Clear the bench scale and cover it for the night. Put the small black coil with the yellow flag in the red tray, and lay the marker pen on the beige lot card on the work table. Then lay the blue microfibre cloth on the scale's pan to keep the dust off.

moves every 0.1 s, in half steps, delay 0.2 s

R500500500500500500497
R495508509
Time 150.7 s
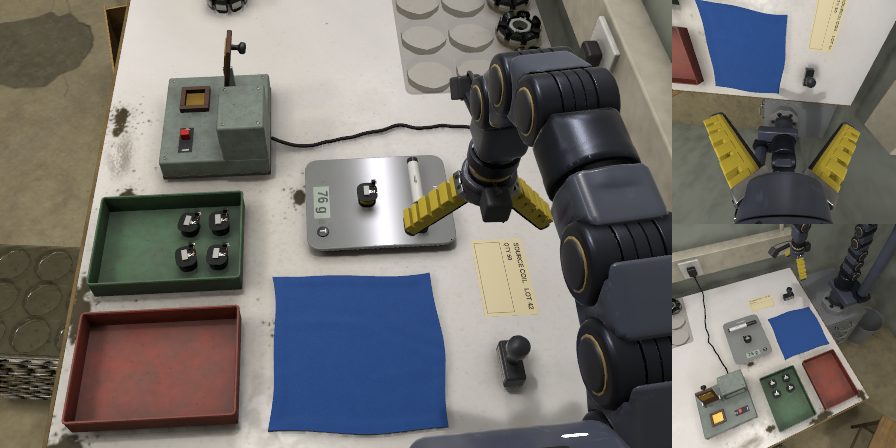C555 R532643350500600499600500505088e539584303

R489520524500500500492
R482536543
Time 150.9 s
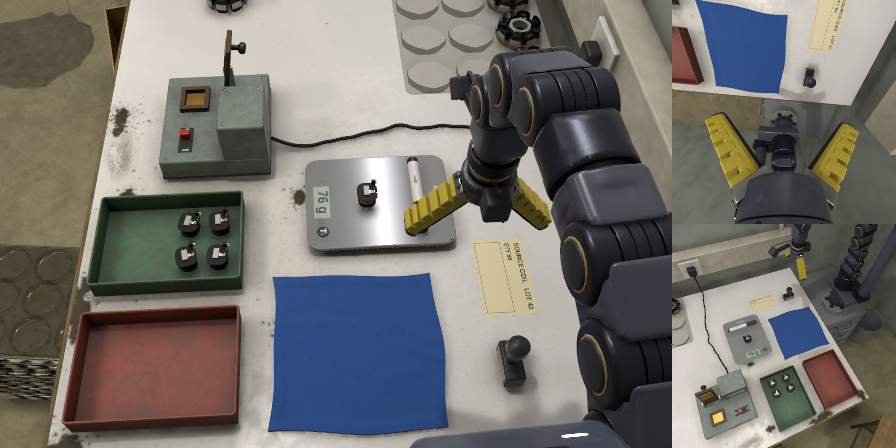C555 R532644350500600499600500505085e539584303

R475550562500500500493
R472558571
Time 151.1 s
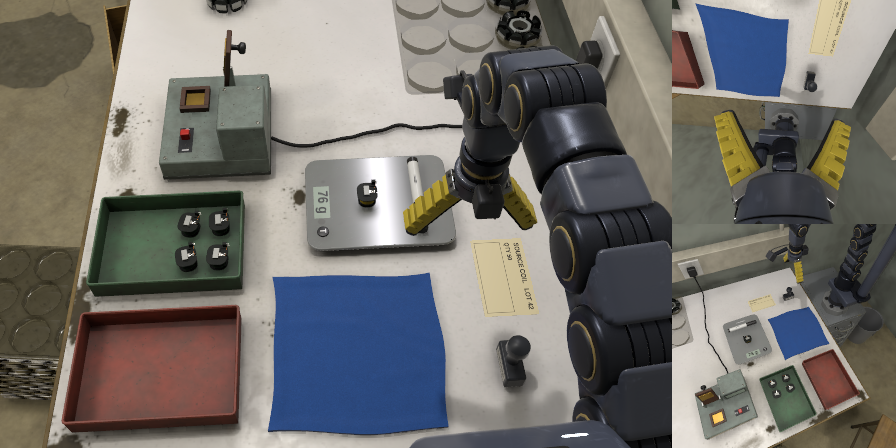C555 R531647353500600499600500505080e538585305

R470560571500500500493
R470560571
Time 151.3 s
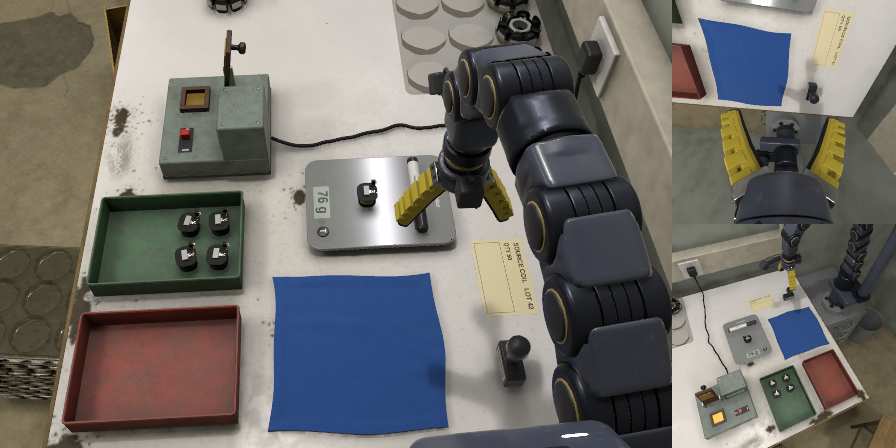C555 R528651359500600499600500505074e536588313

R468560573502500502492
R468562573
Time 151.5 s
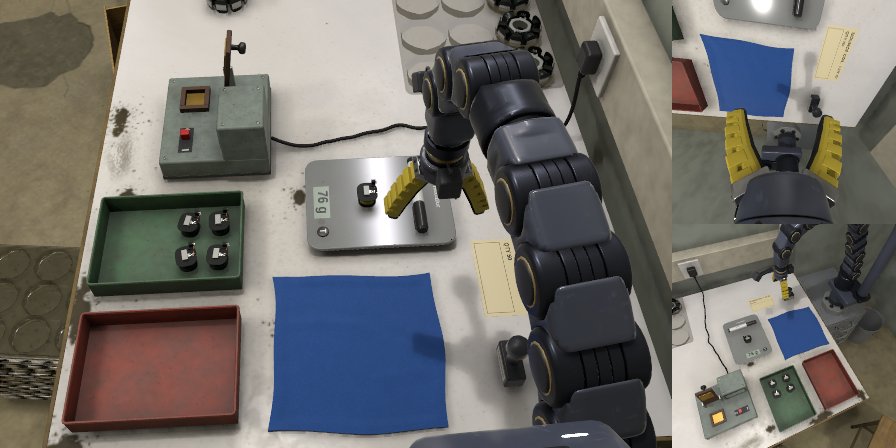C555 R525657366500600499600500505068e533593321

R471562575502500500493
R470562573
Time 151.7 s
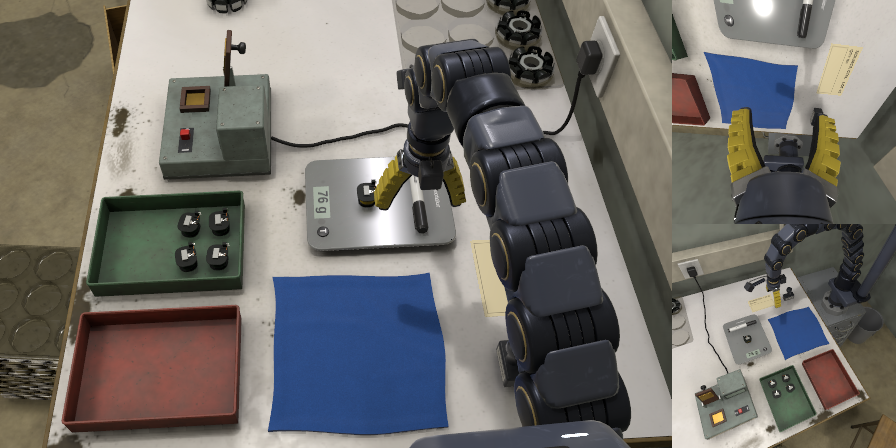C555 R521666376500600499600500505062e531599329

R470560573502500500492
R470562573
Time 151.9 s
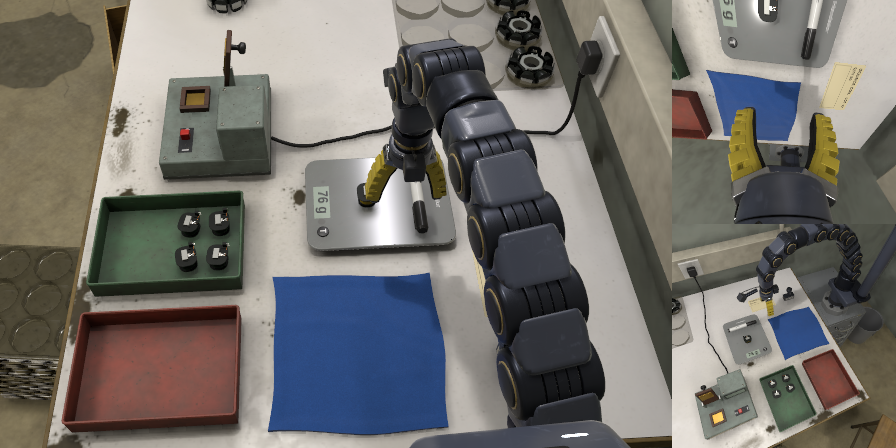C555 R518673384500600499600500505056e528605338

R470562573502500502493
R472566567
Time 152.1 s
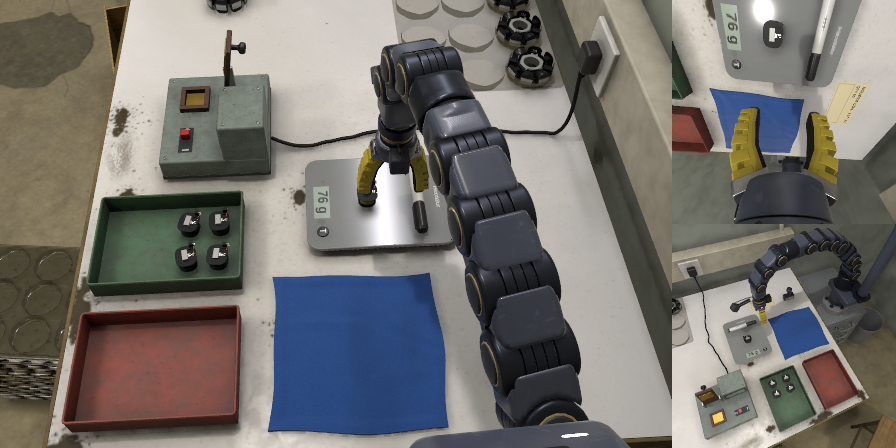C555 R514679392501600499600500506050e526613345

R475570560
R484564543
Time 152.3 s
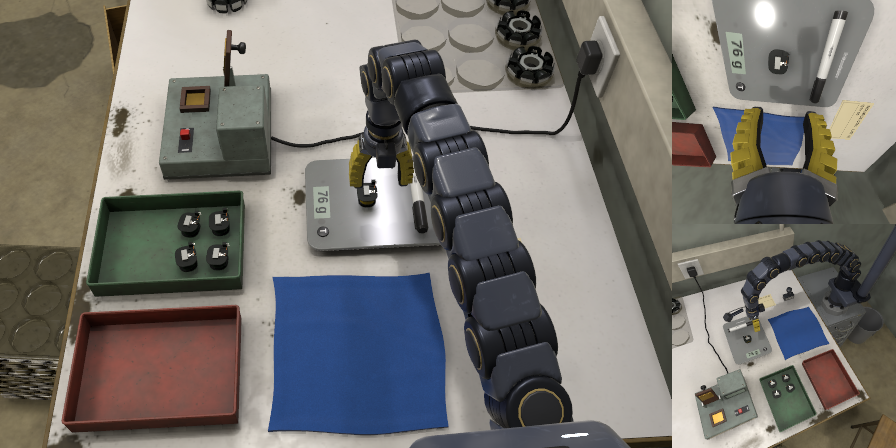C555 R511686400500600499600500506045e524622353

R493550521
R497530509
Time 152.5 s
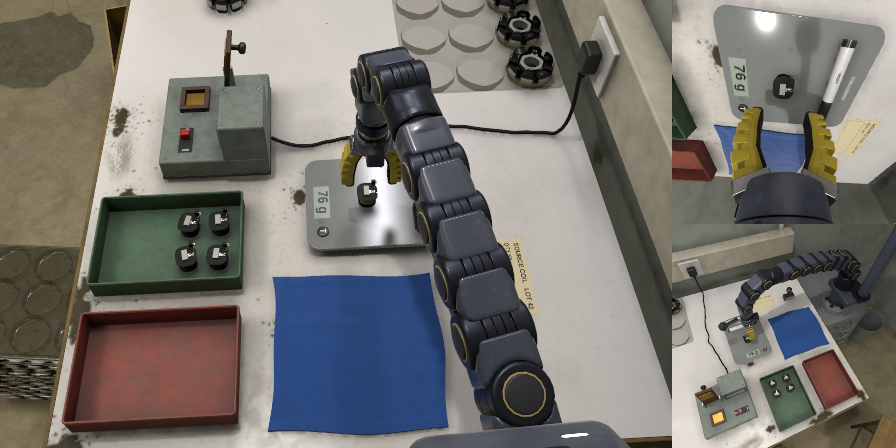C555 R508694406500600499600500506045e522633359

R498514502
R500506500
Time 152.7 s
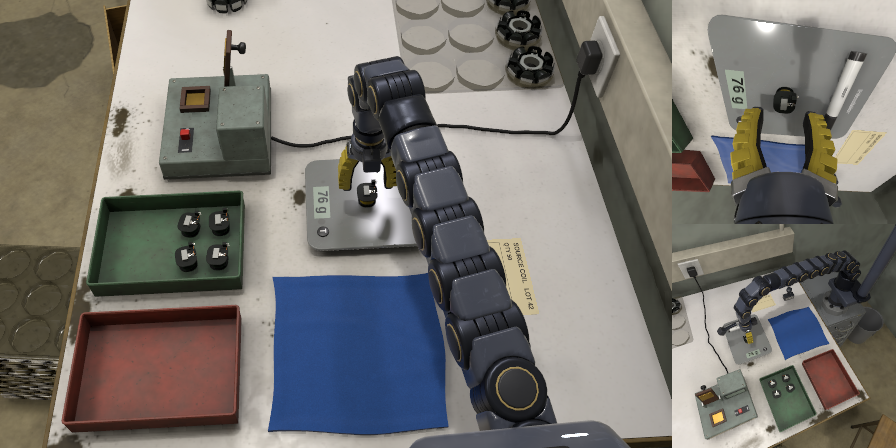C555 R508698408500600500600500506045e521639362

hold
R502502500
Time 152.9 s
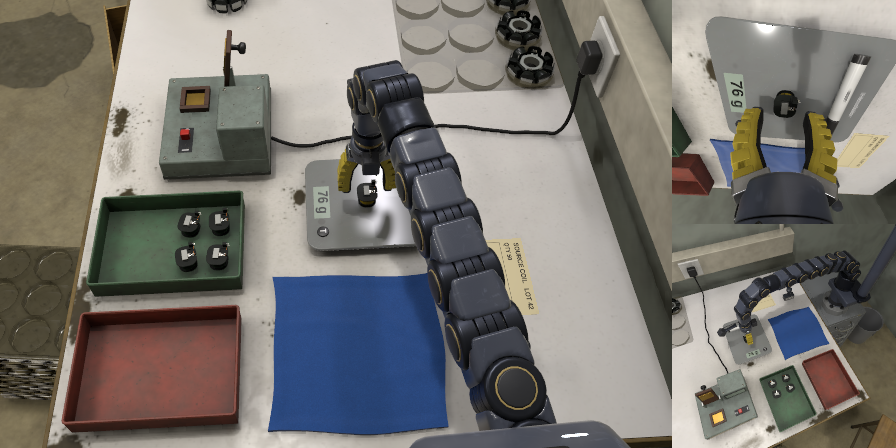C555 R508699408500600500600500506045e521641362

hold
hold
R500502500
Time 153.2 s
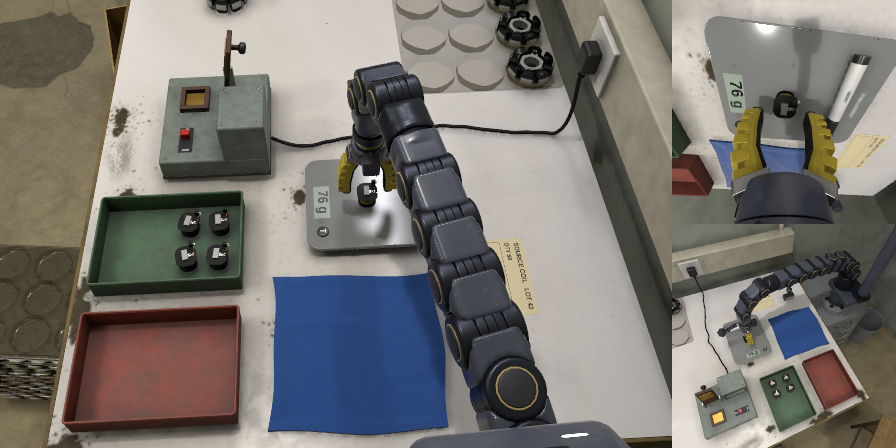C555 R508700408500600500600500506045e521640362

R500514500
R500528500
R500532500
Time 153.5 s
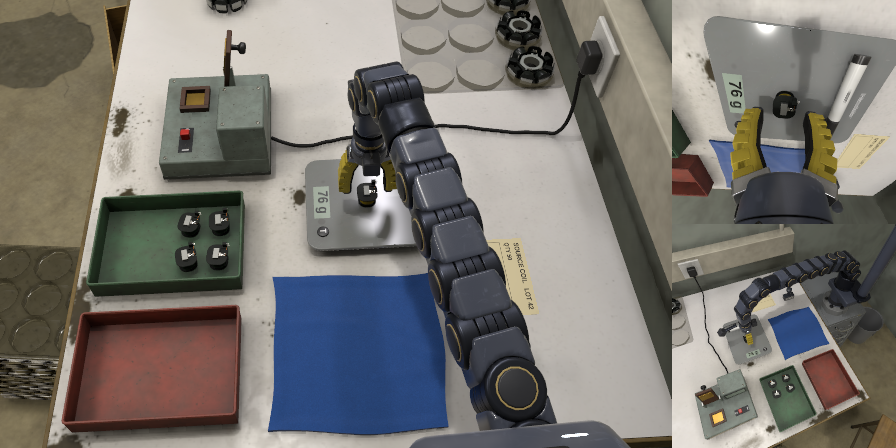C555 R508700408500600500600500506045e521641362

R500528502
R500516502
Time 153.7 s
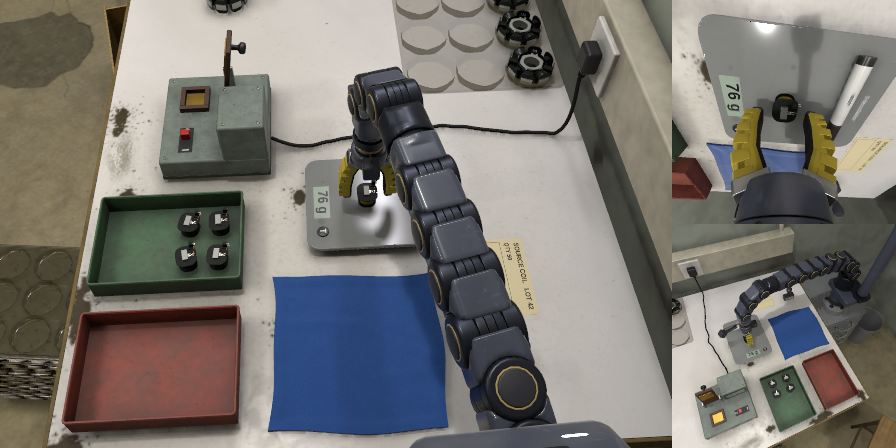C555 R508703408500600500600500506045e521642363

hold
R500500500500500500460
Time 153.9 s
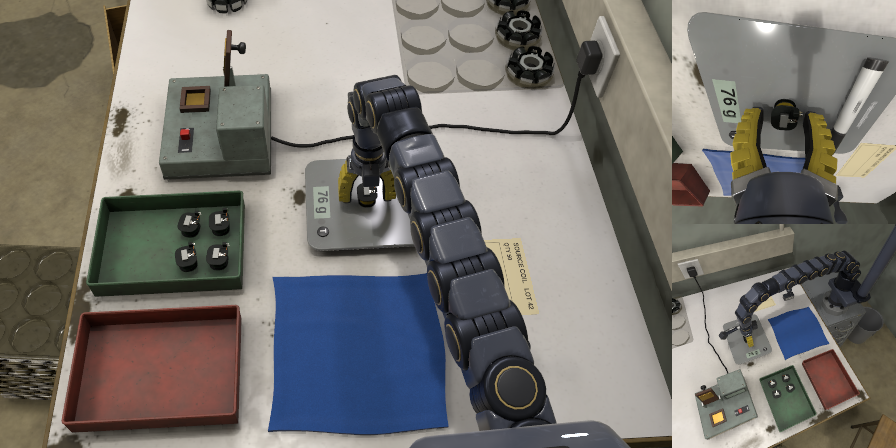C555 R508706408500600500600500506045e521644363

R500500500500500500460
R500500500500500500460
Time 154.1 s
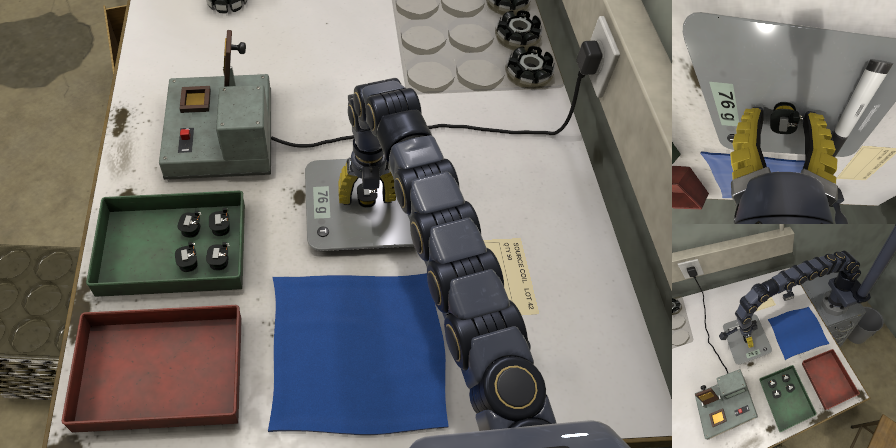C555 R508707408500600500600500506045e521644363

R500498500500500500471
hold
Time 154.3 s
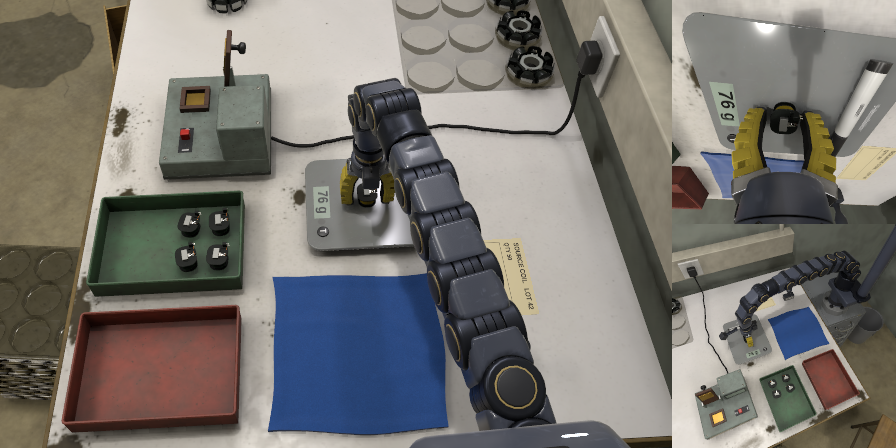C555 R508707408500600500600500506029e521644363

hold
hold
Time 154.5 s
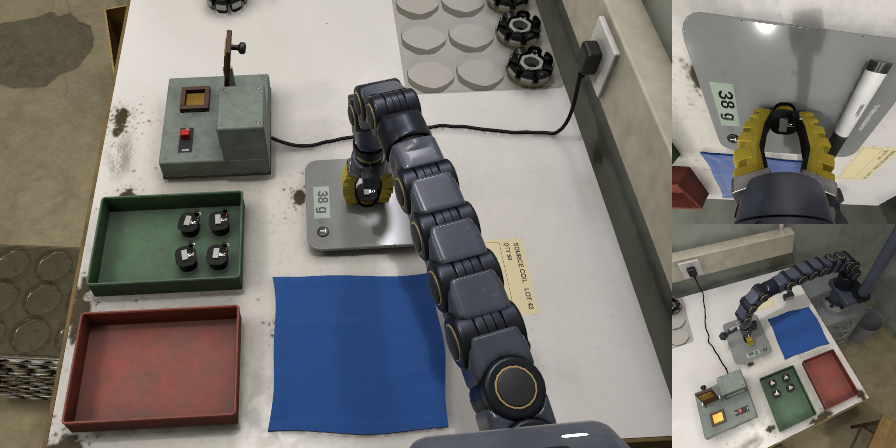C555 R508707408500600500600500506026e521644363

R497478496
R491456491
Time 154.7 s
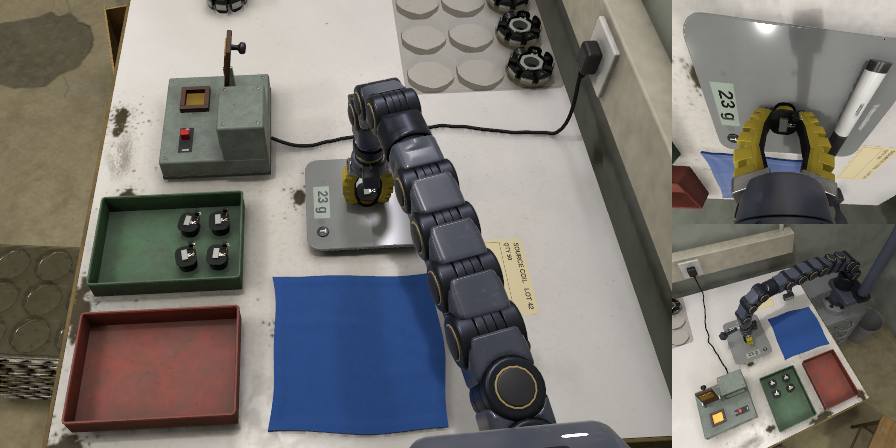C555 R508707408500600500600500506026e521644363

R474448474
R454454452
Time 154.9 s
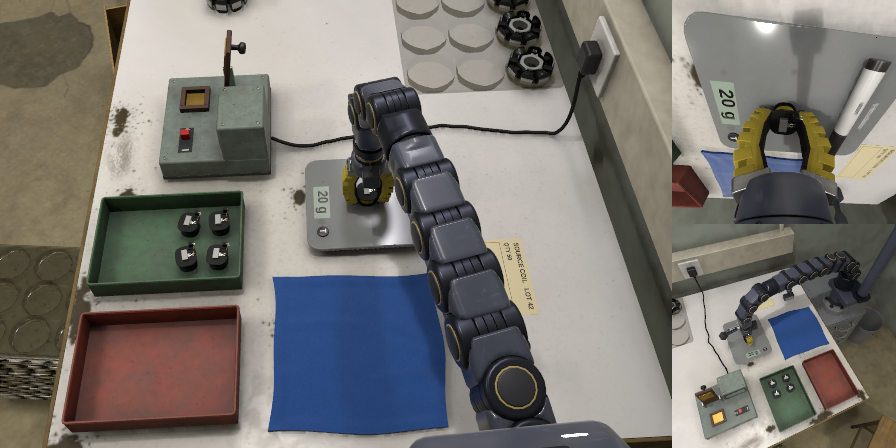C555 R508706408500600500600500506026e521643363

R440472436
R431490429
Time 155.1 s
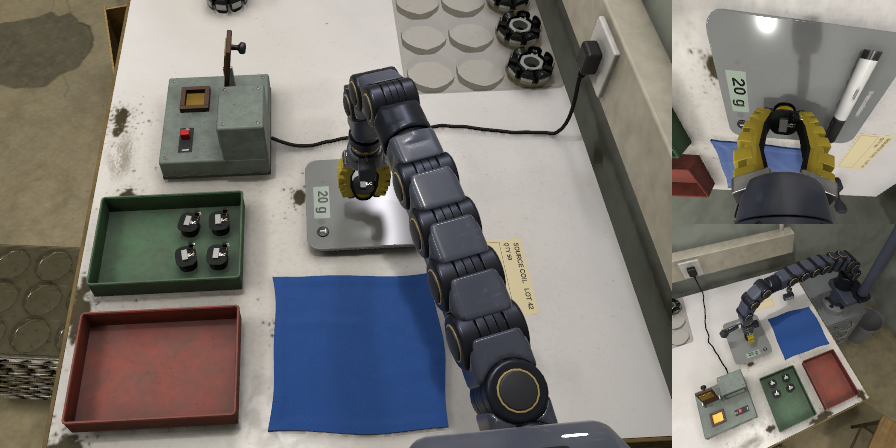C555 R505699405500600501600500506026e520637360

R426496426
R426500426
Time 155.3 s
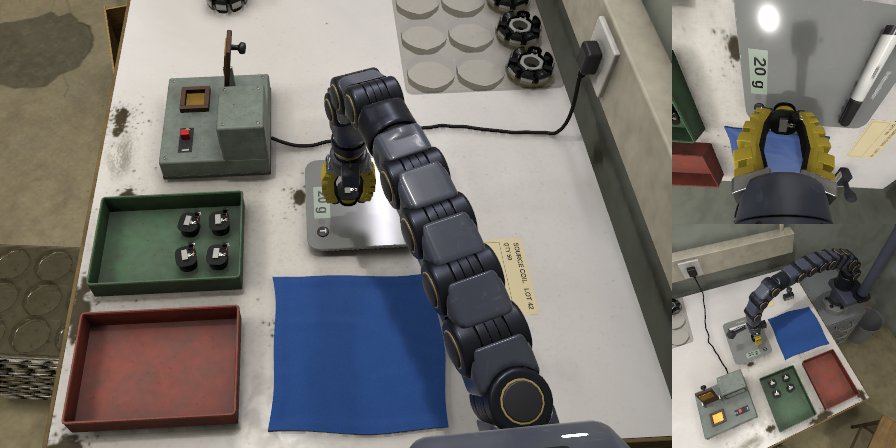C555 R501696400500600501600500506026e515631355

R426500426
R426500424
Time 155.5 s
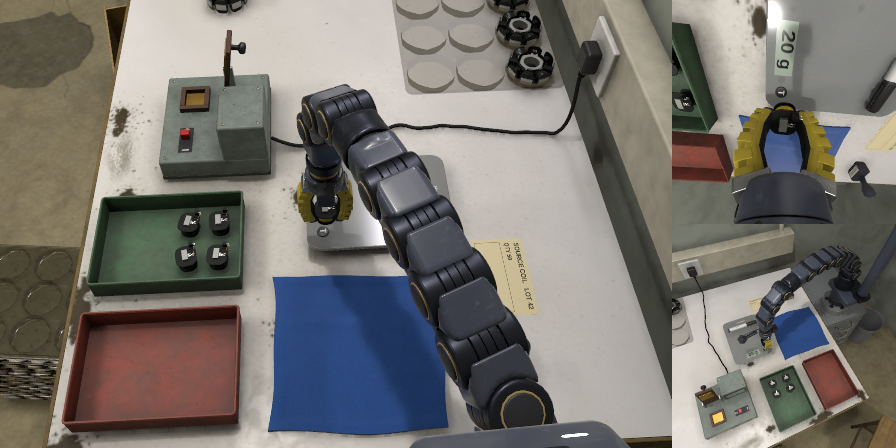C555 R491696390500600500600500506026e510626349

R426498426
R428500424
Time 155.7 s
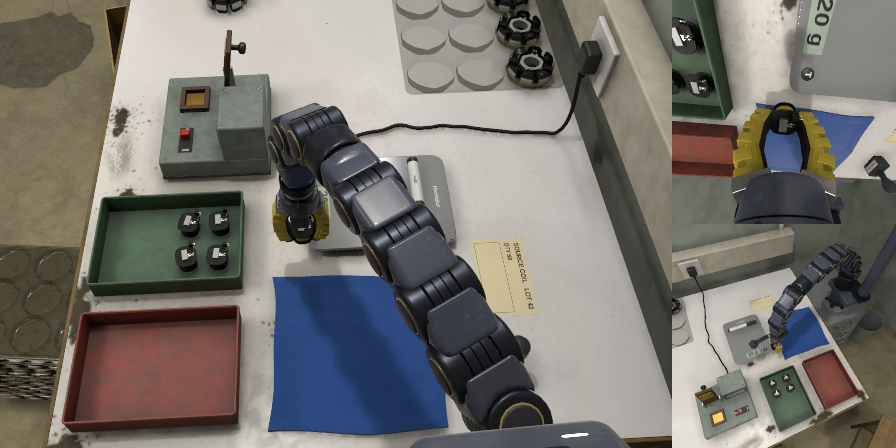C555 R483696382500600500600500506026e504624343

R428500424
R426498426
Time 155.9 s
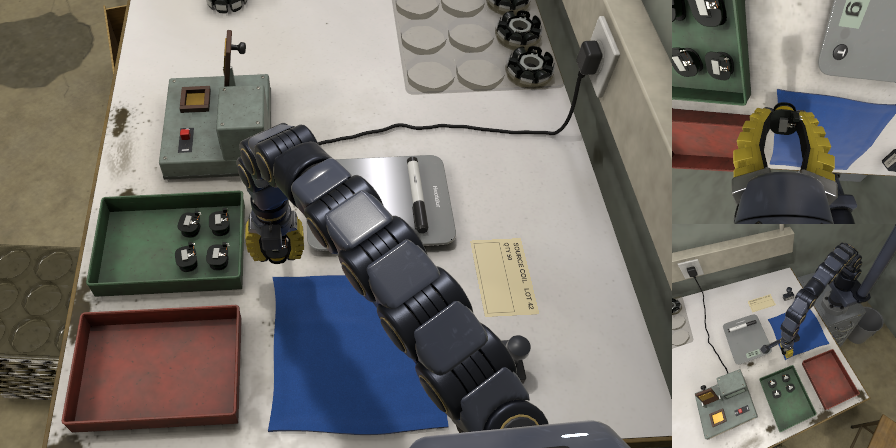C555 R475696374500600501600500505026e498622337

R426500426
R428504426
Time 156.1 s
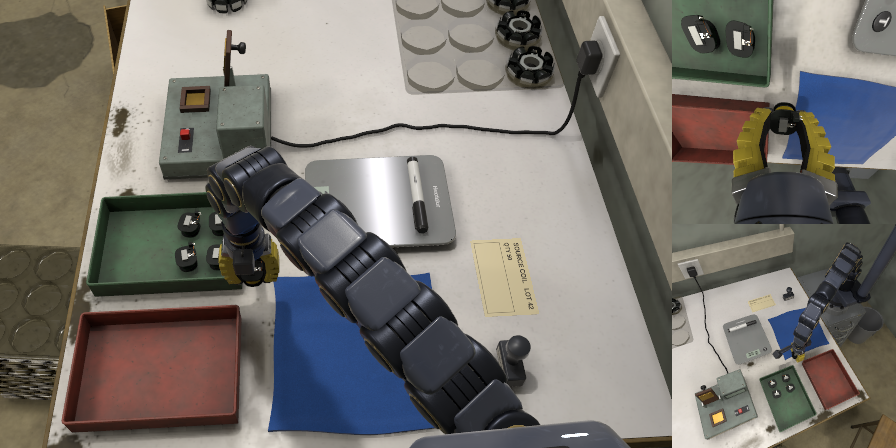C555 R469696367500600500600500505026e493621331

R433518431
R440532438
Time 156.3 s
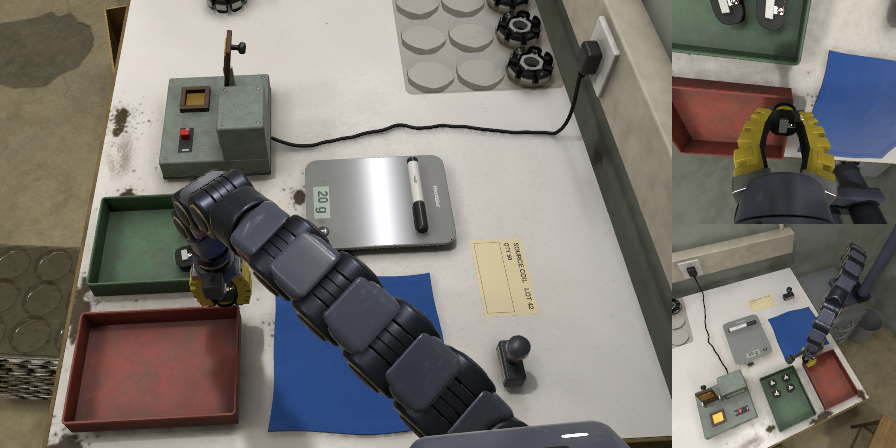C555 R459696357500600500600500505024e487621325

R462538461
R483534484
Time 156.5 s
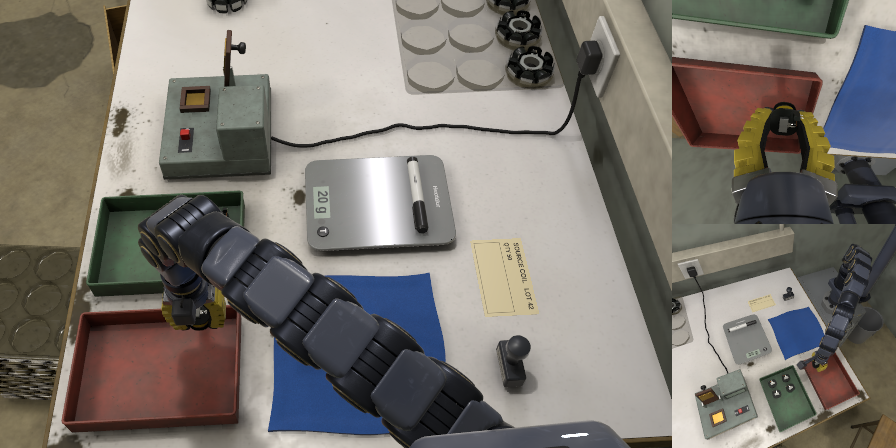C555 R452697350500600500600500505024e482622320

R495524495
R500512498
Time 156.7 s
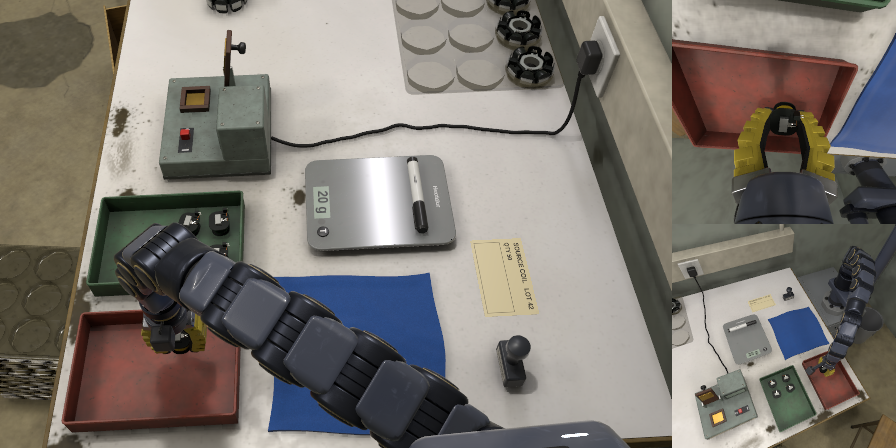C555 R447700345500600500600500505024e478625317

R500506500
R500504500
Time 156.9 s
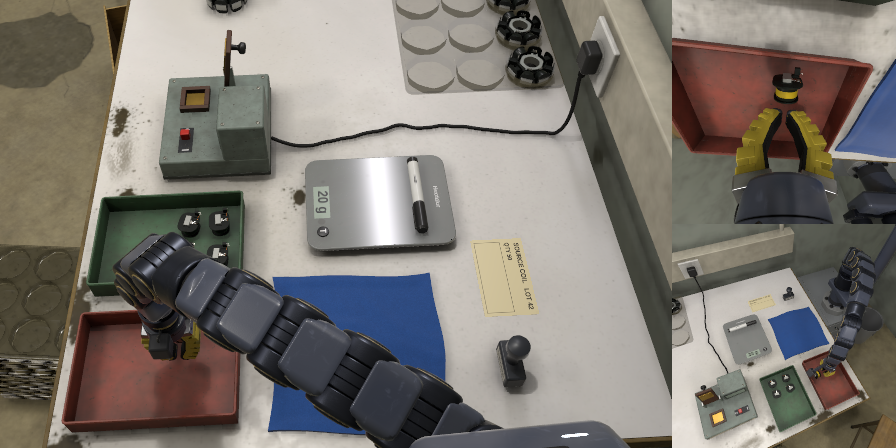C555 R446704344500600500600500505000e477627317

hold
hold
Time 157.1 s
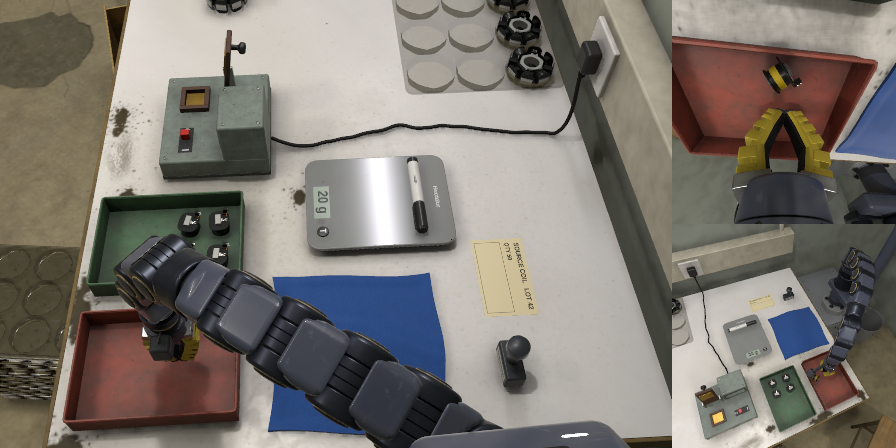C555 R446705344500600500600500505000e477627318

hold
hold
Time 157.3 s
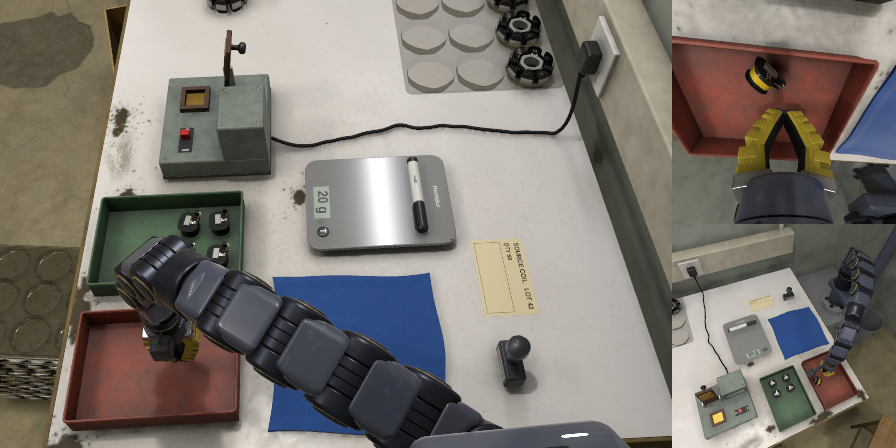C555 R446705344500600500600500505000e477627318

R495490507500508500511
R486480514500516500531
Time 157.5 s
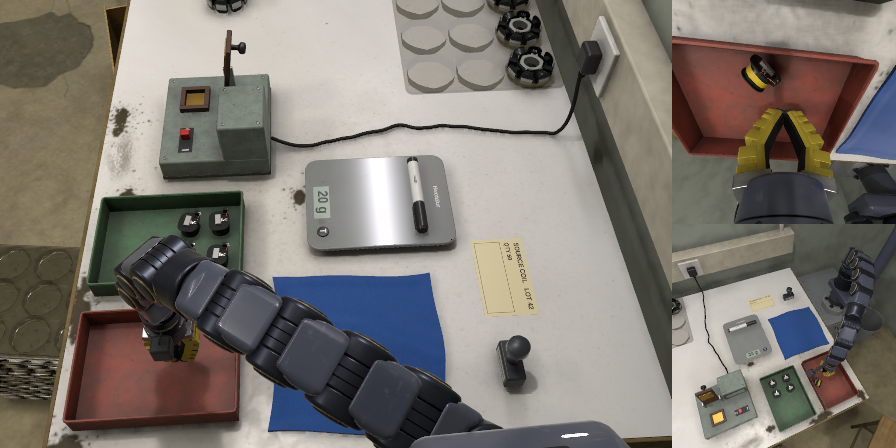C555 R446705344500600500600500505000e477627318

R473484524500524500500
R465490534500530500524
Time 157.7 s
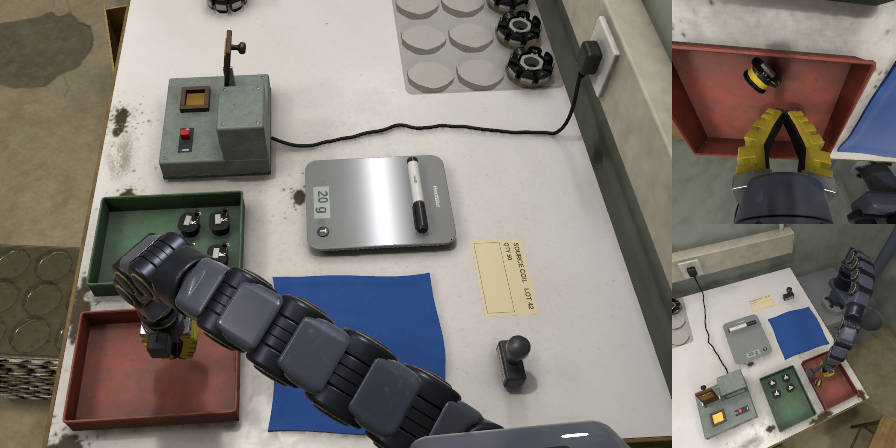C555 R445704345500600500600500501007e477627318

R472496530500528500500
R483500519500520502500
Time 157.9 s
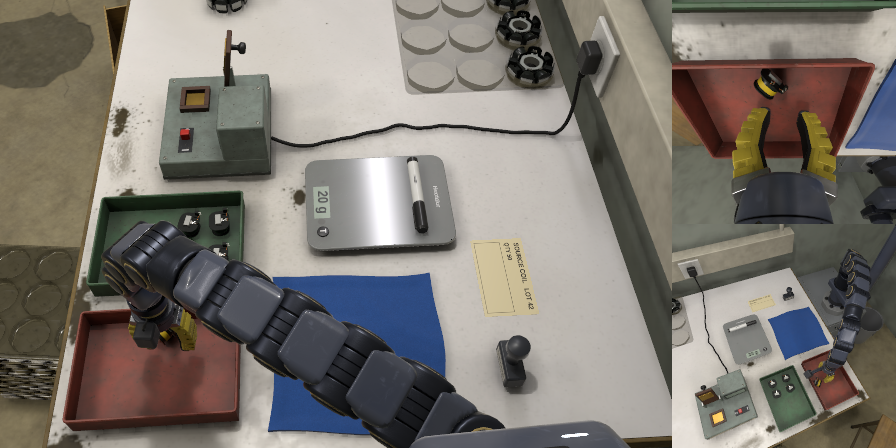C555 R442702348500600500600500491038e477629321

R489500510
R493500505500502500500
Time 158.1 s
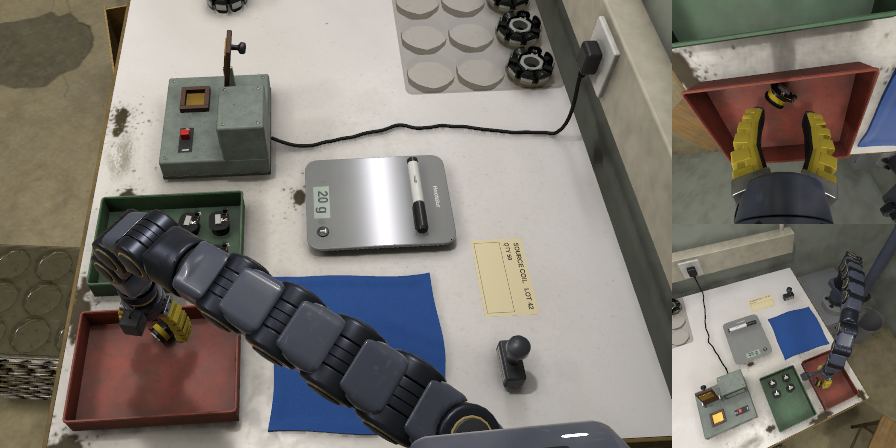C555 R439702351500600500598500482043e476632324

R497500505
R498500502
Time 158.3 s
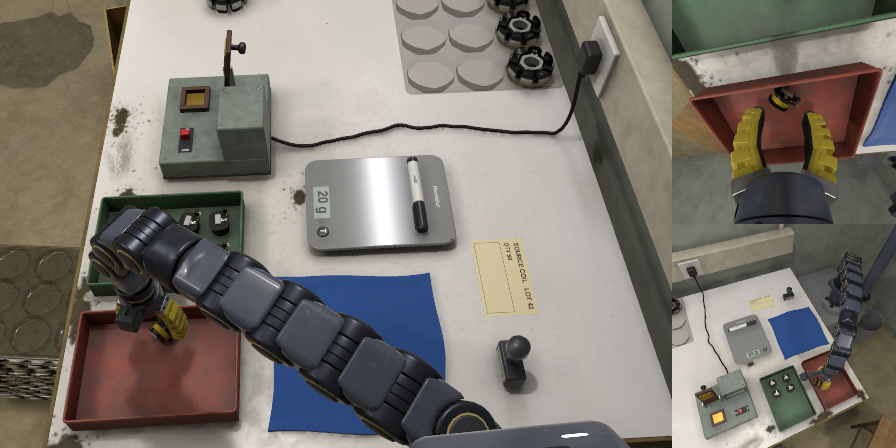C555 R438702352500600500598500479043e475633326

hold
hold
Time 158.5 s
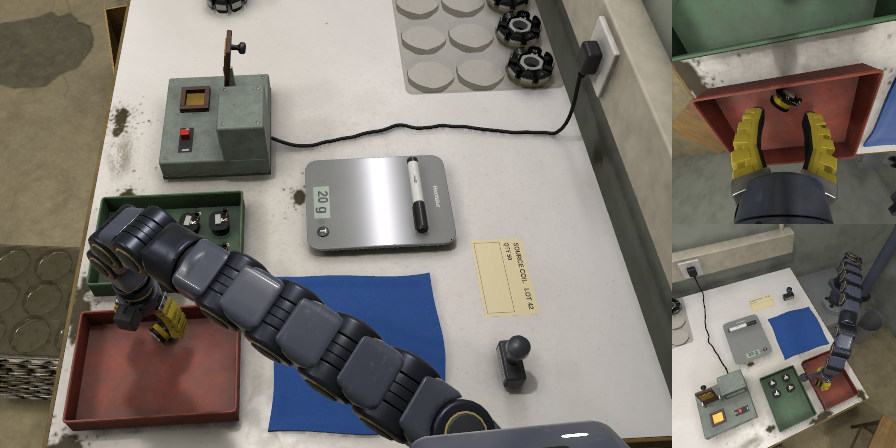C555 R438702352500600500598500479043e475634326

R500520500
R500538500
R500542502
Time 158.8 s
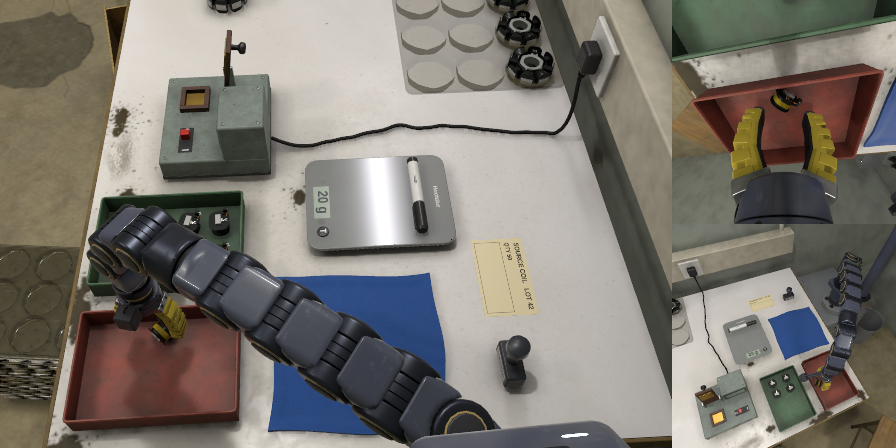C555 R438702352500600500598500479043e475634326

R500534502
R498520500
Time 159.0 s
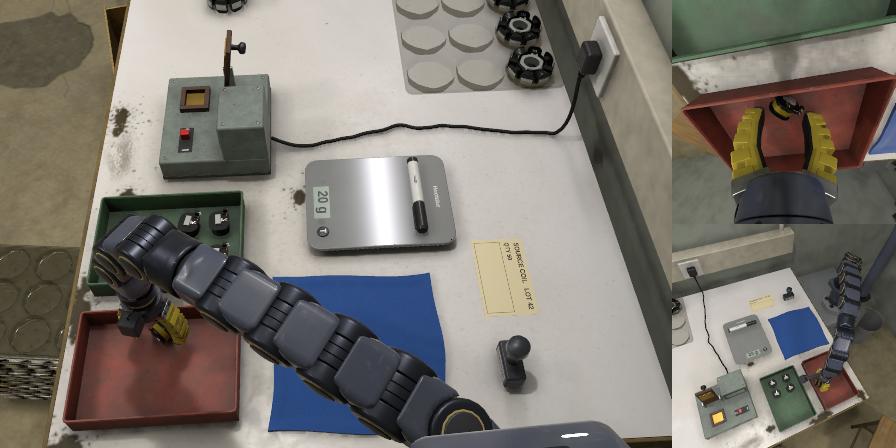C555 R438707352500600500598500479043e474636327

hold
hold
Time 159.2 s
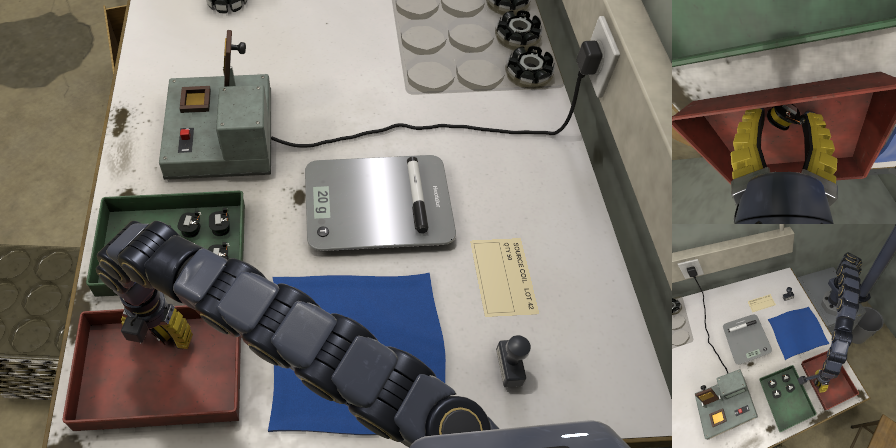C555 R438711352500600500598500479043e474639327

R500500500500500500460
R500500500500500500460
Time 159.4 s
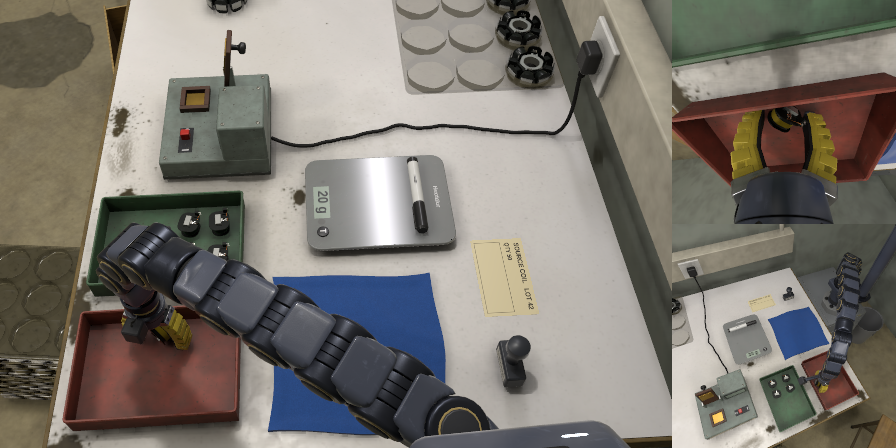C555 R438711352500600500598500479043e474639327

R500500500500500500463
hold
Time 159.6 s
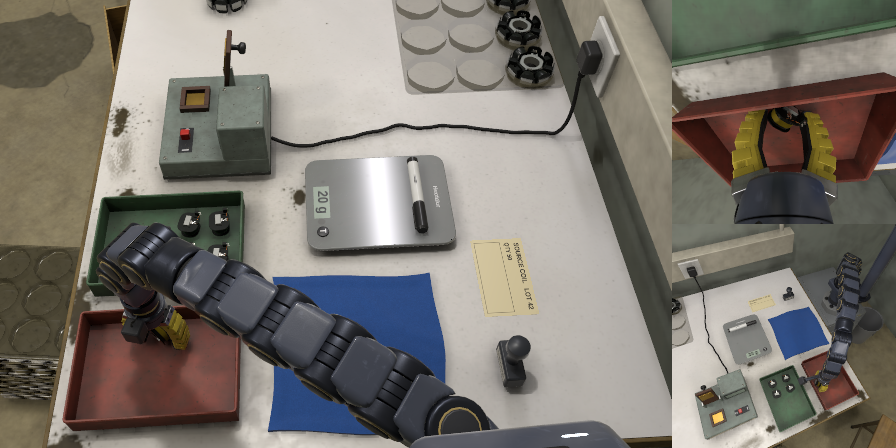C555 R438711352500600500598500479037e474639327

hold
hold
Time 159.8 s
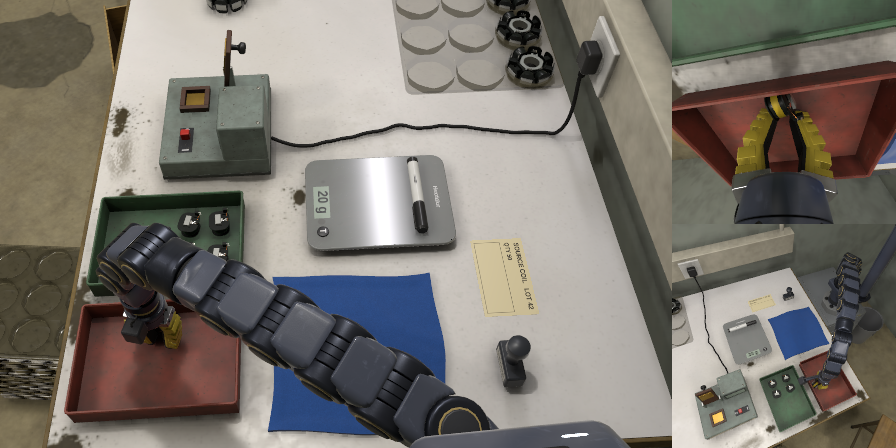C555 R438711352500600500598500479000e474639327

hold
hold
R500482498
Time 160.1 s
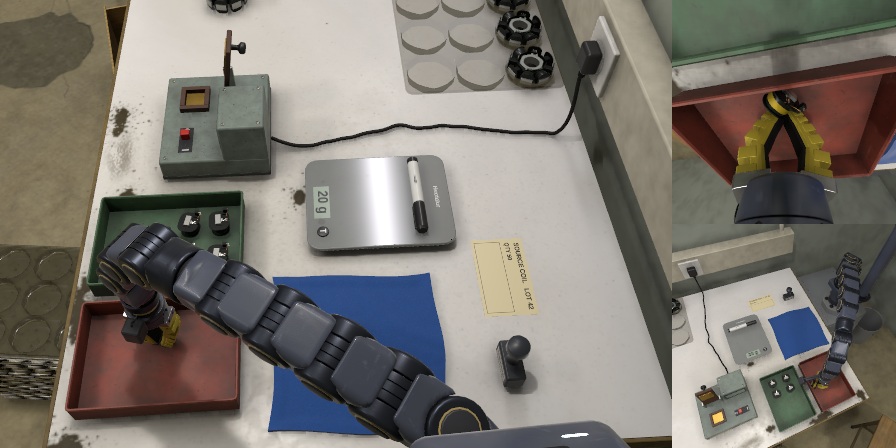C555 R438711352500600500598500479000e474639327

R500464498500498500516
R501458506500490500500
R502462516500480500535
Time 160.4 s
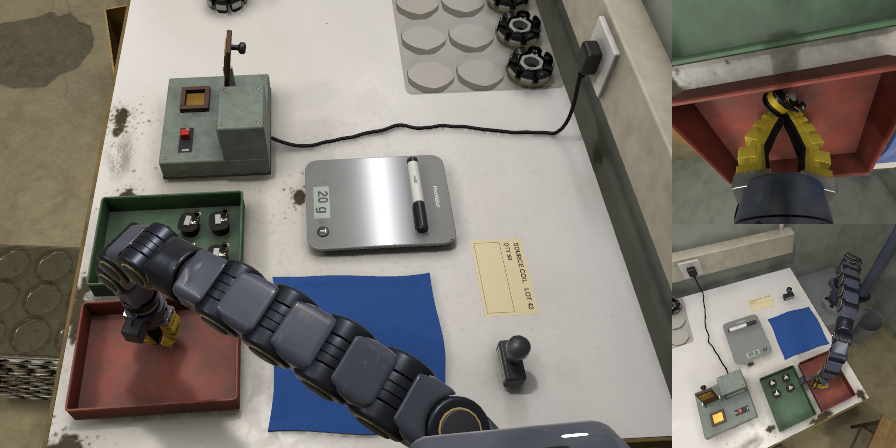C555 R438711352500600500598500479000e474638327

R504476526500474500500
R502490530500472500540
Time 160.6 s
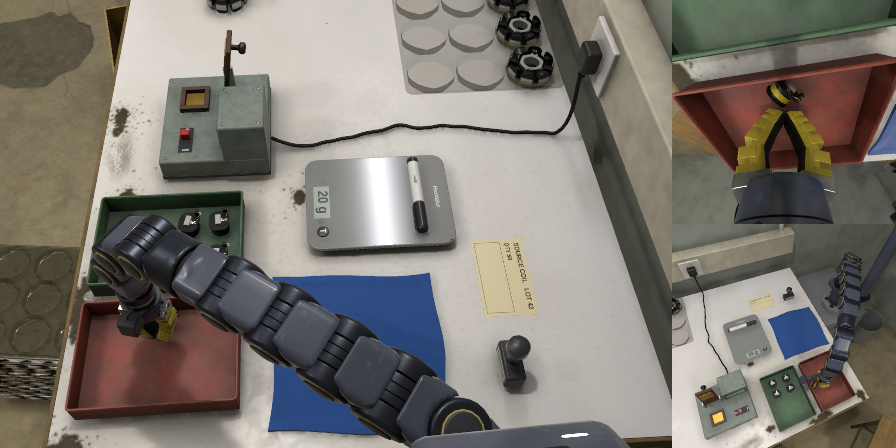C555 R438706352500600500598500481000e475636327

R501498522500478500529
R500502512500484500500
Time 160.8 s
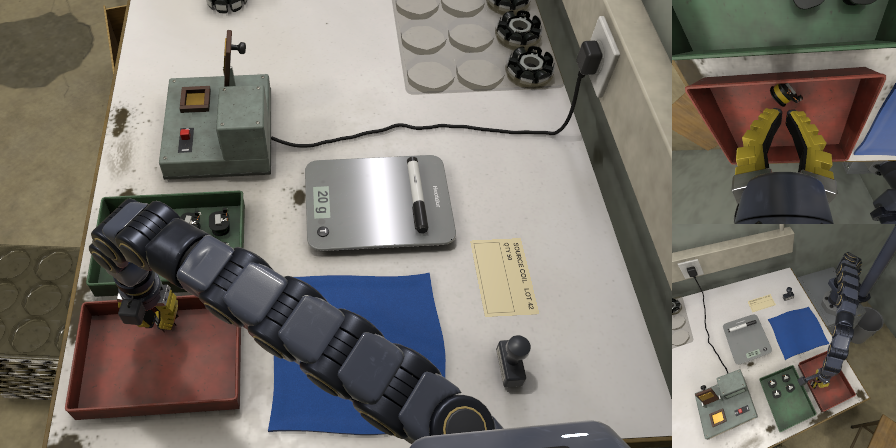C555 R438702355500600500600500492016e476636329

R499500508
R501500506
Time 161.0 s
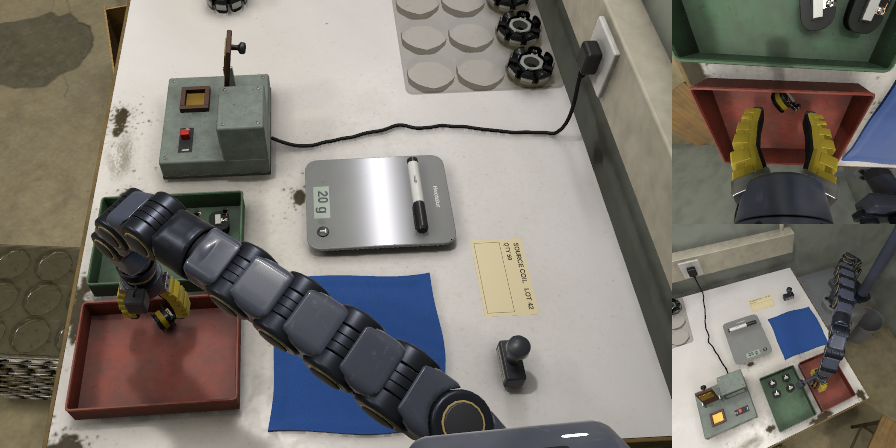C555 R438701358500600500600500501046e476637331

R501500504
R500500502
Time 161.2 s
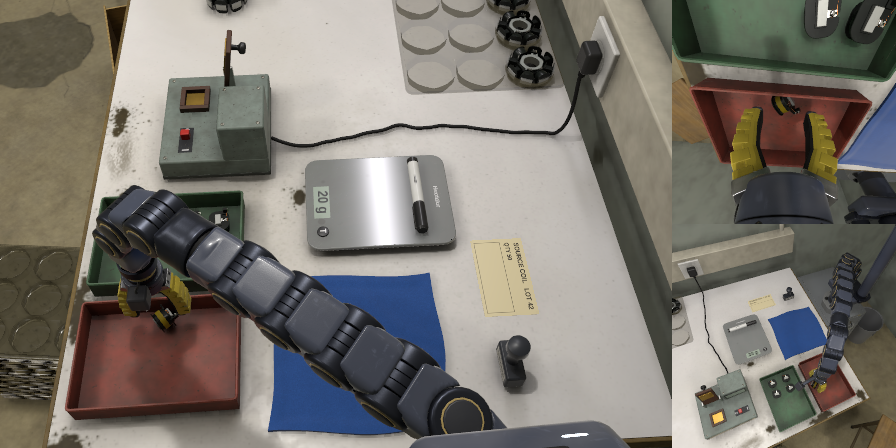C555 R438702359500600500600500505046e476638332

hold
R500500500
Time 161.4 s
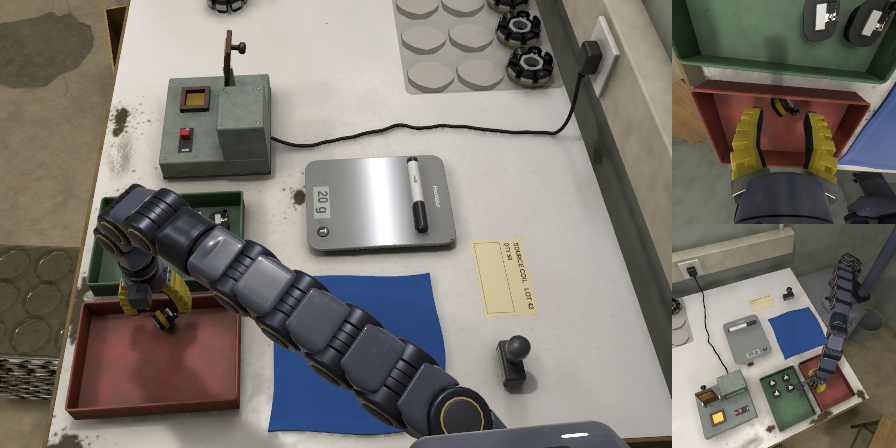C555 R438702359500600500600500505046e477639332

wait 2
R500520498
R500538498
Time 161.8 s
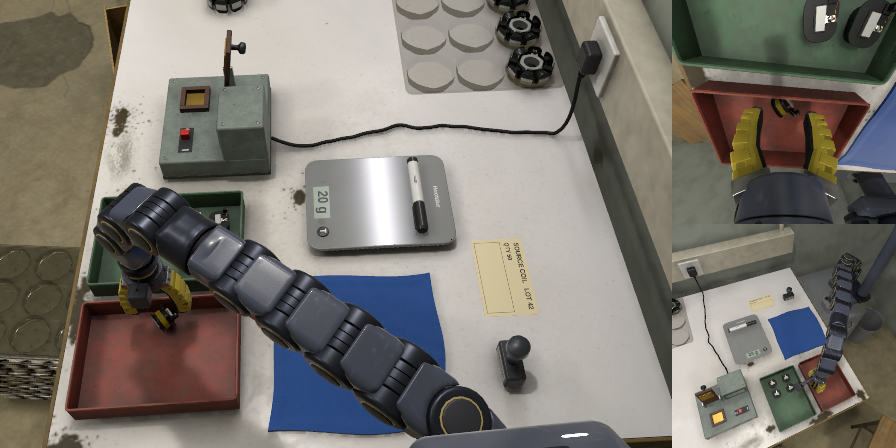C555 R438702359500600500600500505046e477639332

R500544500
R498536500
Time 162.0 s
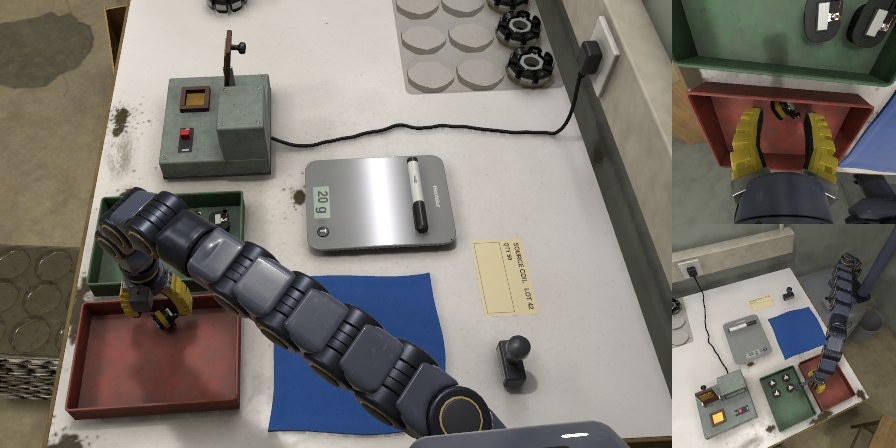C555 R438705359500600500600500505046e476640332

R500522498
R500508500
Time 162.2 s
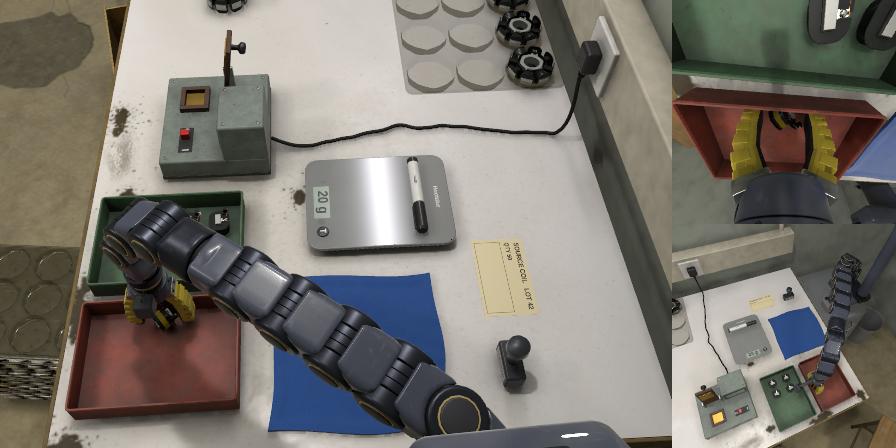C555 R438709359500600500600500505046e476642333

hold
R500500500500498500484
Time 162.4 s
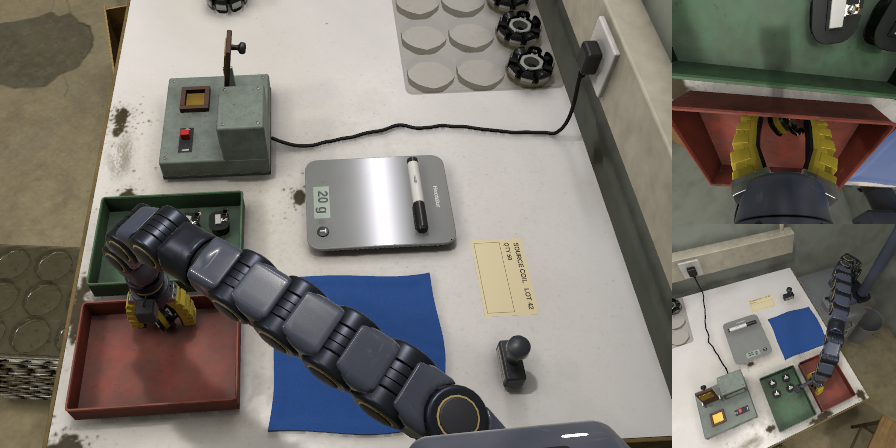C555 R438711359500600500600500505046e476644333

hold
hold
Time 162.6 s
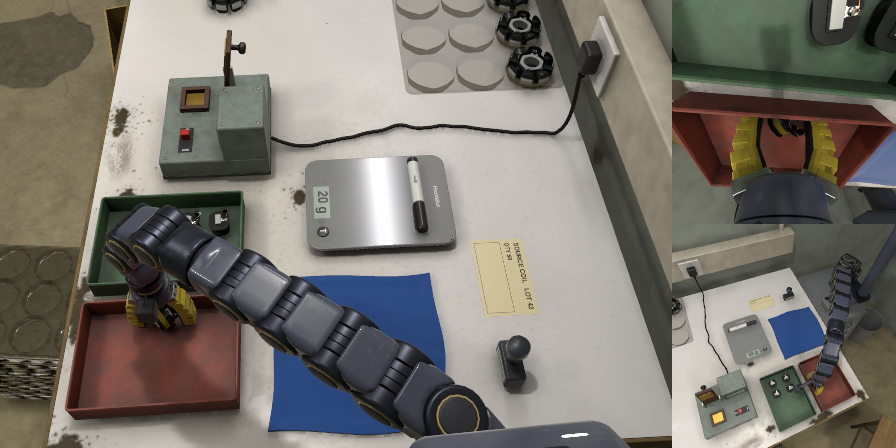C555 R438711359500600500600500505046e476644333

hold
R500500500500502500490
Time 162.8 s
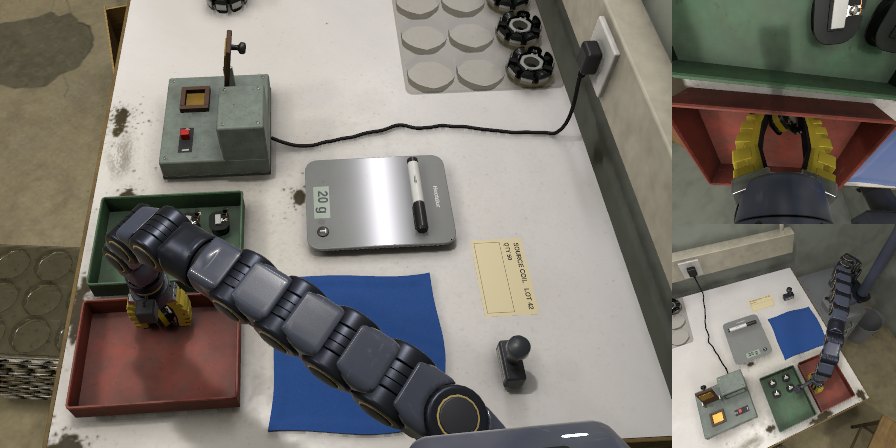C555 R438711359500600500600500506033e476644333

R500500500500500500490
R500500500500500500490
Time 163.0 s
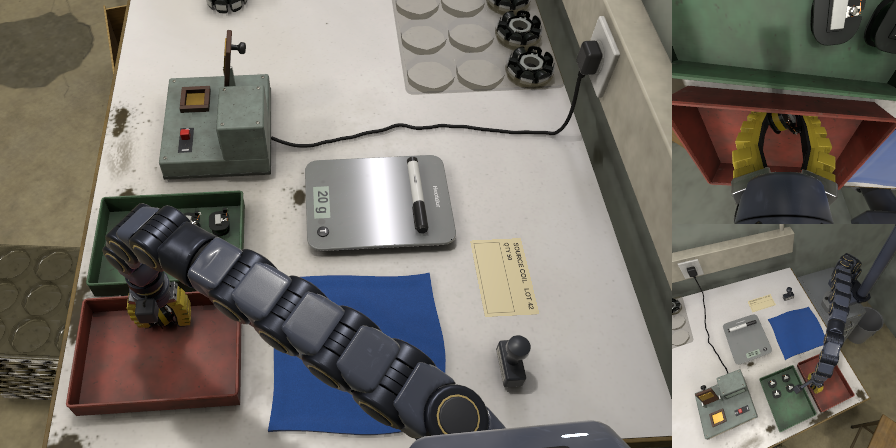C555 R438711359500600500600500505032e476644333

hold
hold
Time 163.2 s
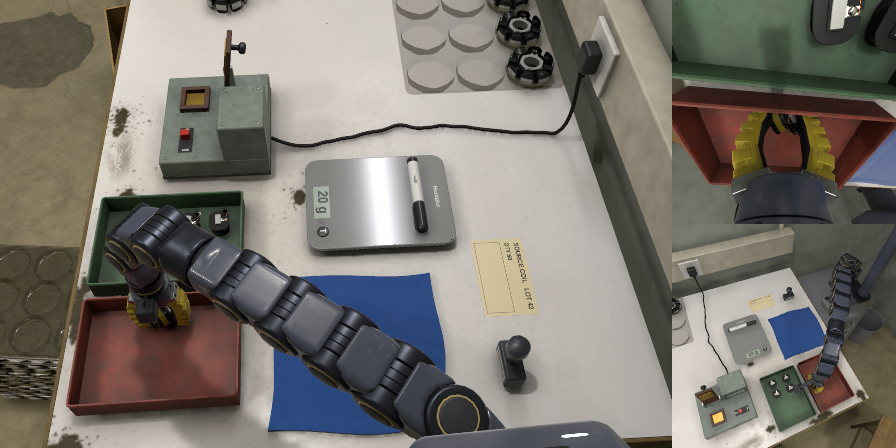C555 R438711359500600500600500506031e476644333

hold
hold
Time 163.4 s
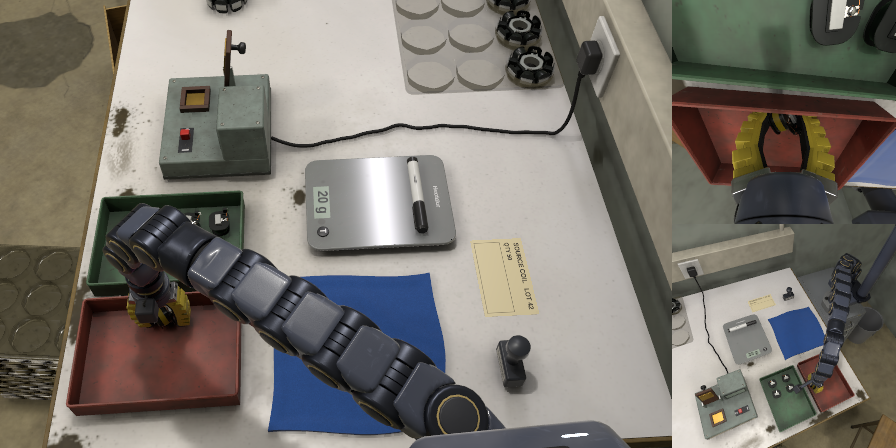C555 R438711359500600500600500505030e476644333

R500496486
R502490469
R501490451500500500490
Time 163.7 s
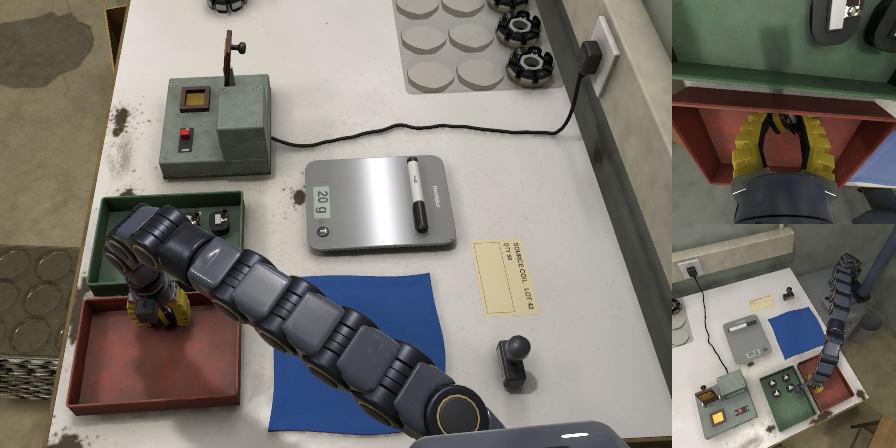C555 R438711359500600500600500505030e476644333

R502496443
R503506449
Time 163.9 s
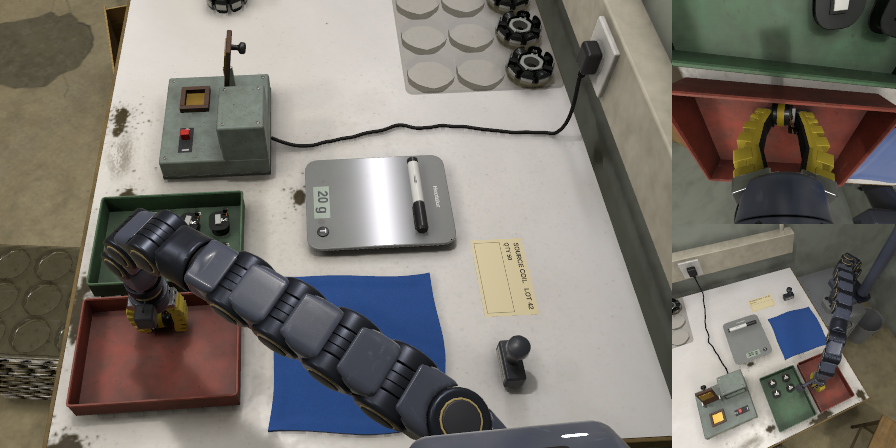C555 R438710356500600500600500505025e475641330

R501508465500500500523
R501506482
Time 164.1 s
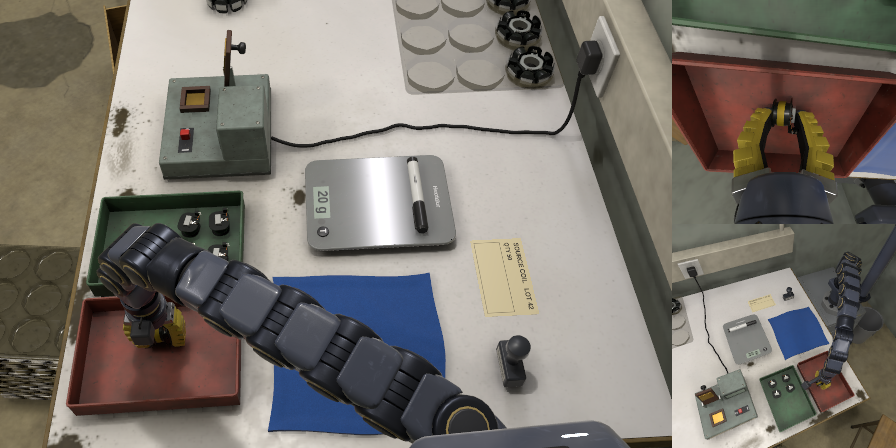C555 R438710350500600500600500505024e475637325

hold
R500500502
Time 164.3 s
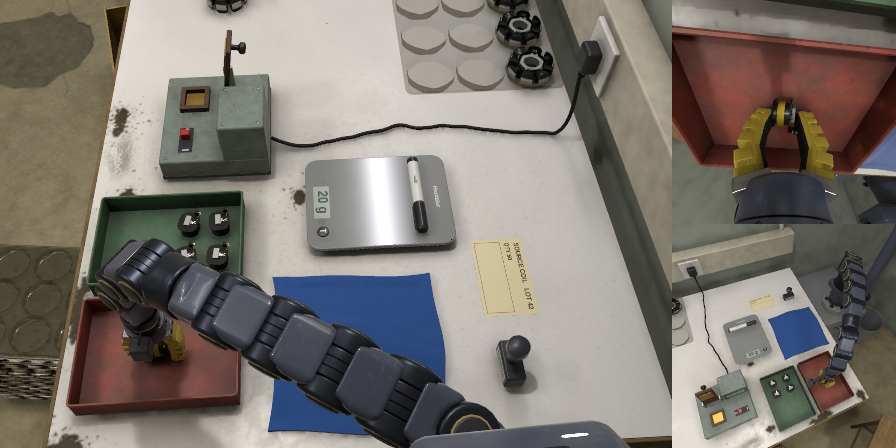C555 R439710346500600500600500505026e474636322

hold
hold
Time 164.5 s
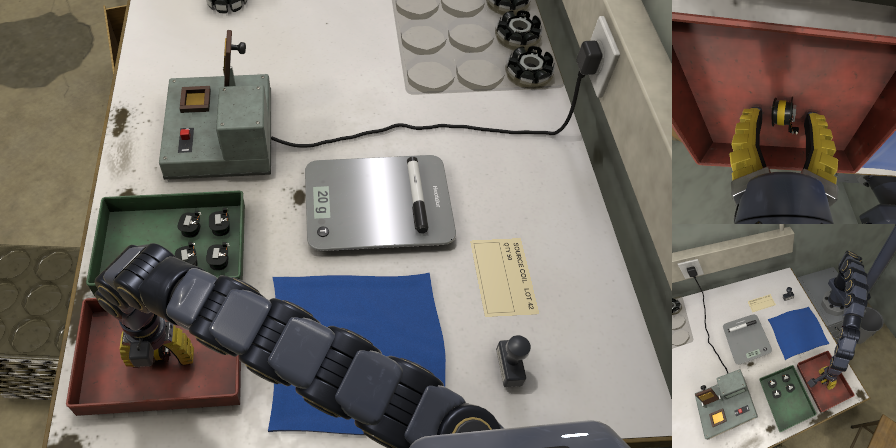C555 R439711345500600500600500505048e474636321

R500500500
hold
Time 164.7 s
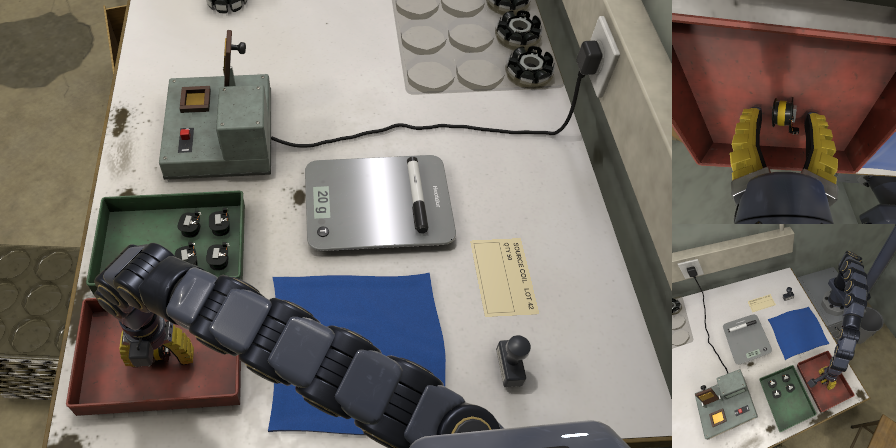C555 R439711345500600500600500505048e474636321

hold
R500498500496506503500
R500494500493514505500
R500490500489522508500
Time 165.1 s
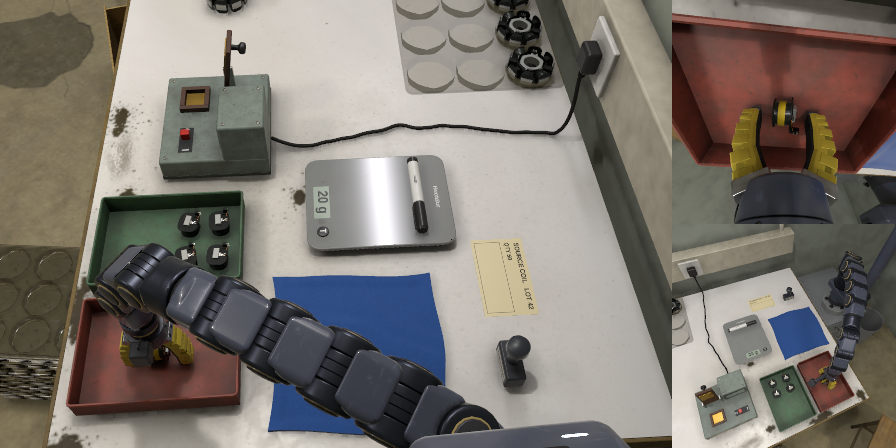C555 R439711345499600500600501505048e474636321

R500488500485528510500
R500486500486532512500
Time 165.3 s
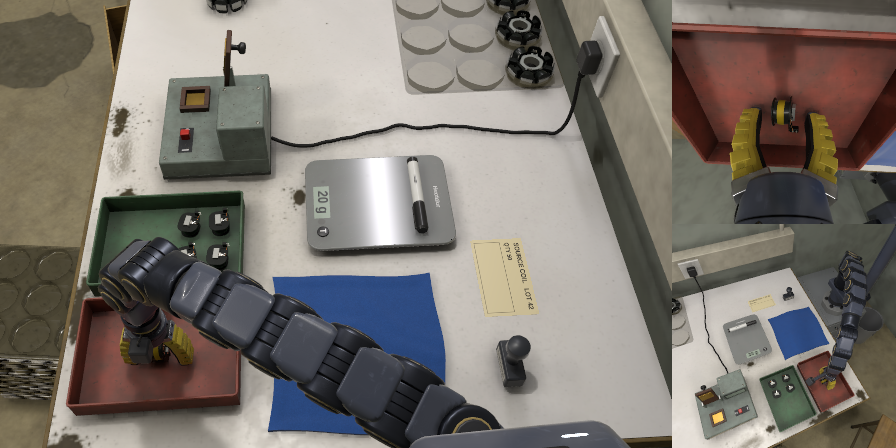C555 R439710345498600498600502500048e474635322

R500486500486530512500
R500486500486530512500
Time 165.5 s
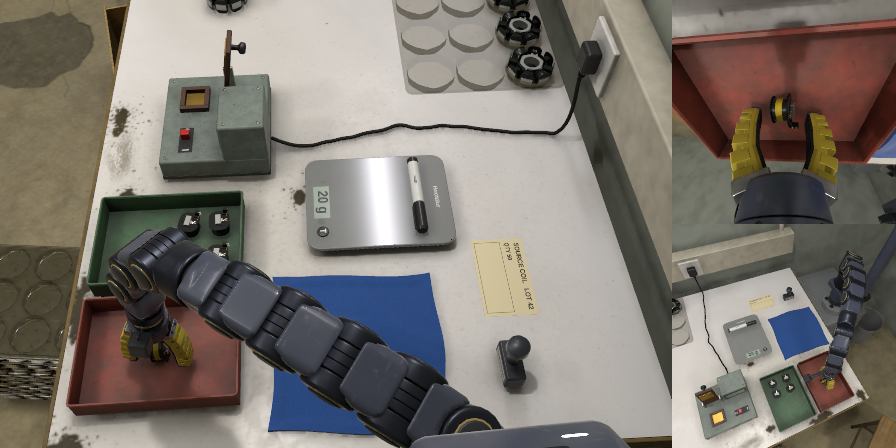C555 R439709345492599492599507486048e476634324

R502488500484532513500
R502490500484532513500
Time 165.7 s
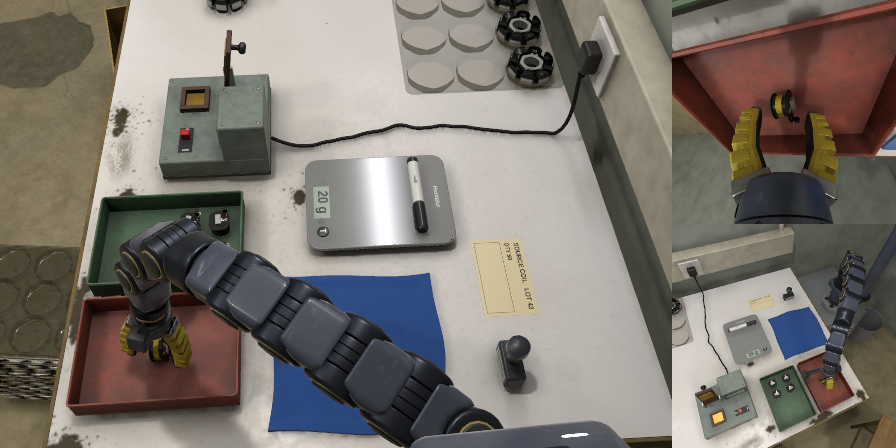C555 R439707345486598488596510474048e478632325

R500488500486530512500
R500486502486530512500
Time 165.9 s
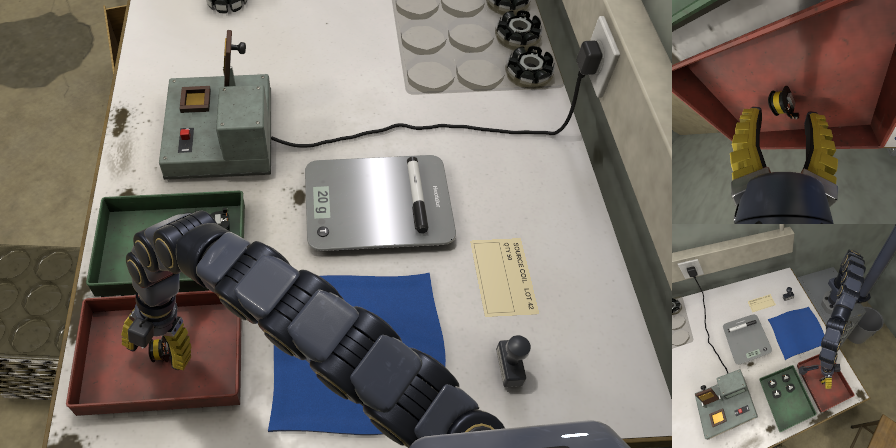C555 R439706345480597484591513462048e480630326

R504488499486532512500
R506488501486532512500
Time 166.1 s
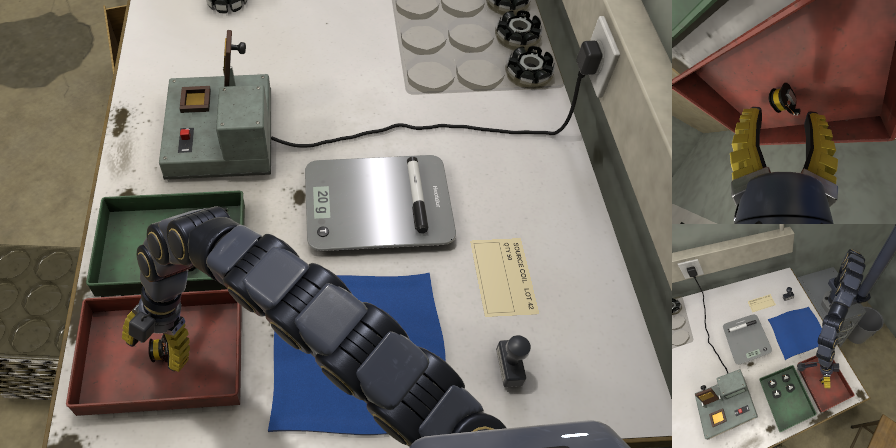C555 R439704345473595482586515451048e482629327

R507488503486530514500
R510494502484530513500
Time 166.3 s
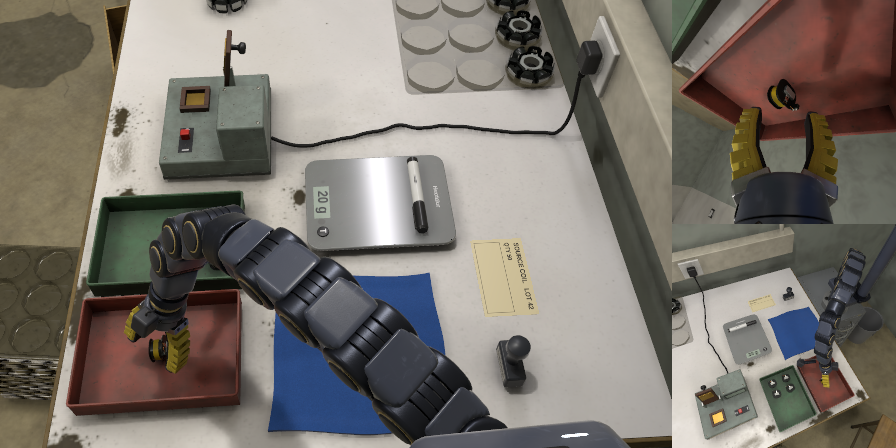C555 R439703345467592480578515440048e484628328

R510494502484532513500
R510494502486532512500
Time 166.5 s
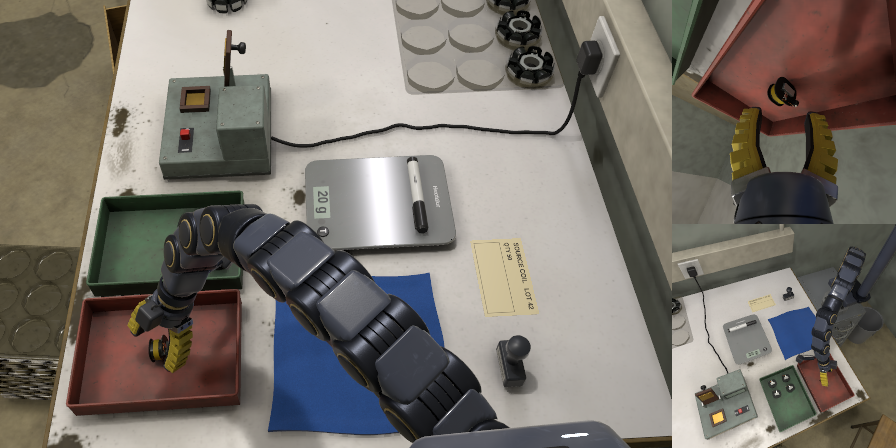C555 R440702345460589479570515430048e487626329

R512496502486530512500
R513498504486530512500
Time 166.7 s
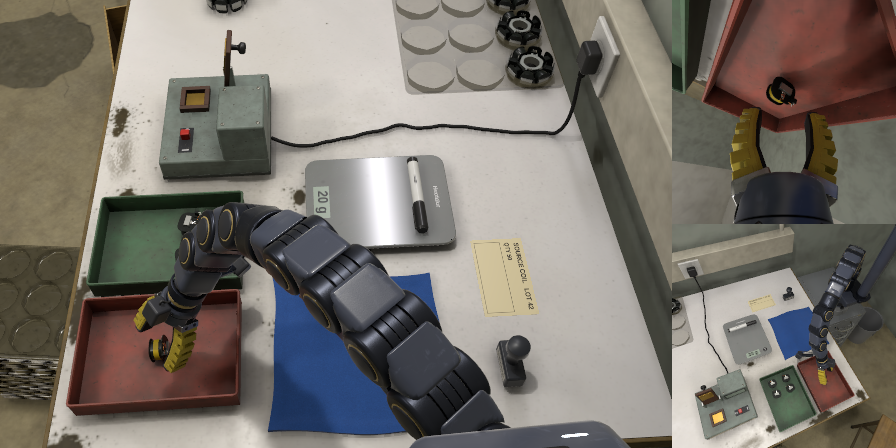C555 R442702346453586480560514421048e491626330

R513502504486532512500
R512500502486532512500
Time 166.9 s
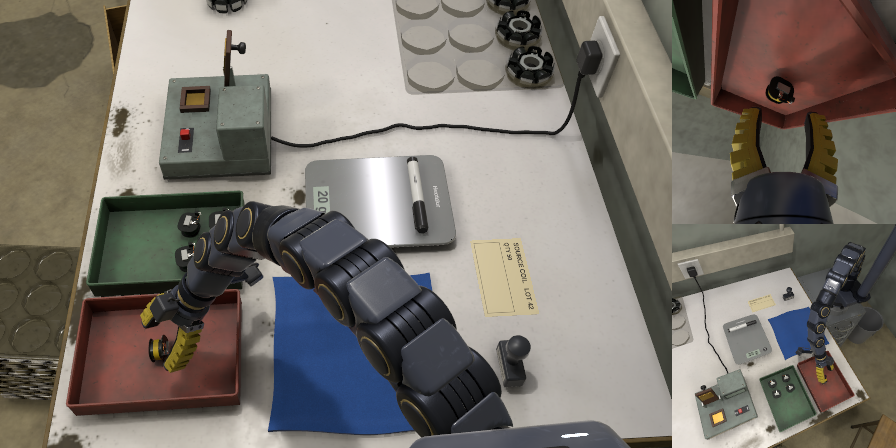C555 R443701346447582481550512414048e494625331

R512500502486530512503
R512502502486530512500
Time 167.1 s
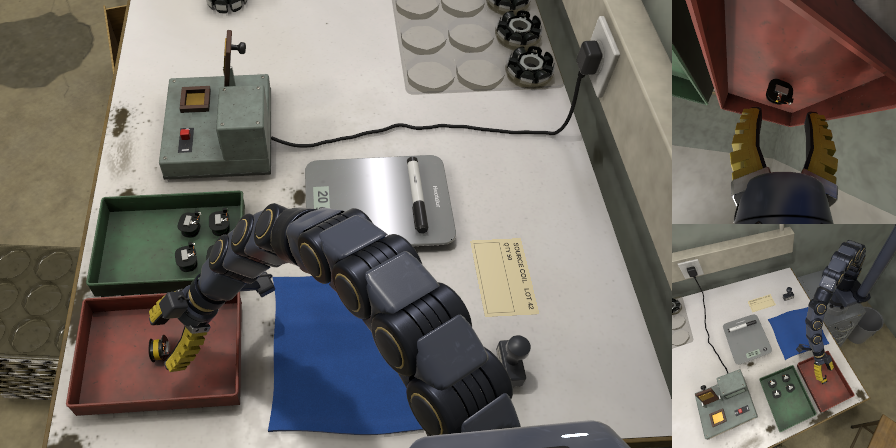C555 R444701347441579483538509408048e498625332

R511502506486530512500
R506506501489520508500
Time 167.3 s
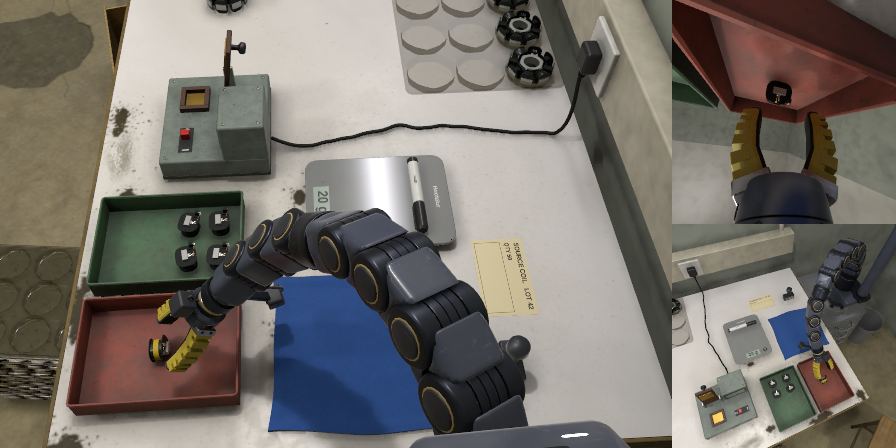C555 R446701347435575486527506404051e502626333

R500510502495512505500
R498510502498506502497
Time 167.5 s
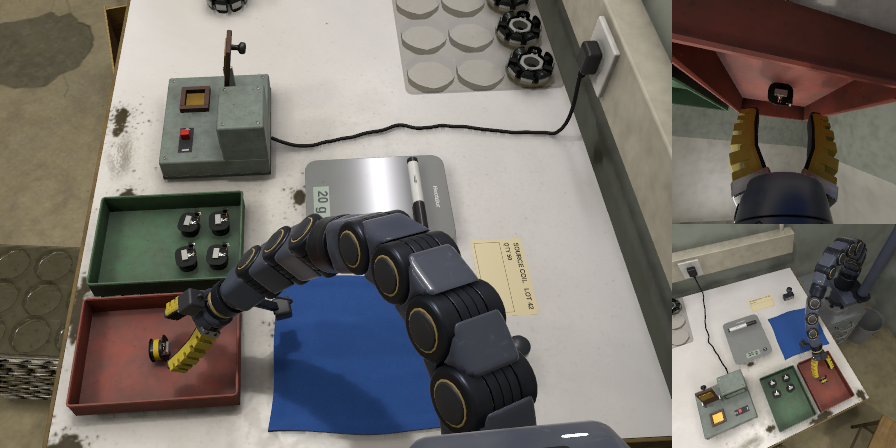C555 R447702347431572489516501401052e507627335

R498506500
R498504500
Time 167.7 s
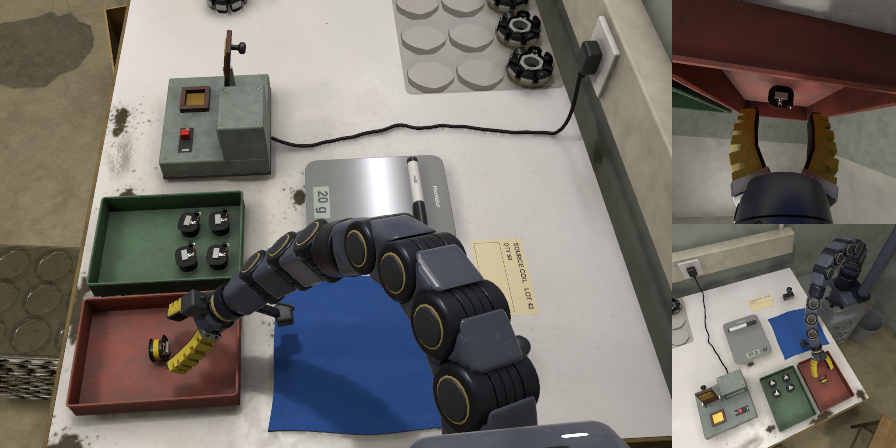C555 R447703347430571491513500401052e508629335

hold
hold
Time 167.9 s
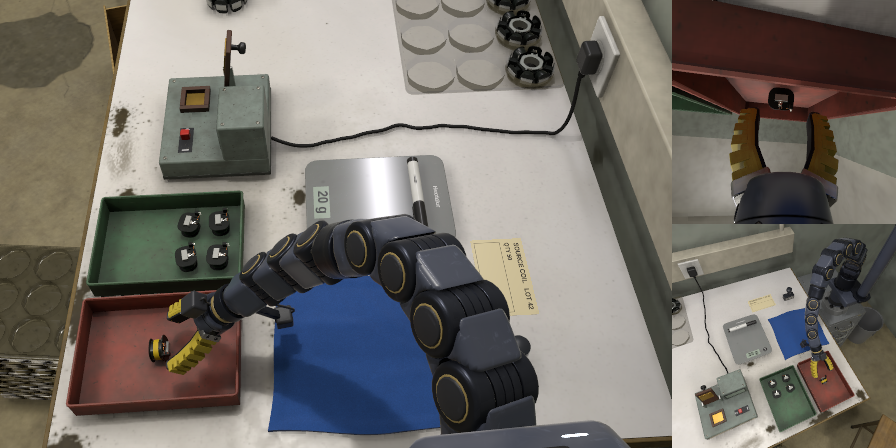C555 R447704347430571491513500401051e508630336

hold
R486514502
R470526504
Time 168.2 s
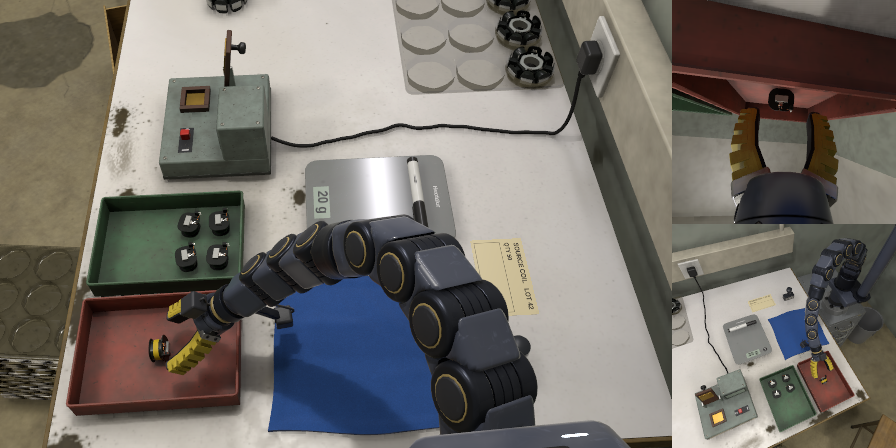C555 R446704347430571491513500401051e508630336

R468530503
R475528498
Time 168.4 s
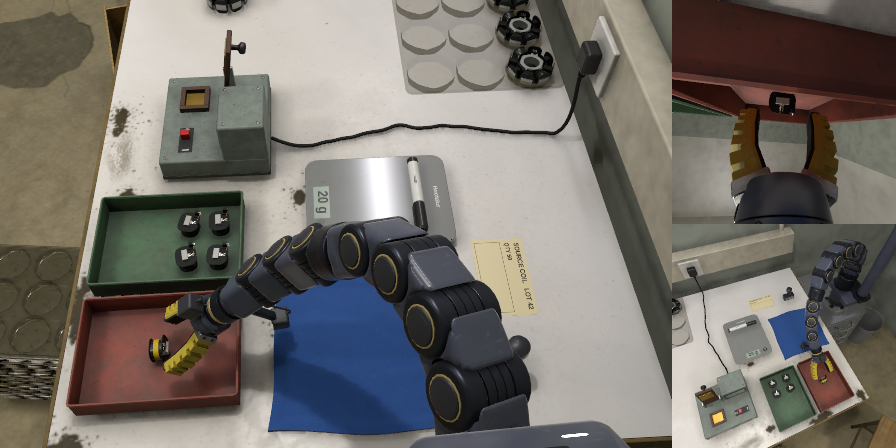C555 R444706348430571491513500401051e507631336

R485516496
hold
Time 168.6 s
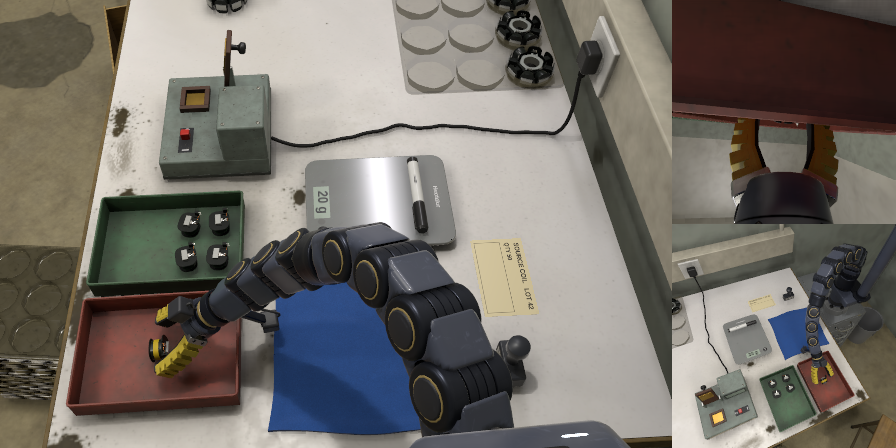C555 R441709348430571491513500401051e503634336

hold
R500500500500500500460
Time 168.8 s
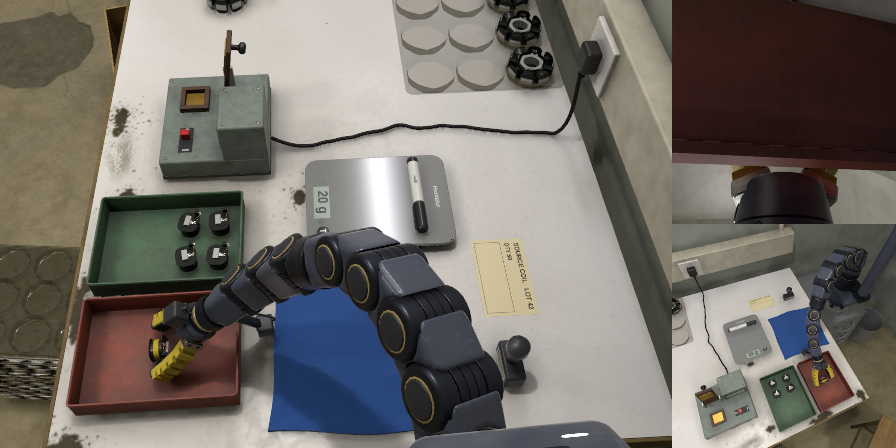C555 R440710347430571491513500401051e501636336

R500500500500500500460
R500500500500500500460
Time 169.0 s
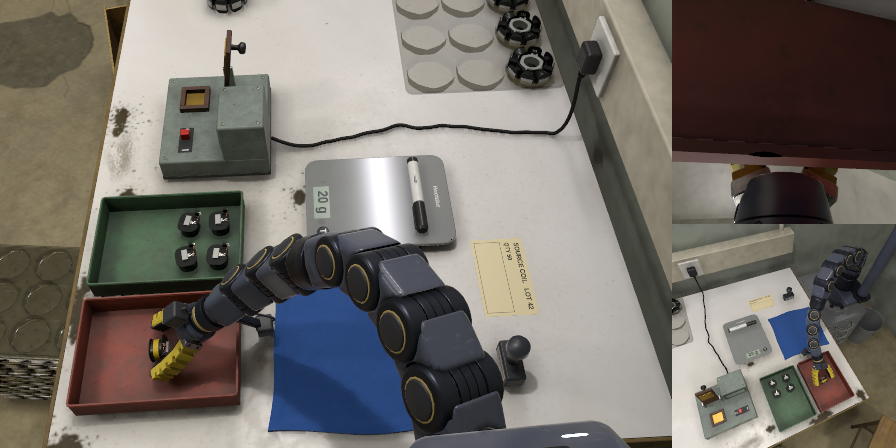C555 R440710347430571491513500401051e501636336

R500500500500500500465
hold
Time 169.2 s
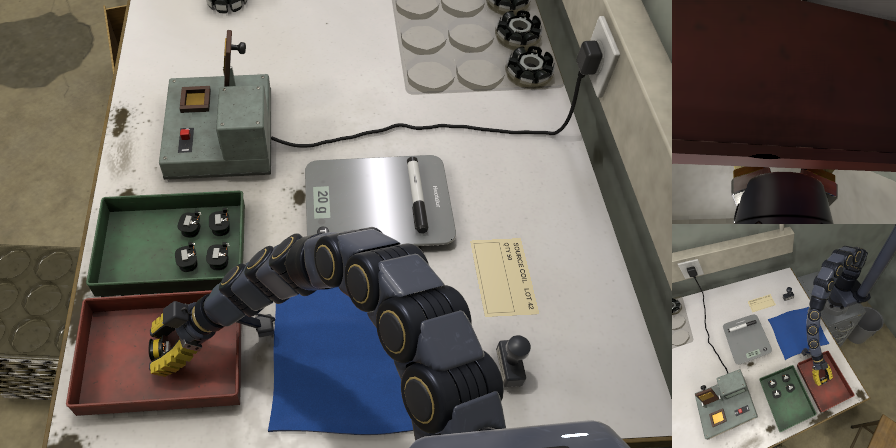C555 R440710347430571491513500401032e501636336

hold
hold
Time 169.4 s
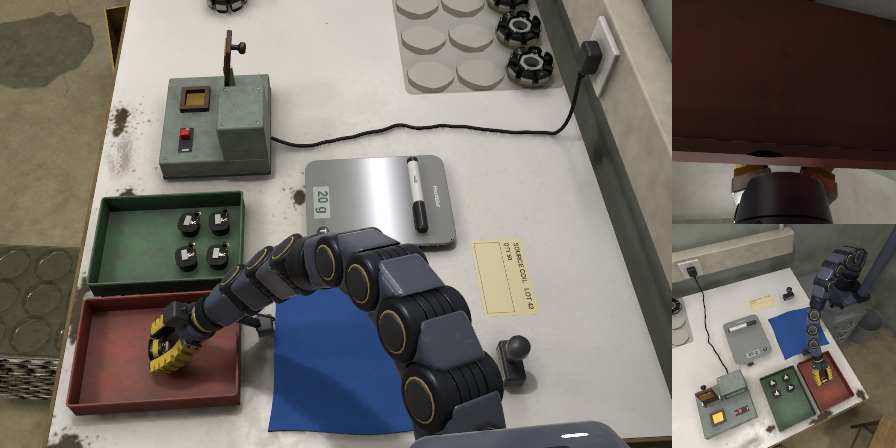C555 R440710347430571491513500401031e501636336

hold
R500478500
R498462498504498497500
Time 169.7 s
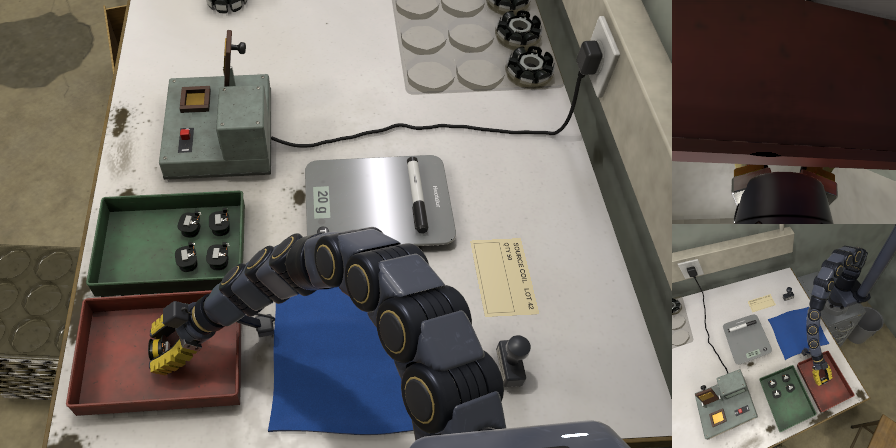C555 R440710347430571491513500401031e501636336

R497470496510490488500
R499488496517482481500
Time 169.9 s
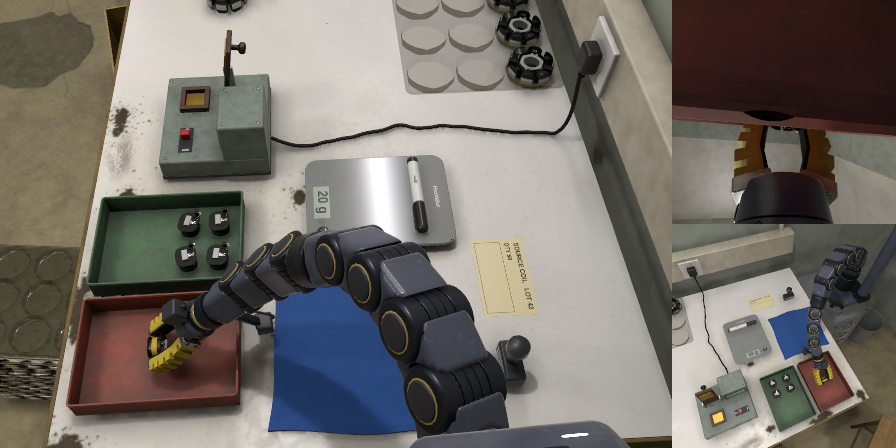C555 R440707347430571491513500401031e501635336

R500498498521480479500
R498498500523480478500
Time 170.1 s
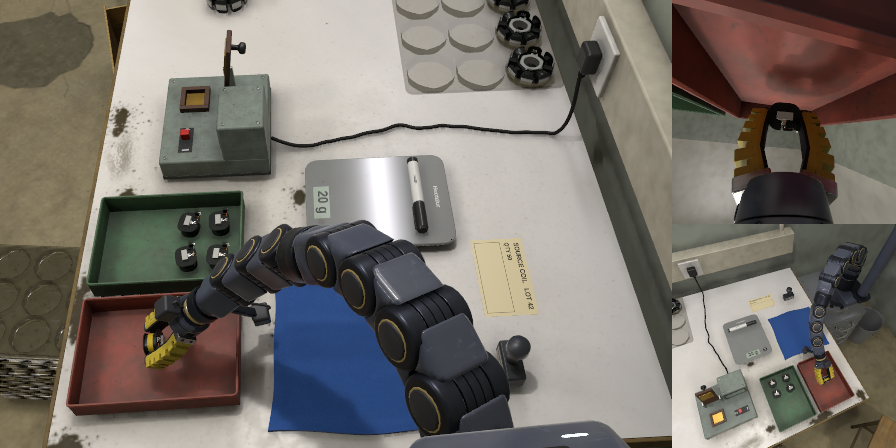C555 R439705347434575491518504402031e499630333

R500498500523478476500
R500500498521478477500
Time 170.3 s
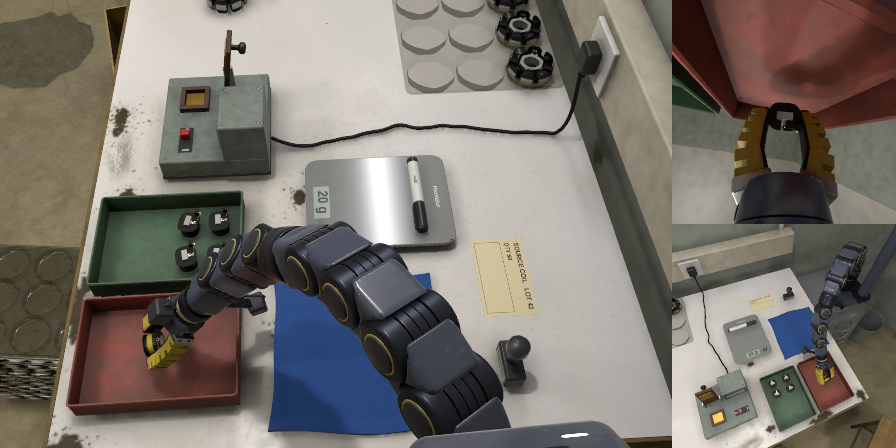C555 R439704347441581493526511404031e495627330

R499500496521480479500
R497498496523480478500
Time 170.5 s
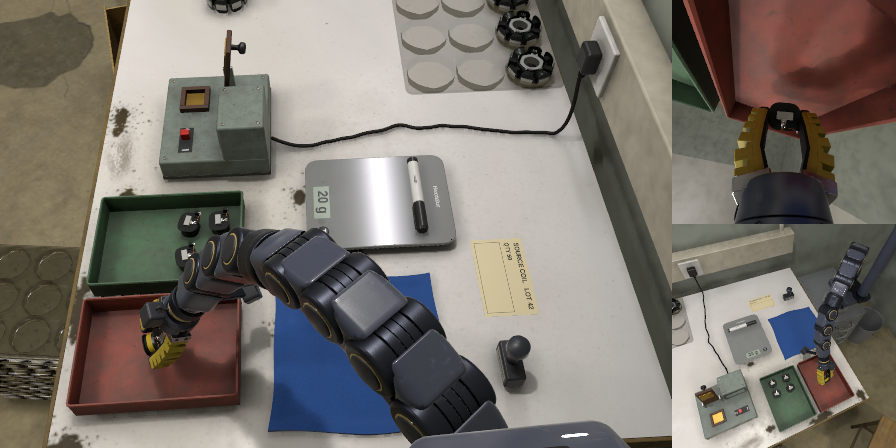C555 R439704347447585495533515407031e491626327

R498498498523480476500
R498500498523478476500
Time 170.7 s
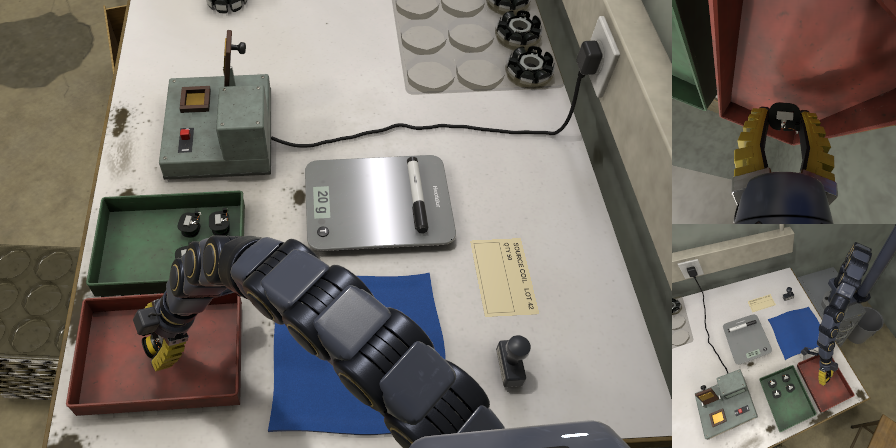C555 R439704346457590499544520413031e487625323

R499500496523478478500
R499500496521480479500
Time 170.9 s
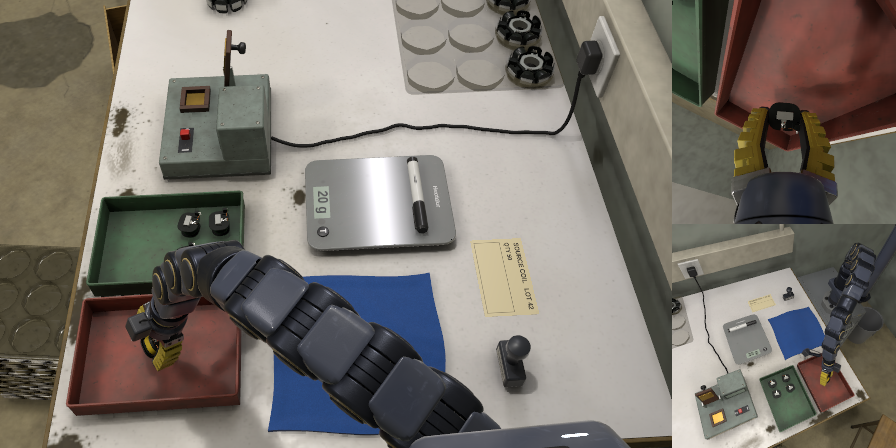C555 R439704346465594504553523418031e483624319

R500500498521480479500
R500500498523480478500
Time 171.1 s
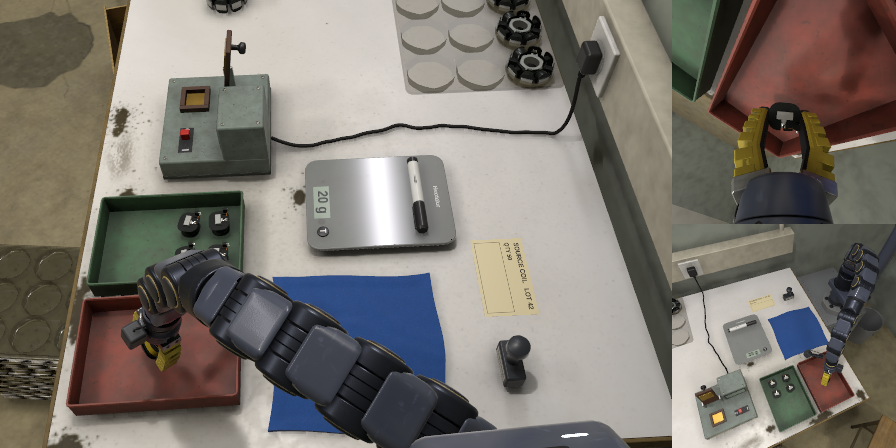C555 R439704346472596509562525425031e481625315

R498498498523478478500
R498498498523478476500
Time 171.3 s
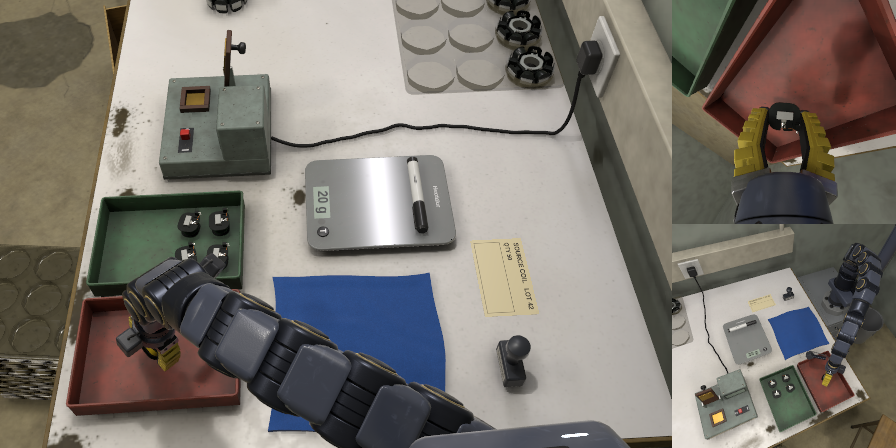C555 R439704346479597515569526433031e478626312

R500502498523480476500
R500502498521480479500
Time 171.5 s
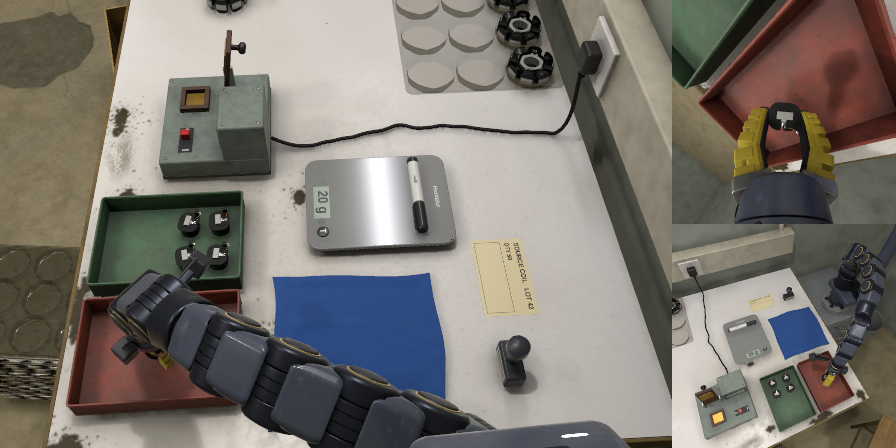C555 R439704346486596522577525441031e476627308

R498500498521480479500
R500502498523480476500
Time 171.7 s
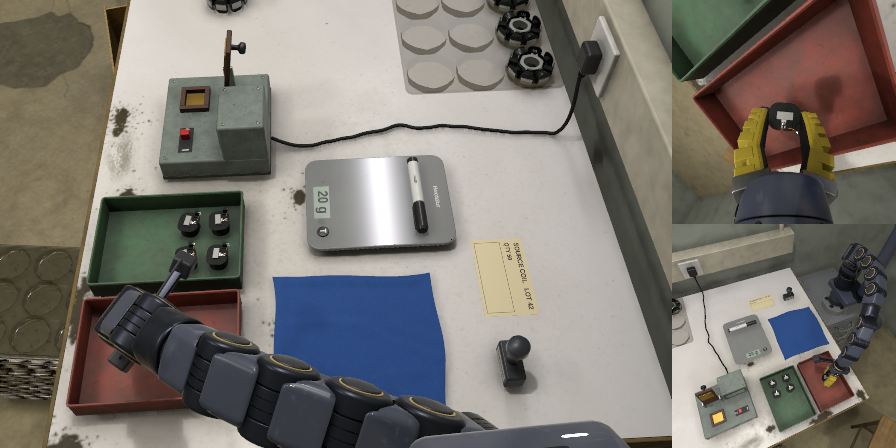C555 R439704345492595530583523449031e475629305

R500502498523478478500
R498502498523478478500e484514472
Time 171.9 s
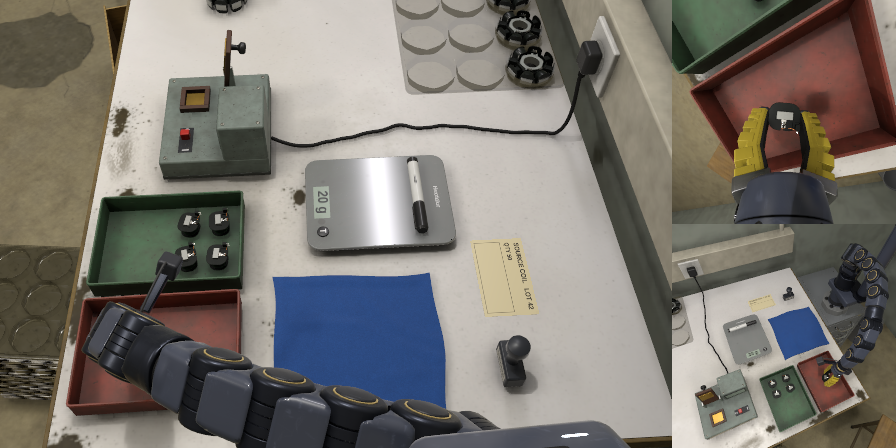C555 R438704345498593537589519458031e473631302

R500502498523480478500e480510473
R499502496521480479500e484514472
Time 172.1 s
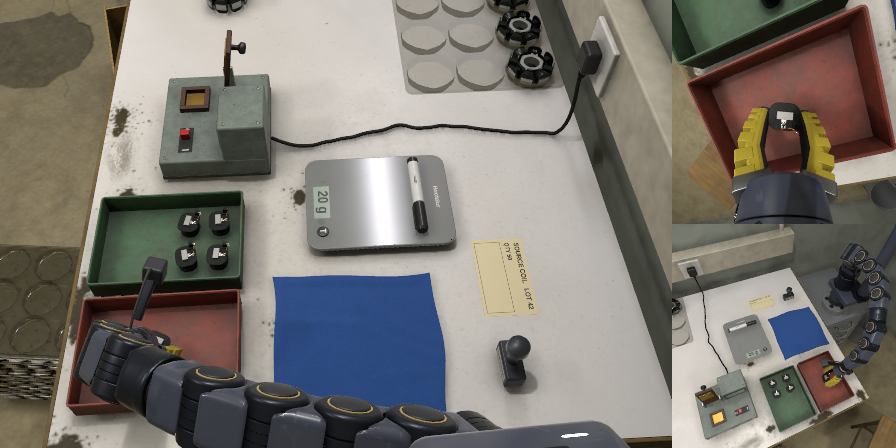C555 R438704345501589545593515467031e472634299

R498502498521480479500e486516476
R498506498519482481500e487518478
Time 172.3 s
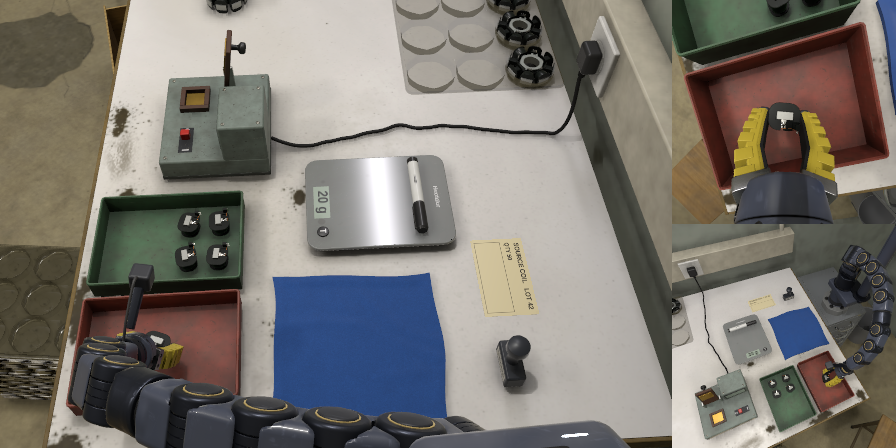C555 R438705345505585552597509476031e470635296

R498522498512488488500e486520488
R500536498503496495517e486522500
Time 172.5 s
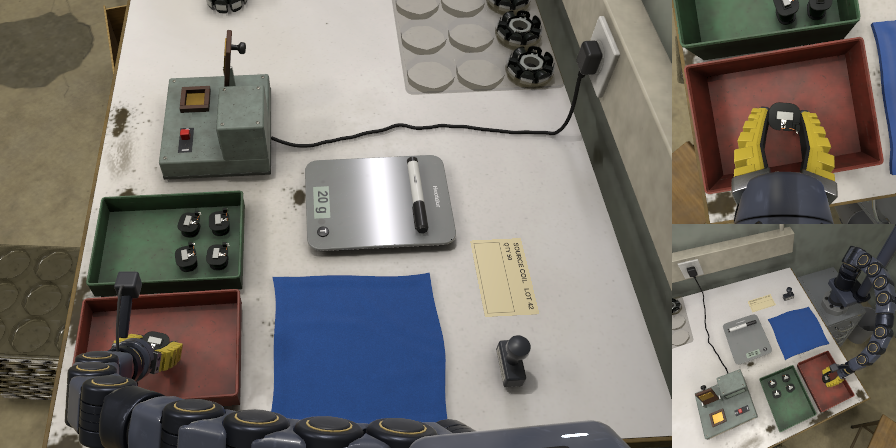C555 R438705345507580559599503484031e469637293

R500528498
R500512498500500500500
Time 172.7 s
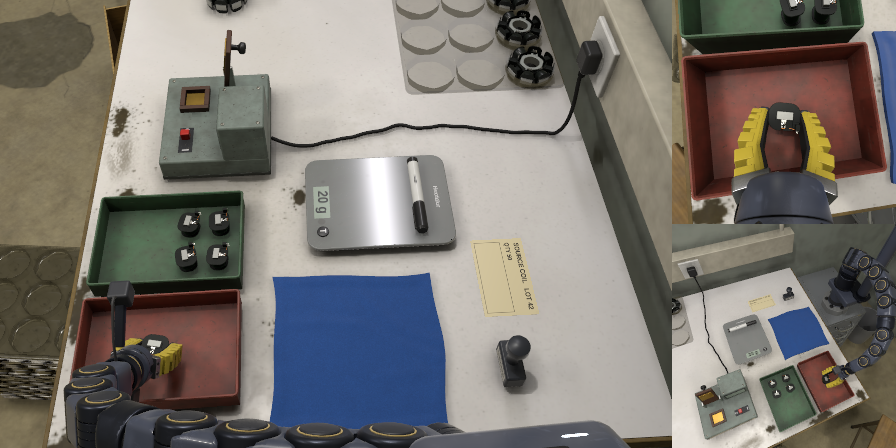C555 R438708344508578562599500487031e467639292

hold
hold
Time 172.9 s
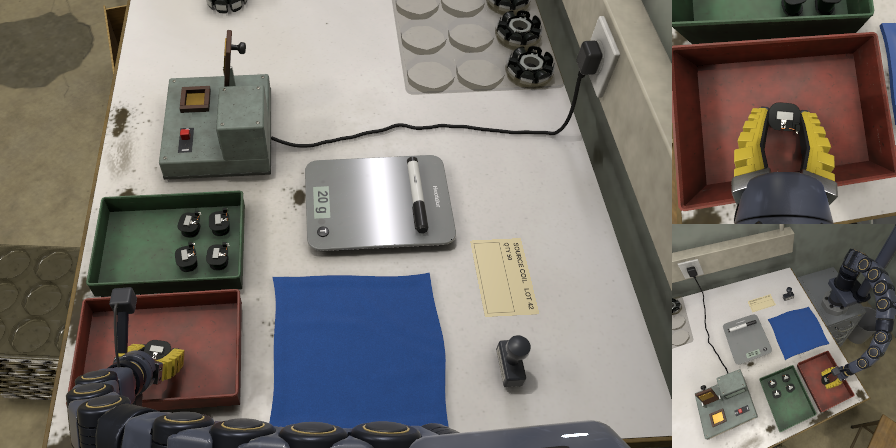C555 R438711344508578562599500487031e466641292

hold
hold
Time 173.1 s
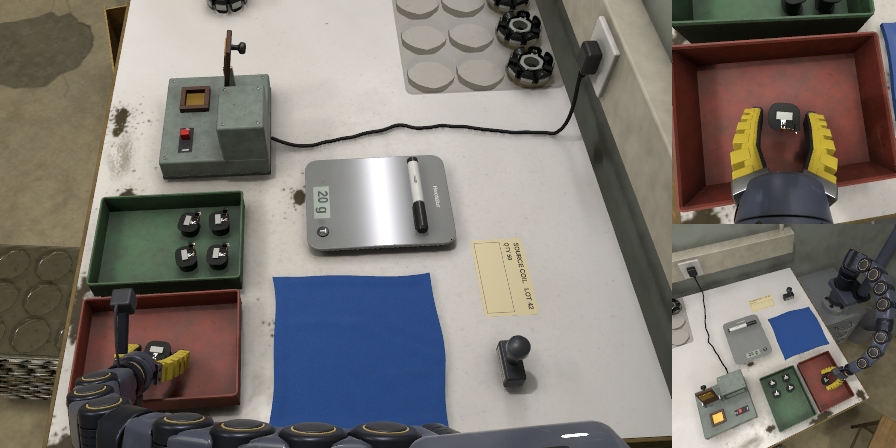C555 R438711344508578562599500487048e466641292

hold
R503478504496500501500
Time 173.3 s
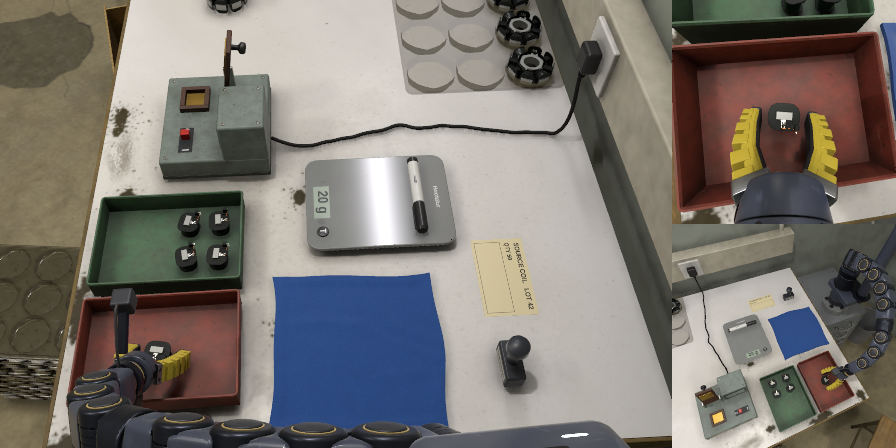C555 R438711344508578562599500487048e466641292

R507454507492498501496
R522436515488498500500
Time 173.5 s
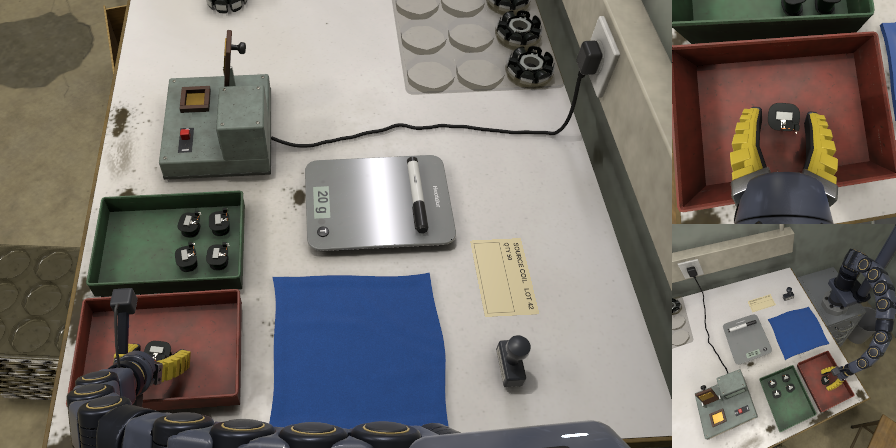C555 R438711344508578562599500487048e466641292

R538430527486496500500
R561452543484496500500
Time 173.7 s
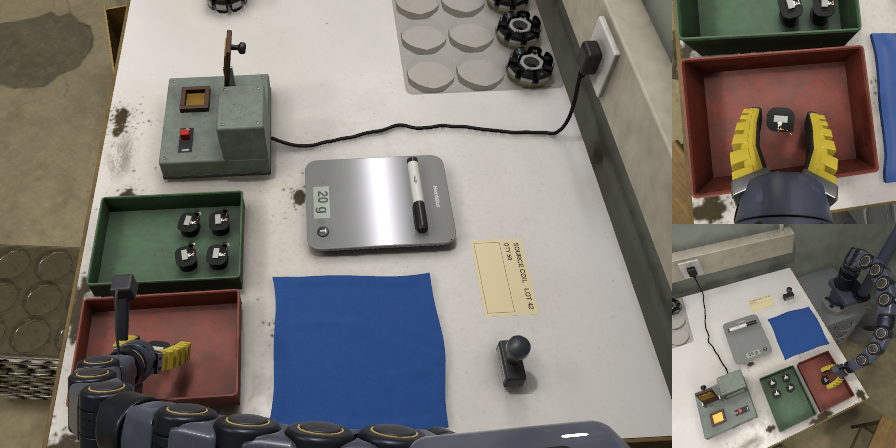C555 R439704345507580559599500488048e467637293

R575480554482496501500
R582494561484496500500
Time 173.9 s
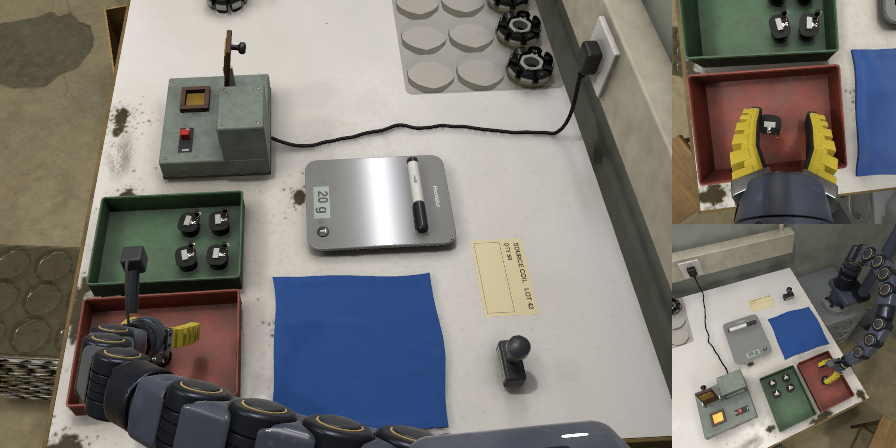C555 R444697349506584555599500490048e470628294

R584500560484496500495
R584502560484496500500
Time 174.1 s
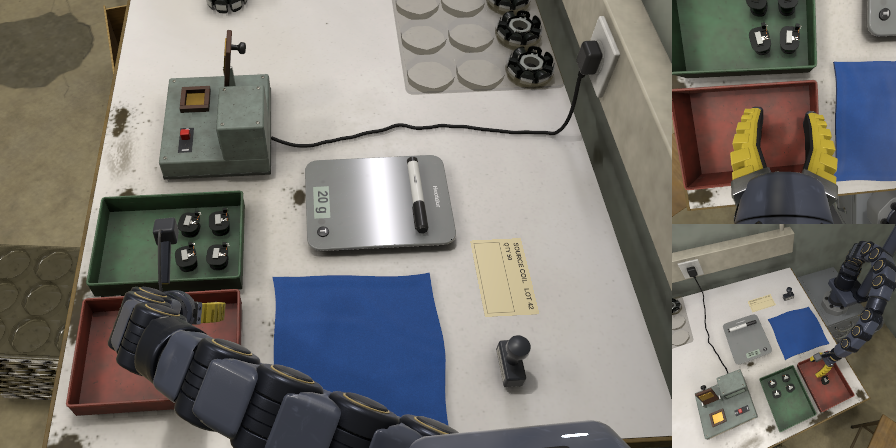C555 R453695355505587549600499491045e475623300

R584500560484496500496
R584498562484496500500
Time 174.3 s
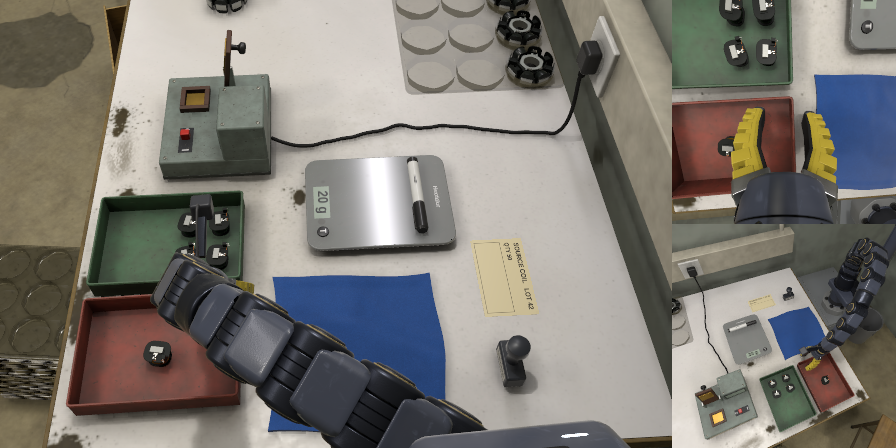C555 R462696362504590543600499493042e481620308

R584498562484496500497
R584500560484496500500
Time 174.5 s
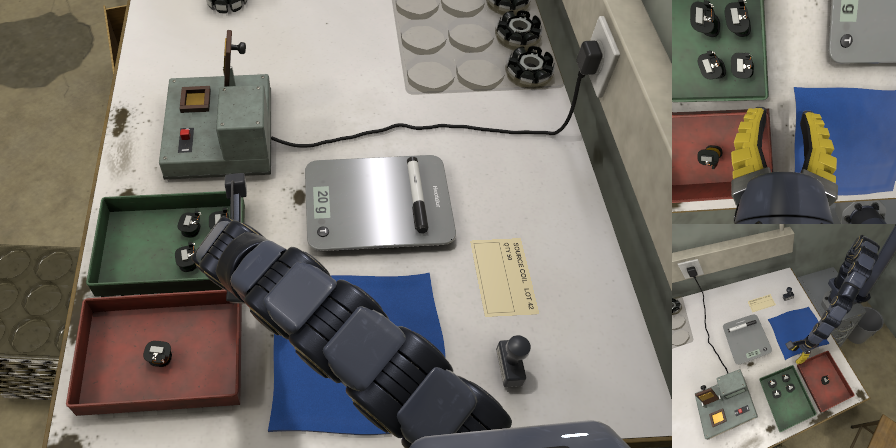C555 R469696367503592539600499494040e489618316

R586500560482496501497
R584500560484496500500
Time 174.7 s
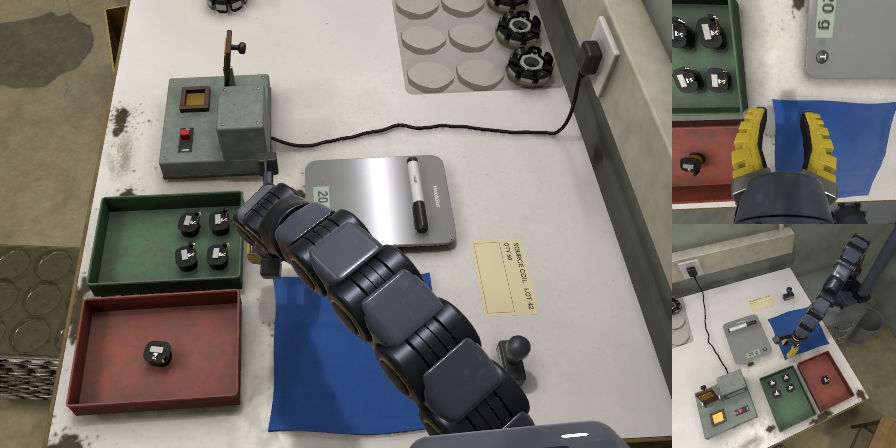C555 R478696374502594533600499496039e497617325

R584502558484496498497
R584500560484496500500
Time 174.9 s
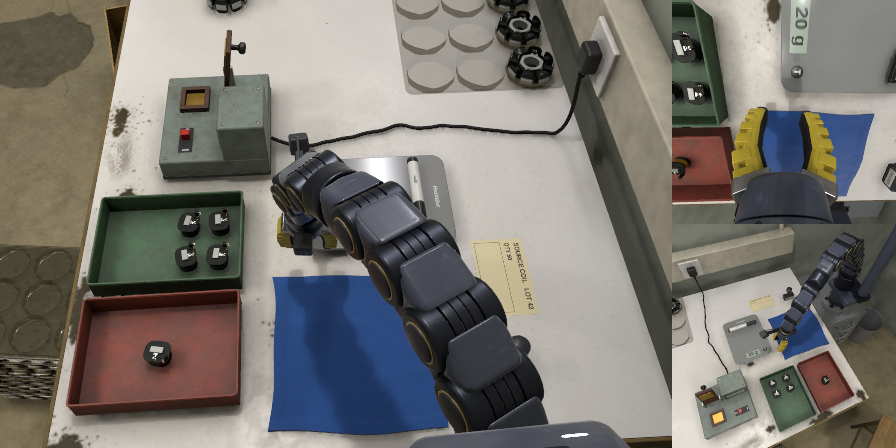C555 R490695382501597525600499498038e506617333

R585500558484496500497
R584500558484496500500
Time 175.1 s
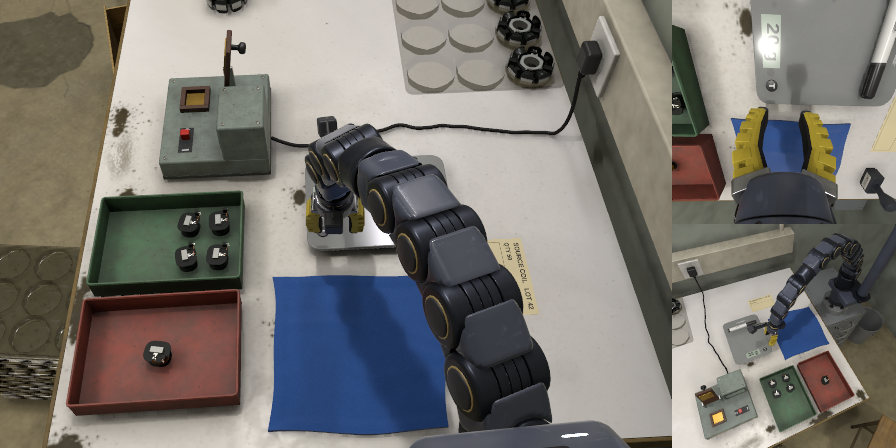C555 R499696388501598519600499499036e513618340

R582500559484496500497
R579502557484496500500
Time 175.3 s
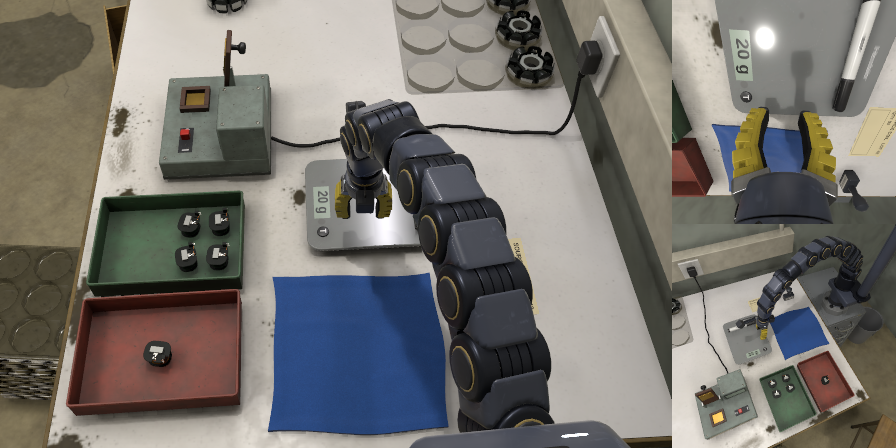C555 R508696395500599513600500501035e520621346

R572504552486498500500e533556556
R550514537490498499500e527548543
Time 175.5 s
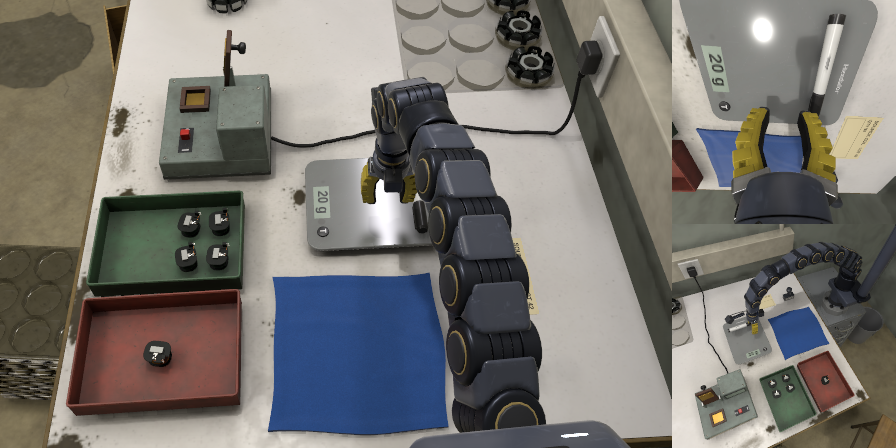C555 R517696401500600506600500502034e525626352

R525526520
R509524509
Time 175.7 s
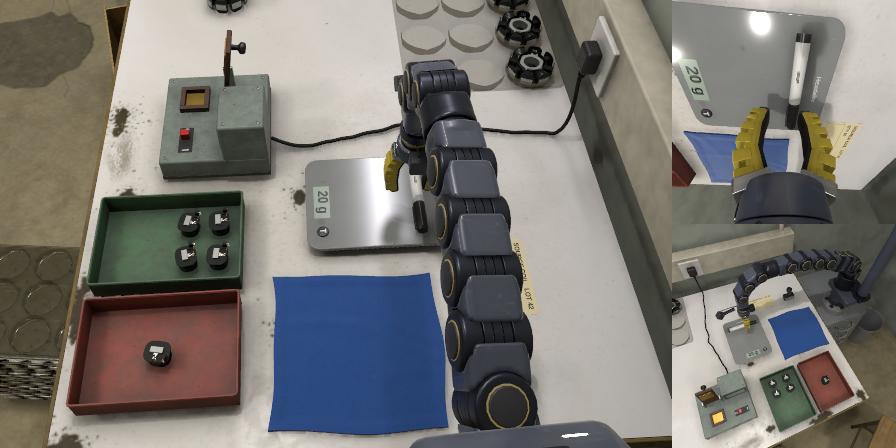C555 R525696407500600501600500503034e528632358

R505512505
R502504502
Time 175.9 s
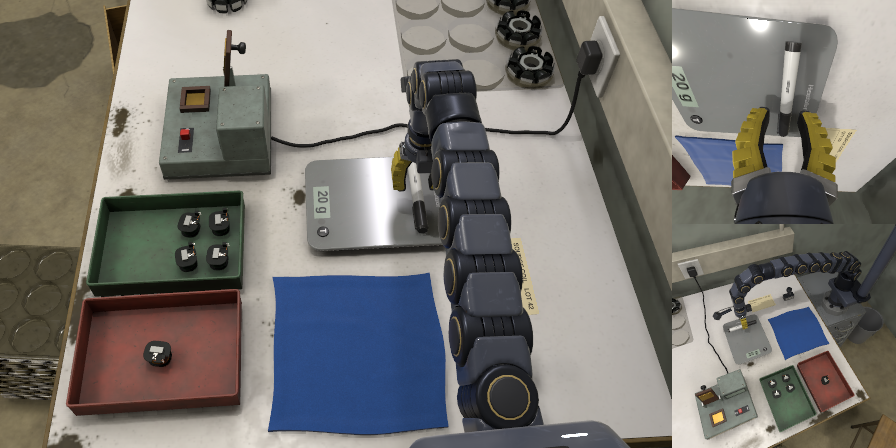C555 R526699408500600500600500504034e530637361

R502502500
R500502500
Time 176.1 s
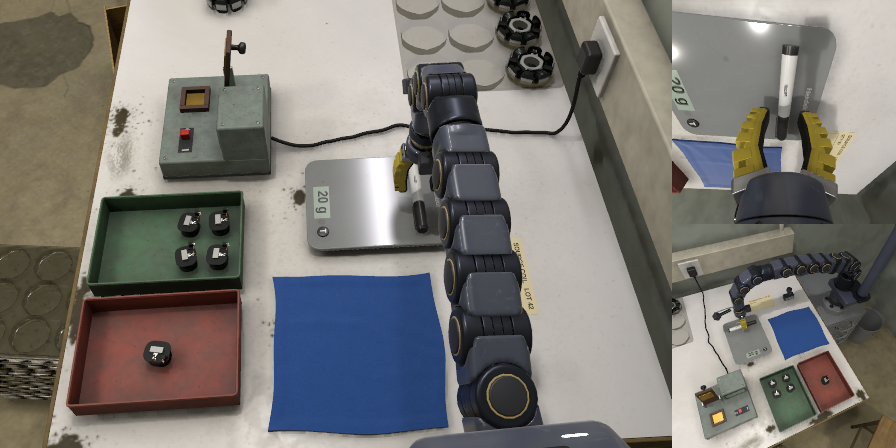C555 R527700409500600500600500504034e530638362

hold
R500500500
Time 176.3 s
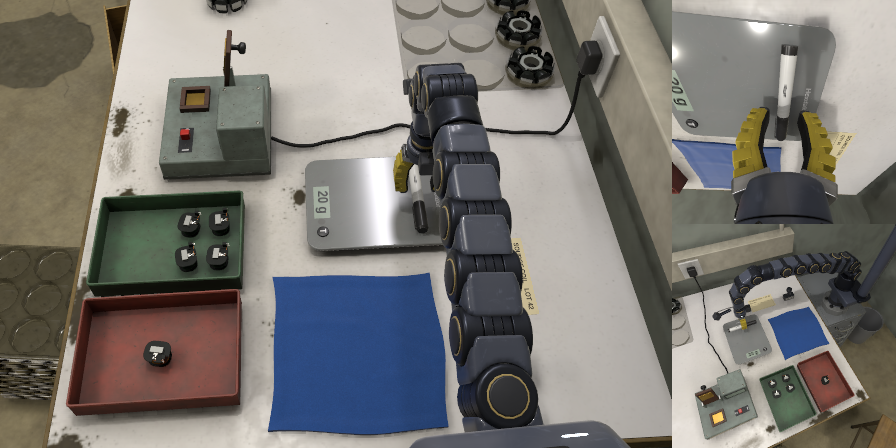C555 R527700409500600500600500504034e531638362

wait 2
R500510502500498500500
R498522502500496500500
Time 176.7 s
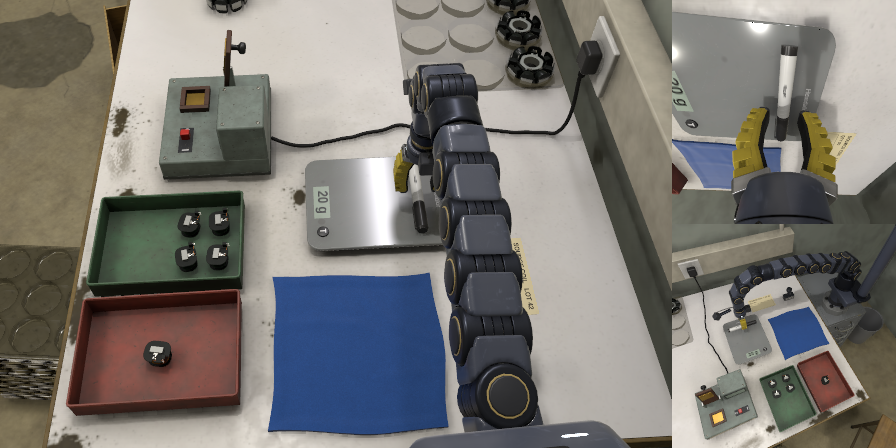C555 R527701409500600500600500504034e531638362

R498528502
R500528502
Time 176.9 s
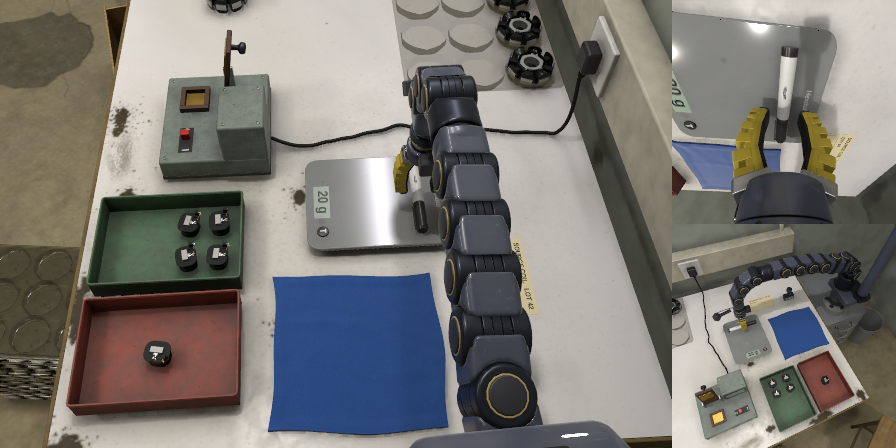C555 R527702409500600500600500505034e531639362

R500518502
R500508500
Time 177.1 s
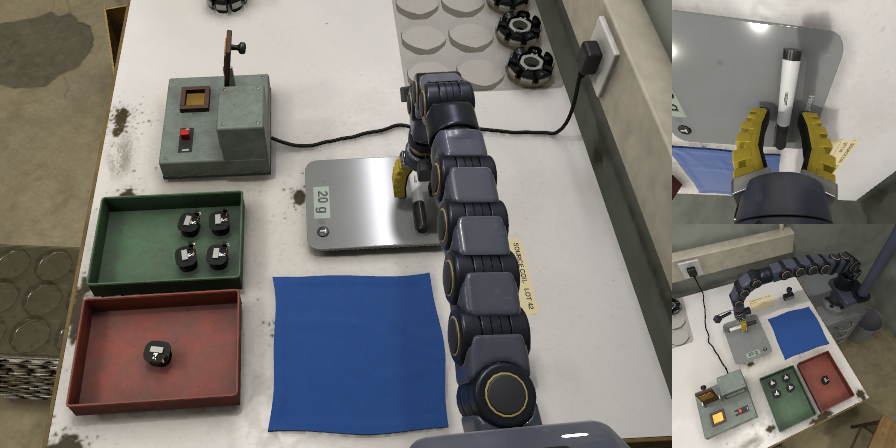C555 R527705409500600500600500505034e530640363

R500502500500500500473
hold
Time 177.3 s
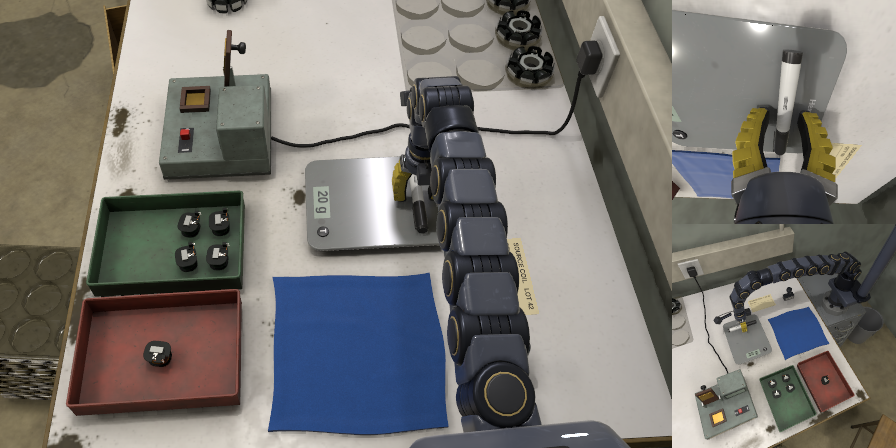C555 R527707409500600500600500505034e530642363

hold
hold
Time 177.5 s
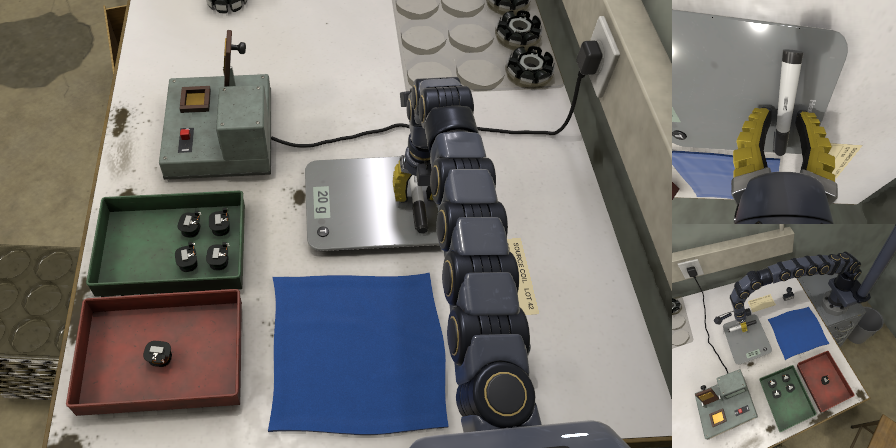C555 R527707409500600500600500505020e530642363

hold
hold
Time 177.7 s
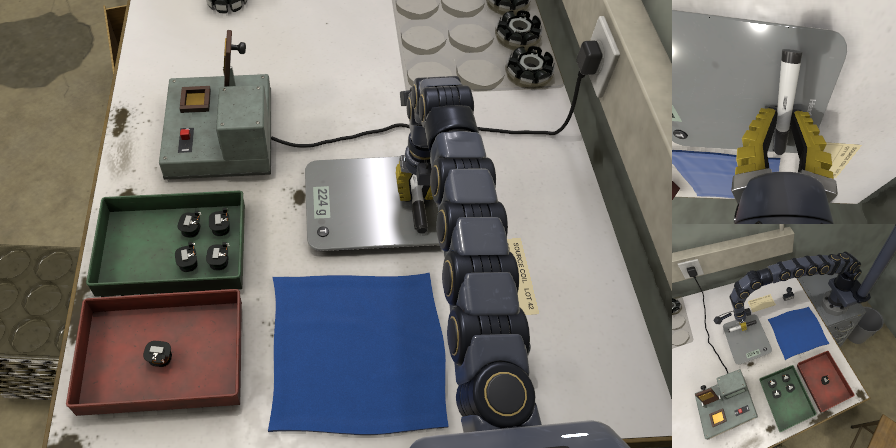C555 R527707409500600500600500505014e530642363

R504482497500500500497
R511462490
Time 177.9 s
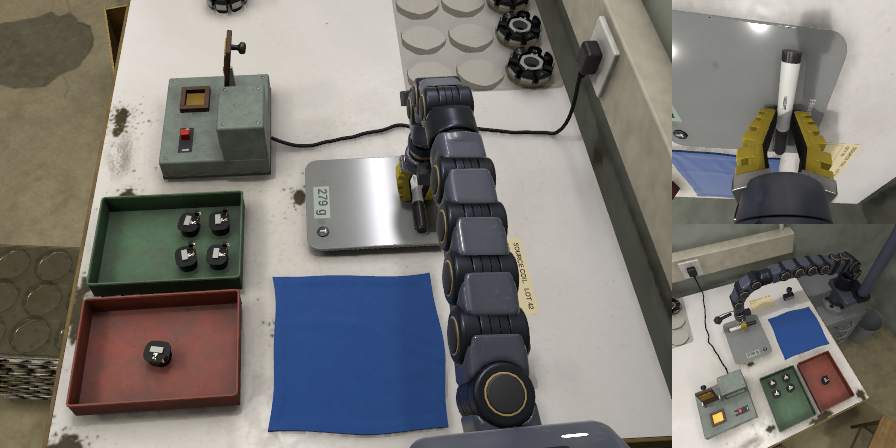C555 R527707409500600500600500505014e530642363

R532460471
R551472450
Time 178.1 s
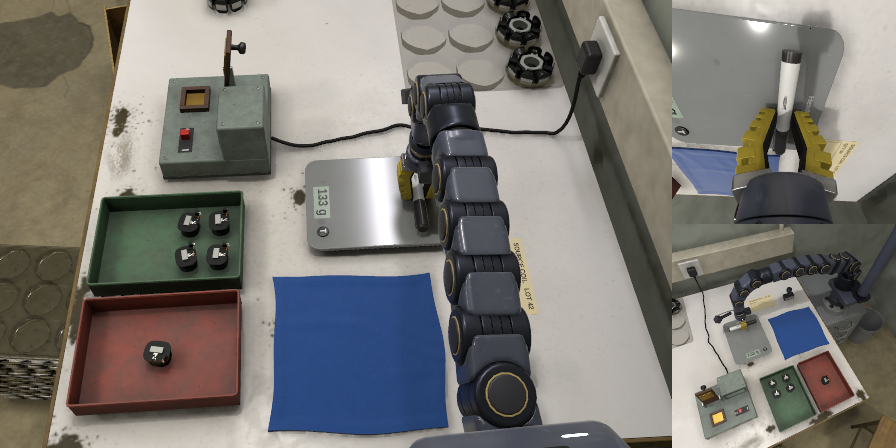C555 R527705409500600500600500505013e531641363

R563486434
R568494429
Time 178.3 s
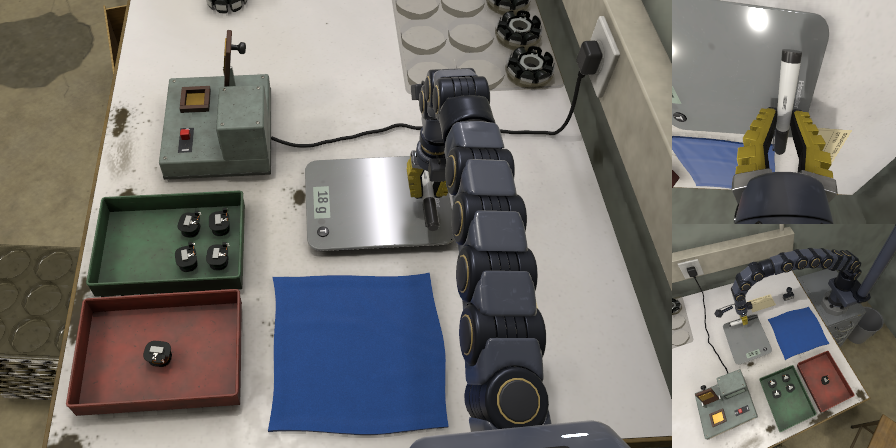C555 R532700405500600500600500505013e533635360

R570500429
R570500429
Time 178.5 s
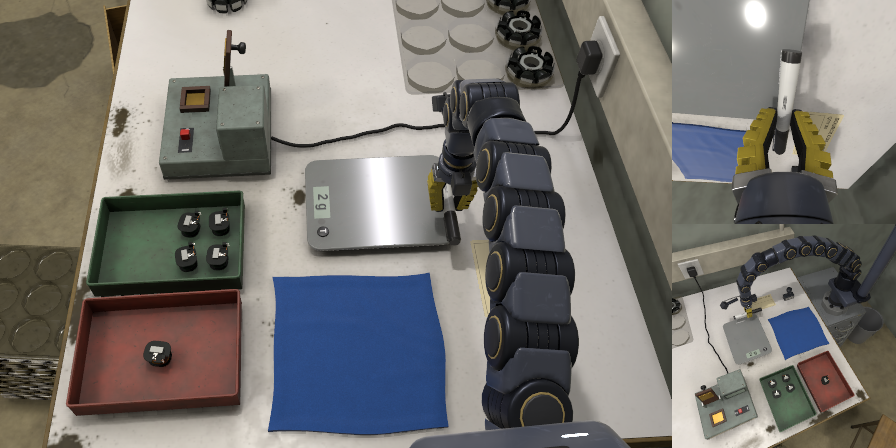C555 R539699397500600500600500505013e539627355

R570506429
R565514434
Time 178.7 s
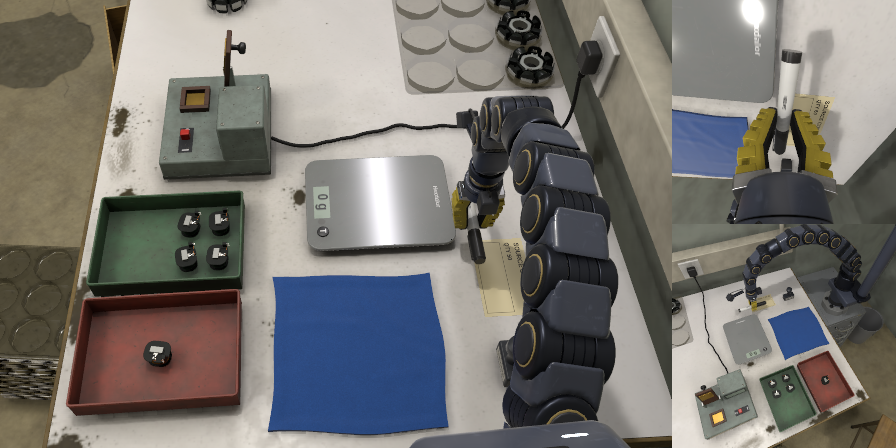C555 R547699389500600500600500505013e547622350

R544522455
R521530479
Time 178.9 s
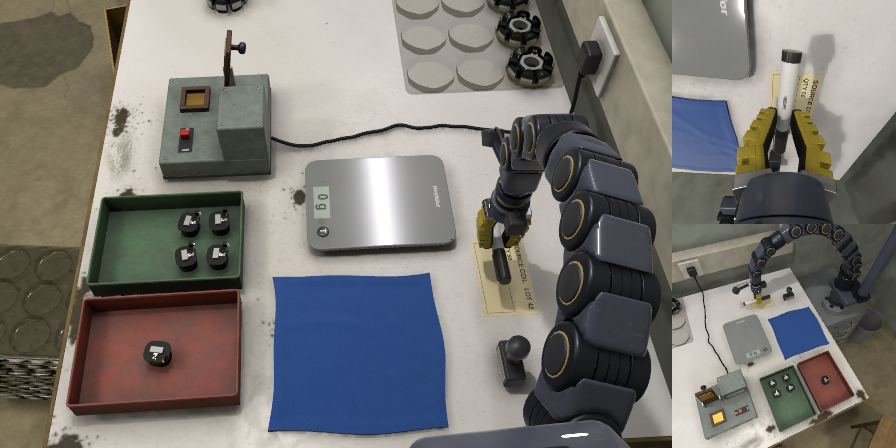C555 R552700383499600500600501505013e554619344

R507522493
R504510499
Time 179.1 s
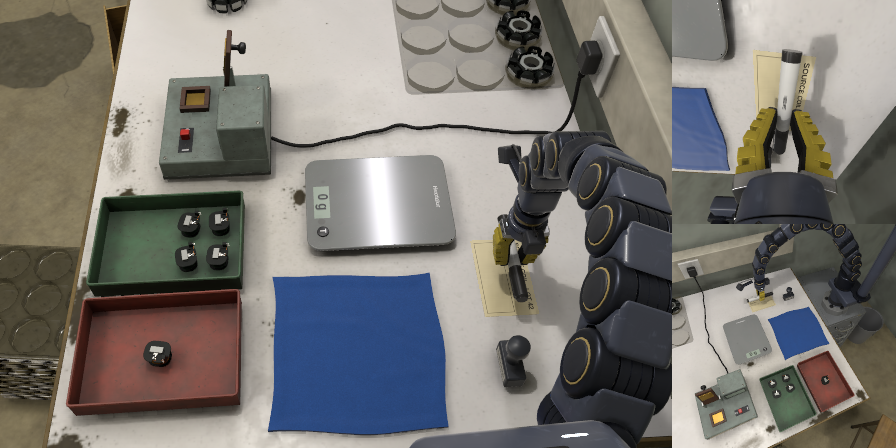C555 R558703377499600500600501506013e559619341

R502506500
hold
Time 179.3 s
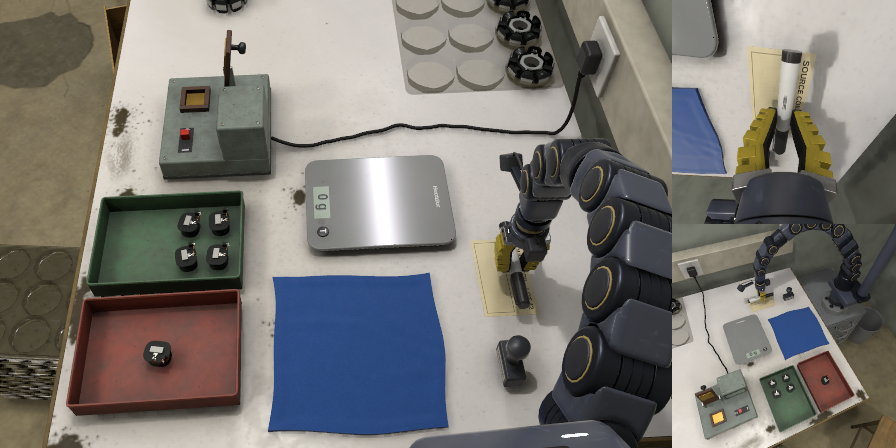C555 R558705377499600500600501505013e560620342

hold
hold
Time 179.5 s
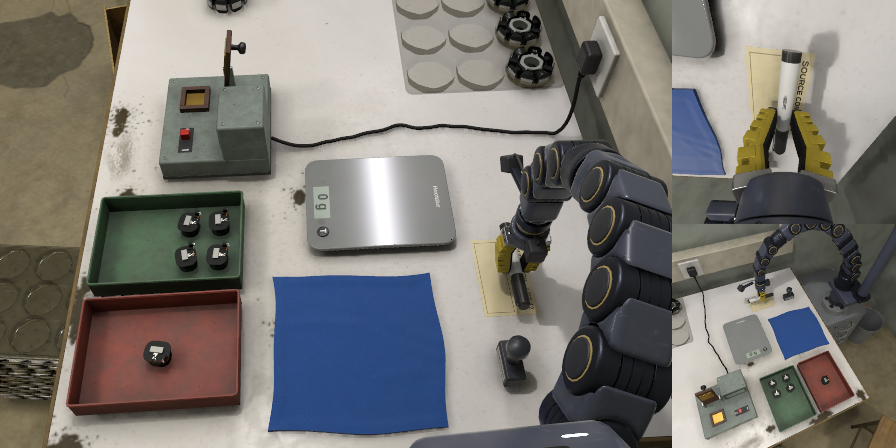C555 R559705377499600500600501505013e560620342

R500512500
R500522500
R500526500
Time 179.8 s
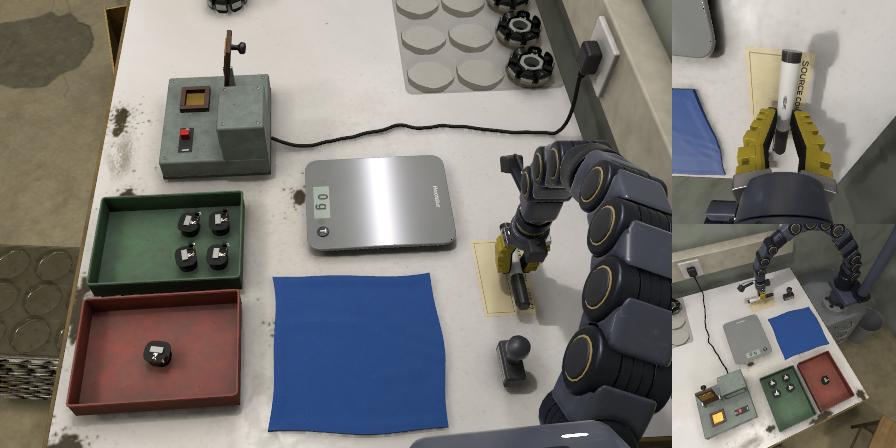C555 R559706377499600500600501505013e560620342

R500524500500500498523
R500514500
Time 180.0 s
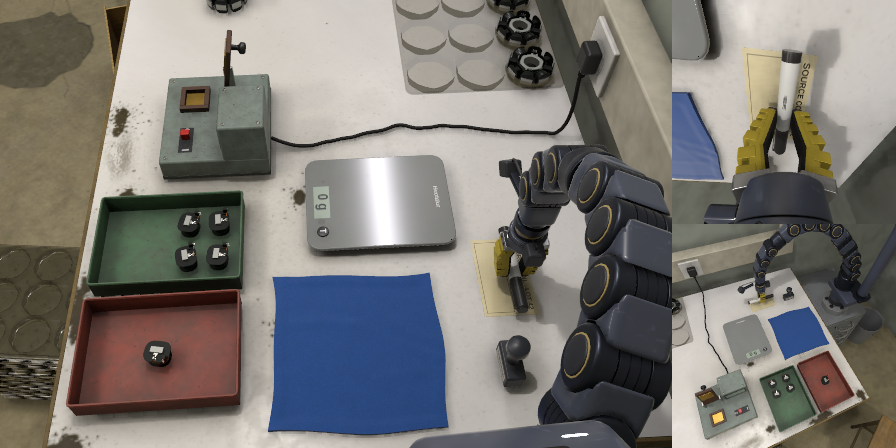C555 R559708377499600500600501505013e560622343

hold
hold
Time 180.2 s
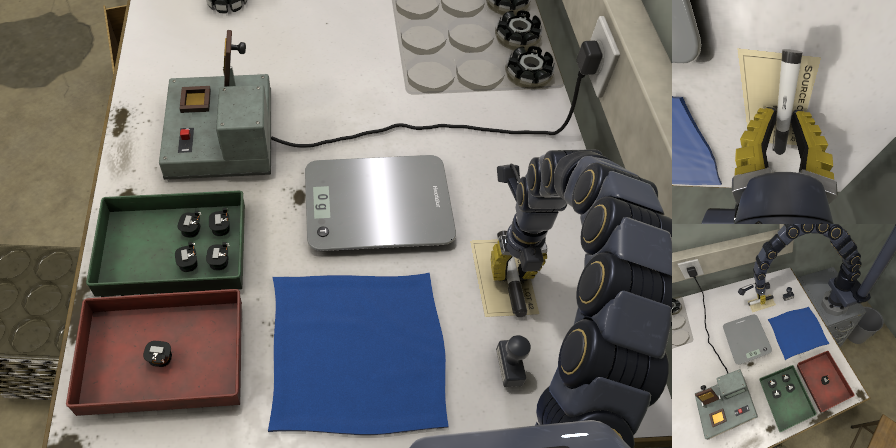C555 R559711377500600500600500505028e560624344

hold
hold
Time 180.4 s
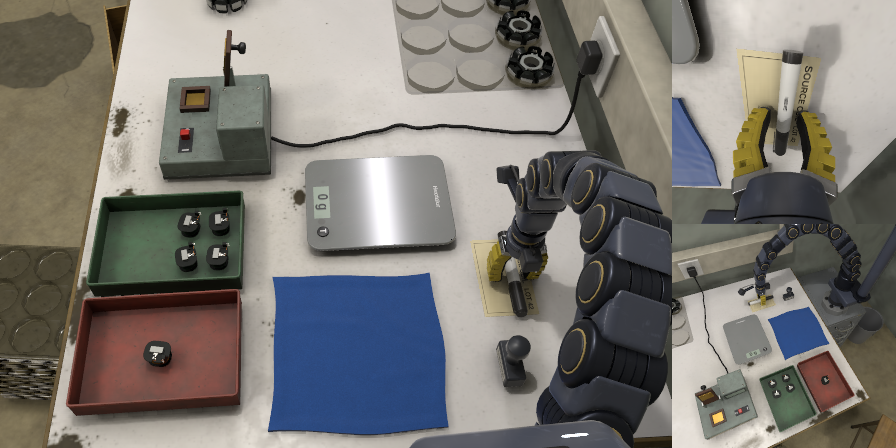C555 R559711377500600500600500505031e559624344

R496488499500492500500
R494476499500482500500
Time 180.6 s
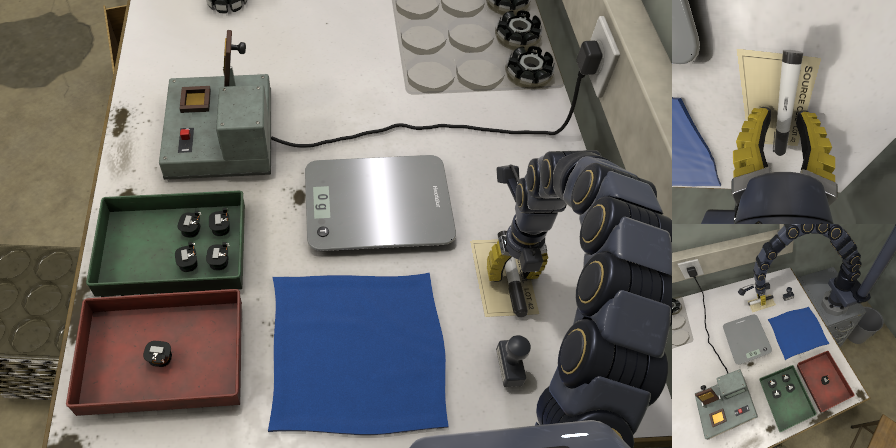C555 R559711377500600500600500505031e559624344

R492464499500472500500
R485458496500466500500e501476480
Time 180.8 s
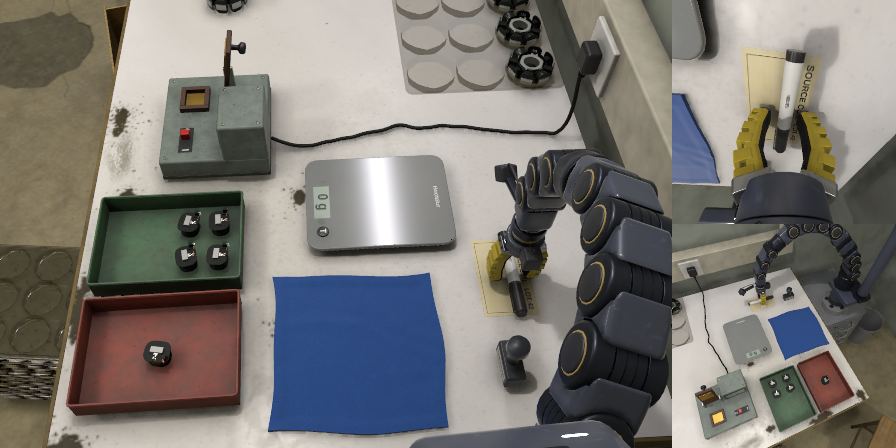C555 R558709377500600500600500510031e559623344

R473464494500462500500
R461476494500462500500
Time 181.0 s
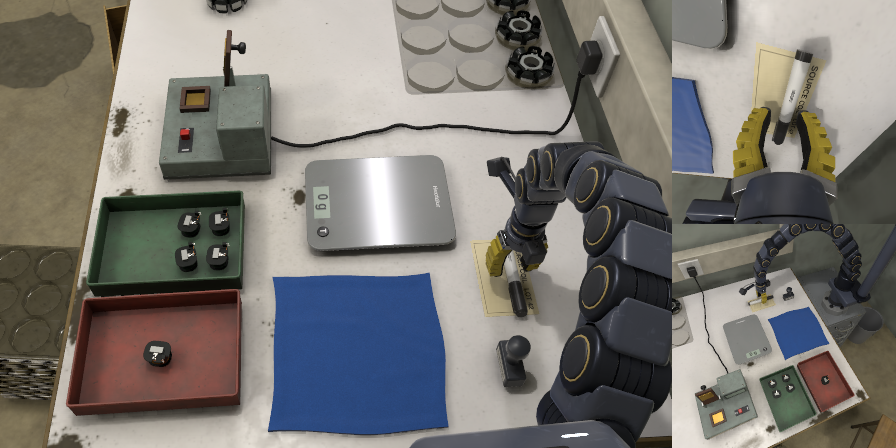C555 R557705377500600500598500521031e559621342

R452488493500462500500
R448496492498462500500
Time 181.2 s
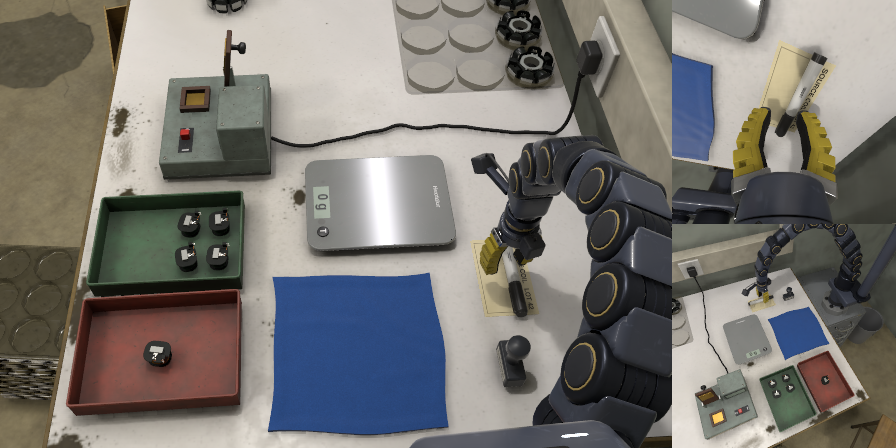C555 R554701376500600500594500535031e558618340

R448500492498462500500
R448502492500462500500
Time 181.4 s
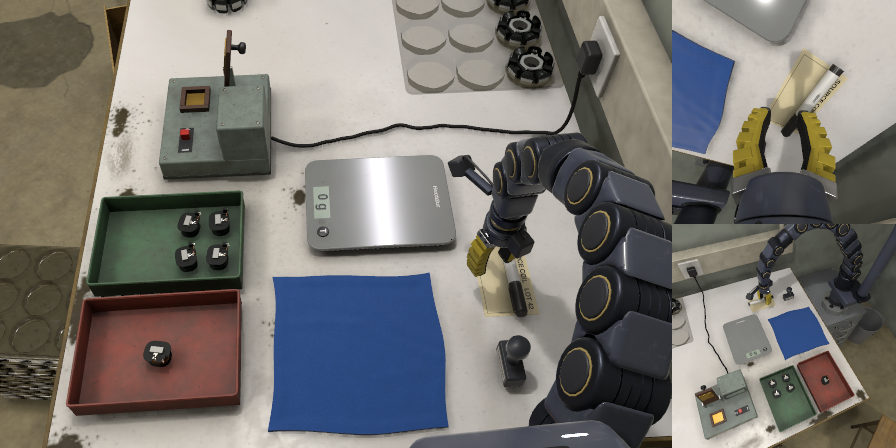C555 R548700375500600500588500548031e555617339

R448502492500462500500
R448500492500462500503
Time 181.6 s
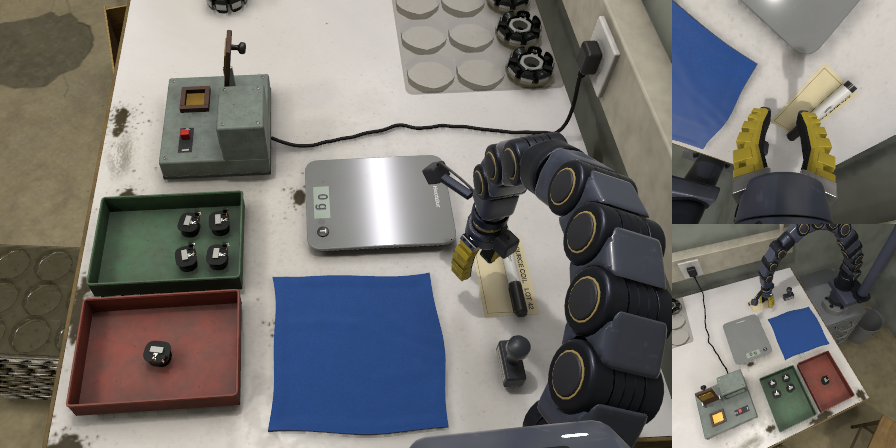C555 R543700374500600500580500560031e552617339

R448500492500462500500
R448500492500462500500
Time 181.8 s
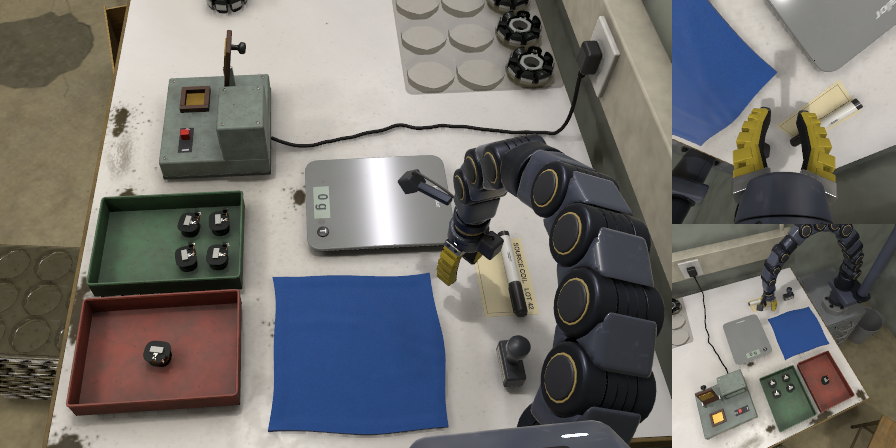C555 R537700373500600500570500571031e548617339

R448500492500462500500
R448500492500462500500
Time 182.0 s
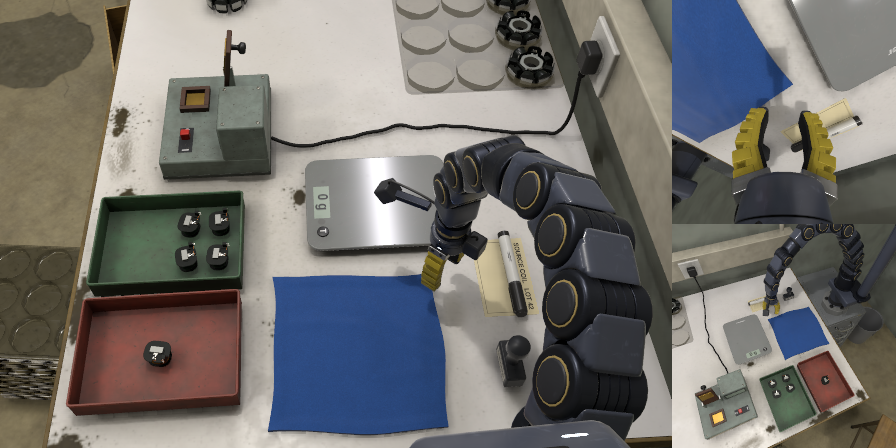C555 R533700372500600500562500579036e544616339

R448500494500462502500
R448500494500462502500
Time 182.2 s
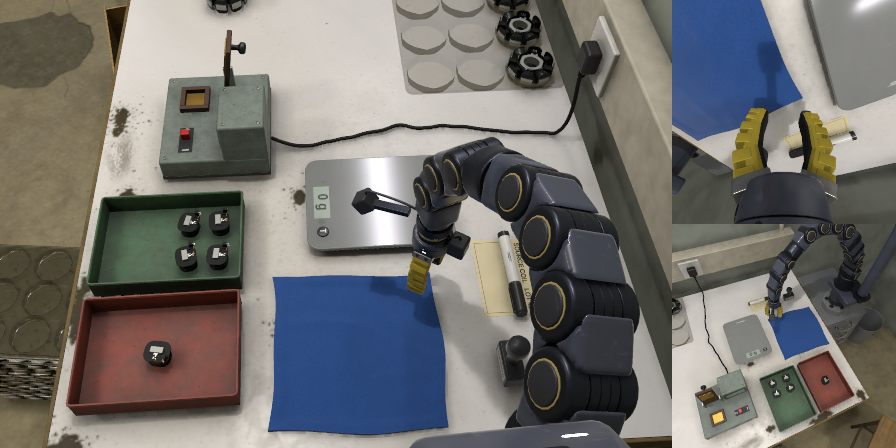C555 R525700371501600500546500589036e540616338

R448500492500460500500
R448500492500462500500
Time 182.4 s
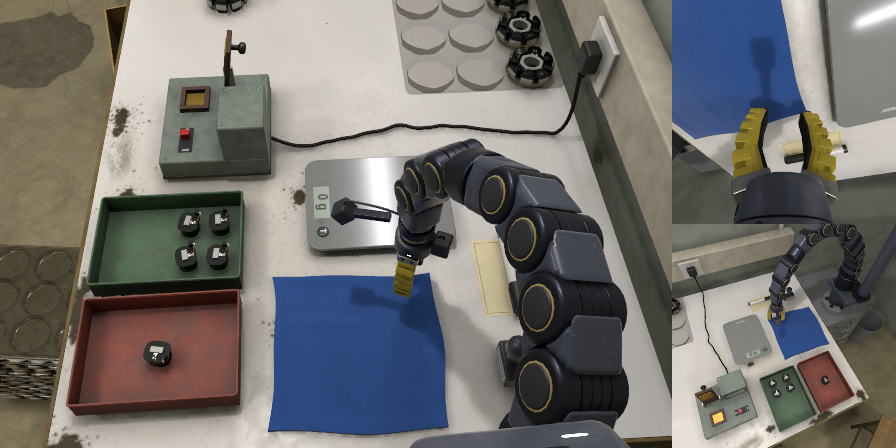C555 R521700371500600500537500593036e537617338

R448504492500462500500
R450512491500464500500
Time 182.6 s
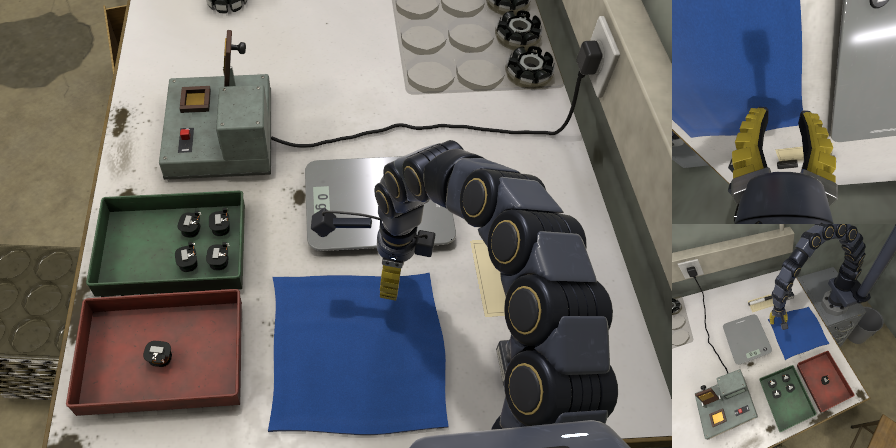C555 R514700370500600500518500598036e533617338

R458534492500478500500
R471552494500492500500
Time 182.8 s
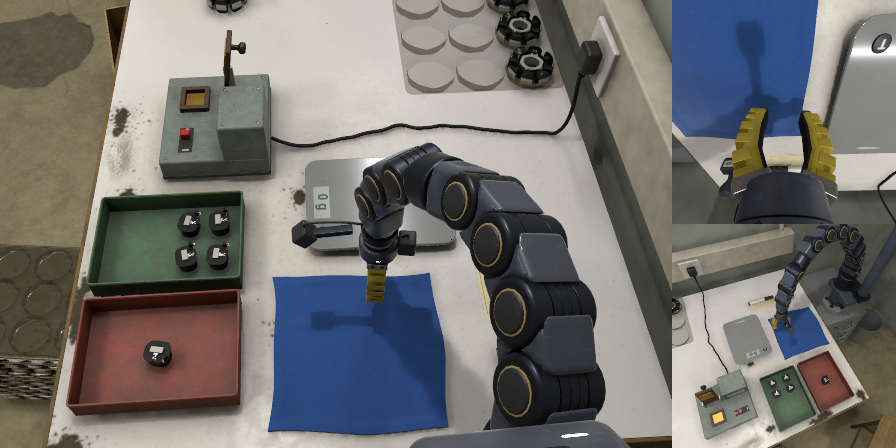C555 R508701369500600500504500600036e529617338

R486548498
R496534499
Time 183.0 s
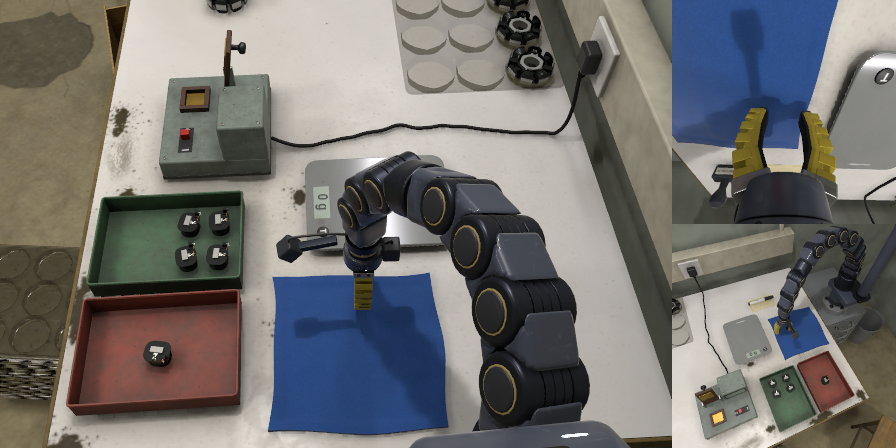C555 R504706368500600500498500600036e525620339

R500518500500500500500
hold
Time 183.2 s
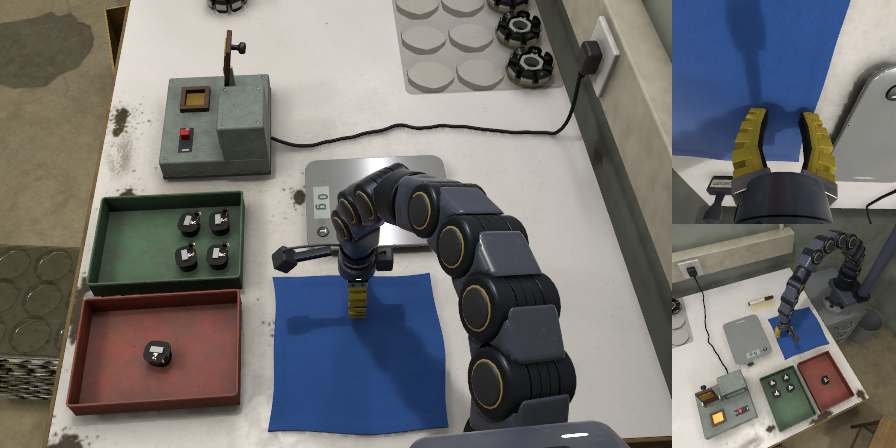C555 R503710368500600500497500600036e522623340

hold
R500504500500500500490
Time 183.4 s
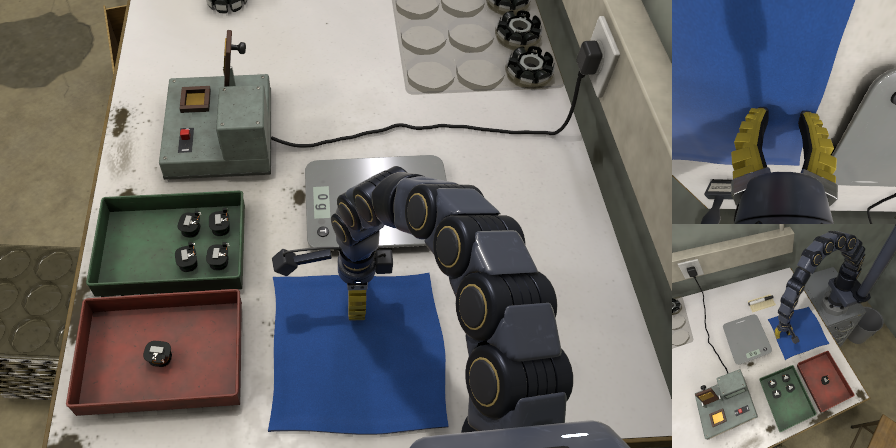C555 R503711368500600500497500600036e522624341

R500504502500500500490
R500504502500500500490
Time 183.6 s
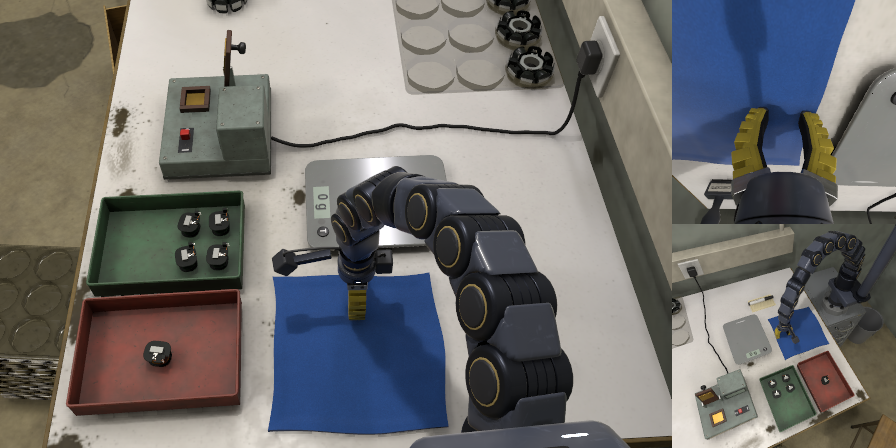C555 R503711368500600500497500600036e522624341

R500504502500500500490
R500504502
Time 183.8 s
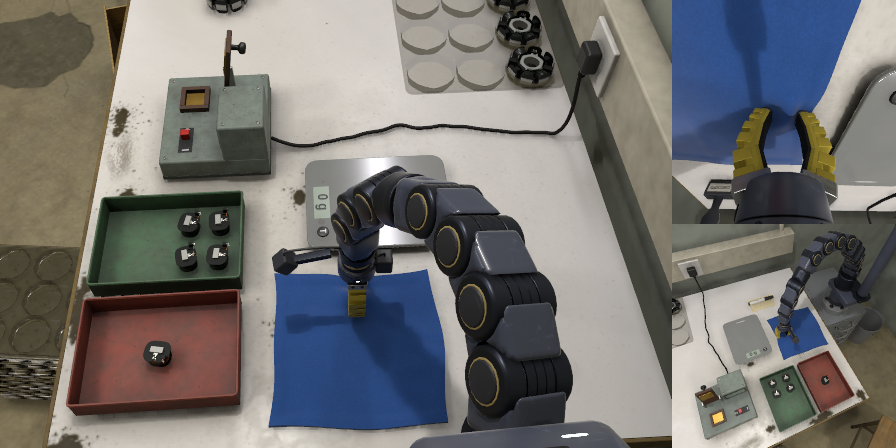C555 R503711368500600500497500600025e522625341

R500504502500500500490
R500502502
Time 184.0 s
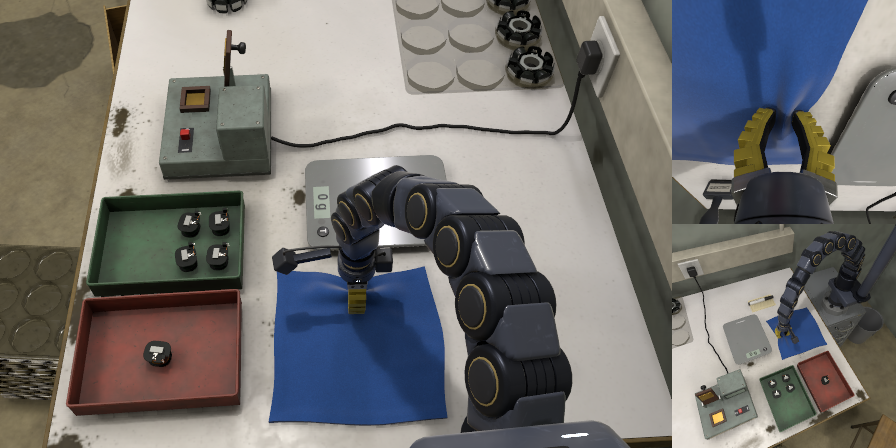C555 R503711368500600500497500600021e522625341

R500502502500500500493
R499504504
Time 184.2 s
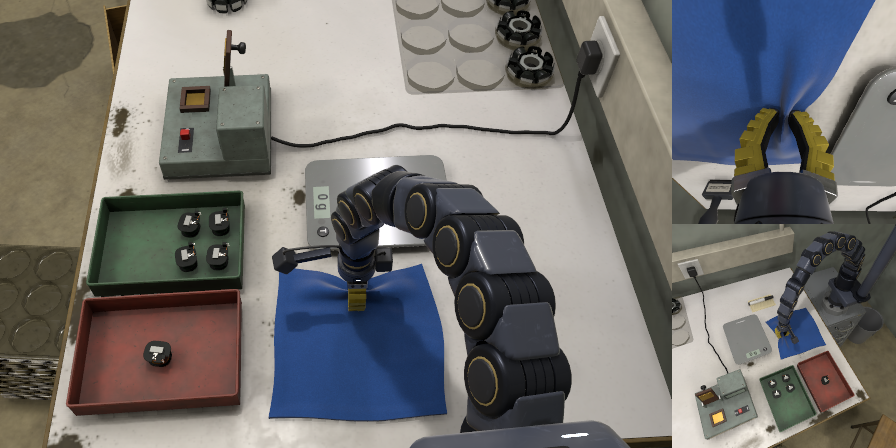C555 R503711369500600500497500600013e522625341

hold
R501502504
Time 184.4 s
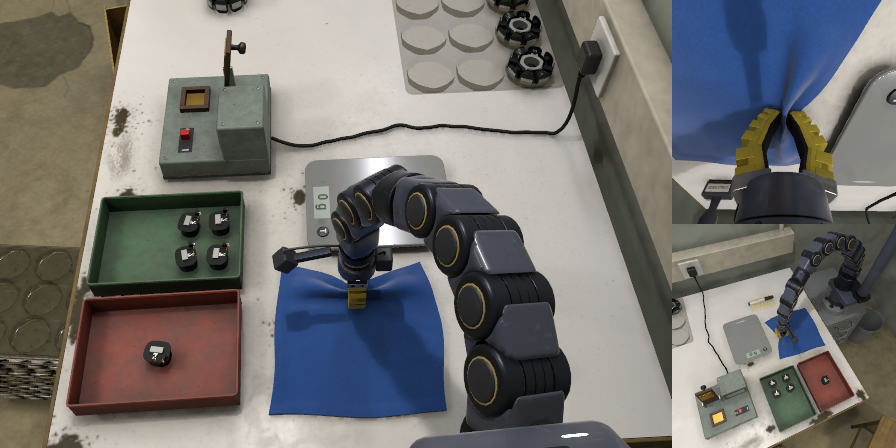C555 R503711369500600500497500600007e522625341

hold
R501502504
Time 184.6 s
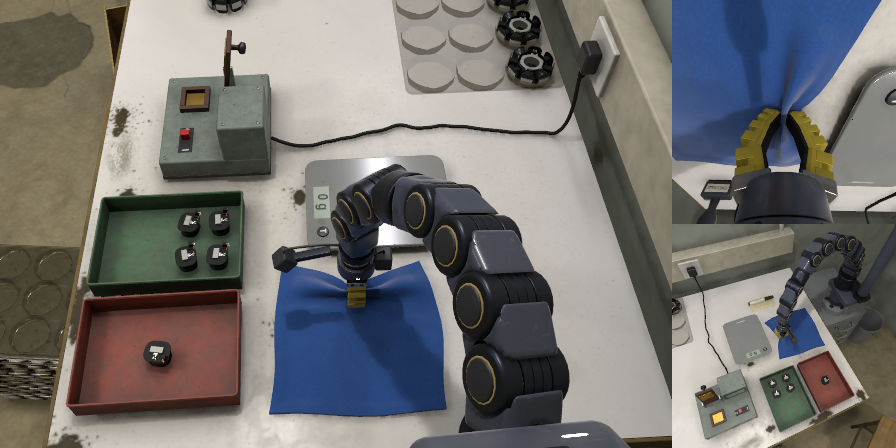C555 R503711369500600500497500600007e521625341

hold
hold
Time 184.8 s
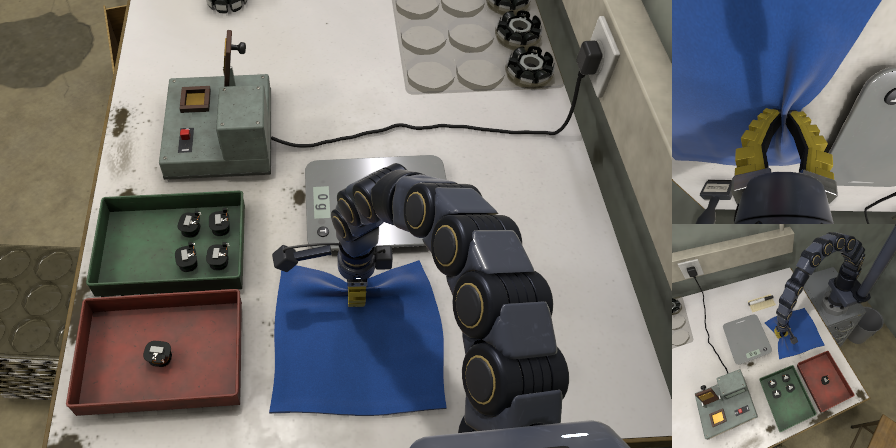C555 R503711370500600500497500600007e522625341

hold
R501478506502500500500
R502454516506500501500
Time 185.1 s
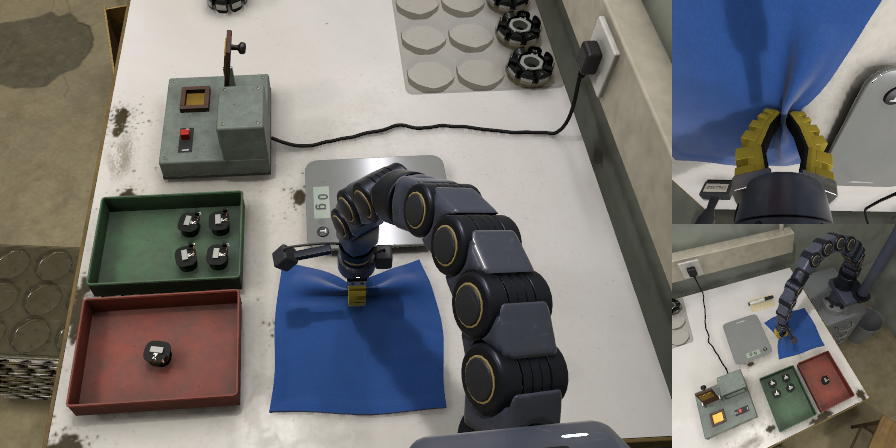C555 R503712370500600500497500600007e522625342

R509442533510502502500
R518444550512502502500
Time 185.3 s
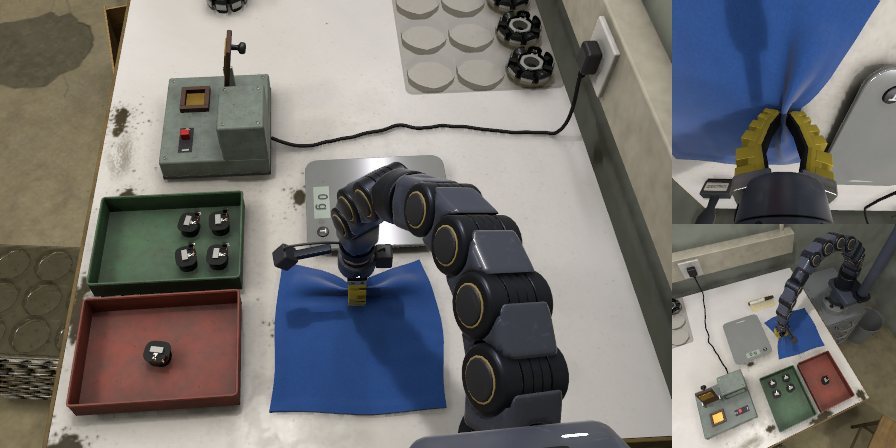C555 R503711370500600500497500600007e522624341

R522464567512500502500
R526486579512500502500
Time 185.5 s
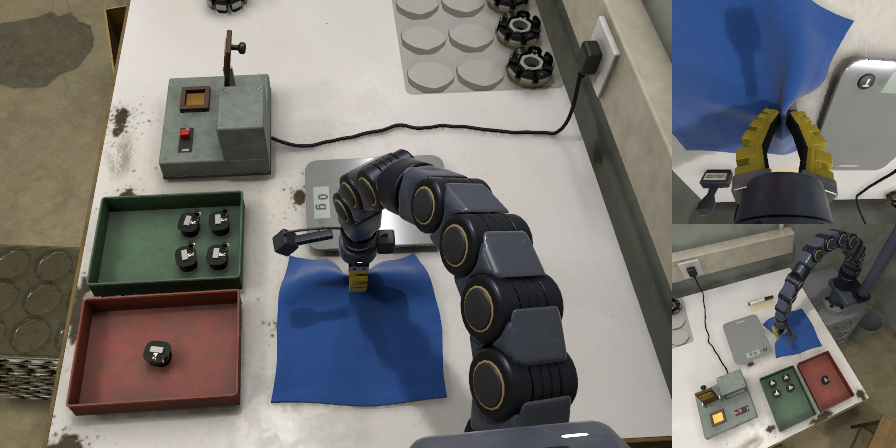C555 R504704373499600504497496600007e523621340

R529498585512500502500
R527500585512500502500
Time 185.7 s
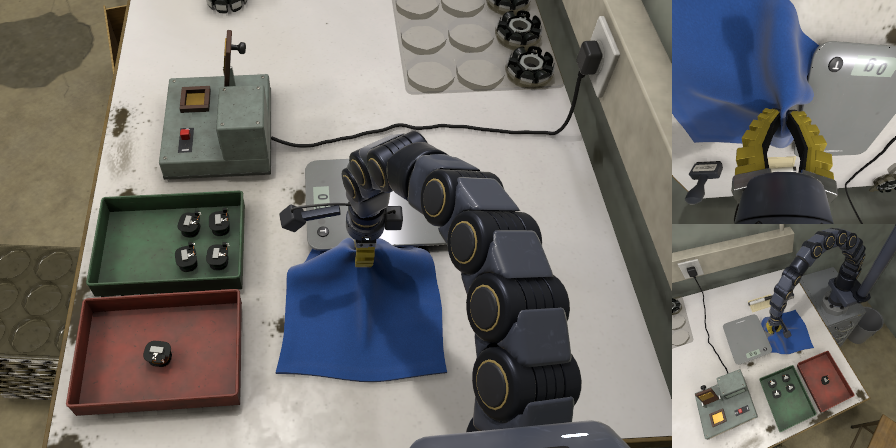C555 R506699381498600509497491600007e525620341

R527500585512500502500
R525500587512500502500
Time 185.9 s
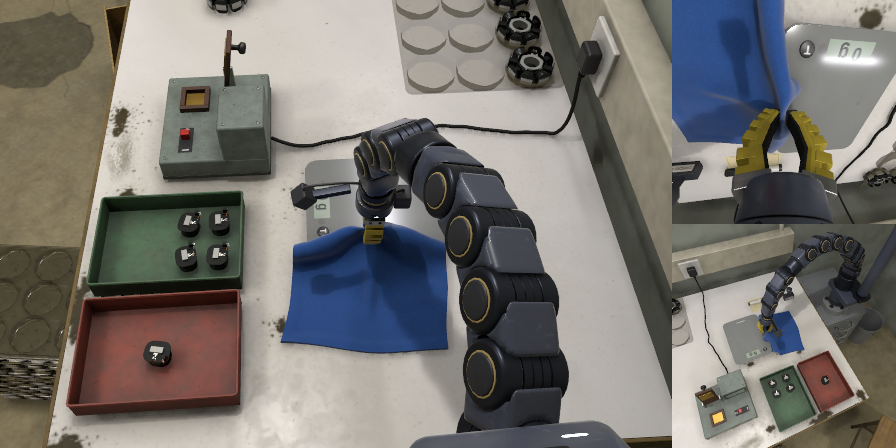C555 R509699390497599514498486599007e526623345

R519500586514500502500
R510502583514500502500
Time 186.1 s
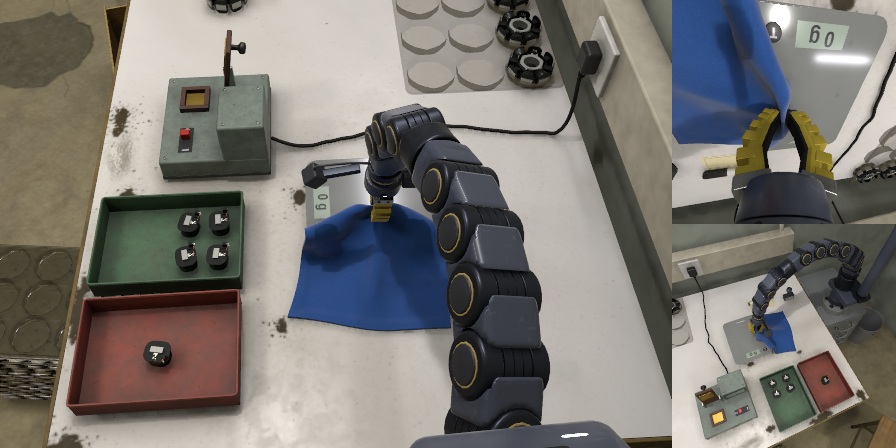C555 R512699399496598518498482598007e526627349

R504508580514500502500
R499512573514500502500
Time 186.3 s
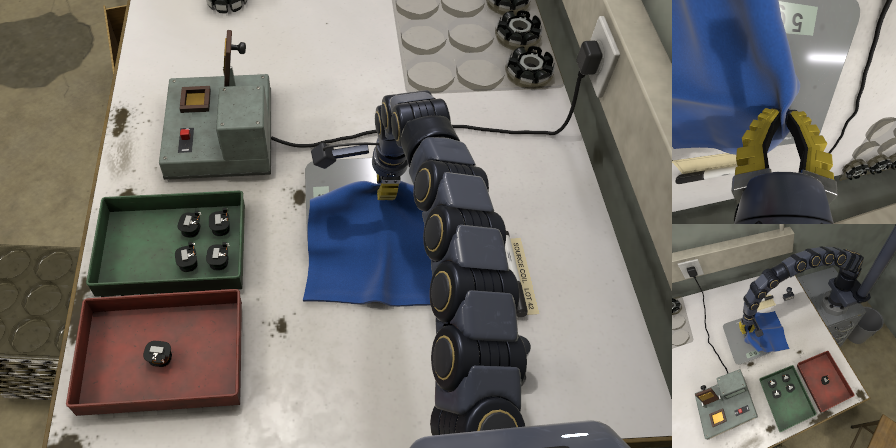C555 R514699406496598521498479598007e524632353

R496518557512500502500e488568530
R498522541508500501519
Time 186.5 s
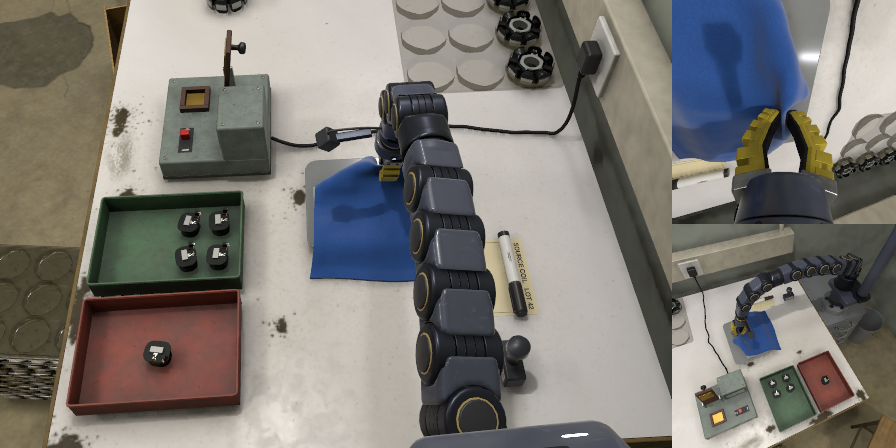C555 R515699418495596527498473596007e522639357

R497514521504500501500
hold
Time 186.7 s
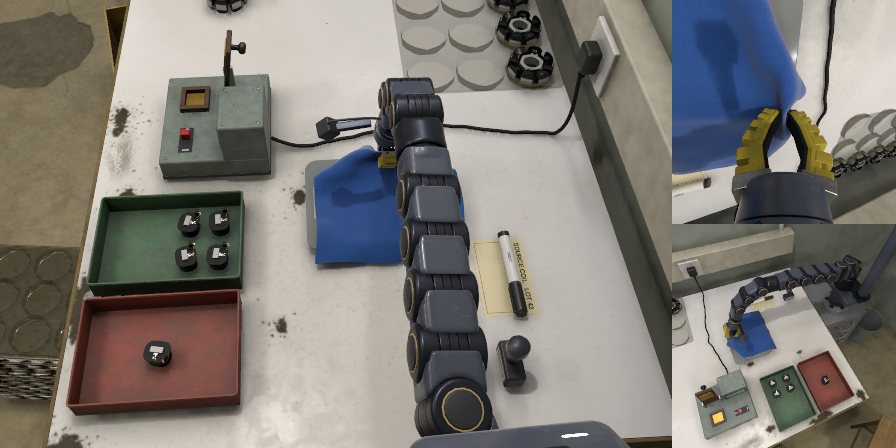C555 R515701424494595531499468595007e521646361

R500500502502500500500
hold
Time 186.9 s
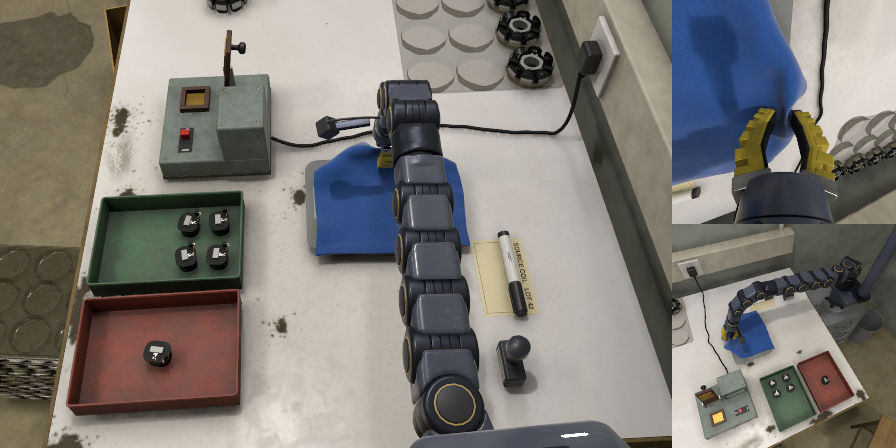C555 R515703427494594533499467594026e521650362

hold
hold
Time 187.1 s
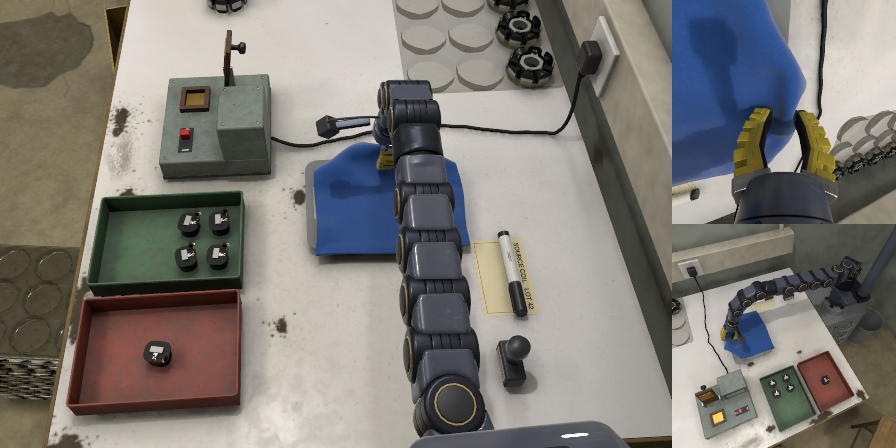C555 R515703427494594533499467594027e521650362

R499480496
R502458490500500500512
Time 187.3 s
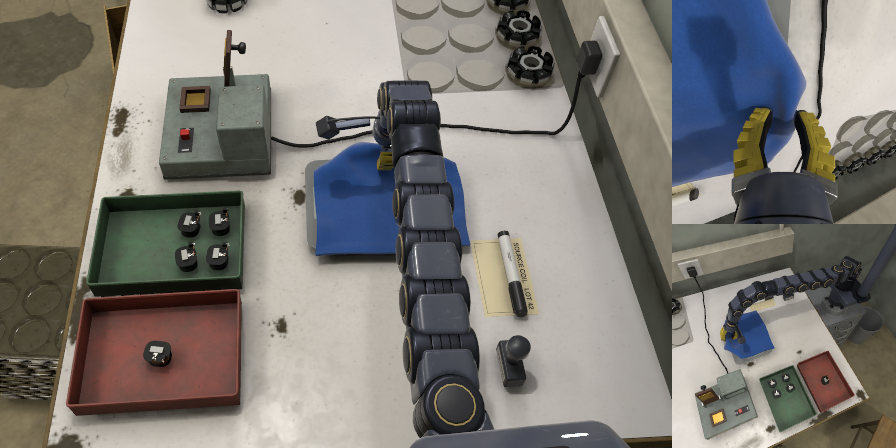C555 R515703427494594533498466594027e521650362

R504438473496500501500
R510430456492500499531
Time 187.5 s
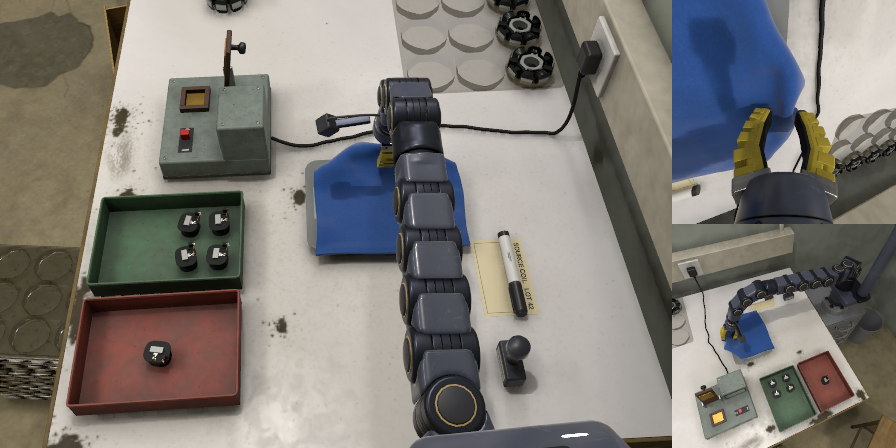C555 R515702427494594533498466594027e521649362

R511430440490500498500
R515440427486500498522
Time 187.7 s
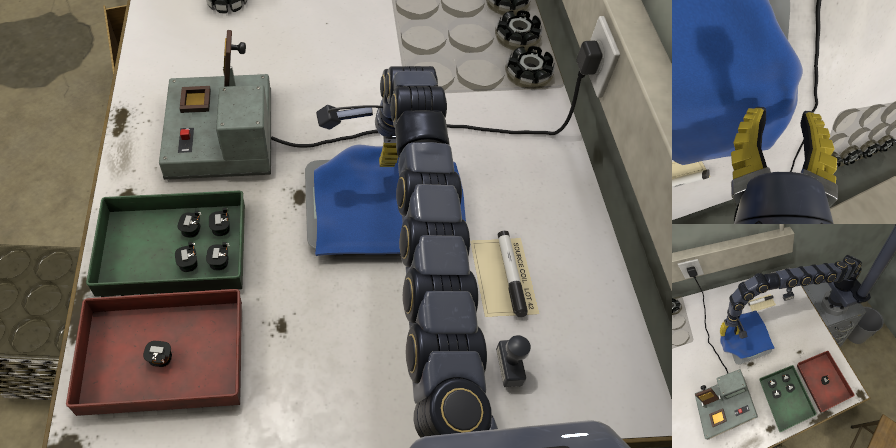C555 R515693423494595532498468595047e521643360

R515444423483500496500
R515448427483502496512
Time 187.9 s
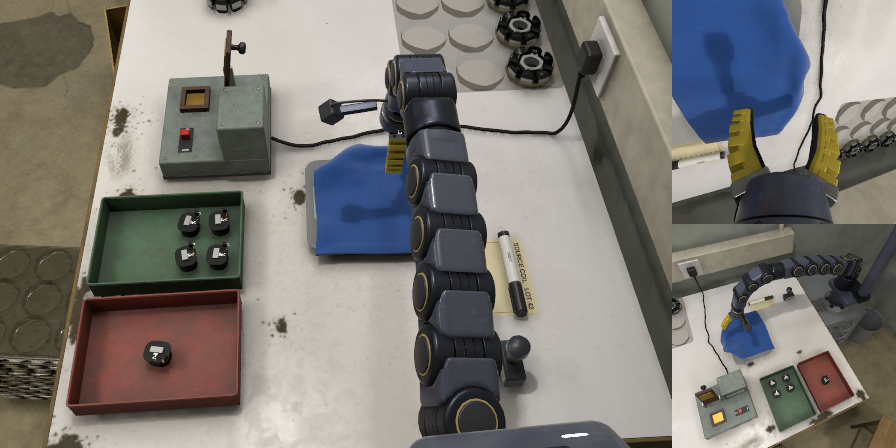C555 R516687418495595529498470596060e523633355

R514460441486502498500
R510472458490500498500
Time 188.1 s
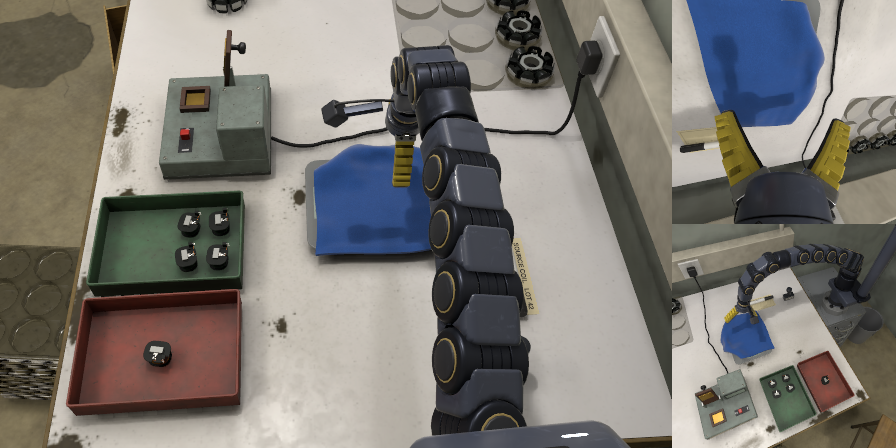C555 R518680408496597523498477597084e526623350

R505484479
R503494493
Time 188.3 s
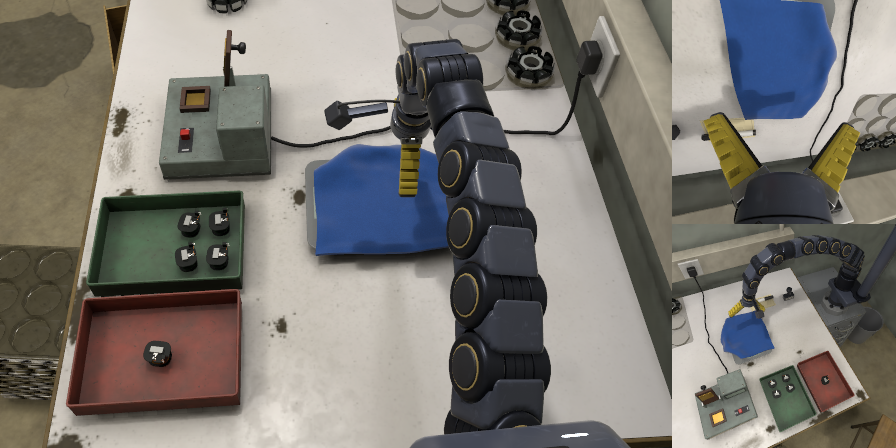C555 R519676402496598518498482598088e529617346

hold
hold
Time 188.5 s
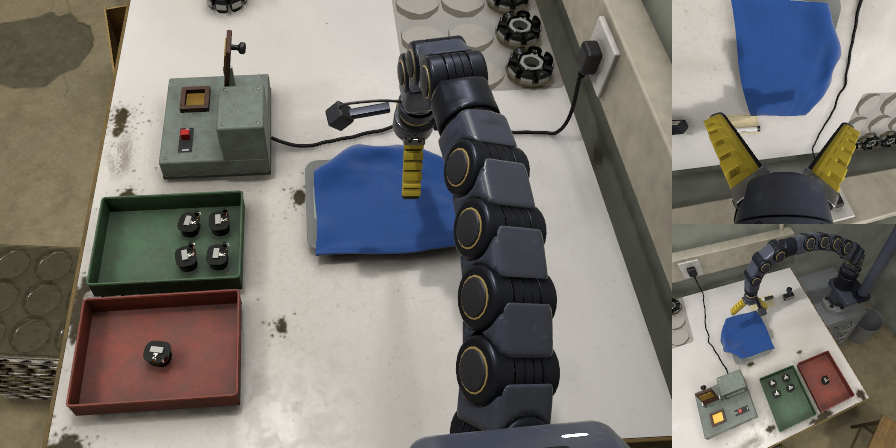C555 R520674400497598517498483598088e530615344

hold
hold
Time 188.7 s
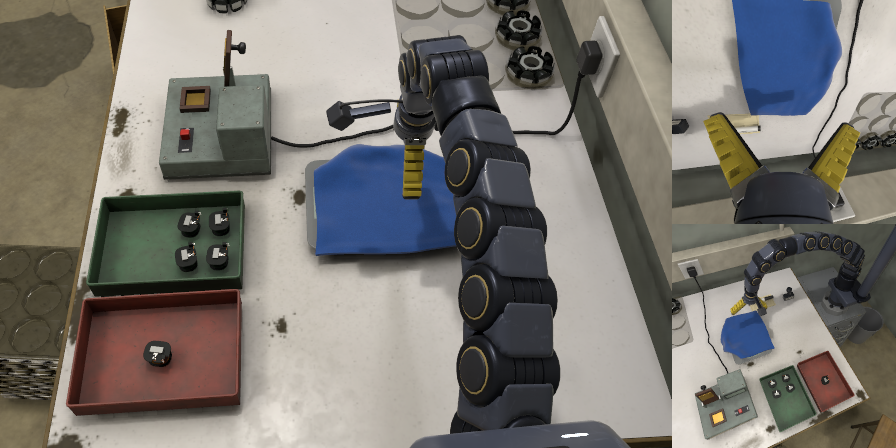C555 R520674400497598517498483598088e530615344

hold
hold
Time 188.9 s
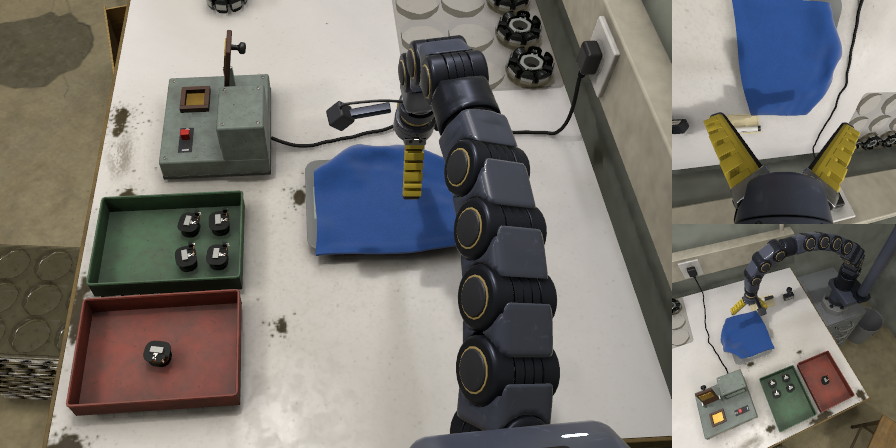C555 R520674400497598517498483598088e530615344

hold
hold
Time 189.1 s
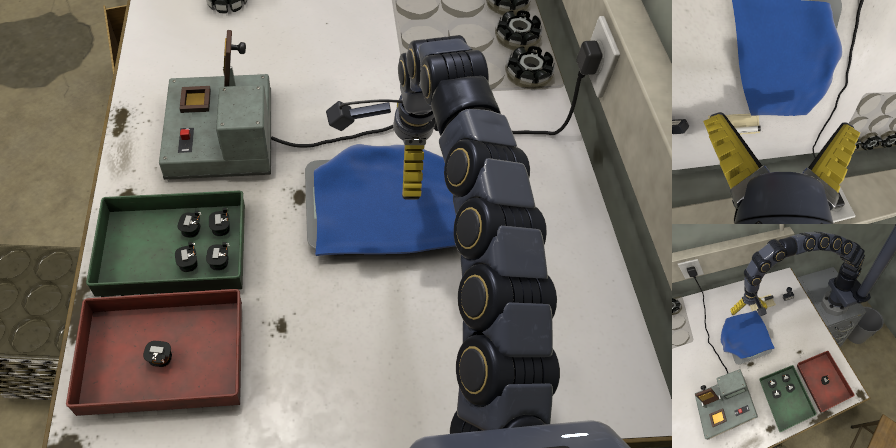C555 R520674400497598517498483598088e530615344

hold
hold
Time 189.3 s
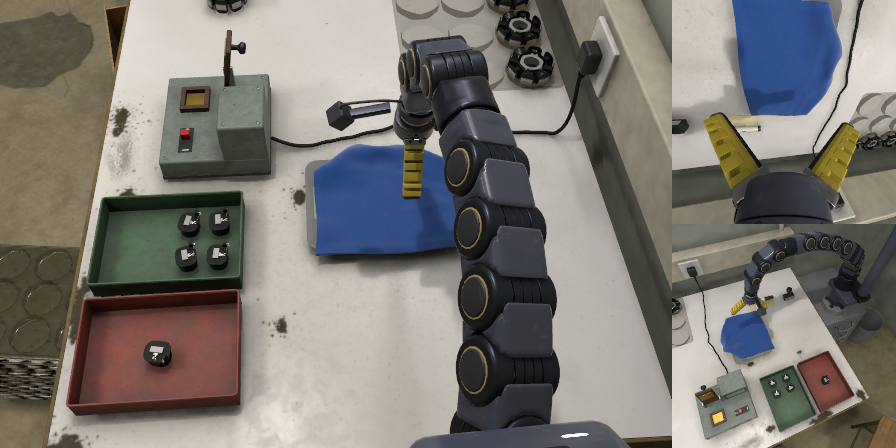C555 R520674400497598517498483598088e530615344

hold
hold
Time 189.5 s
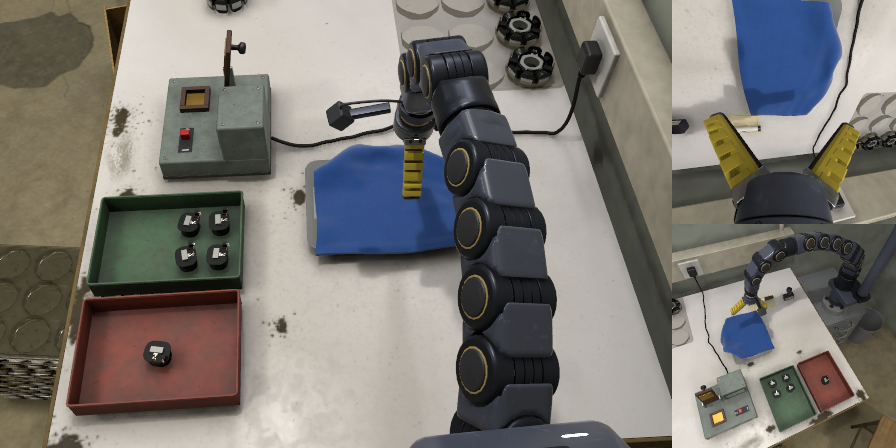C555 R520674400497598517498483598088e530615344

hold
hold
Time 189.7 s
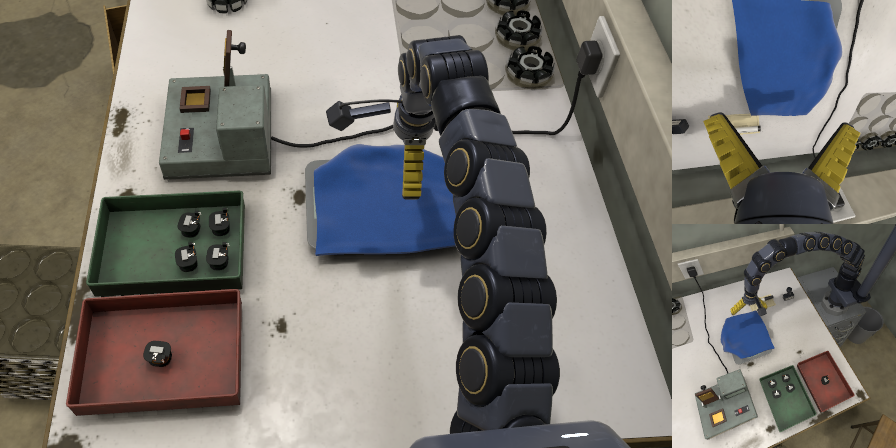C555 R520674400497598517498483598088e530615344

hold
hold
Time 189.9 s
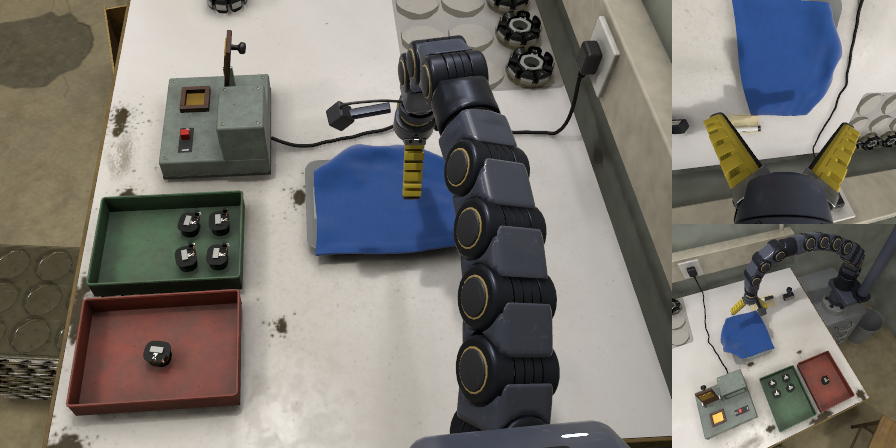C555 R520674400497598517498483598088e530615344

done
